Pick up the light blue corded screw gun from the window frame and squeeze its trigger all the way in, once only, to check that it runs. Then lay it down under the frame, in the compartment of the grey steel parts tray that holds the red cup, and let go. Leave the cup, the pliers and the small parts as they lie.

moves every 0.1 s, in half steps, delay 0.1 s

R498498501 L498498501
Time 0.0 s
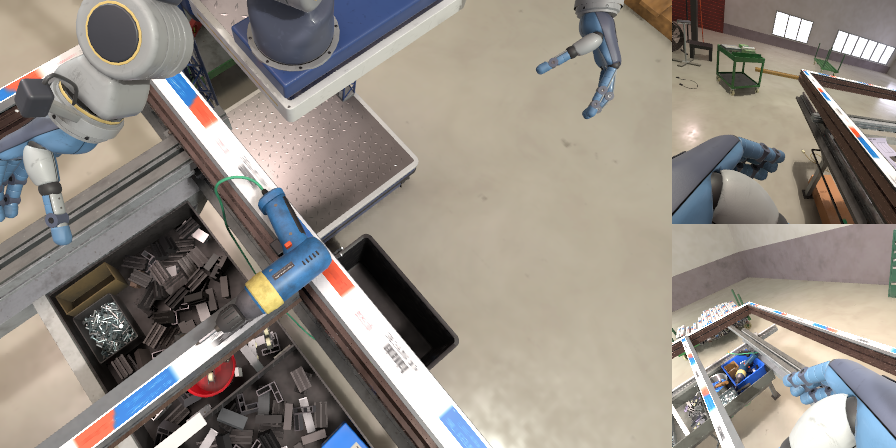C571 R426614282483548414409525532081t513490603i518589604m503589605r489590602e481544380 L592657351436549441426482565081t513510603i518411604m503411605r489410602e574556404

hold
R498500501501498502500
R500504500505494506500 L500498503
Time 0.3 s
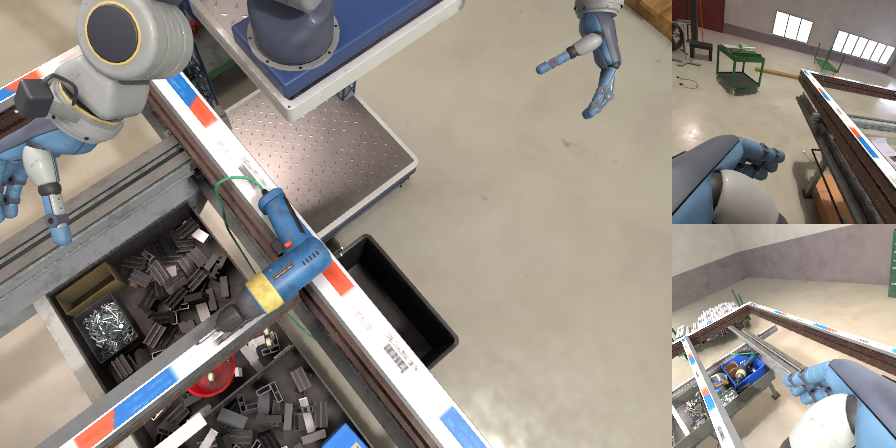C571 R426613282483548414408525532081t513490603i518589604m503589605r489590602e481544380 L592657351436549441426482565081t513510603i518411604m503411605r489410602e574556404

R500508497510490510500
R502512493514486515500
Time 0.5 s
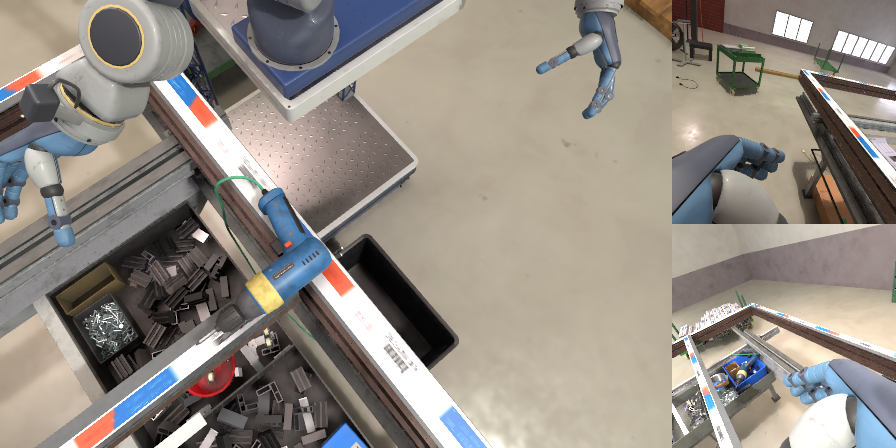C571 R426614282484550415407521530081t513490603i518589604m503589605r489590602e481544380 L592657351436549441426482565081t513510603i518411604m503411605r489410602e574556404

R504514492516482518500
R506518491518478521500
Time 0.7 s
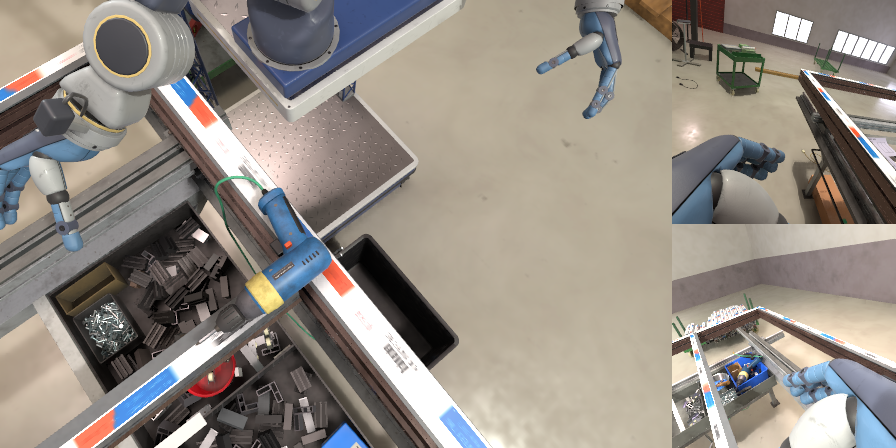C571 R426616281486554417404513525081t513490603i518589604m503589605r489590602e480545378 L592657351436549441426482565081t513510603i518411604m503411605r489410602e574556404

R507522490521474524500
R510526487524470529500
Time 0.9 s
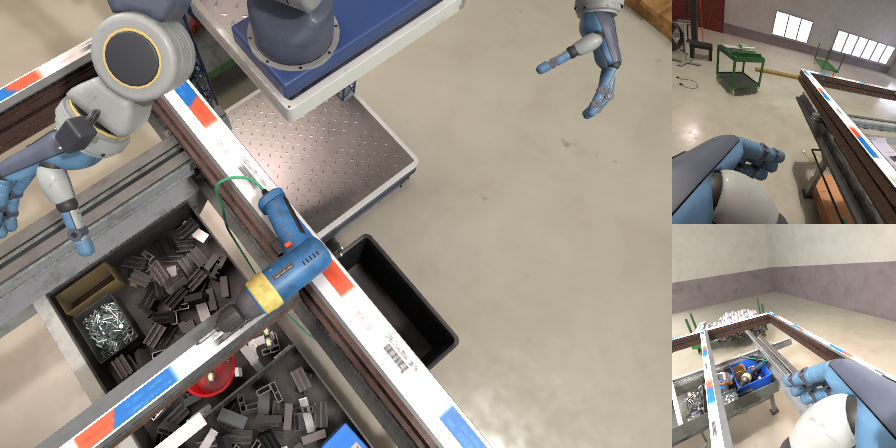C571 R427619279489559420401503517081t513490603i518589604m503589605r489590602e479545377 L592657351436549441426482565081t513510603i518411604m503411605r489410602e574556404

R514530485527468532500
R520532483528464534500
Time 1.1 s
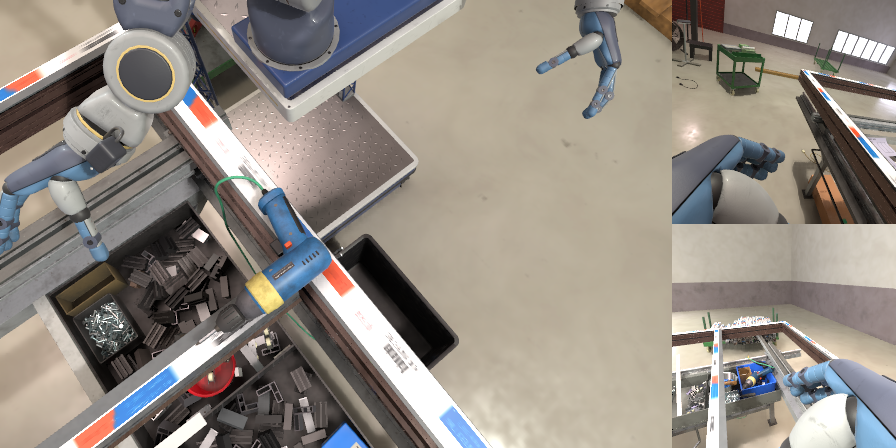C571 R429622278490566425401490504081t513490603i518589604m503589605r489590602e479545374 L592657351436549441426482565081t513510603i518411604m503411605r489410602e574556404

R524536482528458534500
R527540482529456536500
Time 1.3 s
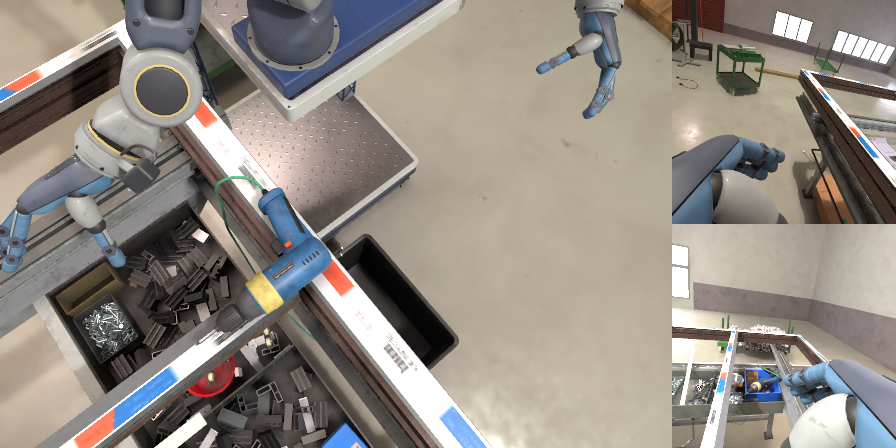C571 R431626276492573432403478488081t513490603i518589604m503589605r489590602e478546371 L592657351436549441426482565081t513510603i518411604m503411605r489410602e574556404

R532544483530454537500
R539548486530450537500
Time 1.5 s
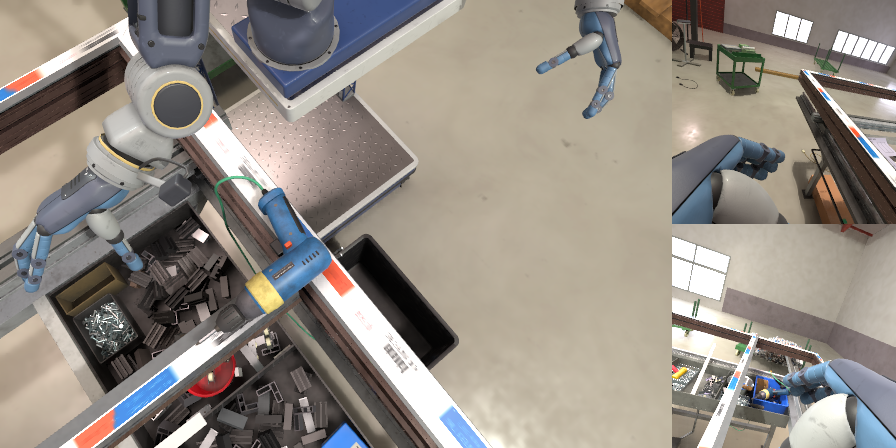C571 R436633273492581442414465463081t513490603i518589604m503589605r489590602e476547367 L592657351436549441426482565081t513510603i518411604m503411605r489410602e574556404

R543552488530446537500
R548554491528444537500
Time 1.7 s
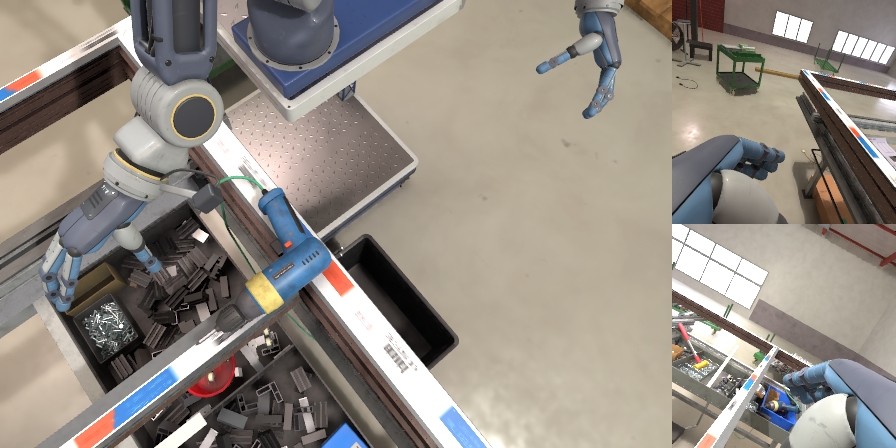C571 R439637272491585448425460447081t513490603i518589604m503589605r489590602e475548365 L592657351436549441426482565081t513510603i518411604m503411605r489410602e574556404

R554556495526442535500e496512465
R556558501524442535500e499514466
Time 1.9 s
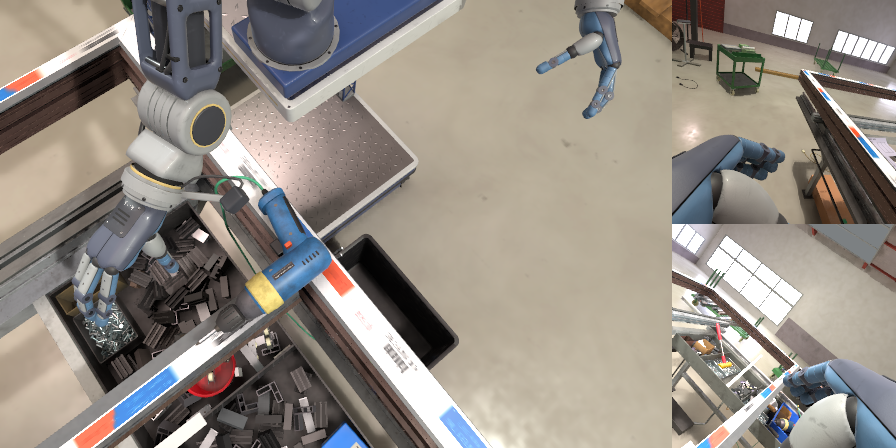C571 R445644271490589455444457429081t513490603i518589604m503589605r489590602e474549361 L592657351436549441426482565081t513510603i518411604m503411605r489410602e574556404

R559558506522440533500e496514468
R558558511523440530500e494514469
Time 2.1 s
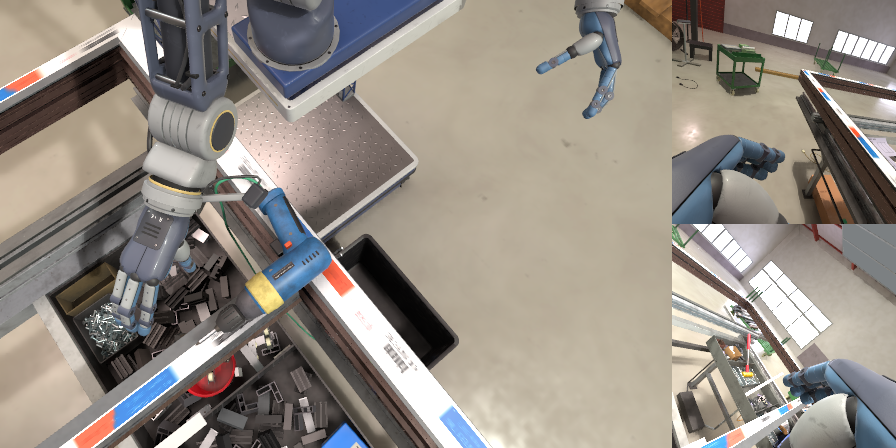C571 R452651271487591461468459415081t513490603i518589604m503589605r489590602e474551357 L592657351436549441426482565081t513510603i518411604m503411605r489410602e574556404

R558556517519442528500e494514469
R560556523516444525500e496514471
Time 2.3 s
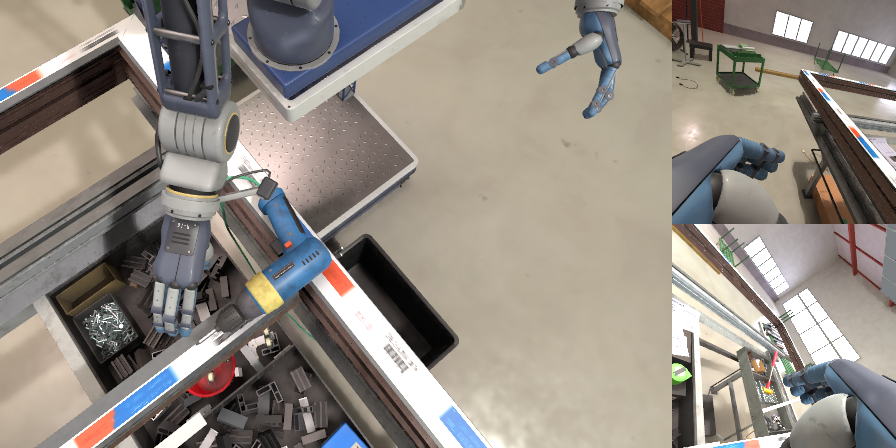C571 R458657273484593465493464407081t513490603i518589604m503589605r489590602e473552354 L592657351436549441426482565081t513510603i518411604m503411605r489410602e574556404

R558552527516444521500e495514474
R552546529514446519500e496514475
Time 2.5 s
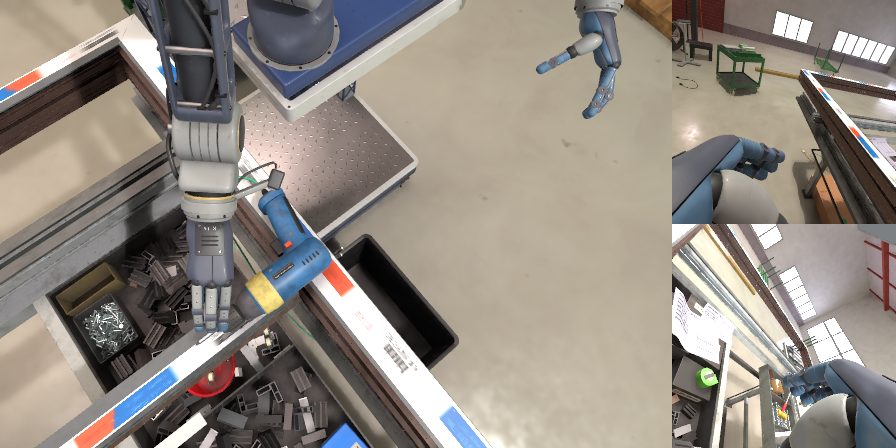C571 R465664275483593468517470406081t513490603i518589604m503589605r489590602e473554350 L592657351436549441426482565081t513510603i518411604m503411605r489410602e574556404

R548544531512452516500
R545538534510456513500
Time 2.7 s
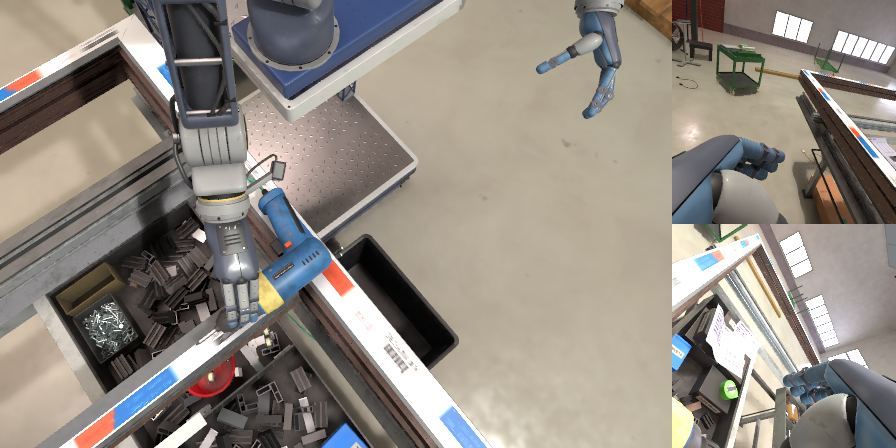C571 R470669279482593469538477410081t513490603i518589604m503589605r489590602e473556348 L592657351436549441426482565081t513510603i518411604m503411605r489410602e574556404

R540534533508458511500
R533528530506464508500e500510483
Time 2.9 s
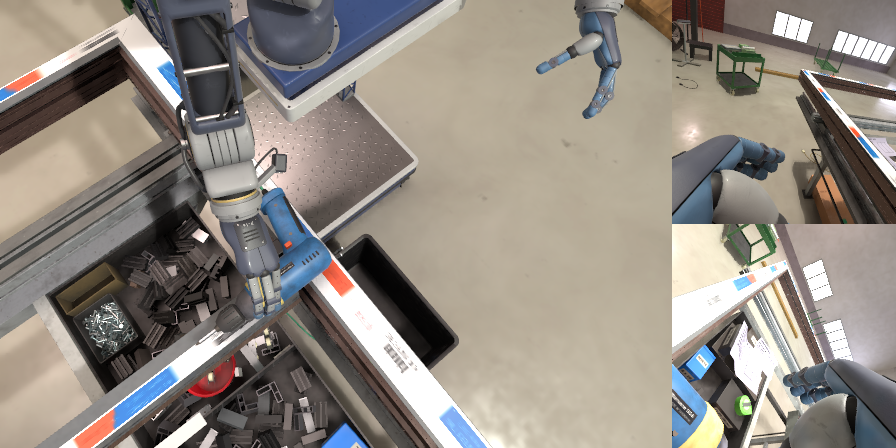C571 R475673282483594469553483417081t513490603i518589604m503589605r489590602e472557345 L592657351436549441426482565081t513510603i518411604m503411605r489410602e574556404

R526522528505470506500e504508485
R522516523504476505500
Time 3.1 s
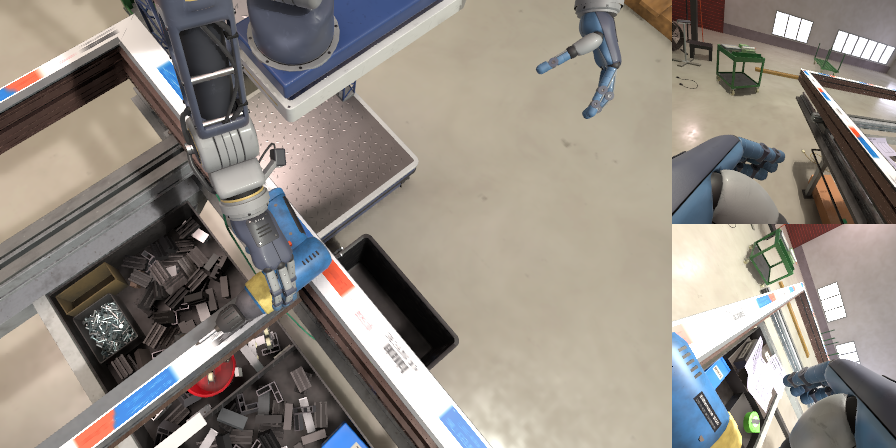C571 R479676285484594469564486424081t513490603i518589604m503589605r489590602e472558343 L592657351436549441426482565081t513510603i518411604m503411605r489410602e574556404

R513512518502482503500
R508508511504490502500
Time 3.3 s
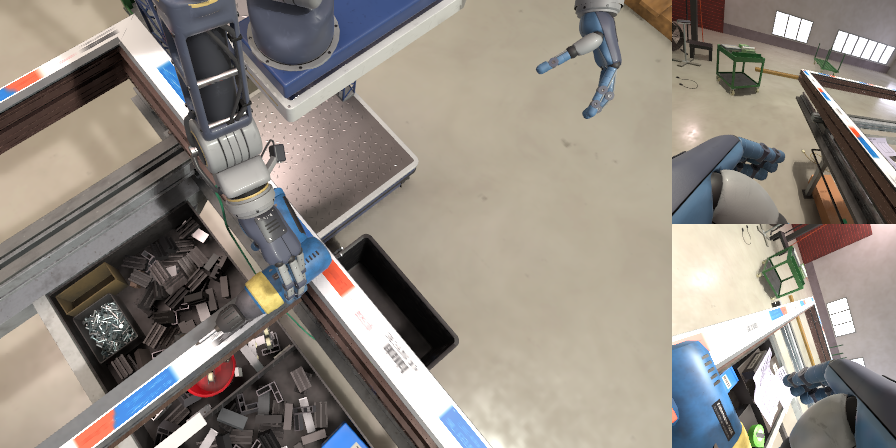C571 R481678287485594469571488430081t513490603i518589604m503589605r489590602e472559342 L592657351436549441426482565081t513510603i518411604m503411605r489410602e574556404

R505504506503496500500
R501500504500498500500
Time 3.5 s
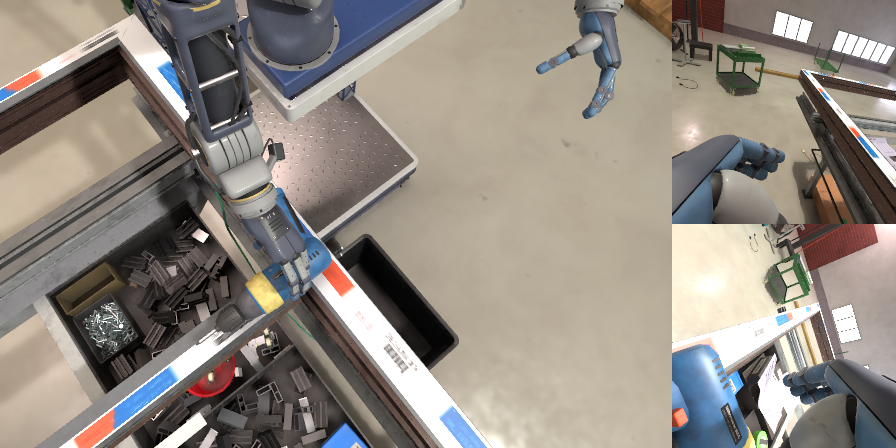C571 R482679288485594470573490432081t513490603i518589604m503589605r489590602e472559342 L592657351436549441426482565081t513510603i518411604m503411605r489410602e574556404

hold
hold
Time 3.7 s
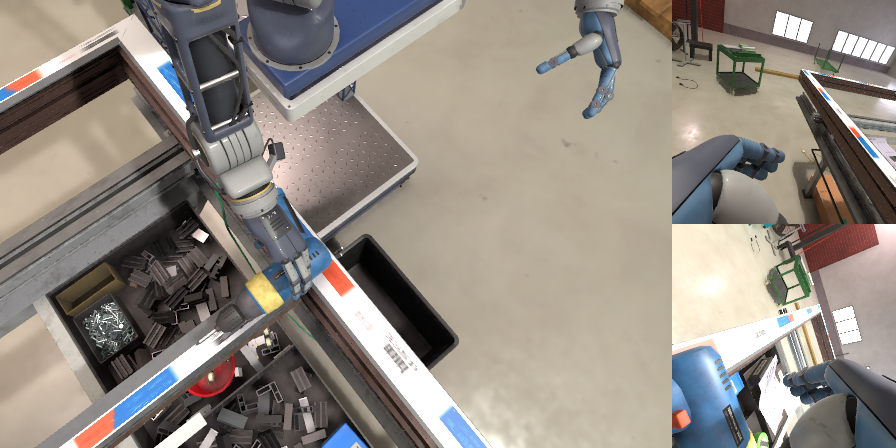C571 R482679289485594470573490433081t513490603i518589604m503589605r489590602e472559341 L592657351436549441426482565081t513510603i518411604m503411605r489410602e574556404

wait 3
R498496501
hold
hold
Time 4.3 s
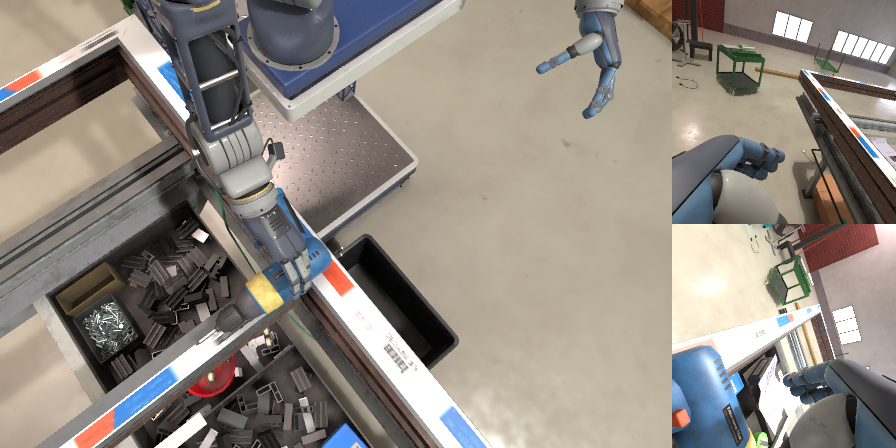C571 R482679289485594470573490433081t513490603i518589604m503589605r489590602e472559342 L592657351436549441426482565081t513510603i518411604m503411605r489410602e574556404

hold
R499524506
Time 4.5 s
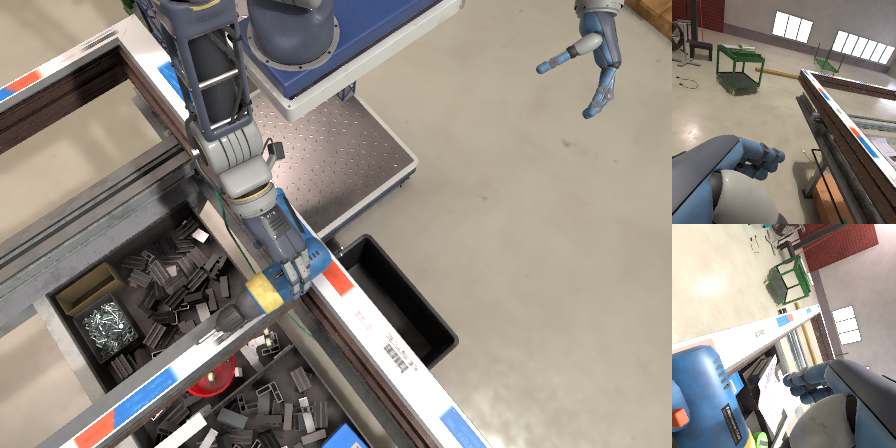C571 R482679288485594470573490433081t513490603i518589604m503589605r489590602e472559342 L592657351436549441426482565081t513510603i518411604m503411605r489410602e574556404

R500550510
R500564507
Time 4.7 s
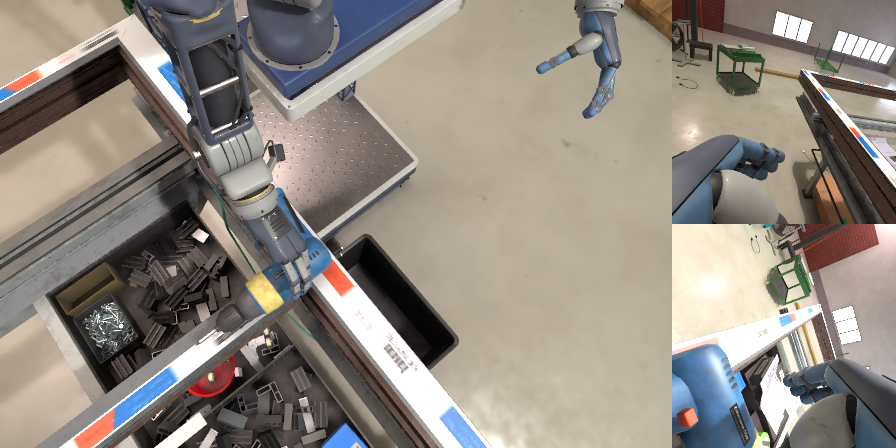C571 R482683289486594470573490433081t513490603i518589604m503589605r489590602e471561340 L592657351436549441426482565081t513510603i518411604m503411605r489410602e574556404

R500570503
R495564496
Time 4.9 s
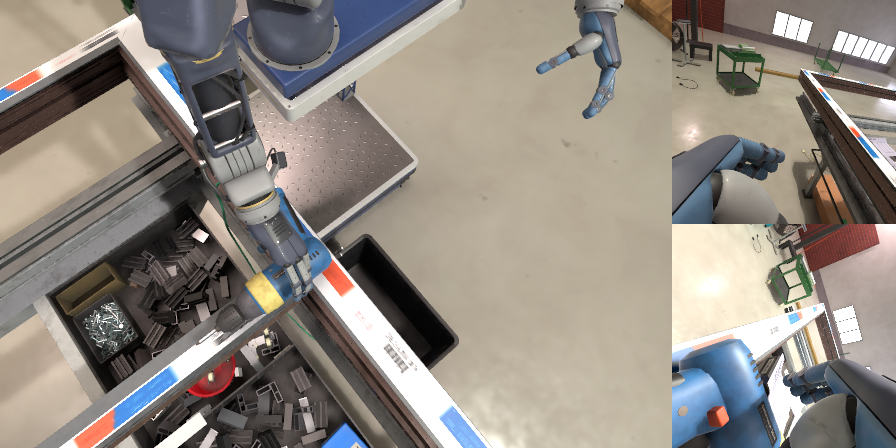C571 R482692289486594470573490433081t513490603i518589604m503589605r489590602e470570329 L592657351436549441426482565081t513510603i518411604m503411605r489410602e574556404

R493554490
R494540489
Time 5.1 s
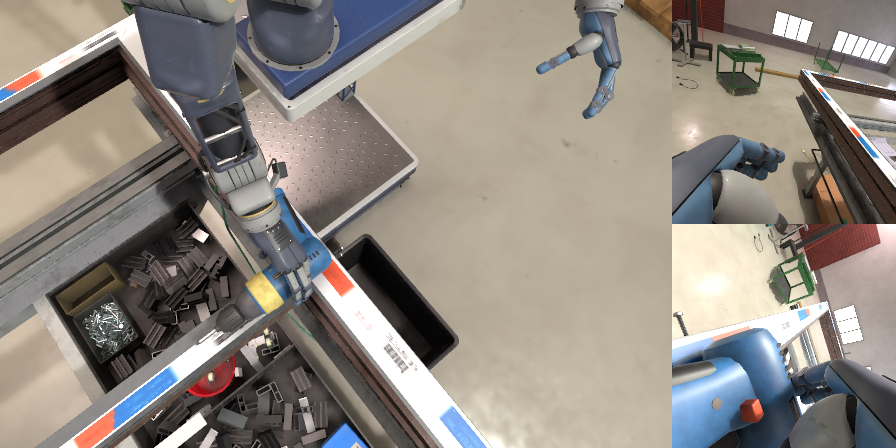C571 R482697289485594470573490433081t513490603i518589604m503589605r489590602e470573326 L592657351436549441426482565081t513510603i518411604m503411605r489410602e574556404

R495526494
R496512498
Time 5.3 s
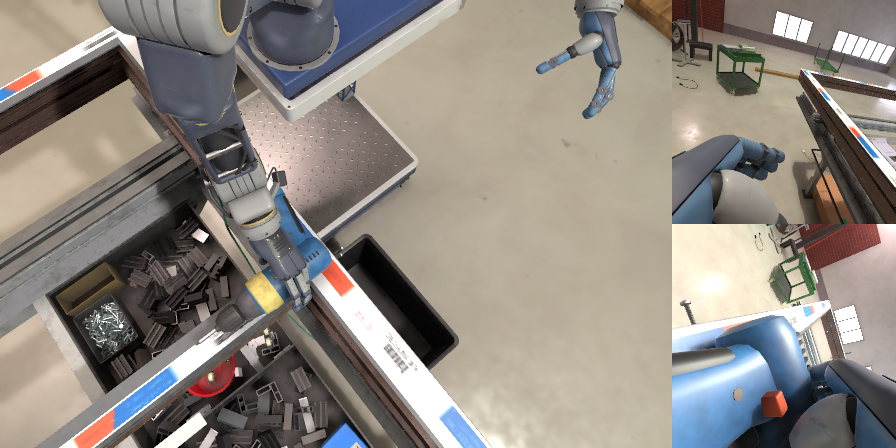C571 R481701287486594470573490433081t513490603i518590604m503589605r489590602e469578322 L592657351436549441426482565081t513510603i518411604m503411605r489410602e574556404

hold
hold
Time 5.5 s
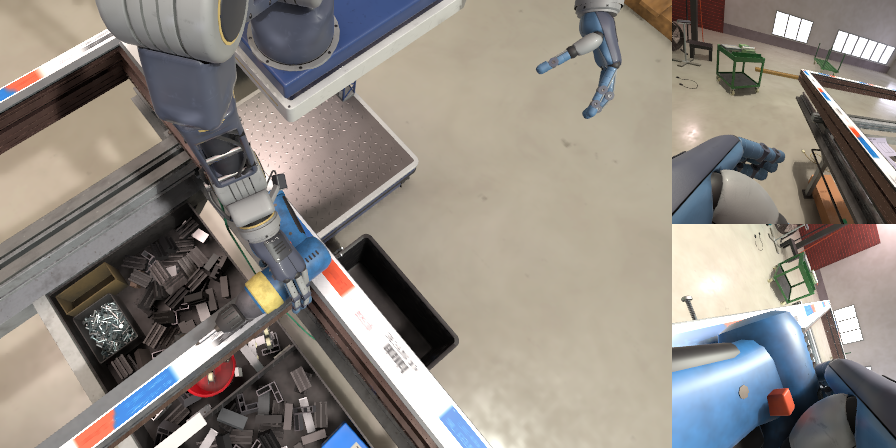C571 R481702287486594470573489433081t513490603i518591604m503589605r489590602e469579321 L592657351436549441426482565081t513510603i518411604m503411605r489410602e574556404

Rt500504501m500495500r500495500
hold
Rm500495500r500495500
Rt500506500m500495500r500495500
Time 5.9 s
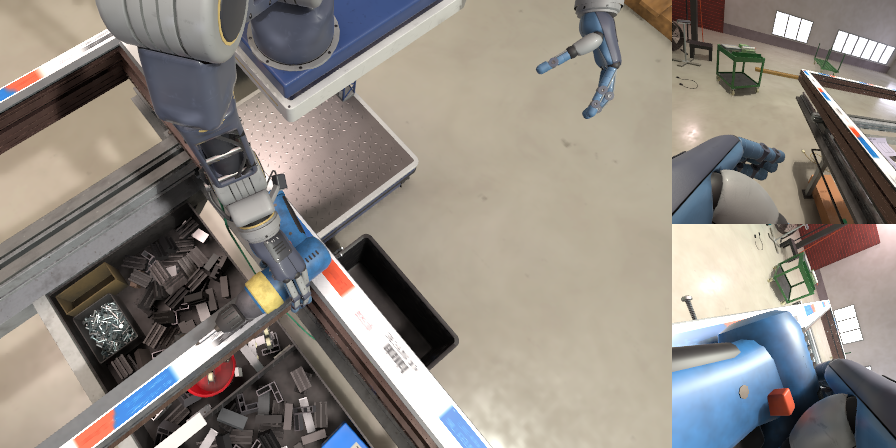C571 R481702287486594470573489433081t513493604i518591604m503586605r490586602e469579321 L592657351436549441426482565081t513510603i518411604m503411605r489410602e574556404

Rt500506500m500495500r500495500
Rt500505500m500495500r500495500
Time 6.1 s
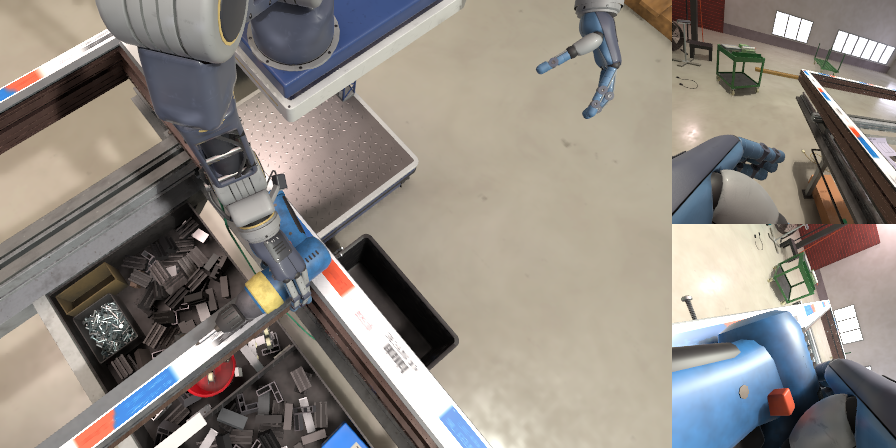C571 R481702287486594470573489433080t513495604i518591604m503584605r490584602e469579321 L592657351436549441426482565081t513510603i518411604m503411605r489410602e574556404

Rt500505500m500495500r500495500
Rt500506500m500495500r500495500
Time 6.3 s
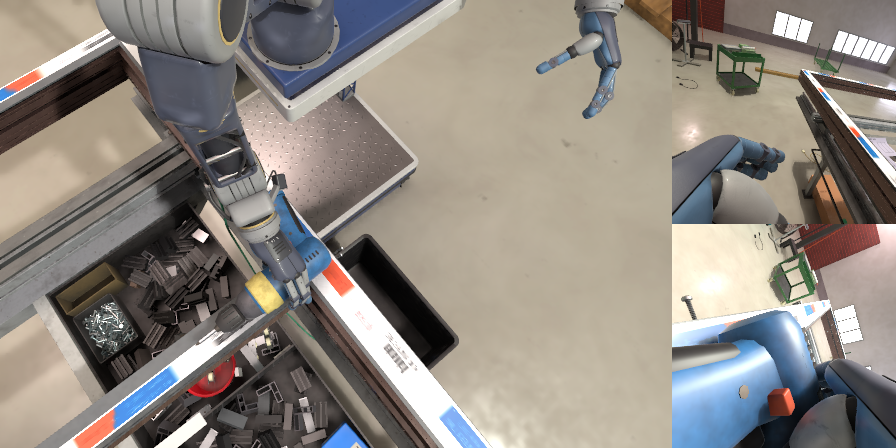C571 R481702287486594470573489433074t513499604i518591604m503580605r490580602e469579321 L592657351436549441426482565081t513510603i518411604m503411605r489410602e574556404

Rm500495500r500495500
Rt500506500m500495500r500495500
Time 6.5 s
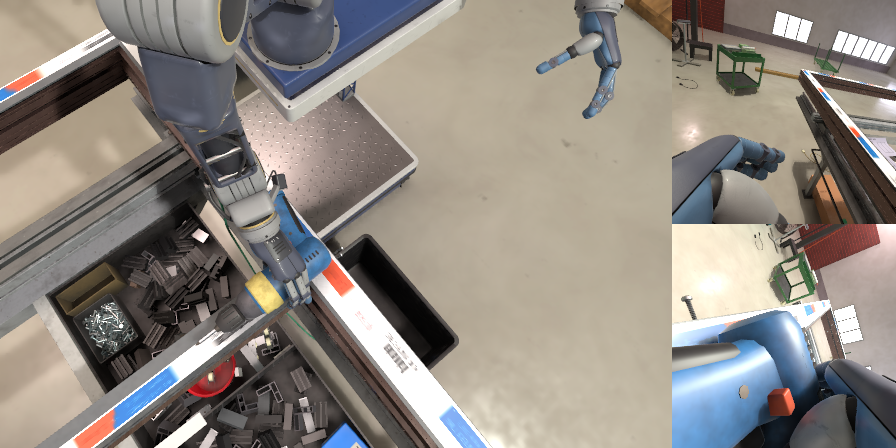C571 R481702287486594470573489433069t513502604i518591604m503577605r490577602e469579321 L592657351436549441426482565081t513510603i518411604m503411605r489410602e574556404

Rt500506500m500495500r500495500
Rm500495500r500495500
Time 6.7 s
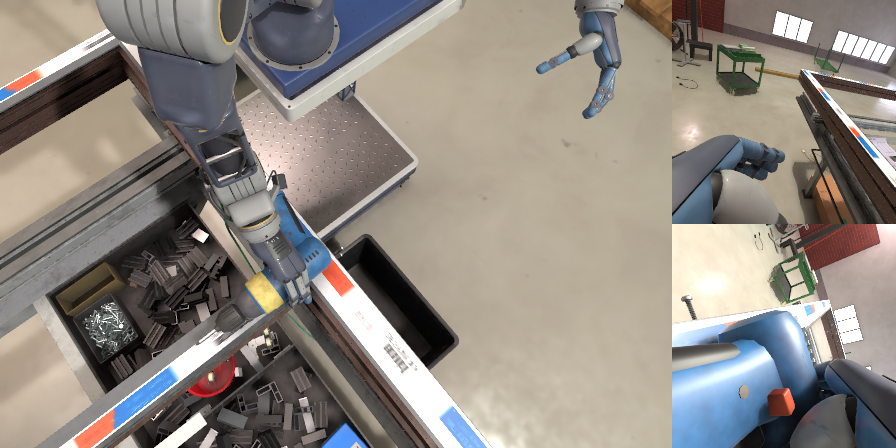C571 R481702287486594470573489433065t513505604i518591604m503574605r490574602e469579321 L592657351436549441426482565081t513510603i518411604m503411605r489410602e574556404

Rt500499500m500495500r500495500
Rt500499500m500495500r500495500
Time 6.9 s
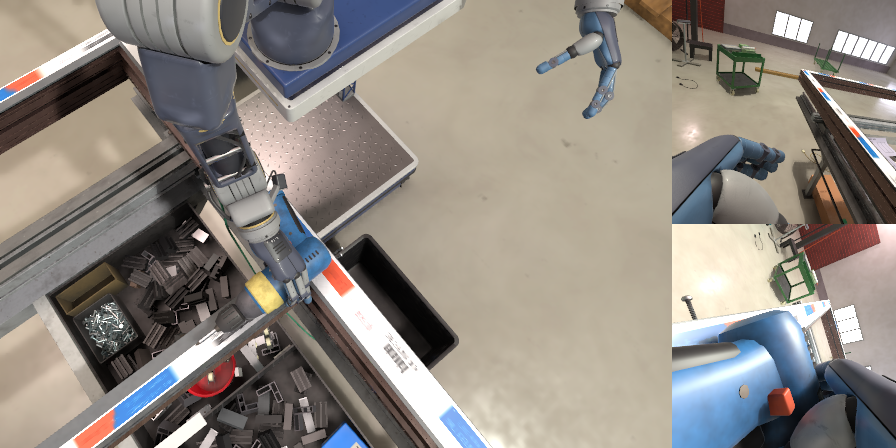C571 R481702287486594470573489433062t513507604i518591604m504571605r490571602e469579321 L592657351436549441426482565081t513510603i518411604m503411605r489410602e574556404

Rt500501500m499500500r500504500
Rt501519498i500489503m500497499r500505500
Rt502535493i500480505m500492498
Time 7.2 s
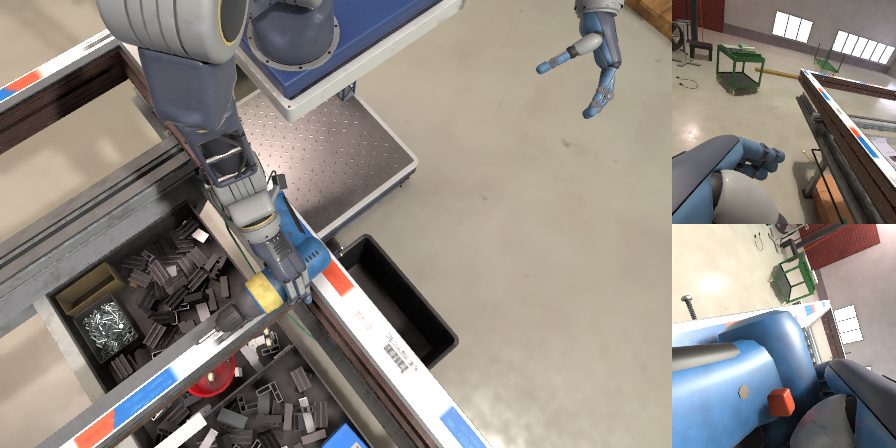C571 R481702287486594470573489433061t513506604i518591604m503569605r490571602e469579321 L592657351436549441426482565081t513510603i518411604m503411605r489410602e574556404

Rt503544486i499473504m501487497r500499500
Ri500477503m500486497r500494500 Li499500500m500506500r500501500
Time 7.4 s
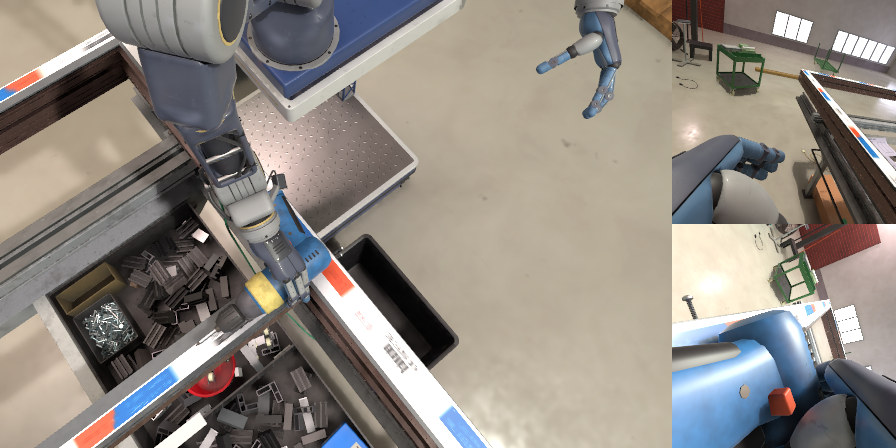C571 R481702287486594470573489432055t514509604i517586605m503569605r490574602e469579321 L592657351436549441426482565081t513510603i518411604m503411605r489410602e574556404

Ri500480503 Li498500500m500528495r500517501
Ri500485502m500487497r500502500 Li496500500m501547477r501544490
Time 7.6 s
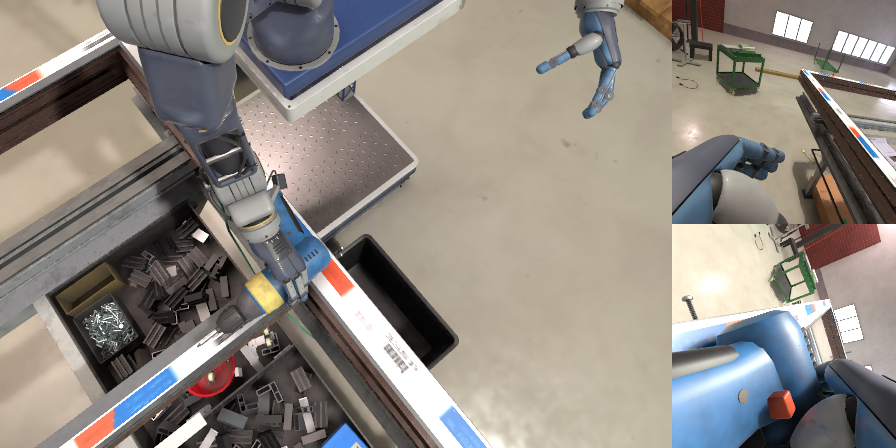C571 R481702287485594470573490432052t513510604i517580606m504568605r490572602e469579321 L592657351436549441426482565081t513510603i518411604m503412605r489410602e574556404

Rr500504500 Li496500500m502543463r502553464
Lm502524466r502538456
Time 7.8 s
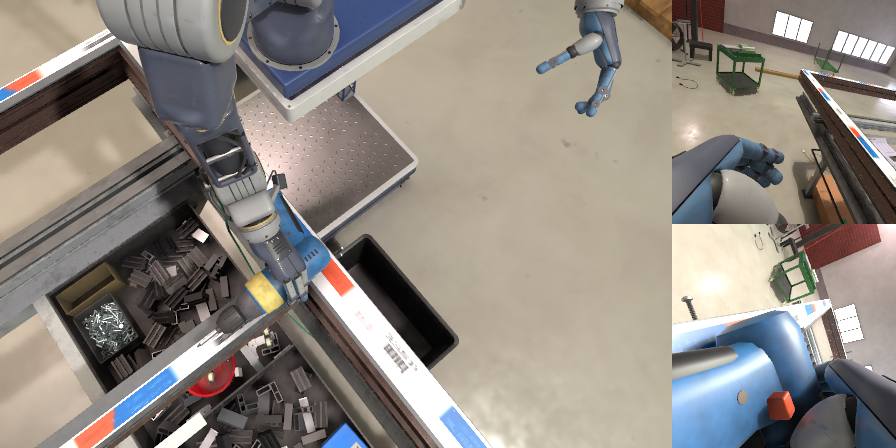C571 R481702287485594470573490432055t513509605i517584606m503568605r490571602e469579321 L592657351436549441426482565073t513510603i516411604m503439599r490430602e574556404

R497500502497500500500i500480503m500490498r500499500
Rr500494500 Lm500502494
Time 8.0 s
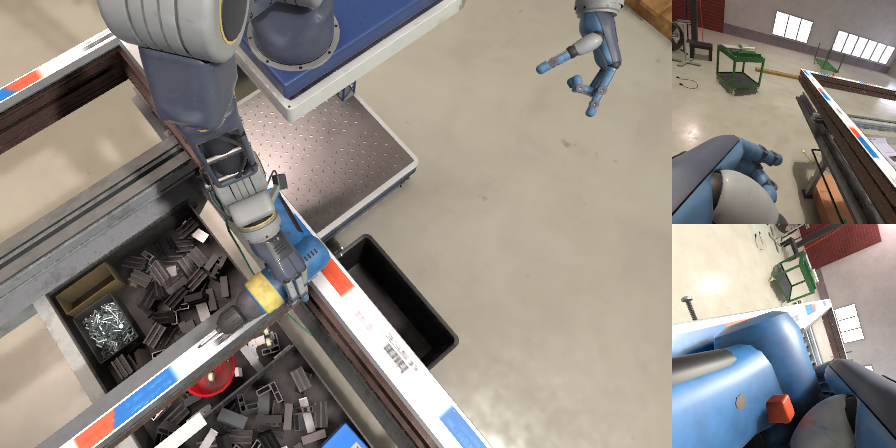C571 R481702287485594470573490432055t513508604i517584606m503567605r490574602e469579321 L592657351436549441426482565061t513510603i513412604m505462572r491465572e574556404

Lm500501495r500500495
Rr500502500 Lr500499496
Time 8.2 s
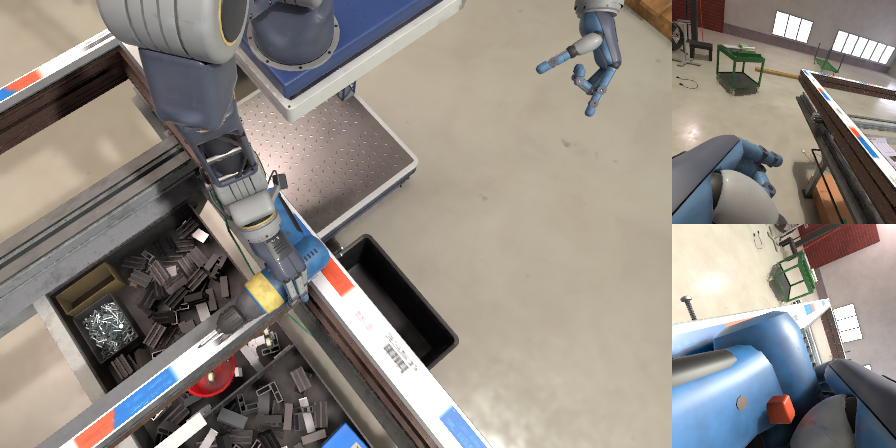C571 R481702287486594470572489432055t513508604i517584606m504567605r490572602e469579321 L592657351436549441426482565060t513511603i513412604m505463566r492467559e574556404

R497498502 L496500501
R497486502 L478502494499506506500
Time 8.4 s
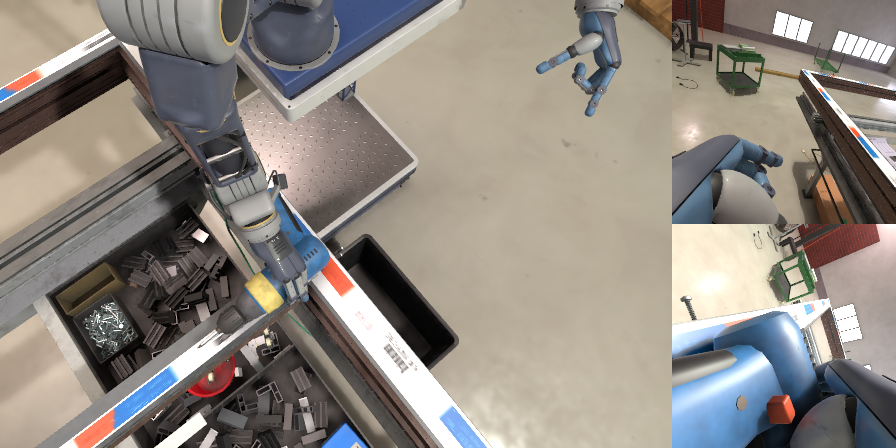C571 R481702287485594470572489432055t513508604i517584606m504567605r489570603e469579321 L592657351436549441426482565060t513511603i513412604m505463563r492467557e574556404

R497468502i500482503r500500499 L459506486498512511500
R498440501r500496500 L435512476496518518500
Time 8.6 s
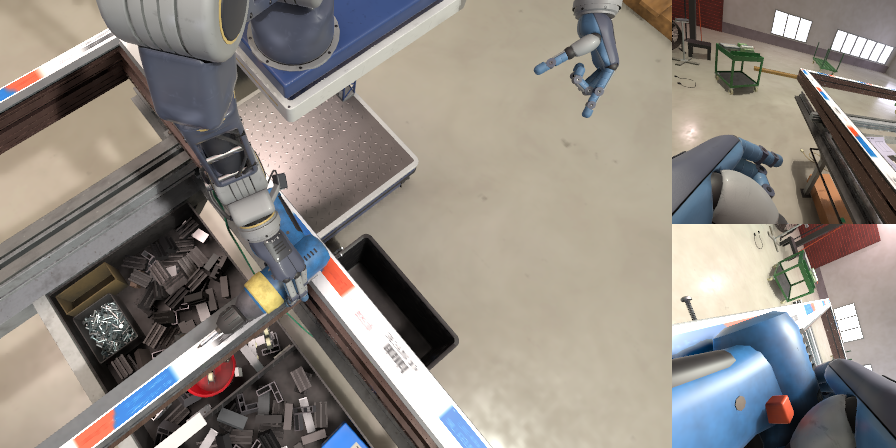C571 R481702287485594470572490432055t513507604i518583606m504567605r490573602e469579321 L590657351434548442428481566060t513511603i513412604m505463562r492466555e574556404

R501420502r500497500 L417518469497522522500
R496412505496498495500r500502500 L409520465496524525500
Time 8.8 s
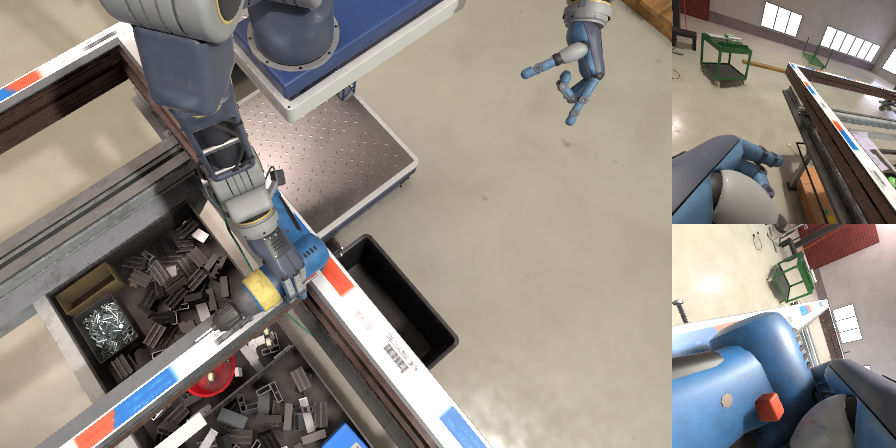C571 R481695287486594469573489432054t513508605i519582606m503567605r490571602e469571328 L581659347425541448436476573060t513511603i513412604m505463562r492466555e576559399

R491408512496496488500 L409520465496524525500
R485428514494496482500 L409520465496524525500
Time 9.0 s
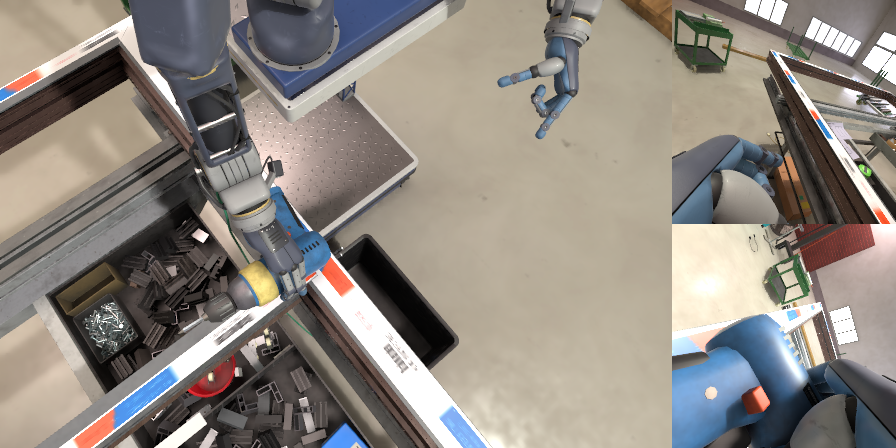C571 R481688287488594467573486433053t513508605i519582606m503566605r490571602e469567332 L573660344419535453443472577060t513511603i513412604m505463562r492466555e577561396

R481456514490494477500i498484502r500499500 L409520465496526525500
R478472517488492474500r500497500 L409520465496526525500
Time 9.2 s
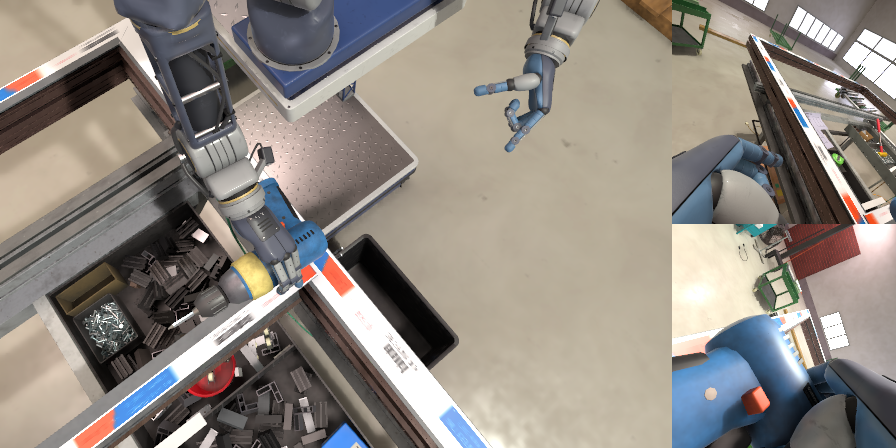C571 R479680288494593464573479435053t513508604i519582606m503566605r489574602e466562339 L563662340412526460453468582060t513511603i513412604m505463562r492466555e578565390

R478472517488492474500 L406518465496524525500
R479472518488494474500i498484502r500502500 L406520465496524525500
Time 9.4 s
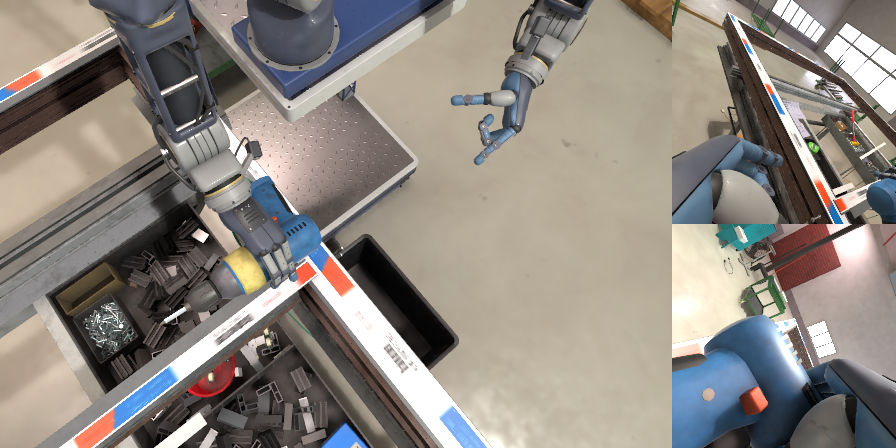C571 R477678290505591459572469438054t513508604i518583606m503566605r490572602e460564340 L552664337406517469465465587060t513511603i513412604m505463562r492466555e579570384

R479472518490494473500 L409520465496524525500
R479472518491492474500 L409520465496524525500
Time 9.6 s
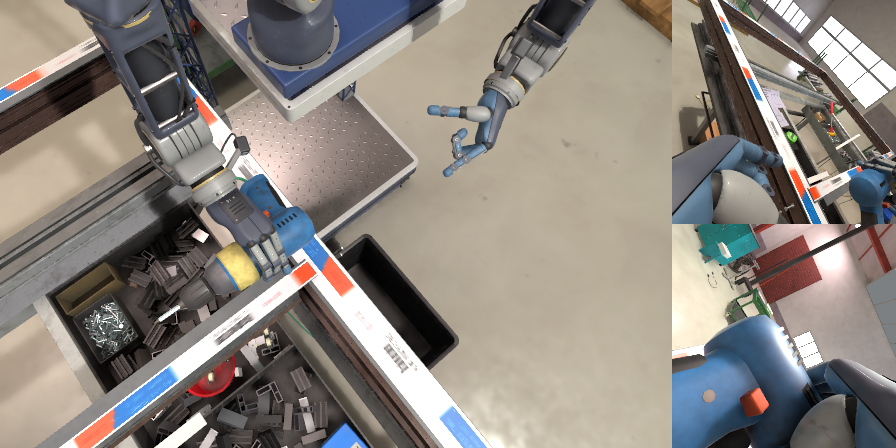C571 R476675291515588455570458442054t513508604i518583606m503566605r490572602e454565341 L542666333403507478477463590060t513511603i513412604m505463562r492466555e580576377

R478474517489492476500i499485502r500498500 L406518465496524525500
R478474517488492474500r500495500 L405518466495524524500
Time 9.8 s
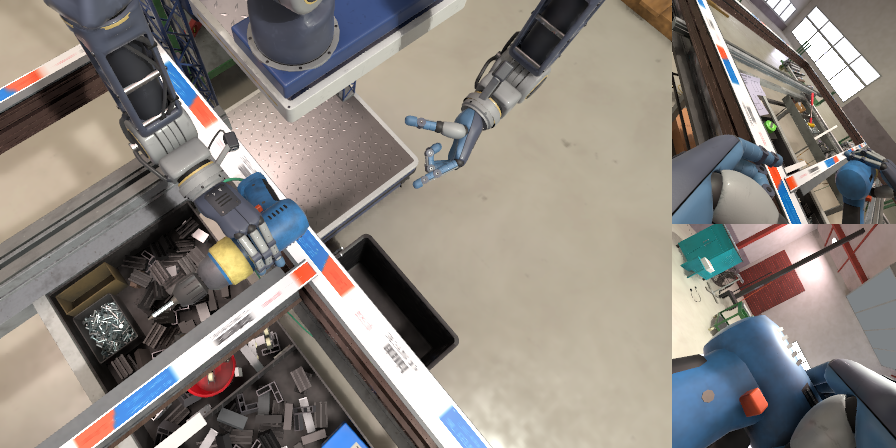C571 R474673293525584451567448446054t513508604i518582606m503566605r489574602e449567341 L531668329401497488490463592060t513511603i513412604m505463562r492466555e579583371

R480474517488492474500 L405520466495524524500
R480474517488494474500r500503500 L405520466496524525500
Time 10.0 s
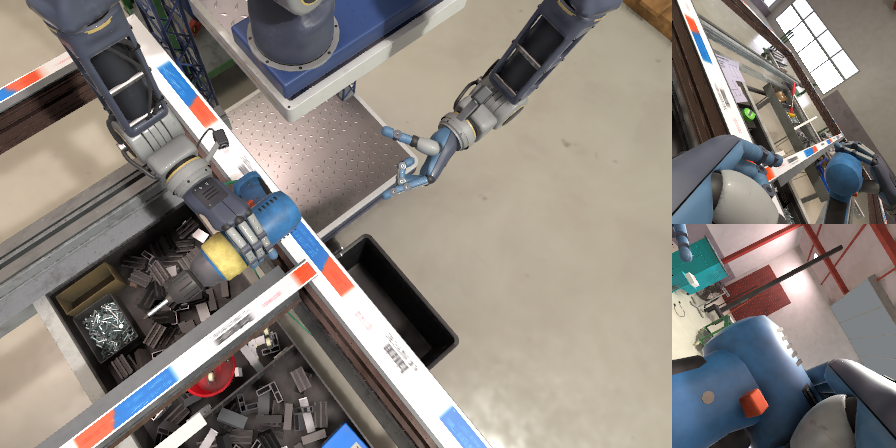C571 R471670294535578448562439451054t513508604i518582606m503566605r490572602e444570342 L521670325401487497502464593060t513511603i513412604m505463562r492466555e577590364

R479474516488494474500 L405518466496524525500e459574446
R478474517488492474500 L403516467496524525500
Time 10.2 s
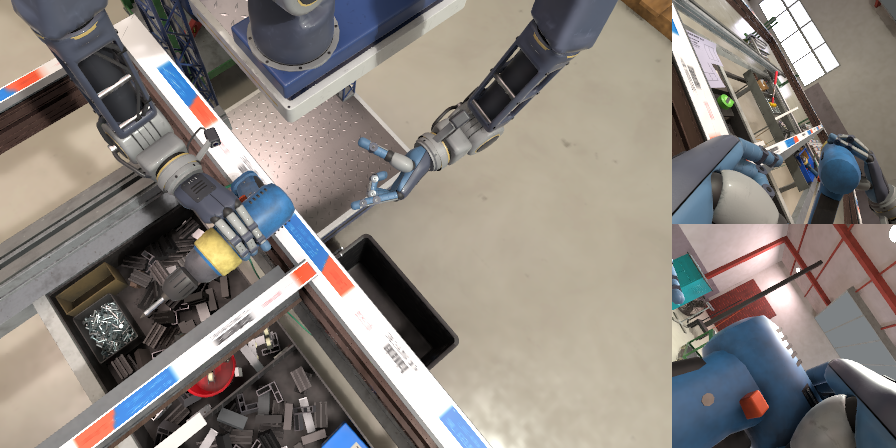C571 R470668295544571445557430456054t512508604i518582606m503566605r490570602e439573342 L510672321403478507514466593060t513511603i513412604m505463562r492466555e574598358

R479474518489492476500i498487502r500499500 L402516466496524525500
R480474517489494476500t505544486r500494500 L403516467496524525500
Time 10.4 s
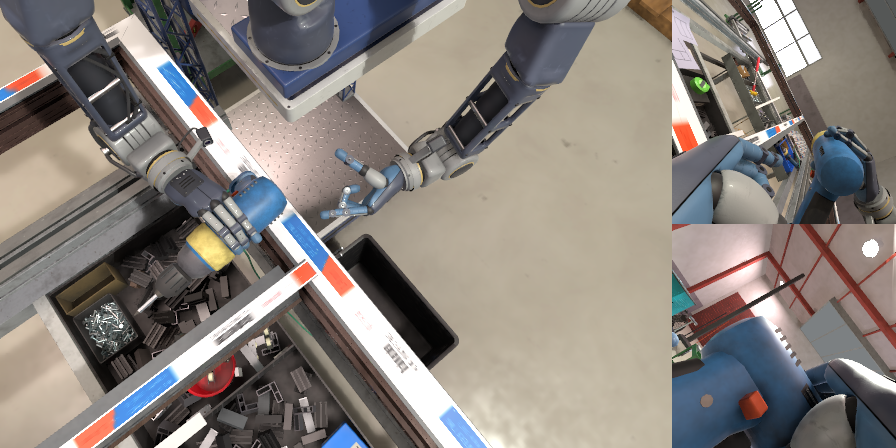C571 R468666297553563443550423462054t512508604i518582606m503566605r489574602e434577343 L499674318407468517527469591060t513511603i513412604m505463562r492466555e569607352

R482476516489494476500 L407516469497522522500
R485480514491494482500r500502500 L428512477498516517500
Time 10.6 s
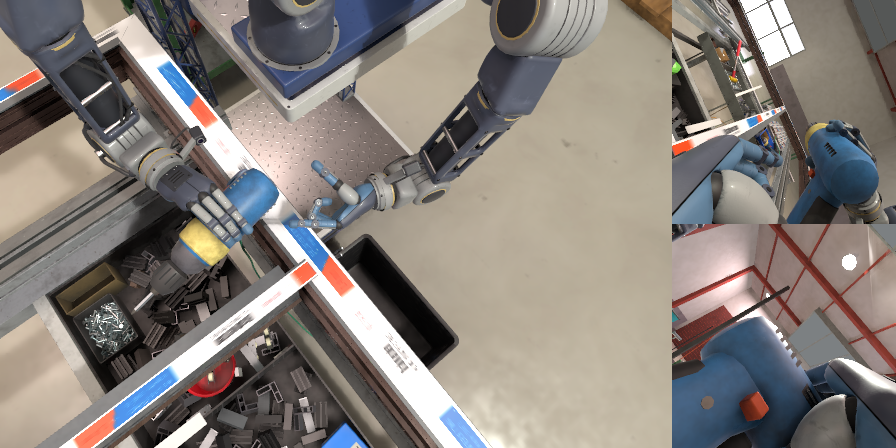C571 R466663298560555441543416467053t512508604i518581607m503566605r490572602e430580343 L489676314412460526538474589060t513511603i513412604m505463562r492466555e563616348

R490484510495496486500 L452506486498510511500
L476502495499506506500
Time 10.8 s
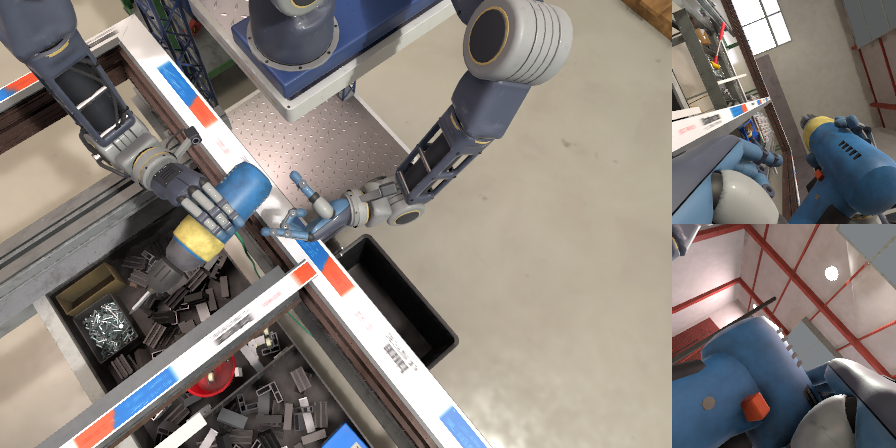C571 R464661299565547441537412471053t512508604i517581607m503566605r489570602e427583344 L480677311417454532546478586060t513511603i513412604m505463562r492466555e557624345

hold
Rt506544486i498489501m501492498r500497500
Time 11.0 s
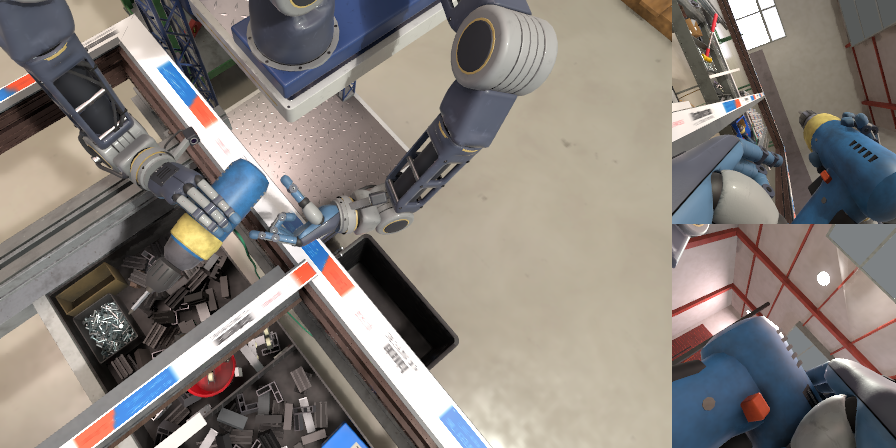C571 R464661300567544441535410472053t511508604i517581607m503566605r489574602e426584344 L477678310419452535549479585060t513511603i513412604m505463562r492466555e555626344

Rr500495500
Rr500497500
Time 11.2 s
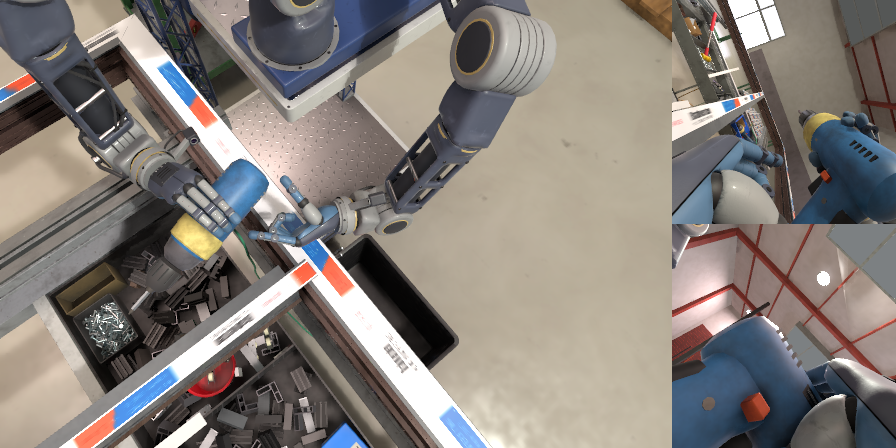C571 R464661300567544441535410472053t512508604i517581607m503566605r489573602e426584344 L477678310420452535549479585060t513511603i513412604m505463562r492466555e555626344

Rr500503500
L502496503
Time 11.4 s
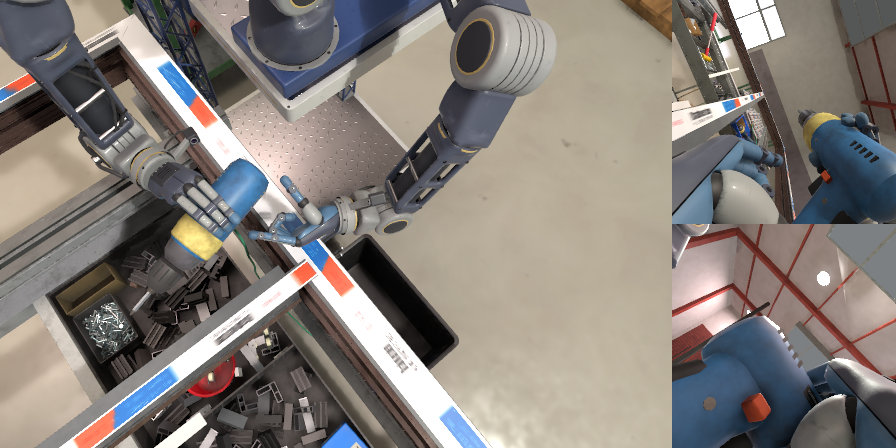C571 R464661300567544441535410472054t512508604i517582606m503566605r489570602e426584344 L477678310419452535549479585060t513511603i513412604m505463562r492466555e555626344

L502496506
Ri499489502r500499500 L501496504
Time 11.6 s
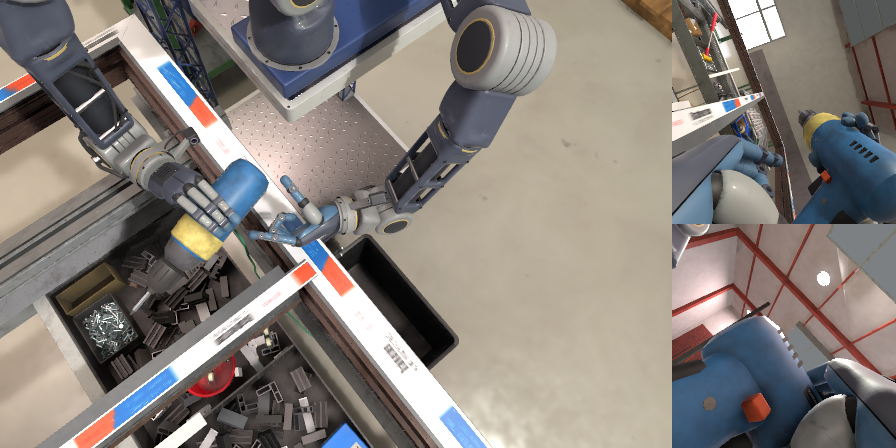C571 R464661300567544441535410472054t512508604i517582606m503566605r489573602e426584344 L477677310419452534549479585060t513511603i513412604m505463562r492466555e555626344

Rr500495500
hold
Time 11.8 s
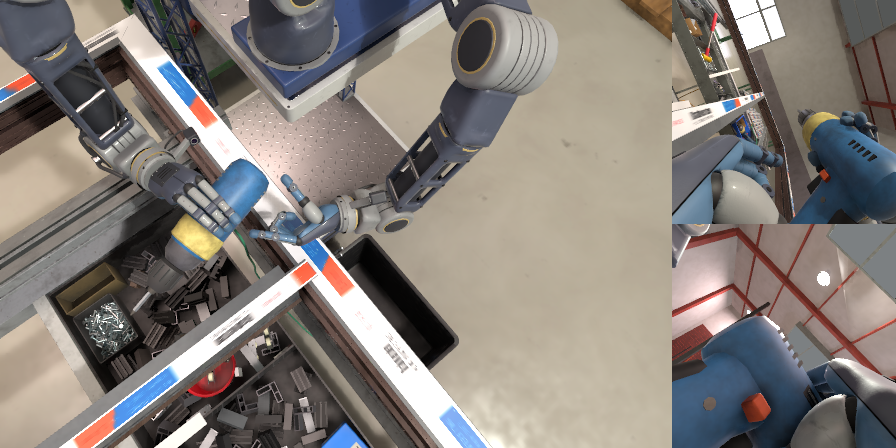C571 R464661300567544441535410472053t512508604i517581607m503566605r489574602e426584344 L477677311419452534549479585060t513511603i513412604m505463562r492466555e555626344

Rt507544486r500502500
L498496501496504498500
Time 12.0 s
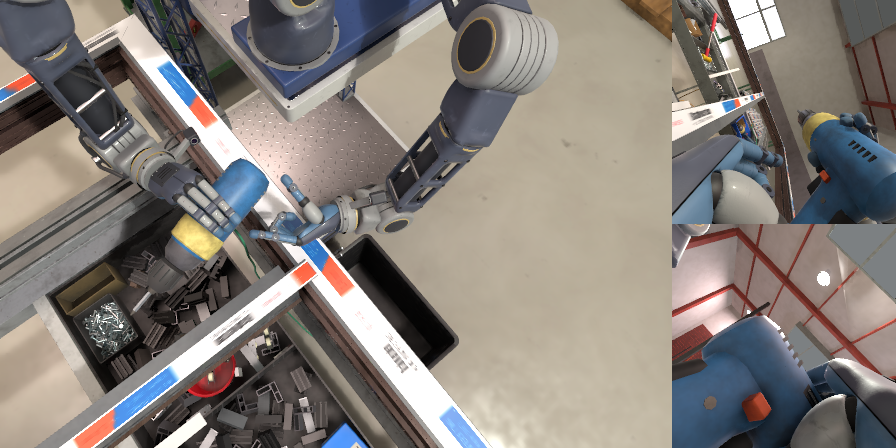C571 R464661300567544441535410472053t512508604i517581607m503566605r489570602e426584344 L477677310419452534549479585060t513511603i513412604m505463562r492466555e555626344

L492492499490510497500
Rt506544486r500501500 L483486498485514496500
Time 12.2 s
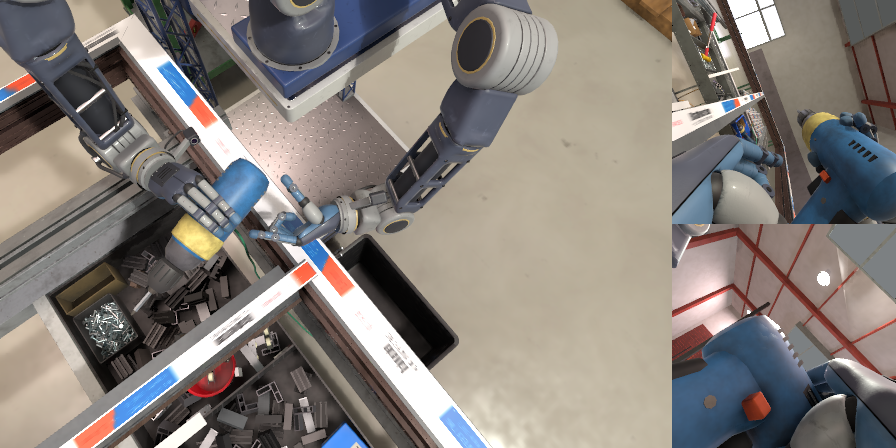C571 R464661300567544441535410472053t512508604i517581607m503566605r489573602e426584344 L477677310419453536550480584060t513511603i513412604m505463562r492466555e555626344

Rr500496500 L476480501484516495500
L467478510488512497500
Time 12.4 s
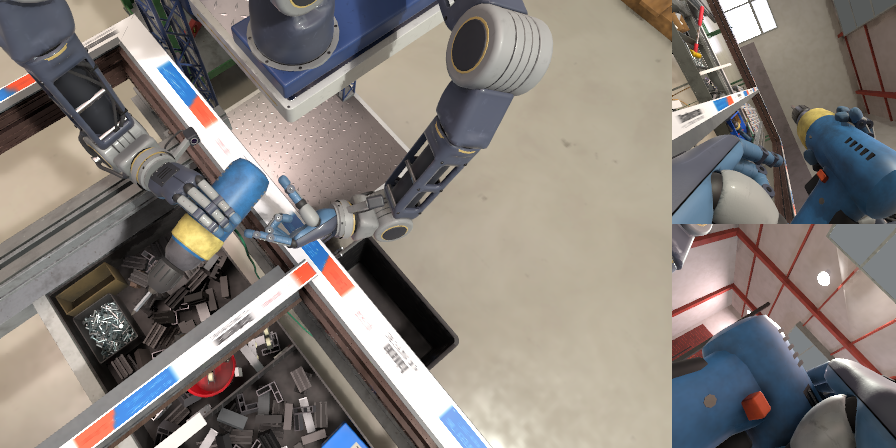C571 R464661300567544441535410473053t513508604i517581607m503566605r489574602e426584344 L476676310421456543554484583060t513511603i513412604m505463562r492466555e553625344

Rr500499500 L461476522e474480499
Rr500503500 L465478526499500498500
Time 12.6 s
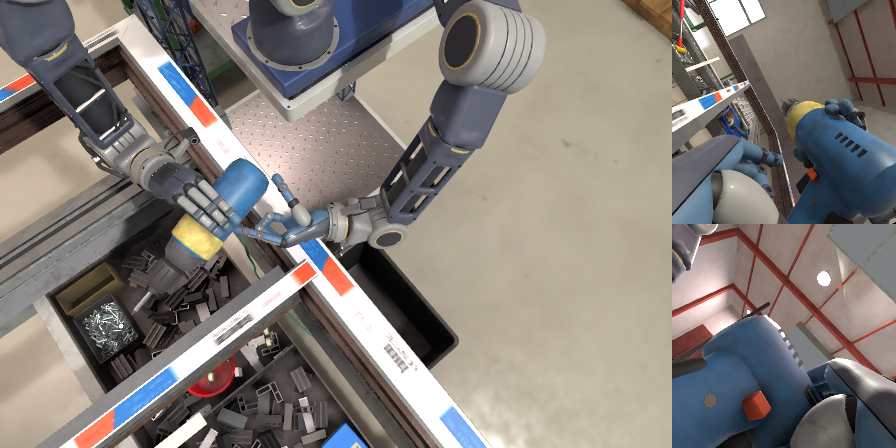C571 R464661300567544441535410473053t513508604i517581607m503566605r489571602e426584344 L472674311423460549558487581060t513511603i513412604m505463562r492466555e550624344

L473484520
L484490512
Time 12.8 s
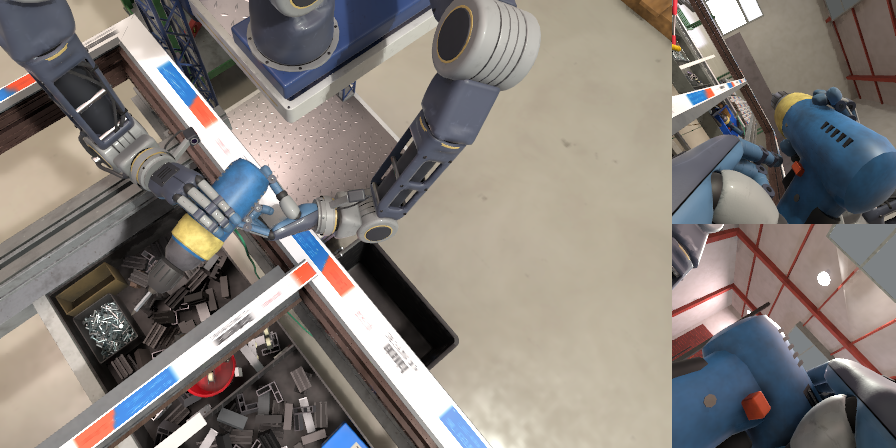C571 R464661300567544441535410472053t513508604i517581607m503566605r489572602e426584344 L468672313423460549558487581060t513511603i513412604m505463562r492466555e548621344

Rr500498500
hold
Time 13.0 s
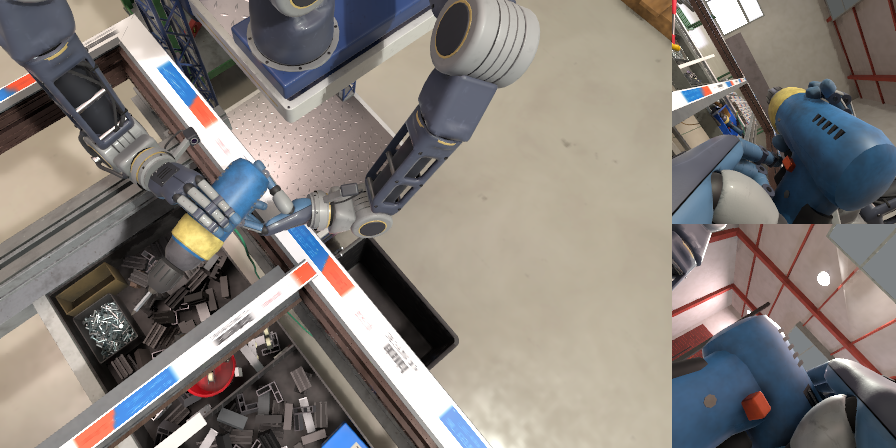C571 R464661300567544441535410473053t513508604i517581607m503566605r489574602e426584344 L466671315422460549558487581060t513511603i513412604m505464562r492466555e547620344

hold
Rm500492499r500502500 Lt500495501i500505501
hold
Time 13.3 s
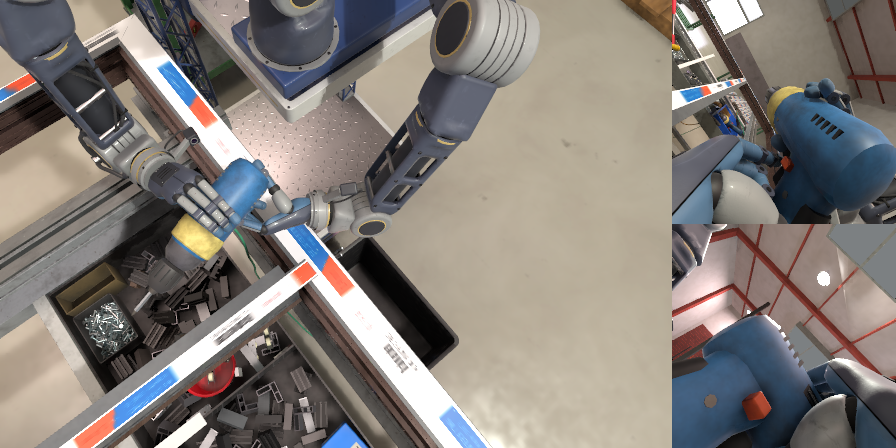C571 R464661300567544441535410472053t513508604i517581607m503566605r489571602e426584344 L466671315422460549558487581060t513511603i513412604m505463562r492466555e547620344

Lt500494501i500505501
Rr500498500 Lt500494500
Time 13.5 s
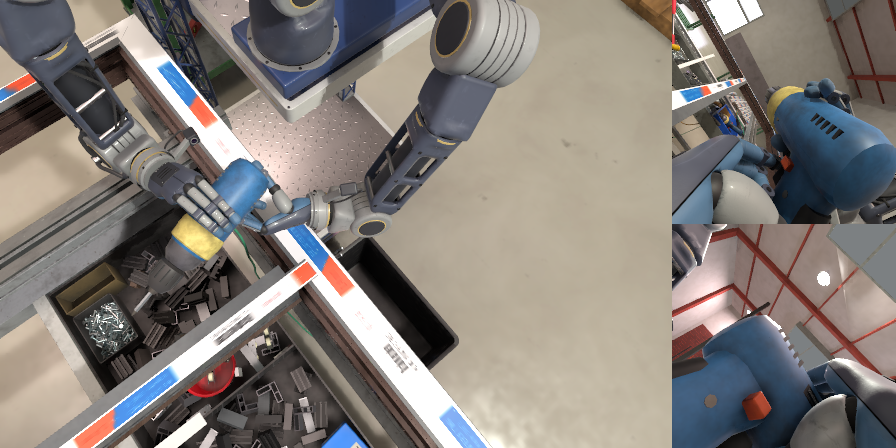C571 R464661300567544441535410472053t513508604i517581607m503566606r489573602e426584344 L466671315422460549558487581053t513507604i513418606m505463562r492466555e547620344

Rr500496500 Lt500494500i500495499
Lt500495500
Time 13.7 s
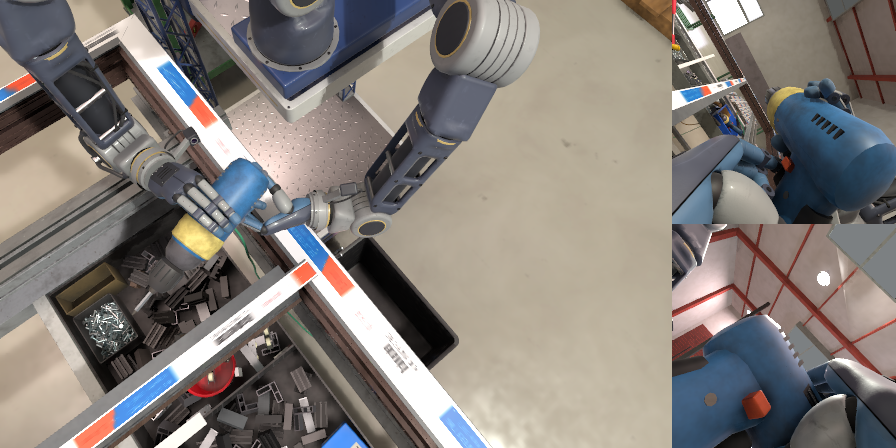C571 R464661300567544441535410472053t513508604i517581607m503566606r489573602e426584344 L466671315422460549558487581049t513504604i513420607m505463562r492466555e547620344

Rr500503500 Lt500494500
Lt500494500
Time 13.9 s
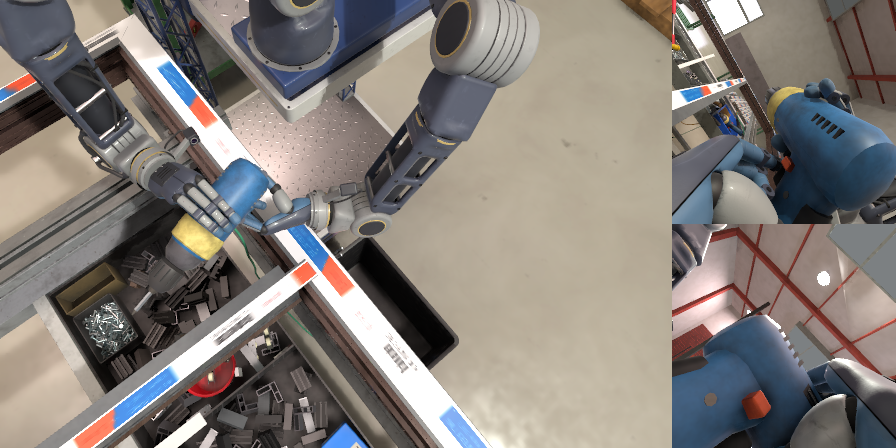C571 R464661300567544441535410472053t513508604i517581607m503566606r489570602e426584344 L466671315422460549558487581047t513500604i513417606m505463562r492466555e547620344

Lt500492501i500506502
Rr500497500 Lt501476499i500524503m500500498r500500498
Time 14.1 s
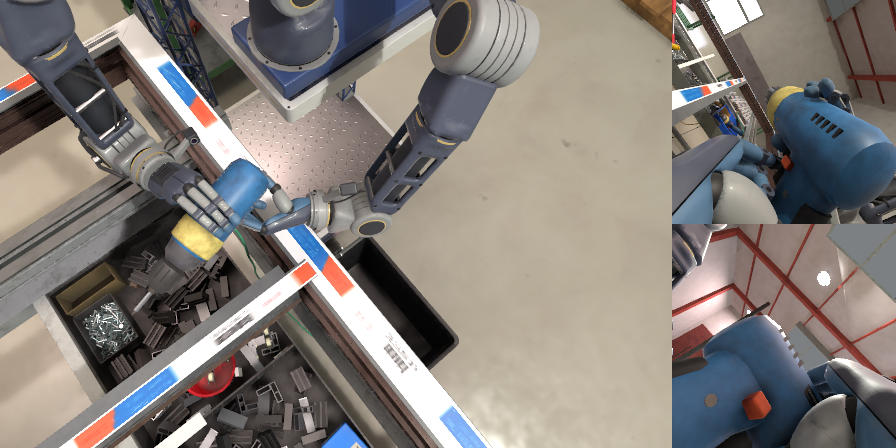C571 R464661300567544441535410472053t513508604i517581607m503566606r489573602e426584344 L466671315422460549558487581046t513498604i513416605m505463562r492466555e547620344

Rr500494500 Lt503460492i502541498m500500497
Lt504456489i503543495r500500497
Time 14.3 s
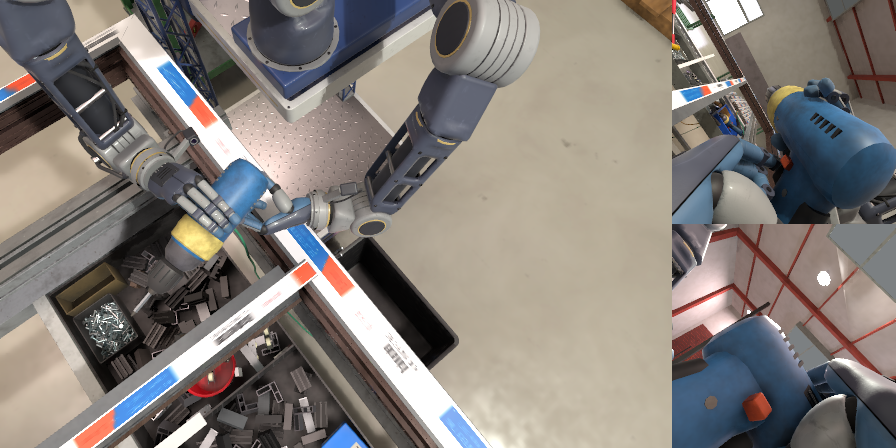C571 R464661300567544441535410473053t511508604i517581607m503566606r489572602e426584344 L466671315422460549558487581038t512494605i513424607m505463561r492466554e547620344

Rr500503500 Lt505457487i503537492m500500497
Lt505456486i503535492r500500498
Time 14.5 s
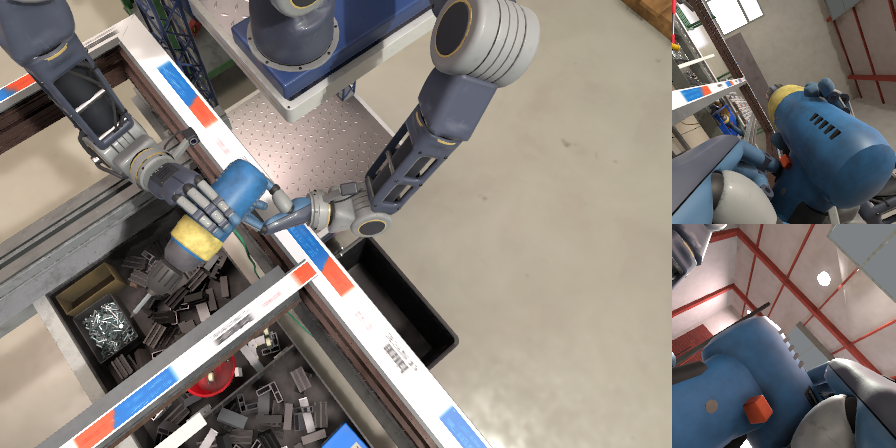C571 R464661300567544441535410473053t511508604i517581607m503566606r489569602e426584344 L466671315422460549558487581034t512493605i513430608m505463559r492466553e547620344

Lm500500497r500500498
Rt508544486r500501500 Lr500500498
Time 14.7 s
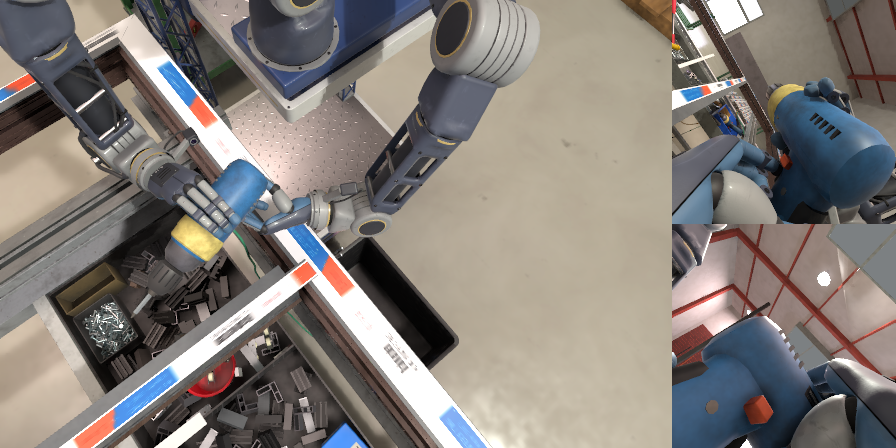C571 R464661300567544441535410473053t511508604i517581607m503567606r489573602e426584344 L466671315422460549558487581033t512492605i513429608m505463558r492466552e547620344

Rt509544486r500496500
Lt505459487i502537492m501500498r500500498
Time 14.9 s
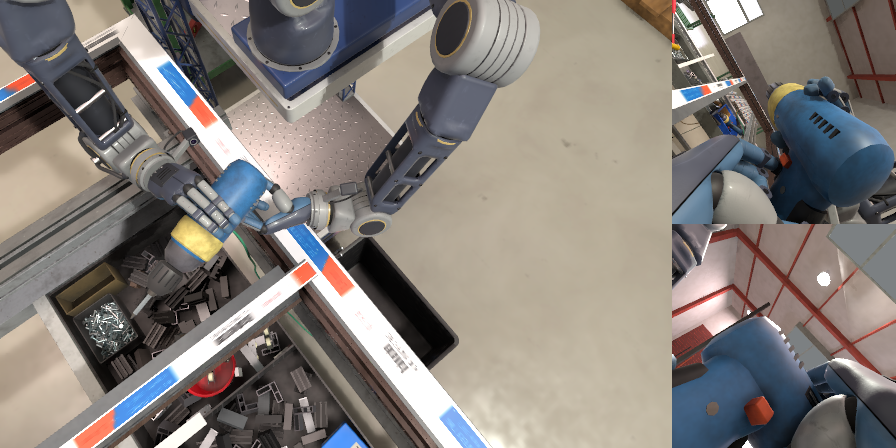C571 R464661299567544441535410473053t510508604i517581607m503567606r489574602e426584344 L466671315422460549558487581033t512491605i514428608m505463556r492466551e547620344

Rr500499500 L500498503
Rm500491498r500504500
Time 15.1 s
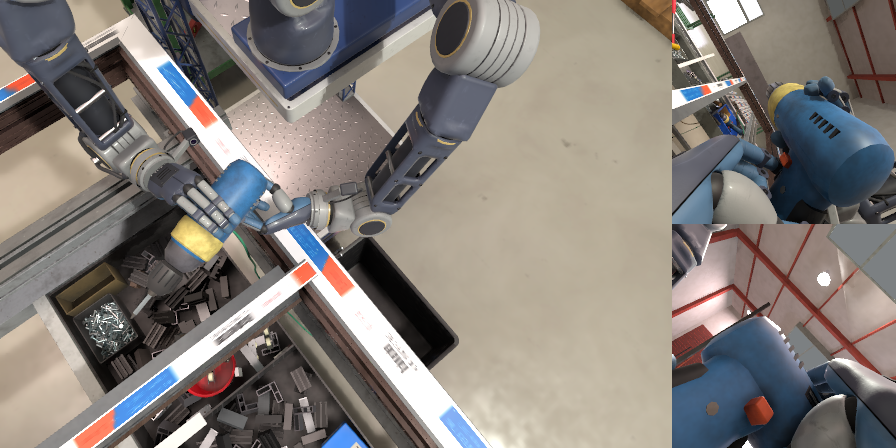C571 R464661299567544441535410473053t511508604i517581607m503567606r489571602e426584344 L466671315422460549558487580033t512491605i514428607m505463556r492466550e547620344

Lm500499498r500499499
hold
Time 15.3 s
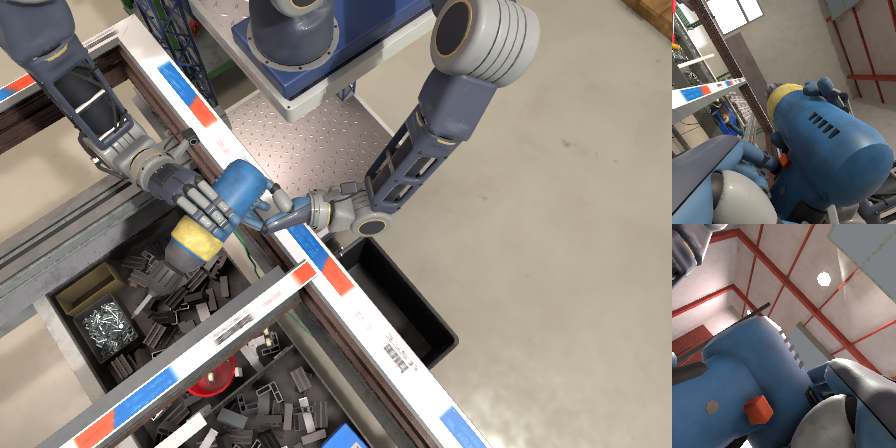C571 R464661299567544441535410473053t511508604i517581607m503567606r489572602e426584344 L466671315422460549558487581033t512491605i513428607m506463554r492466549e547620344

Rt509544486i499489502r500494500 Lt503469493i502526497m500500499
Lt501491499i501508500m500501501r500501500
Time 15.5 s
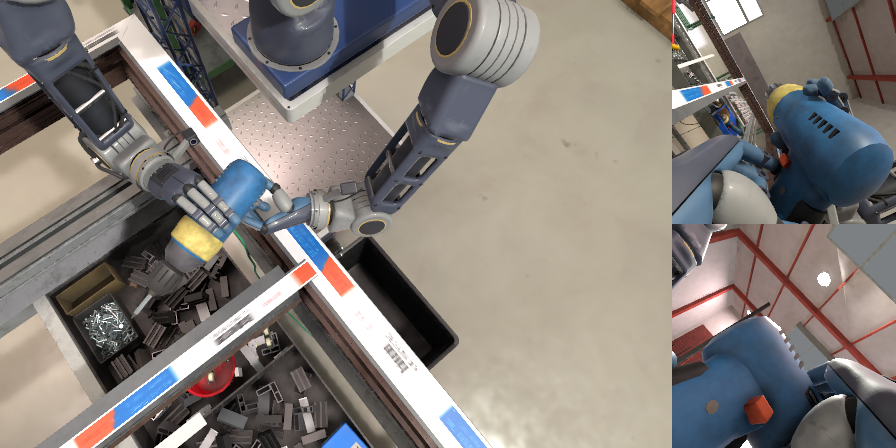C571 R464661299567544441535410473053t511508604i517581607m503566606r489574602e426584344 L466671315422460549558487581033t512491605i513428607m506463553r492466548e547620344

Rr500496500 Lt500501500i500499500
Rr500505500 Lt500503500i500497500
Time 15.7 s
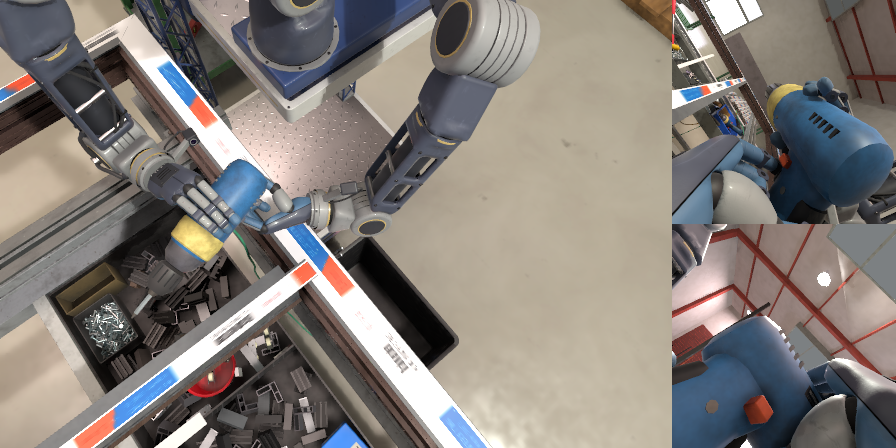C571 R464661300567544441535410473053t512508604i517581607m503566606r489569602e426584344 L466671315422460549558487581035t512493605i513427607m506463554r492466548e547620344

Lt500503500i500496500m500500501r500500501
Lt500520496i500493499m500500504r500500504
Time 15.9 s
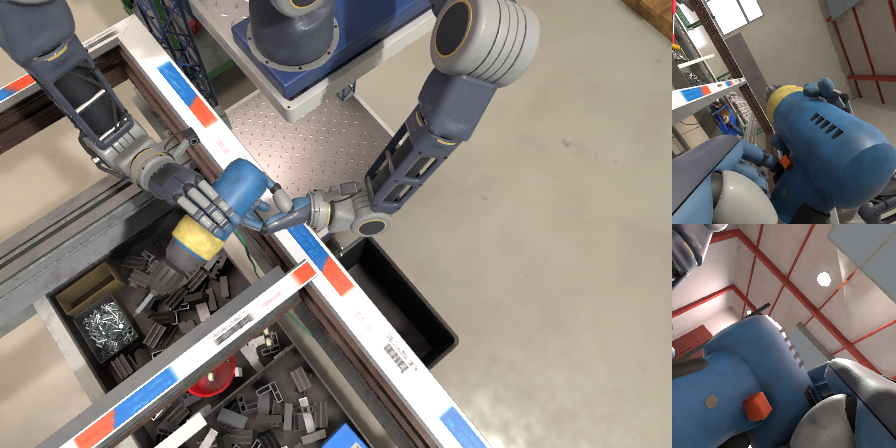C571 R464661300567544441535410473053t513508604i517581607m503566606r489570603e426584344 L466671315422460549558487581042t513497605i513423607m506464554r492466548e547620344

Rt506544486r500497500 Lt500520495i500490497m500500505r500500505
Rr500494500 Lt500513497i500490497m500500505r500500505
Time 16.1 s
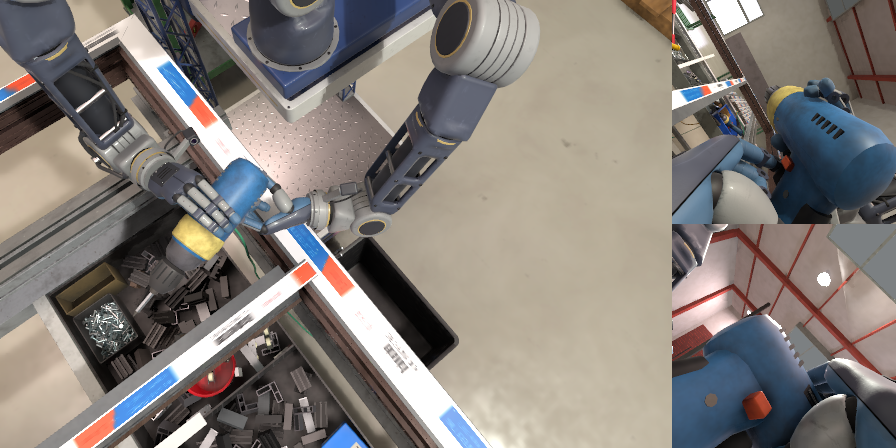C571 R464661300567544441535410473053t514508604i517581607m503566606r489574602e426584344 L466671315422460549558487581048t513502605i513420606m506464555r492466550e547620344

Lt500501500i500493498m499500504
Rr500503500 Lt500496502i500497499m499500503r500500502
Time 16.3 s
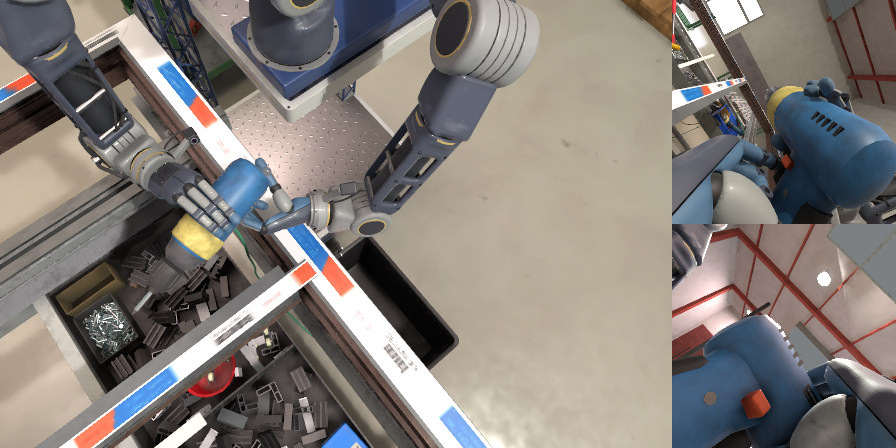C571 R464661300567544441535410473053t514508605i517581607m503566606r489571603e426584344 L466671315422460549558487581064t513516601i513415605m506464559r492467553e547620344

Lt500496502
hold
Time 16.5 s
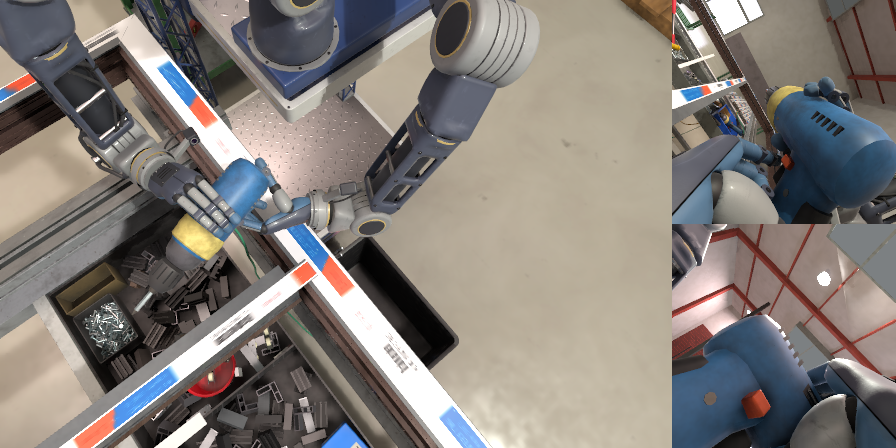C571 R464661300567544441535410473053t514508604i517581607m503566606r489570603e426584344 L466671315422460549558487581064t513514602i513411604m505464561r492467554e547620344

Rt505544486i500488502m501492498r500500499 L504498502m500500501
Rr500494499 L515504494
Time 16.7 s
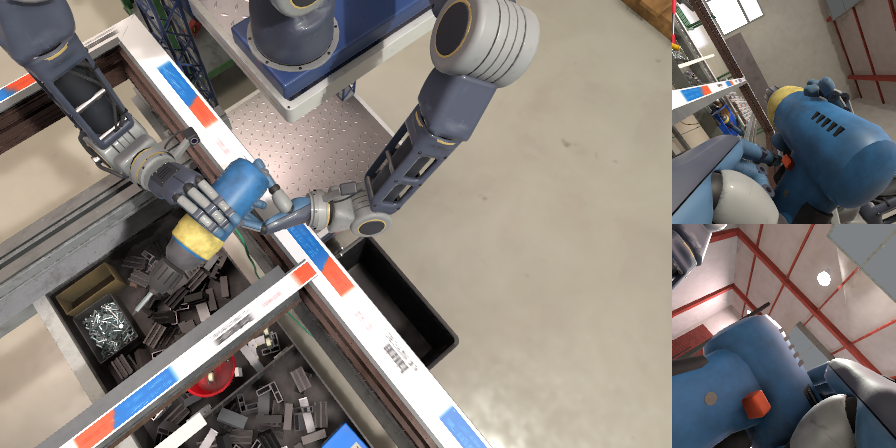C571 R464661300567544441535410473053t514508604i517581607m503566606r489574603e426584344 L466671315422460549558487581061t513512603i513411604m505464561r492467555e547620344

Rr500496500 L531512482
Rr500503500 L553524468
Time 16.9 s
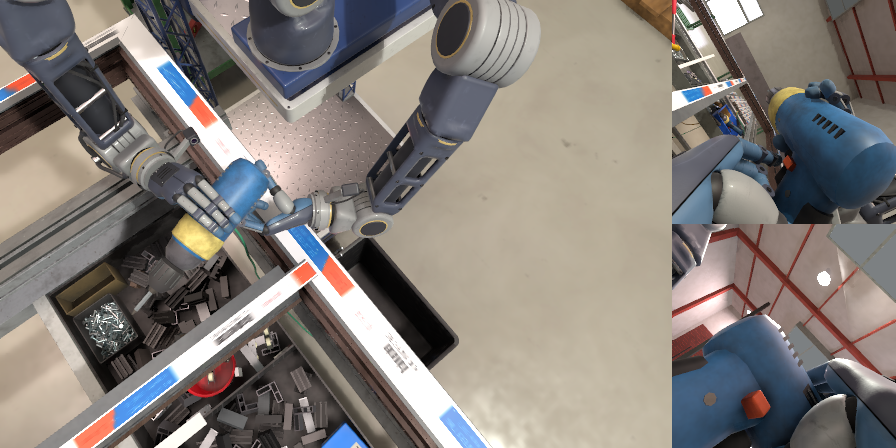C571 R464661300567544441535410472053t513508604i517581607m503566606r489570602e426584344 L468672313422460549558487581061t513511603i513411604m505464562r492467555e548621344

R495496504501500502500 L566530465500498500500
R487510500505498506500 L567520490506488498500
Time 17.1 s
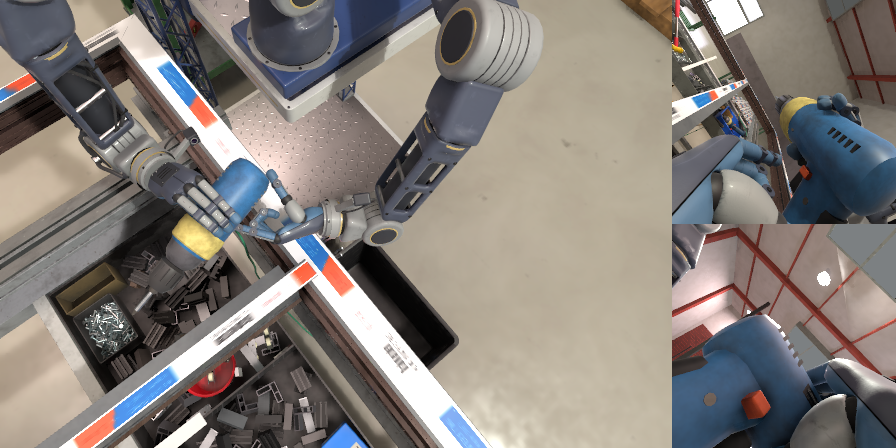C571 R464661300567544441535410472053t513508604i517581607m503566606r489570602e426584344 L473674310422460549558487581061t513511603i513411604m505464562r492467555e550623344

R476528495508496514500r500499500 L562504516512478496500
R463548490512494523500t504544486r500495500 L554492535514474492500e548454517
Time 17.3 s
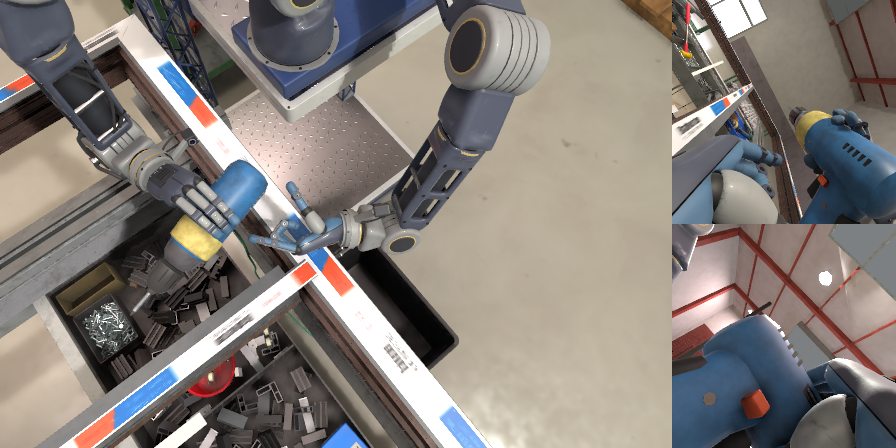C571 R463662299567546442537411472053t513508604i517581607m503566606r489574602e426584343 L480677308420460545554485583061t513511603i513411604m505464562r492467555e554625344

R450566487516494531500 L550488543514472489500e544442522
R446572485518492534500r500502500 L564484542511472484500e549436528
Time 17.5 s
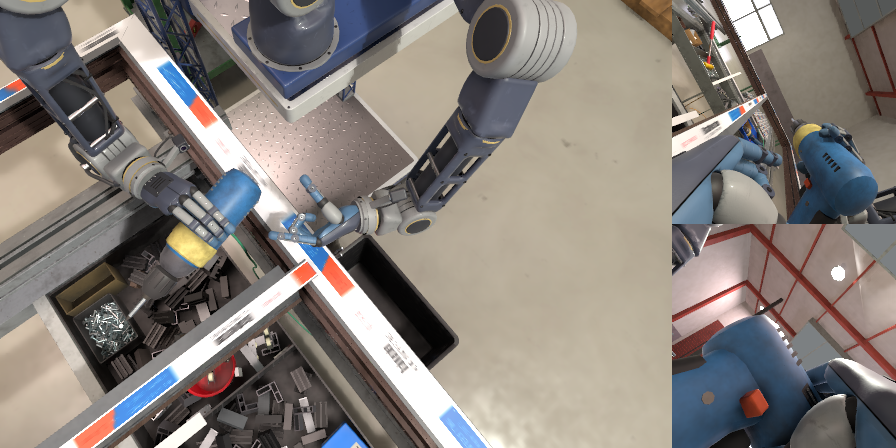C571 R459669298564554445544416469053t514508605i517581607m503566606r489572602e426586342 L486676311415460535545479587061t513511603i513411604m505464562r492467555e560620346

R445572484518492534500 L583482541506474481500e552430536
R445570484517492532500 L592480539503476478500
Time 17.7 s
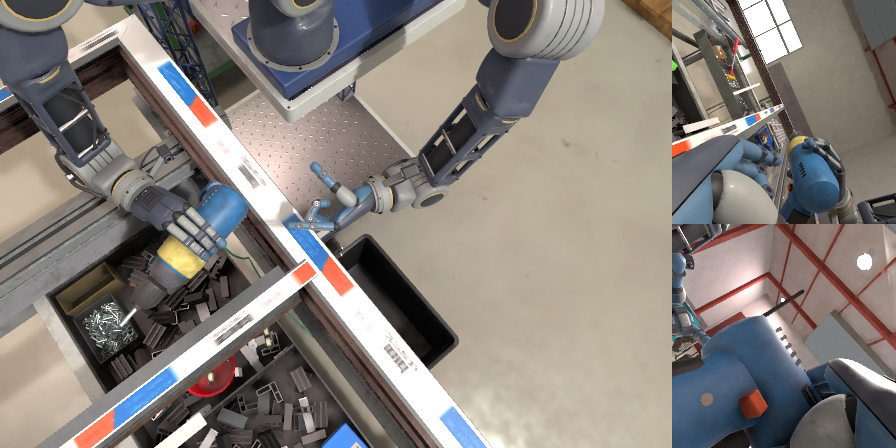C571 R453678296558565451555424466053t513508605i517581607m503566606r489570602e426590339 L493675315410464523534472590061t513511603i513411604m505464562r492467555e566612349

R446570485517492532500 L593480538503478478500
R448570484516492535500r500496500 L592480536503478478500
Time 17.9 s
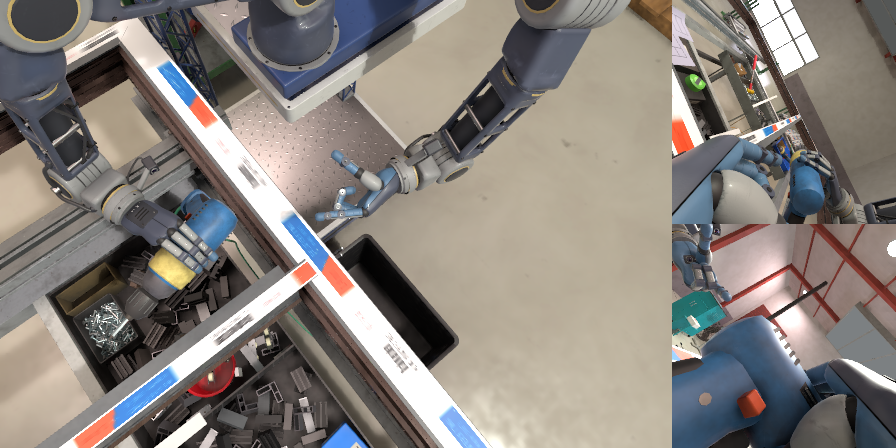C571 R445690294550576458567435463053t514508605i517581607m503566606r489574602e426596334 L505673320404473511520467593061t513511603i513411604m505464562r492467555e574600357

R448570484516492535500 L586480535503478478500
R447570482516494535500r500498500 L570484530501482482500
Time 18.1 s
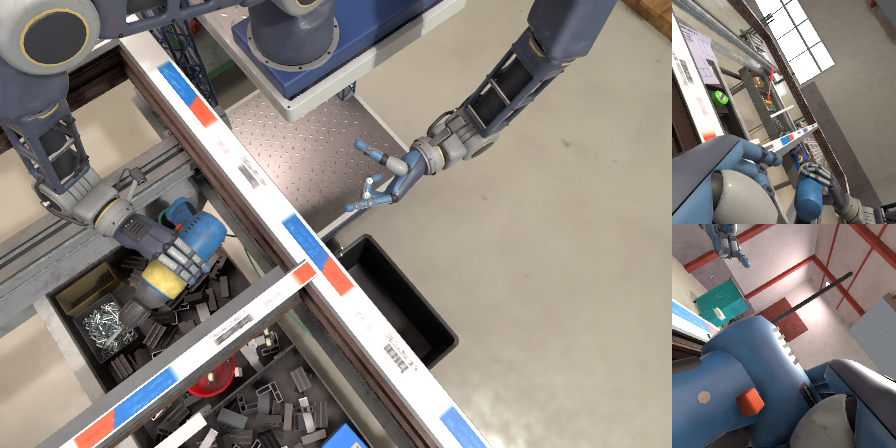C571 R441696292543582463574444462053t514509605i517582607m503566606r489573602e426598332 L513672322402480504511465593061t513511603i513411604m505464562r492467555e576596360

R447570482516494535500r500503500 L548488521500488487500
R450570483516492535500 L524492512
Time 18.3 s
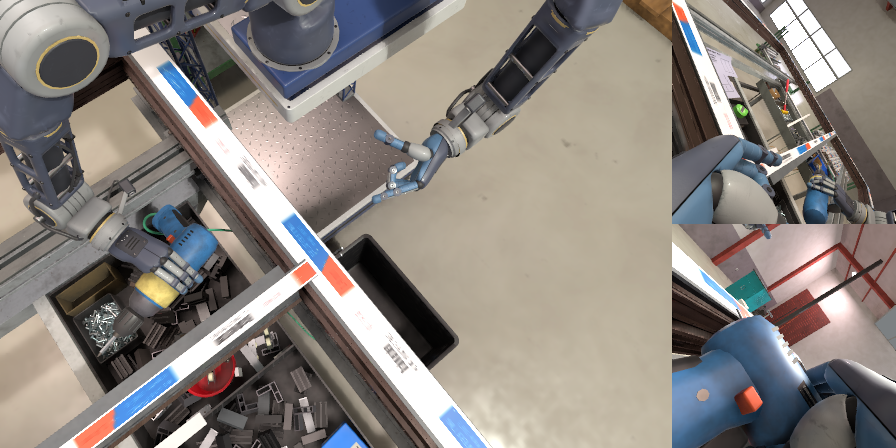C571 R435706290534589469581456461053t515509605i517582606m503567606r489571602e427603329 L521670325401487497501464593061t513511603i513411604m505464562r492467555e578590365

R450570483516492535500 L506496505
R448570484518492534500t501542486m501490498r500499500
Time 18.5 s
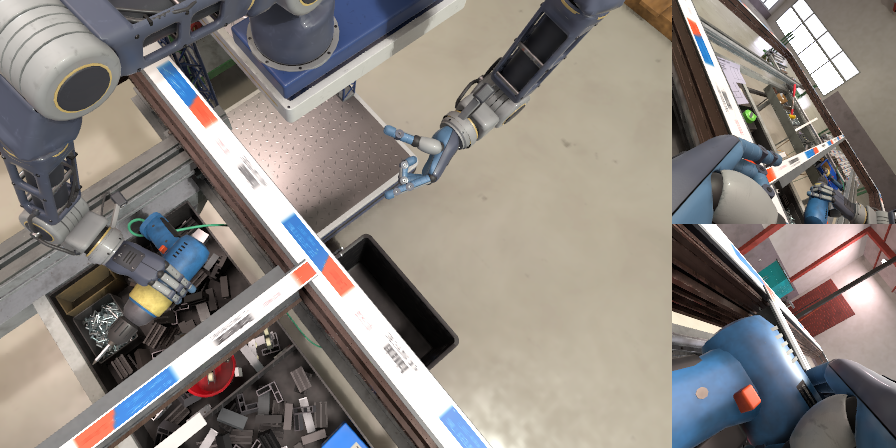C571 R429715288523594475587469462053t515510605i517583606m503567606r489573602e428608325 L524670326401490494498464593061t513511603i513411604m505464562r492467555e579588367

R450572483517492532500i500487502r500497500
R455576484514490532500
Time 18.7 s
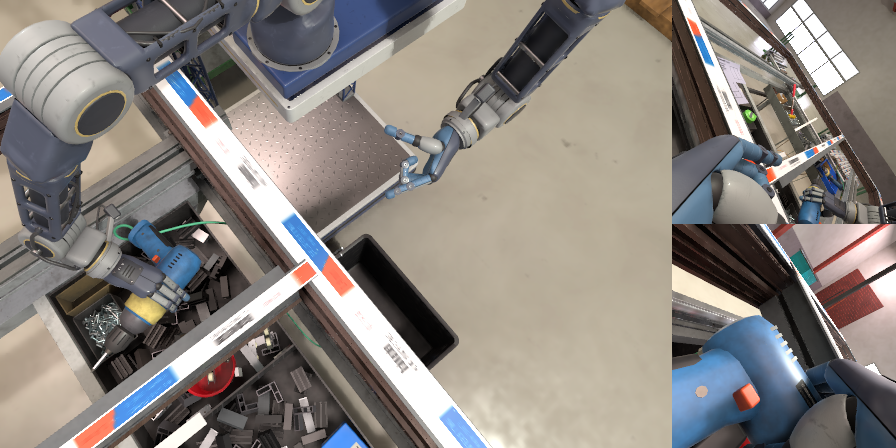C571 R423724286512598482591482463053t515510605i517583606m503567606r489574602e430615322 L525670326401490494498464593061t513511603i513411604m505464562r492467555e579588367

R464580485512488529500t500542486r500502500
R480584490507484520500
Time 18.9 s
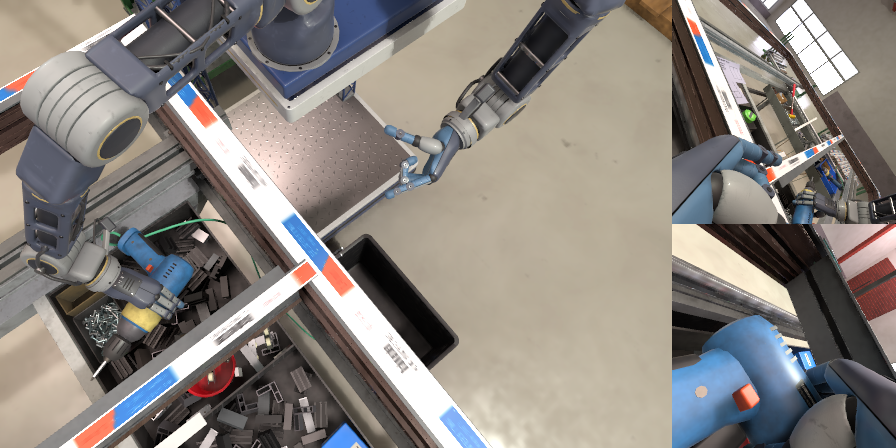C571 R417734284502599487594494466053t515510605i517584606m503567606r489571602e432623318 L524670326401490494498464593061t513511603i513411604m505464562r492467555e579588366

R499586496504480509500
R509578498501480504500r500498500
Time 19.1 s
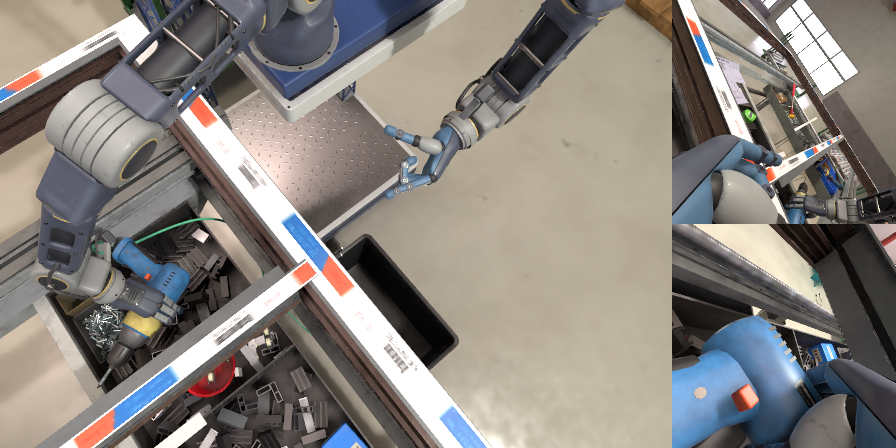C571 R415744283495599490596502471053t515510605i518584606m503568606r489573602e433633317 L524670326401490495499464593061t513511603i513411604m505464562r492467555e579588366

R510564497500482503500r500495500
R508542497500486503500
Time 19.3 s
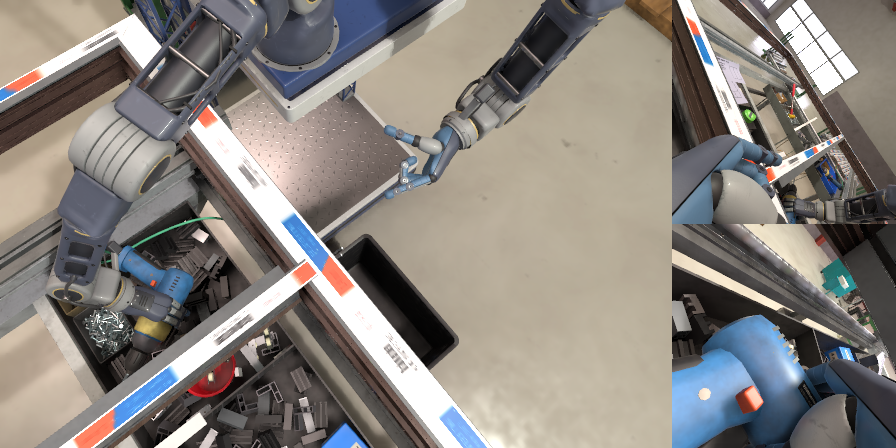C571 R415755283495599491598503478054t515510605i517584606m504568607r489574602e434644317 L524670326401490495499464593061t513511603i513411604m505464562r492467555e579588366

R504524499500490500500t499542486r500502500
R501508502
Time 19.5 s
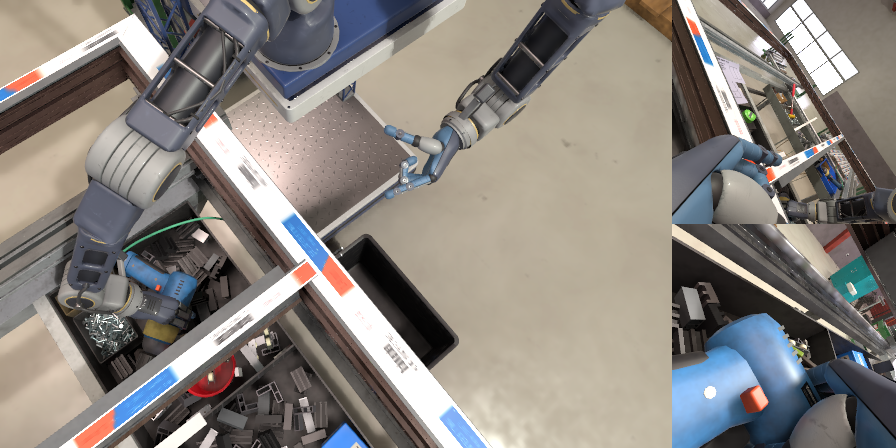C571 R416761282494599491598505483054t516510605i517584606m504568607r489570602e435650317 L524670326401490495499464593061t513511603i513411604m505464562r492467555e579588366

hold
hold
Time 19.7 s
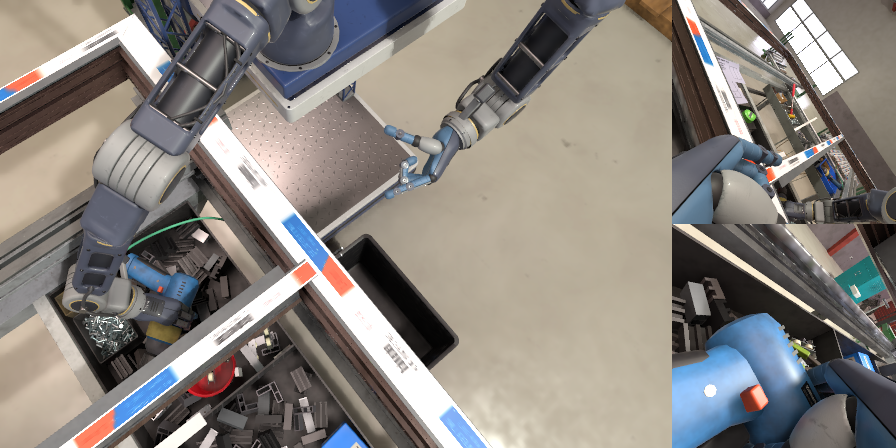C571 R417763282494599492599505485054t516510605i516584606m504568607r489573602e435653318 L524670326401490495499464593061t513511603i513411604m505464562r492467555e579588366

Rt497542486i501486503r500498500
hold
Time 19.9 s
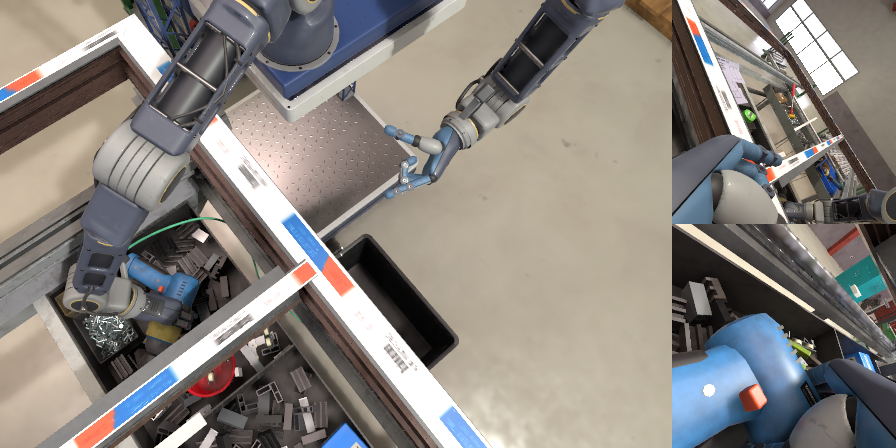C571 R416763282494599492599505484054t516510605i516584606m504568607r489574602e435653318 L524670326401490495499464593061t513511603i513411604m505464562r492467555e579588366

hold
Rm500489497r500502500
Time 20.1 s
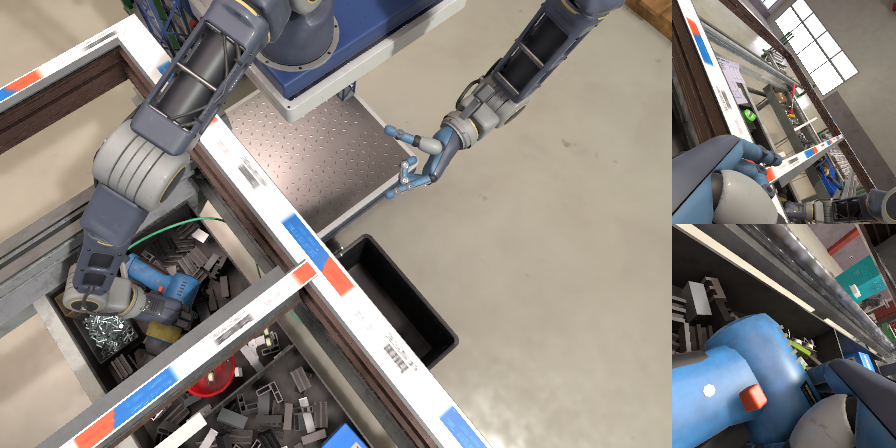C571 R416763282494599491599505484053t515510605i517584606m504568607r489572602e435653318 L524670326401490495499464593061t513511603i513411604m505464562r492467555e579588366

hold
hold
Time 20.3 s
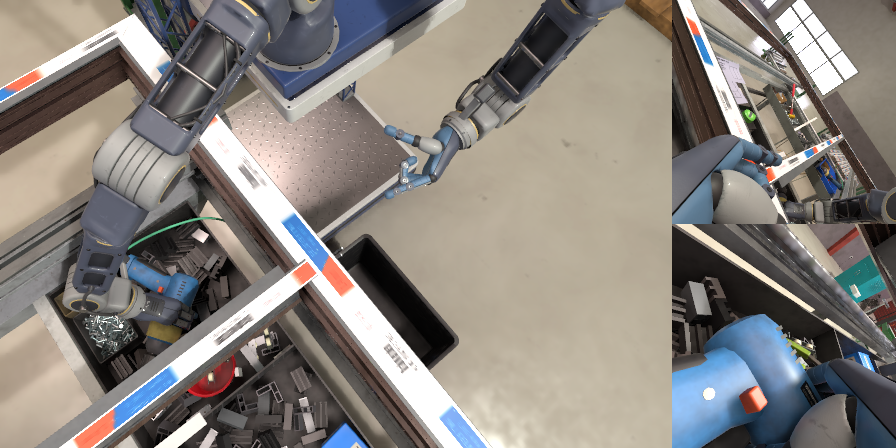C571 R416763282494599491599505484053t514510605i517584606m504568607r489573602e435653318 L524670326401490495499464593061t513511603i513411604m505464562r492467555e579588366

Rt498541486i501486502r500498500
Rr500496500
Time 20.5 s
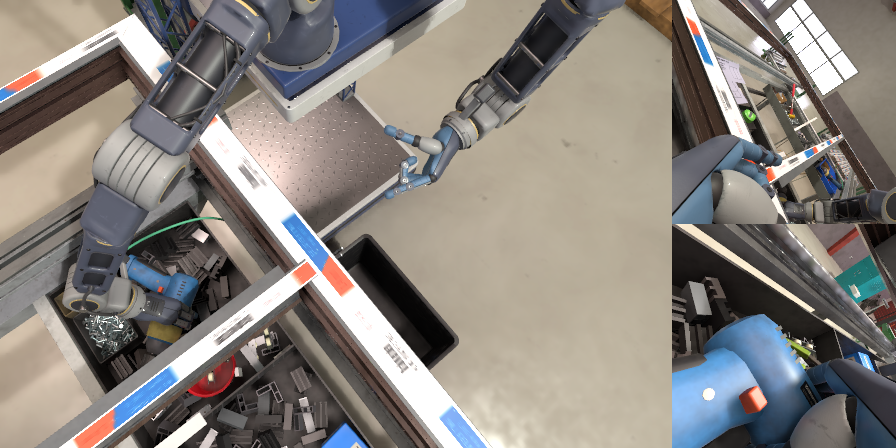C571 R416763282494599491599505484053t514510605i517584606m504568607r489574602e435653318 L524670326401490495499464593061t513511603i513411604m505464562r492467555e579588366

hold
Rt499538487i501487502m500485496r500502500
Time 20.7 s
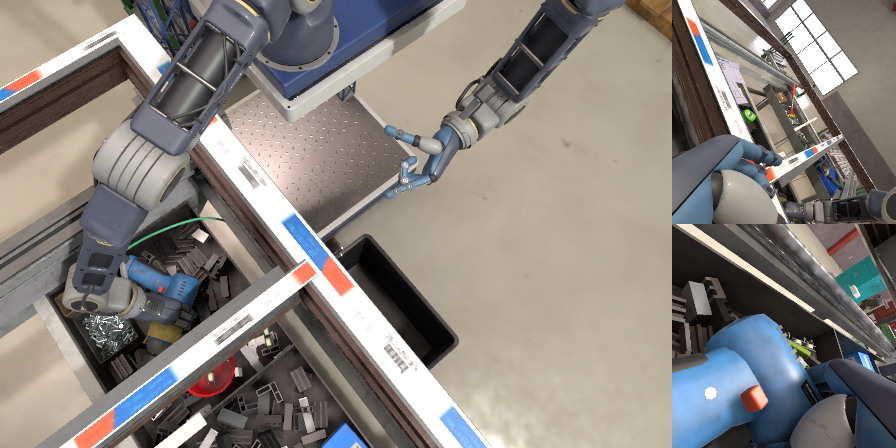C571 R416763282494599491599505484051t514512605i517582606m504570607r489572602e435653318 L524670326401490495499464593061t513511603i513411604m505464562r492467555e579588366

hold
hold
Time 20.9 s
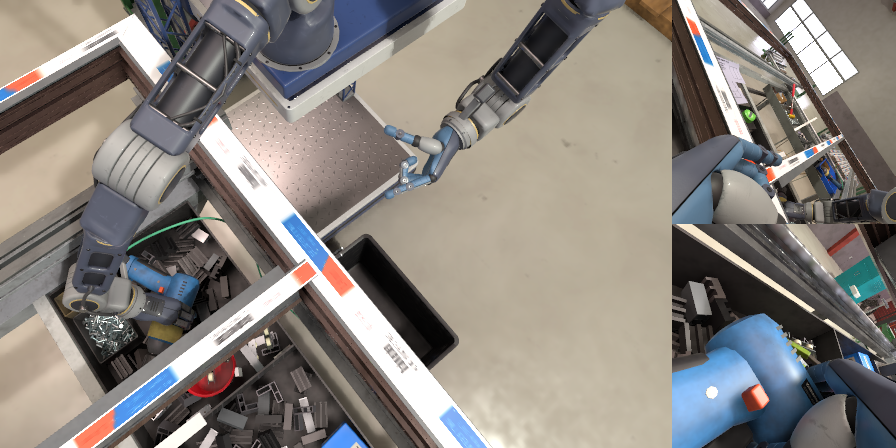C571 R416763282494599491599505485051t514513605i517582606m504570607r489573602e435653318 L524670326401490495499464593061t513511603i513411604m505464562r492467555e579588366

Rr500497500
hold
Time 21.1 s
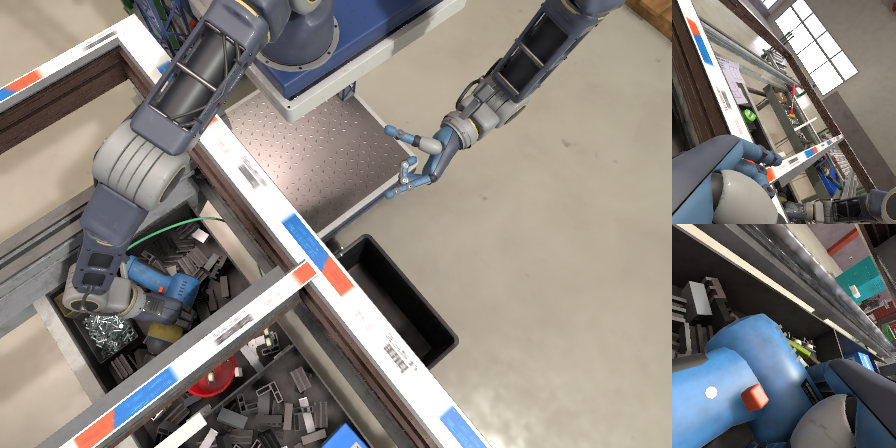C571 R416763282494599491599505485051t514513605i518582606m504570607r489574602e435653318 L524670326401490495499464593061t513511603i513411604m505464562r492467555e579588366

hold
Rr500502500
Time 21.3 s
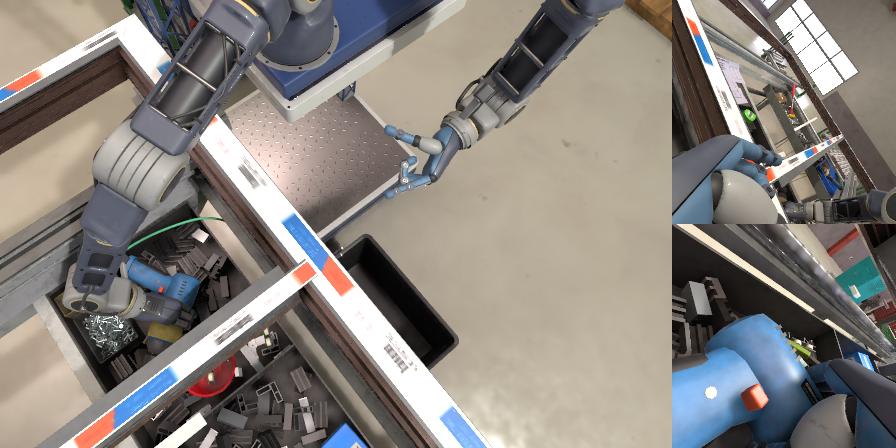C571 R416763282494599491599505485051t514513605i518582606m504570607r489572602e435653318 L524670326401490495499464593061t513511603i513411604m505464562r492467555e579588366

hold
hold
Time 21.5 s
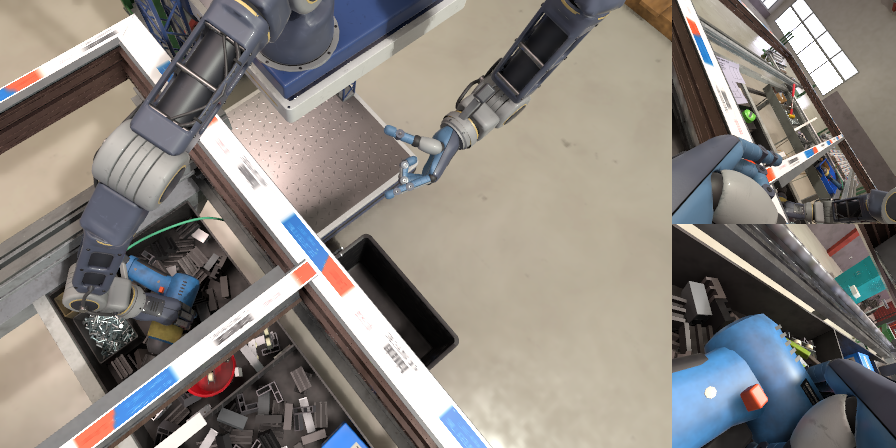C571 R416763282494599491599505485051t514513605i518582606m504570607r489573602e435653318 L524670326401490495499464593061t513511603i513411604m505464562r492467555e579588366

Rr500497500
Rr501495500
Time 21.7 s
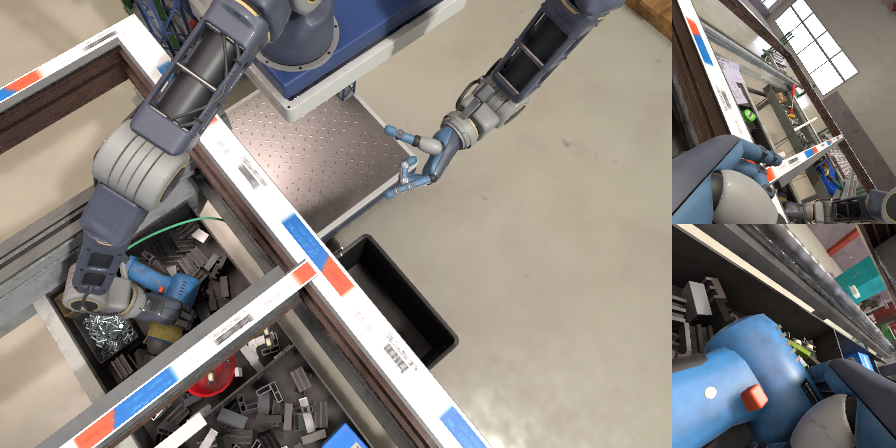C571 R416763282494599491599505485051t514513605i518582606m504570607r489574602e435653318 L524670326401490495499464593061t513511603i513411604m505464562r492467555e579588366

Rr500497500
Rr500503500
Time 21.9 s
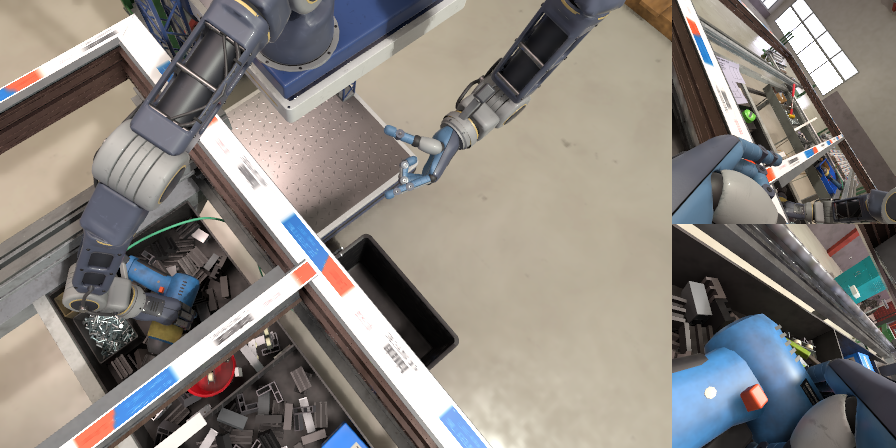C571 R416763282494599491599505485051t514513605i518582606m504570607r489572602e435653318 L524670326401490495499464593061t513511603i513411604m505464562r492467555e579588366

hold
Rr500501500
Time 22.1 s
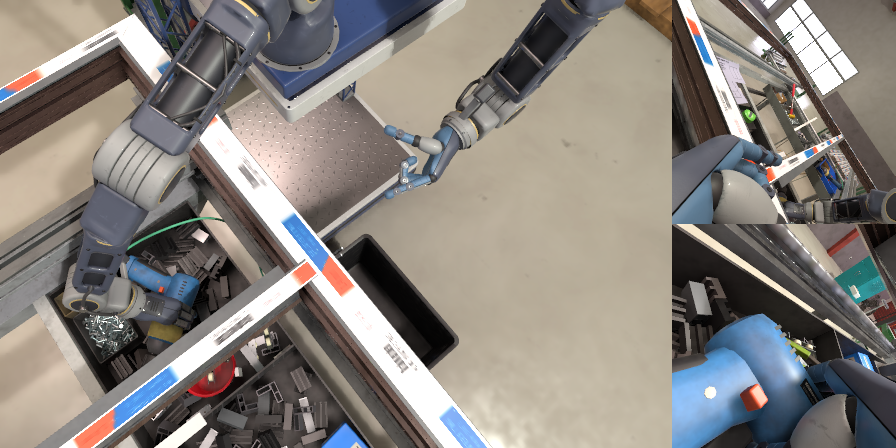C571 R416763282494599491599505485051t514513605i518582606m504570607r489573602e435653318 L524670326401490495499464593061t513511603i513411604m505464562r492467555e579588366

Rr500494500
hold
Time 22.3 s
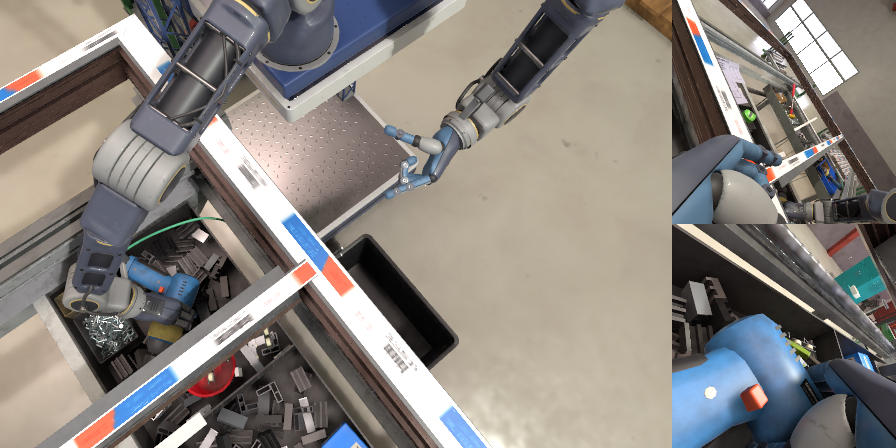C571 R416763282494599491599505485051t514513605i518582606m504570607r489574602e435653318 L524670326401490495499464593061t513511603i513411604m505464562r492467555e579588366

Ri500487502r500499500
R500492500r500503500
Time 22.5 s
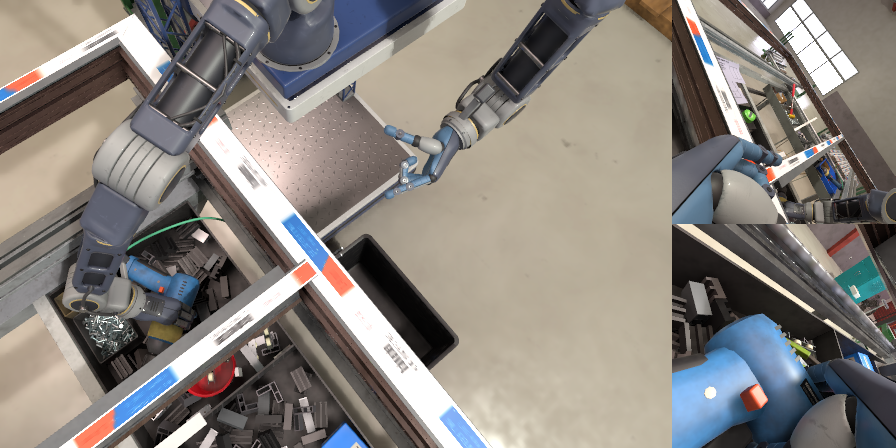C571 R416763282494599491599505485051t514513605i518582606m504570607r489572602e435653318 L524670326401490495499464593061t513511603i513411604m505464562r492467555e579588366

R499494498
R497498500r501500500
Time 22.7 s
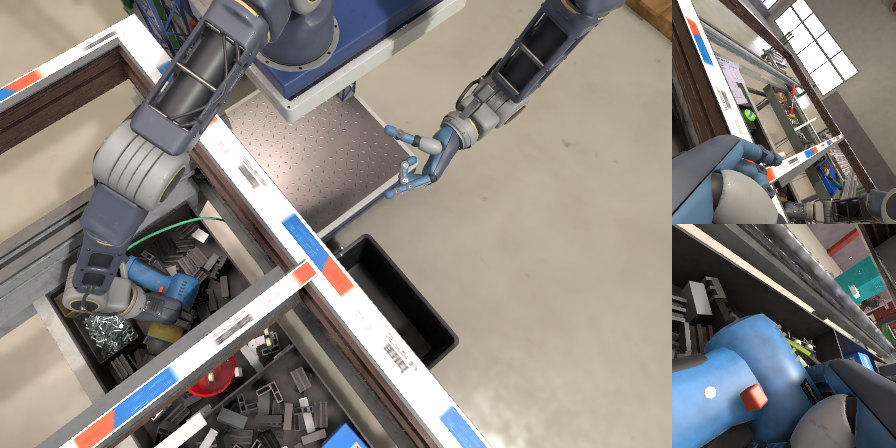C571 R416763282494599491599505485051t514513605i518582606m504570607r489573602e435653318 L524670326401490495499464593061t513511603i513411604m505464562r492467555e579588366

R496498498r501495500
R496498498
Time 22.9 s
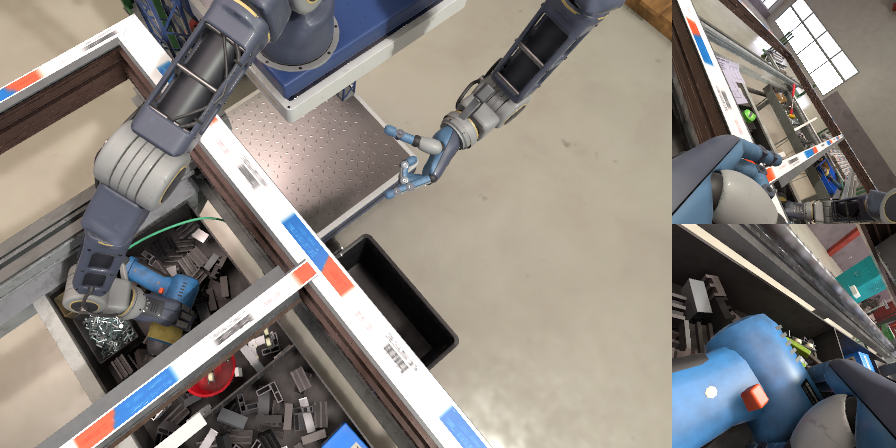C571 R416764282494599491599505485051t514513605i517582606m504570607r490574602e435655318 L524670326401490495499464593061t513511603i513411604m505464562r492467555e579588366

R498498497r499500500
R499500498r499503500
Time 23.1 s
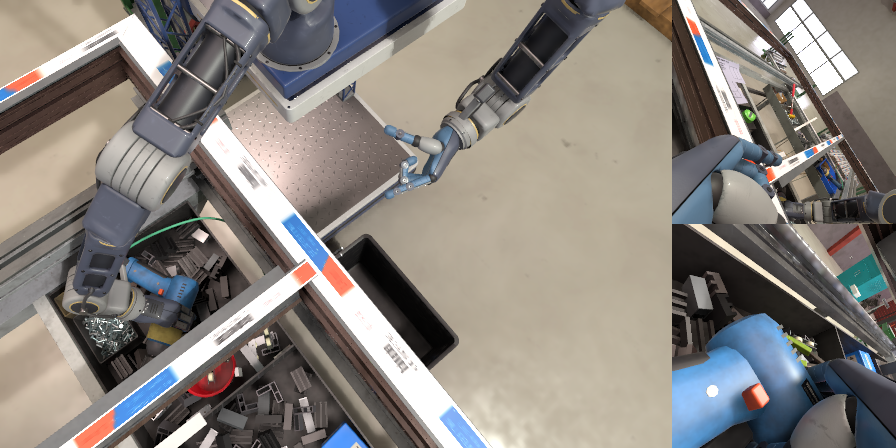C571 R416764281494599491599505485051t514512605i517582606m504570607r490572602e435656318 L524670326401490495499464593061t513511603i513411604m505464562r492467555e579588366

R500500500
R500500503r500498500
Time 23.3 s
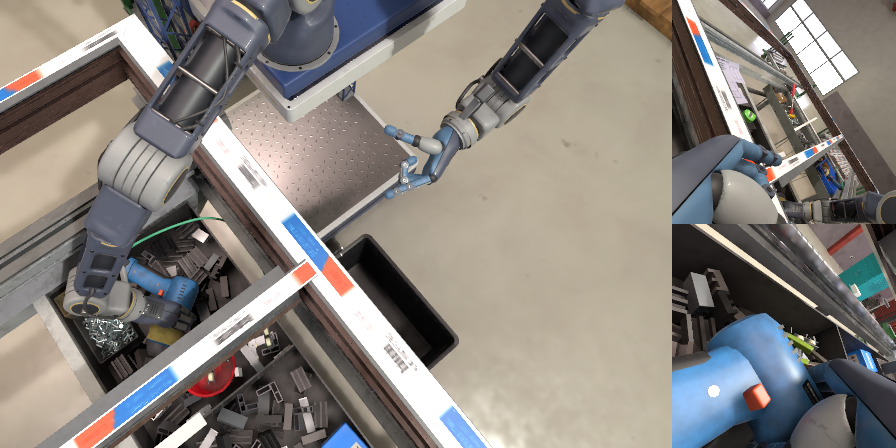C571 R416765281494599492599505484051t514513605i517582606m504570607r489573602e435657319 L524670326401490495499464593061t513511603i513411604m505464562r492467555e579588366

R498500501r501494500
R500502500
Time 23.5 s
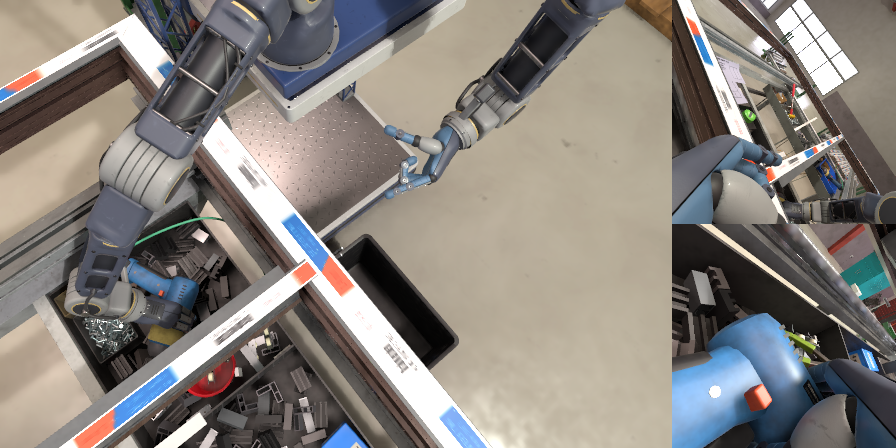C571 R416766281493599492599505484051t514513605i517582606m504570607r489574602e435658319 L524670326401490495499464593061t513511603i513411604m505464562r492467555e579588366

R501502502r500502500
R500502503
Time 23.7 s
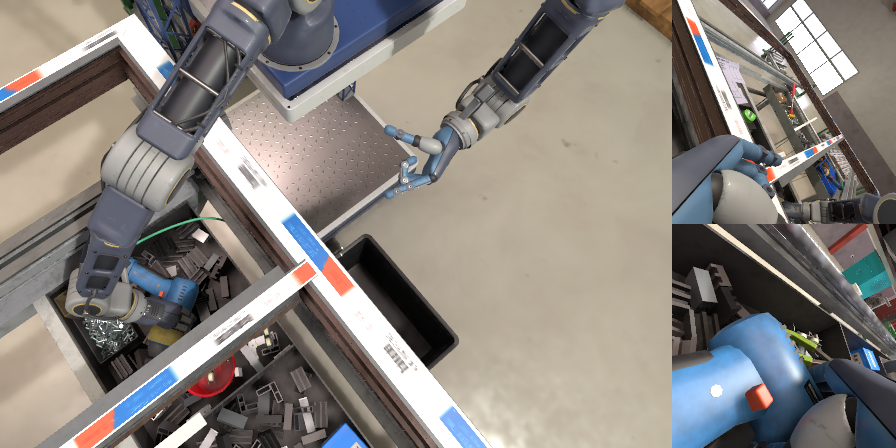C571 R415767281493599492599505484051t514512605i517582606m504570607r490572603e435659320 L524670326401490495499464593061t513511603i513411604m505464562r492467555e579588366

R500504503r500501499
R501506502t498538487r500494499
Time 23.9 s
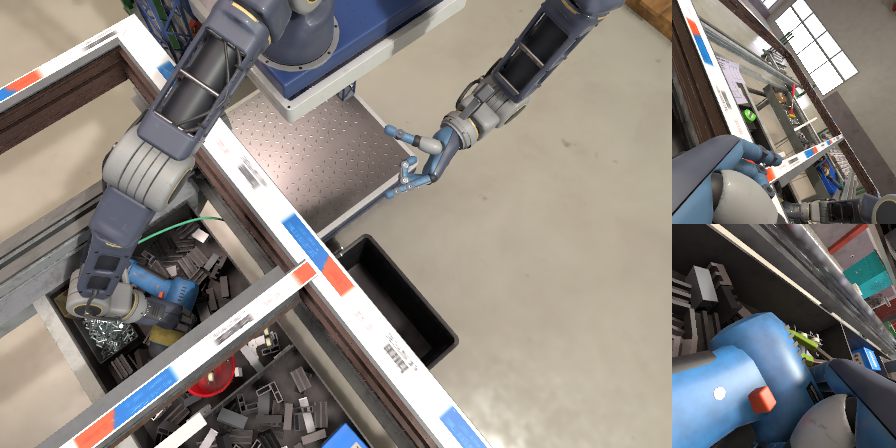C571 R415767281493599492599505484051t514513605i516582606m504570607r489574603e435660320 L524670326401490495499464593061t513511603i513411604m505464562r492467555e579588366

R501506502
R501492502500500500500r500499500
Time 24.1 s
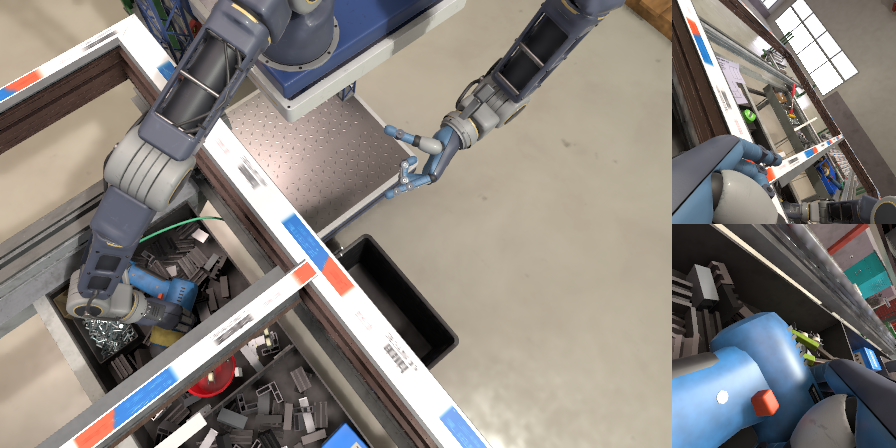C571 R415768281494600492599505485051t514512605i516581606m505570607r489573602e435662321 L524670326401490495499464593061t513511603i513411604m505464562r492467555e579588366

R500492503497498500500r500502500
hold
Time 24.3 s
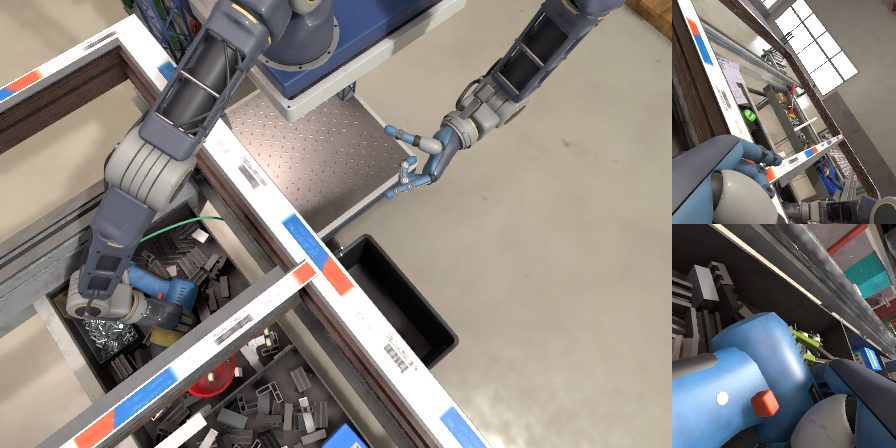C571 R416768281494600493599505484051t513512605i517581606m505570607r489573602e435661320 L524670326401490495499464593061t513511603i513411604m505464562r492467555e579588366

Rr500497500
Rr500494500
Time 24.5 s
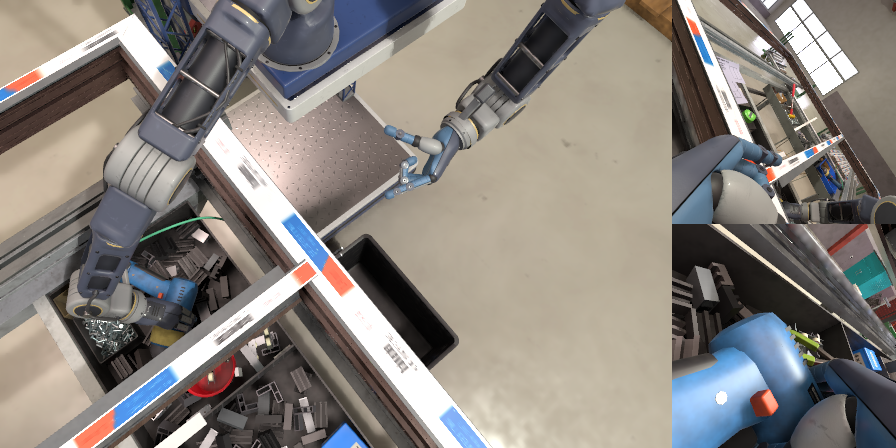C571 R415768281494600492599505485051t513513605i517581606m504570607r489575602e435661320 L524670326401490495499464593061t513511603i513411604m505464562r492467555e579588366

hold
Rr500499500
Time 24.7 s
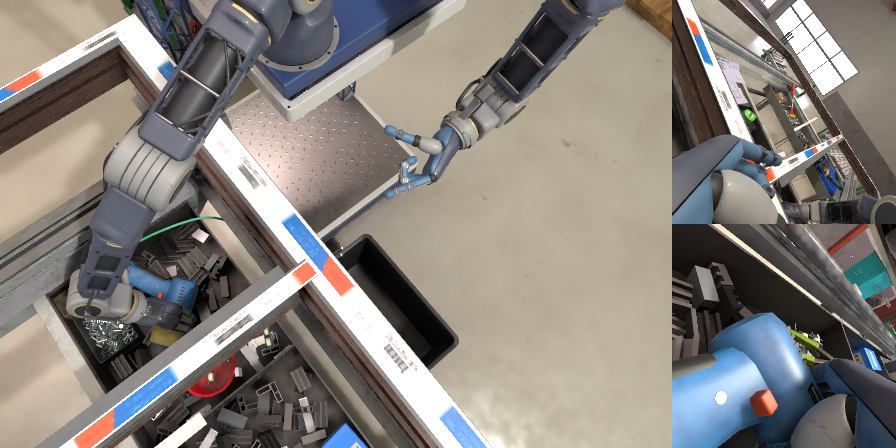C571 R415768281494600492599505485051t513513605i517581606m504570607r489573602e435661320 L524670326401490495499464593061t513511603i513411604m505464562r492467555e579588366

R501498502496498498500i502487502r500501500
R501502502
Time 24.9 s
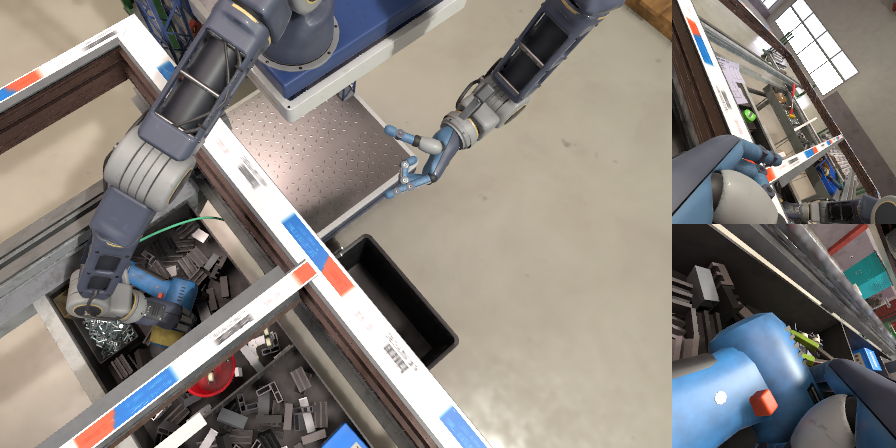C571 R415768281494599492599505485051t513513605i517581606m504570607r489573602e435661320 L524670326401490495499464593061t513511603i513411604m505464562r492467555e579588366

R501502502t500538487r500497500
Rr501495500
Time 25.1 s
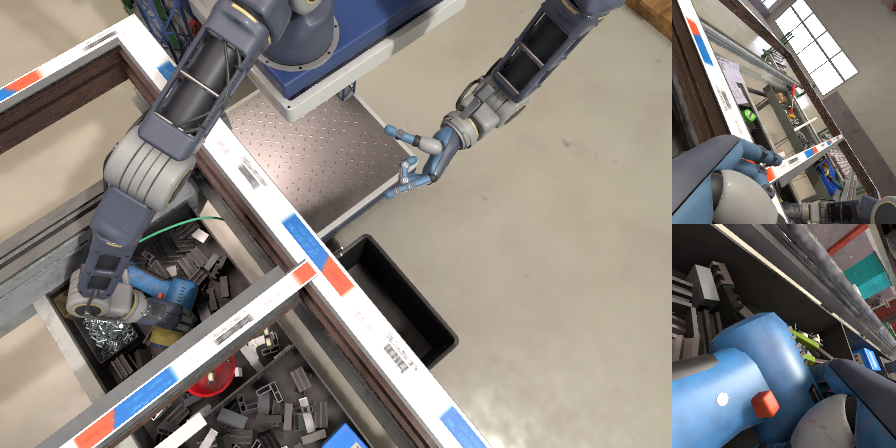C571 R416768281494599492599504484050t513513605i517581606m505570607r489574602e435661320 L524670326401490495499464593061t513511603i513411604m505464562r492467555e579588366

hold
Rm499484496r500498500
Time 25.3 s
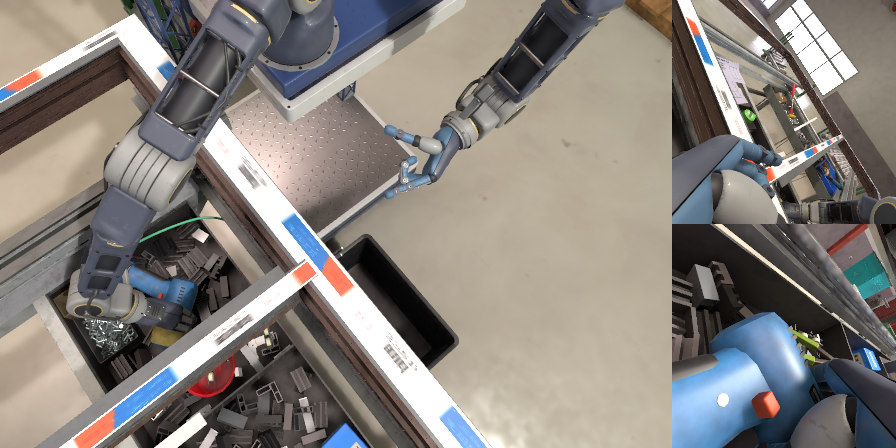C571 R416768281494600492599504484050t513512605i517581606m505570607r489573602e435662321 L524670326401490495499464593061t513511603i513411604m505464562r492467555e579588366

R500492503500500500500
hold
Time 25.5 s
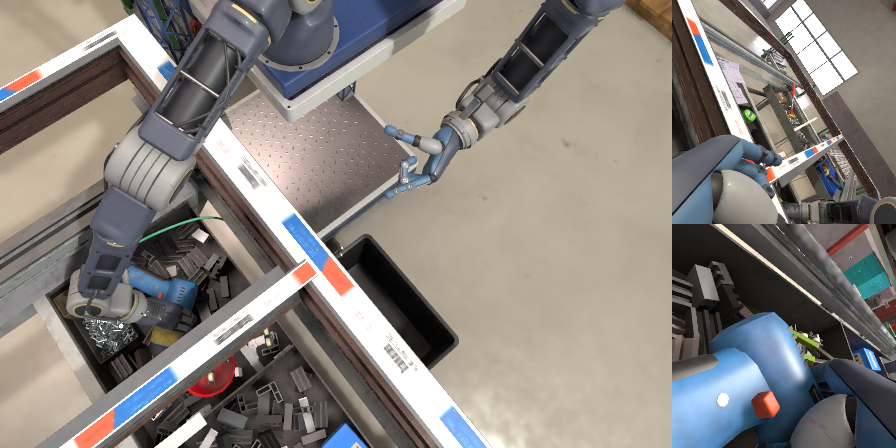C571 R416768281494600492599504485050t513512605i517581606m505570607r490573602e435662321 L524670326401490495499464593061t513511603i513411604m505464562r492467555e579588366

hold
hold
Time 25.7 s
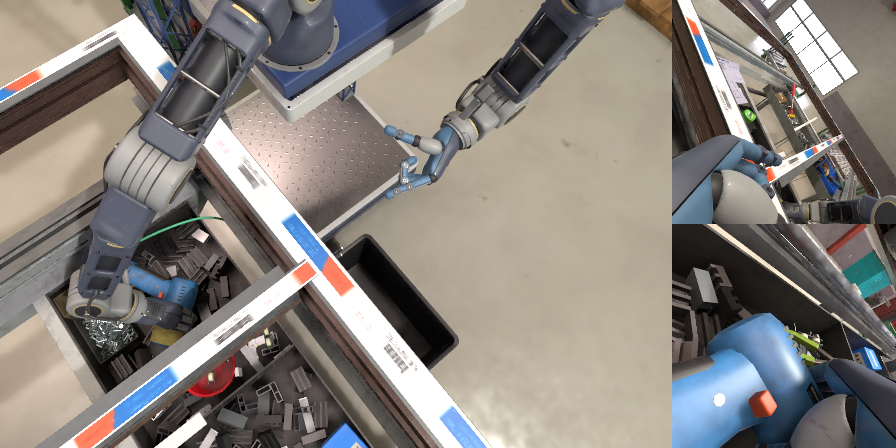C571 R416768281494600493599505484050t513513605i517581606m504570607r489574602e435661320 L524670326401490495499464593061t513511603i513411604m505464562r492467555e579588366

hold
R501492502500500500500
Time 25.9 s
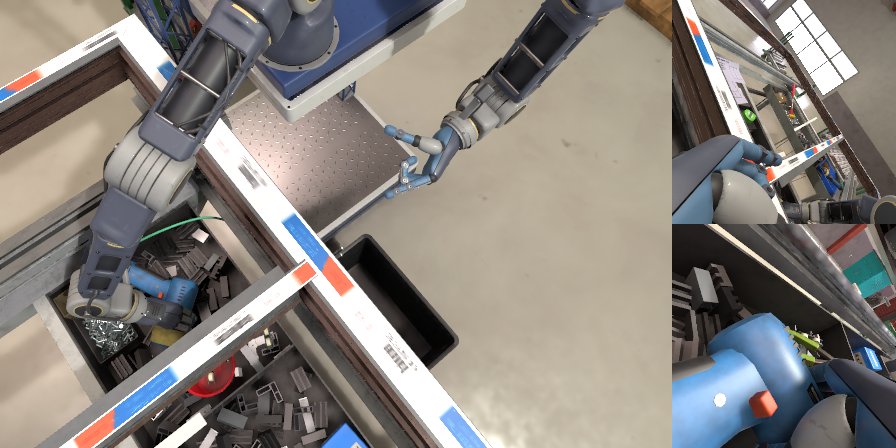C571 R416768281494600493599505484050t513513605i517581606m504570607r489574602e435661320 L524670326401490495499464593061t513511603i513411604m505464562r492467555e579588366

hold
hold
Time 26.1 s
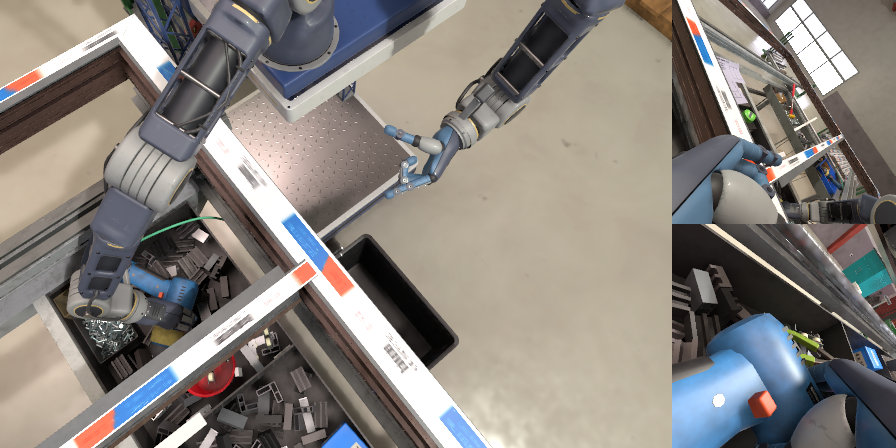C571 R416767281494600494598505484050t512513605i518581606m504570607r489574602e436661320 L524670326401490495499464593061t513511603i513411604m505464562r492467555e579588366

hold
R500492503500500500500
hold
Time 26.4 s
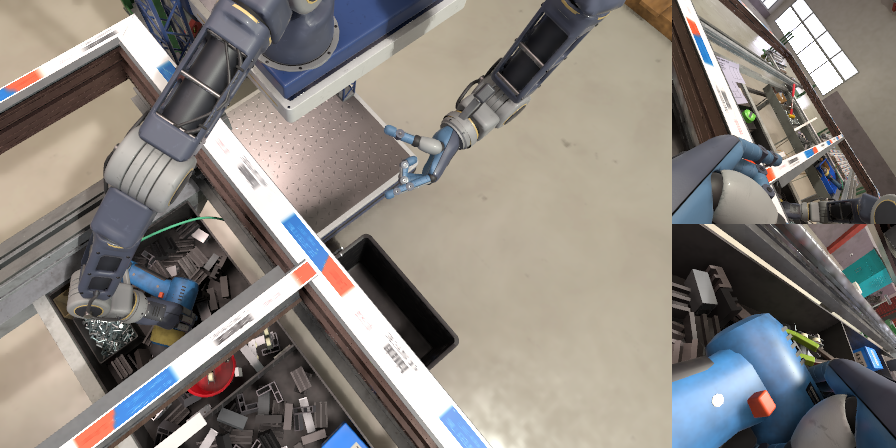C571 R416767281493600494598506483050t512513605i518581606m504570607r489574602e436660320 L524670326401490495499464593061t513511603i513411604m505464562r492467555e579588366

hold
hold
R500498500t501530492i500491502m500487497
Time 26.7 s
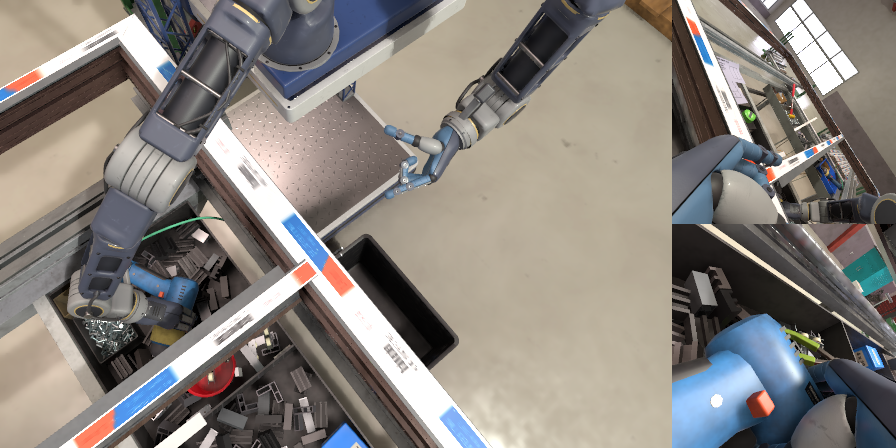C571 R416767281493600495598506483050t512513605i518581606m504570607r489574602e436660319 L524670326401490495499464593061t513511603i513411604m505464562r492467555e579588366

Rt500510499i500497501m500496499r500499500
Rt500499500i500501500m500501500r500501500
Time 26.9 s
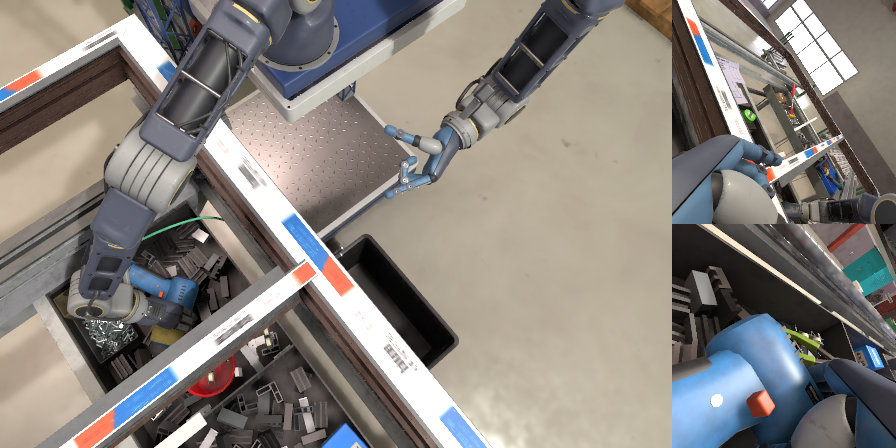C571 R416768281493600495598506483051t512513605i518582606m504570607r489574602e436660320 L524670326401490495499464593061t513511603i513411604m505464562r492467555e579588366

Rt499498500i501502500m500503500r500504500
Rt499497499i501503499m500505499r500506500
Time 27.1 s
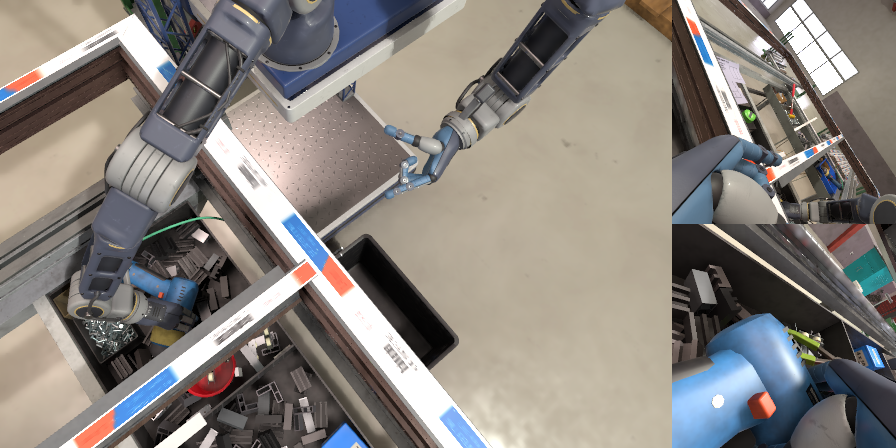C571 R416768281493600495598506483054t513510605i517583606m504571607r489574602e436661320 L524670326401490495499464593061t513511603i513411604m505464562r492467555e579588366

Rt499482498i501504499m499515498r500513500
Rt499482499i500504499m499511499r500508500
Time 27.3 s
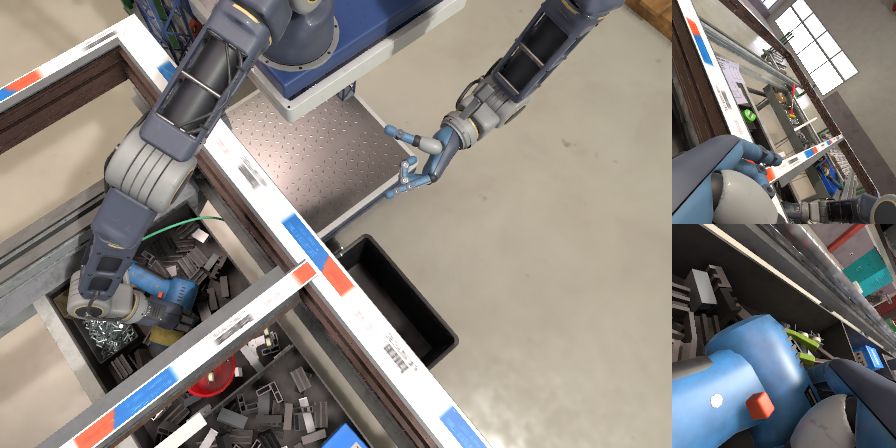C571 R416767281493600494598506483061t513506604i518585605m504574606r489578602e436660320 L524670326401490495499464593061t513511603i513411604m505464562r492467555e579588366

Rr500503500
Rt500499500m500501500
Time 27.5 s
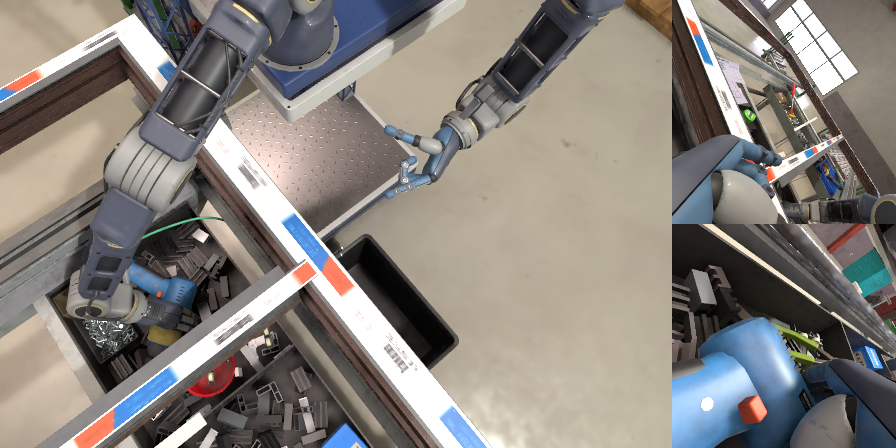C571 R416767281494600494598505483078t512495604i518588605m504583606r489585602e436660320 L524670326401490495499464593061t513511603i513411604m505464562r492467555e579588366

Rt501505501m500499500
Ri500498501
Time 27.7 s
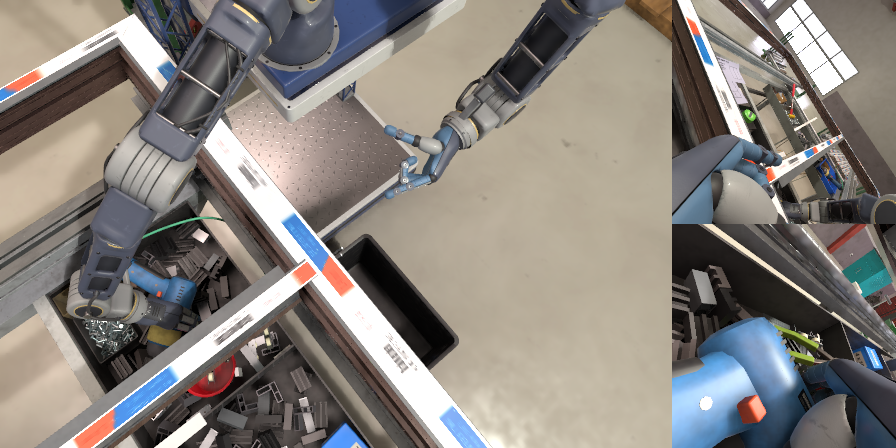C571 R416767281494600494598505484081t512493604i518589604m503584606r489584602e436660320 L524670326401490495499464593061t513511603i513411604m505464562r492467555e579588366

R500494503494498499500i500496501
R500486503492496499500t500501500i500495501
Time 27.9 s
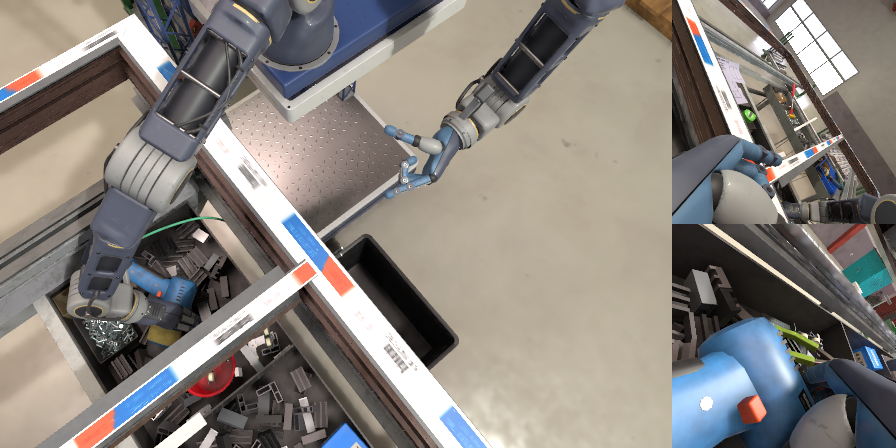C571 R416767281494600493599505484077t513495604i518587605m503583606r489584602e435660320 L524670326401490495499464593061t513511603i513411604m505464562r492467555e579588366

R500466503494496499500i500496500
R501446504
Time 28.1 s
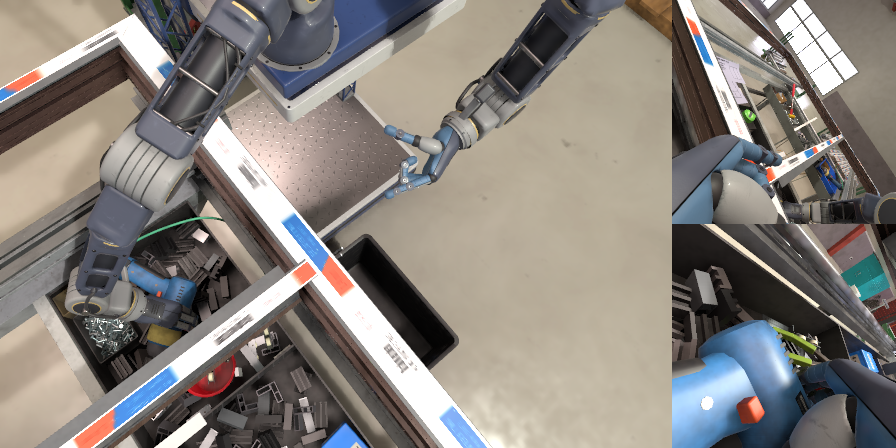C571 R416765281494599490599504485075t513496604i518584606m503583606r489584602e435658319 L524670326401490495499464593061t513511603i513411604m505464562r492467555e579588366

R504424505
R502410506
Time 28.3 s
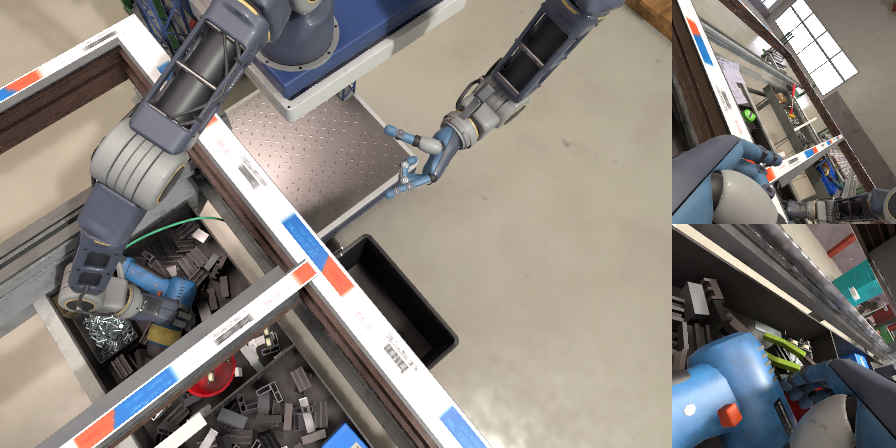C571 R416756282494599490599504486074t513496604i518583605m503583606r489584602e436646316 L524670326401490495499464593061t513511603i513411604m505464562r492467555e579588366

R500402503
R500402503
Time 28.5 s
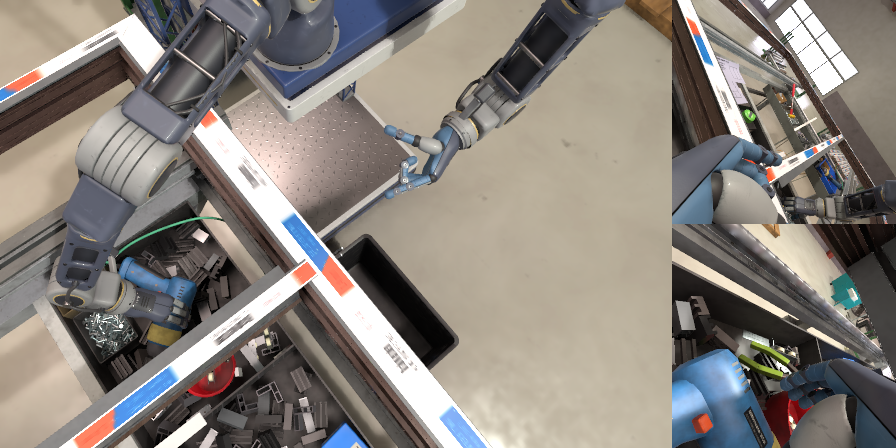C571 R416748282494599490599504486074t513496604i518583605m503583606r489584602e436641315 L524670326401490495499464593061t513511603i513411604m505464562r492467555e579588366

R498402504
R498402504e508416504
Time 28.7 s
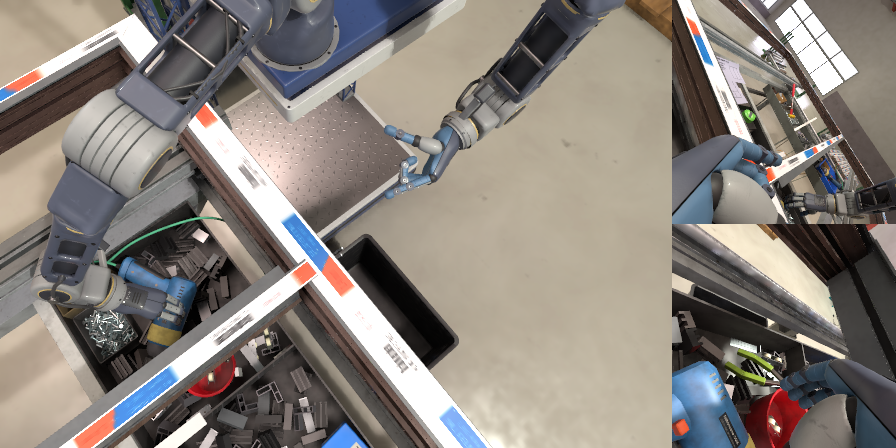C571 R416737282494599490599504485074t513496604i518583605m503583606r489584602e438631314 L524670326401490495499464593061t513511603i513411604m505464562r492467555e579588366

R501402504
R501406504
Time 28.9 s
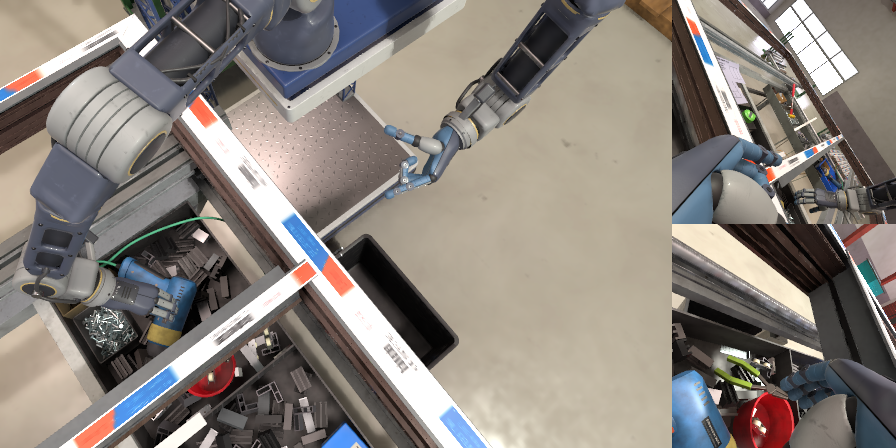C571 R416727282494599490599504486074t513496604i518583605m503583606r489584602e439621314 L524670326401490495499464593061t513511603i513411604m505464562r492467555e579588366

R500424503
R500444503
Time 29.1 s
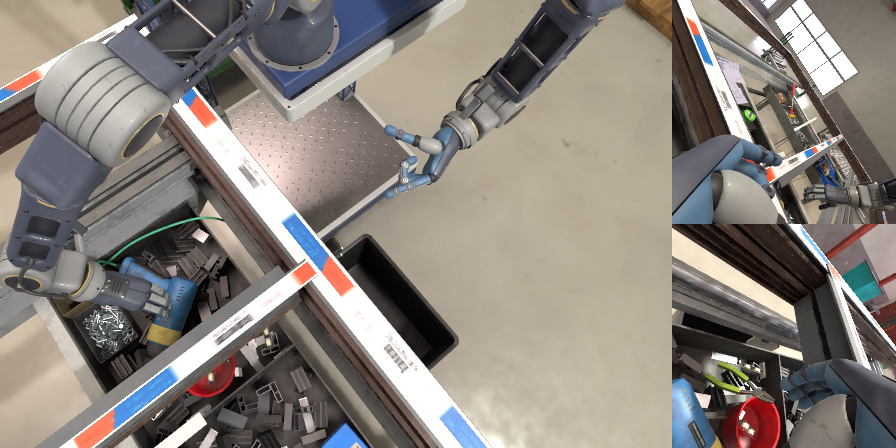C571 R416717282494599490599504486074t513496604i518583605m503583606r489584602e441612315 L524670326401490495499464593061t513511603i513411604m505464562r492467555e579588366

R500470503
hold
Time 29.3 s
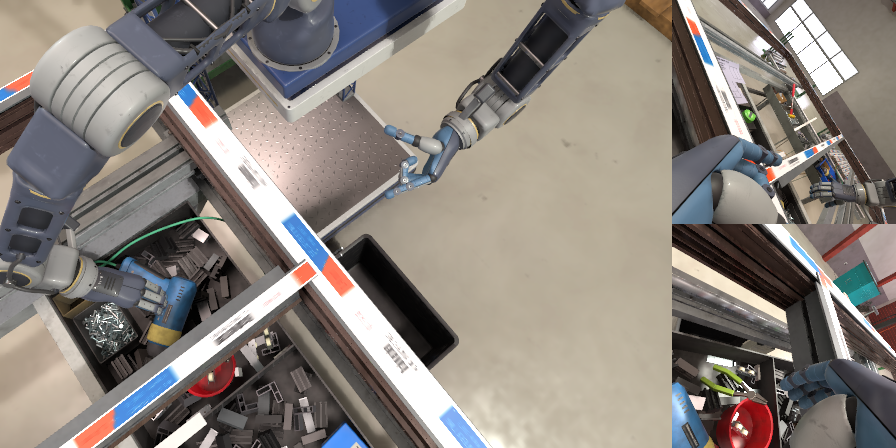C571 R416712283494599490599504486074t513496604i518583605m503583606r489584602e442608316 L524670326401490495499464593061t513511603i513411604m505464562r492467555e579588366

hold
hold
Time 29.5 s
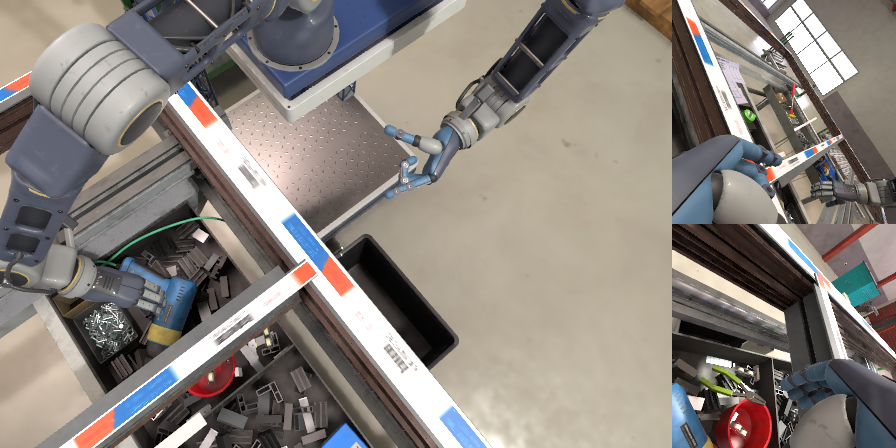C571 R416712283494599490599504486074t513496604i518583605m503583606r489584602e442607316 L524670326401490495499464593061t513511603i513411604m505464562r492467555e579588366

hold
hold
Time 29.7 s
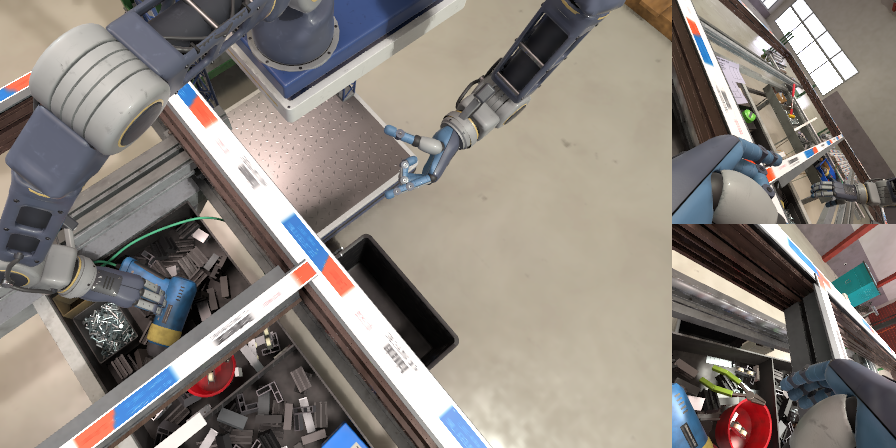C571 R416712283494599490599504486074t513496604i518583605m503583606r489584602e442607316 L524670326401490495499464593061t513511603i513411604m505464562r492467555e579588366

hold
hold
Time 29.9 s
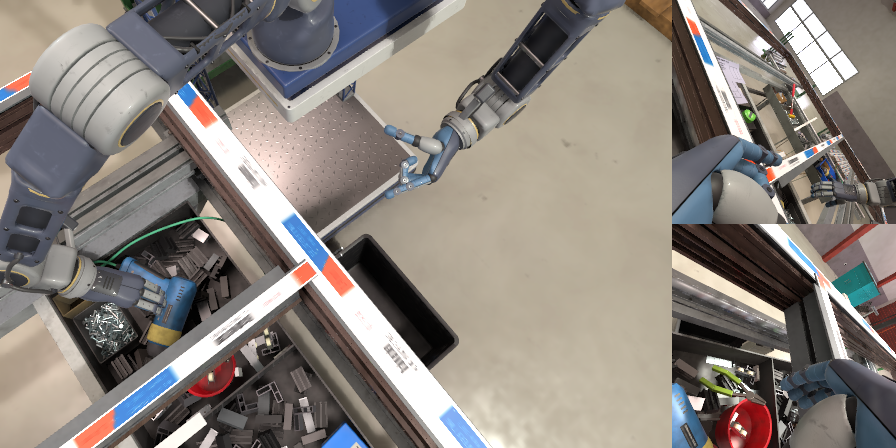C571 R416712283494599490599504486074t513496604i518583605m503583606r489584602e442607316 L524670326401490495499464593061t513511603i513411604m505464562r492467555e579588366

hold
hold
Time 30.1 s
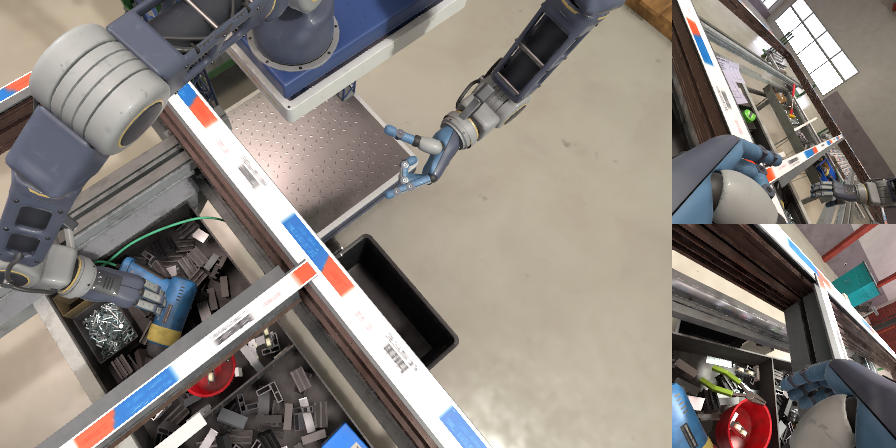C571 R416712283494599490599504486074t513496604i518583605m503583606r489584602e442607316 L524670326401490495499464593061t513511603i513411604m505464562r492467555e579588366

done
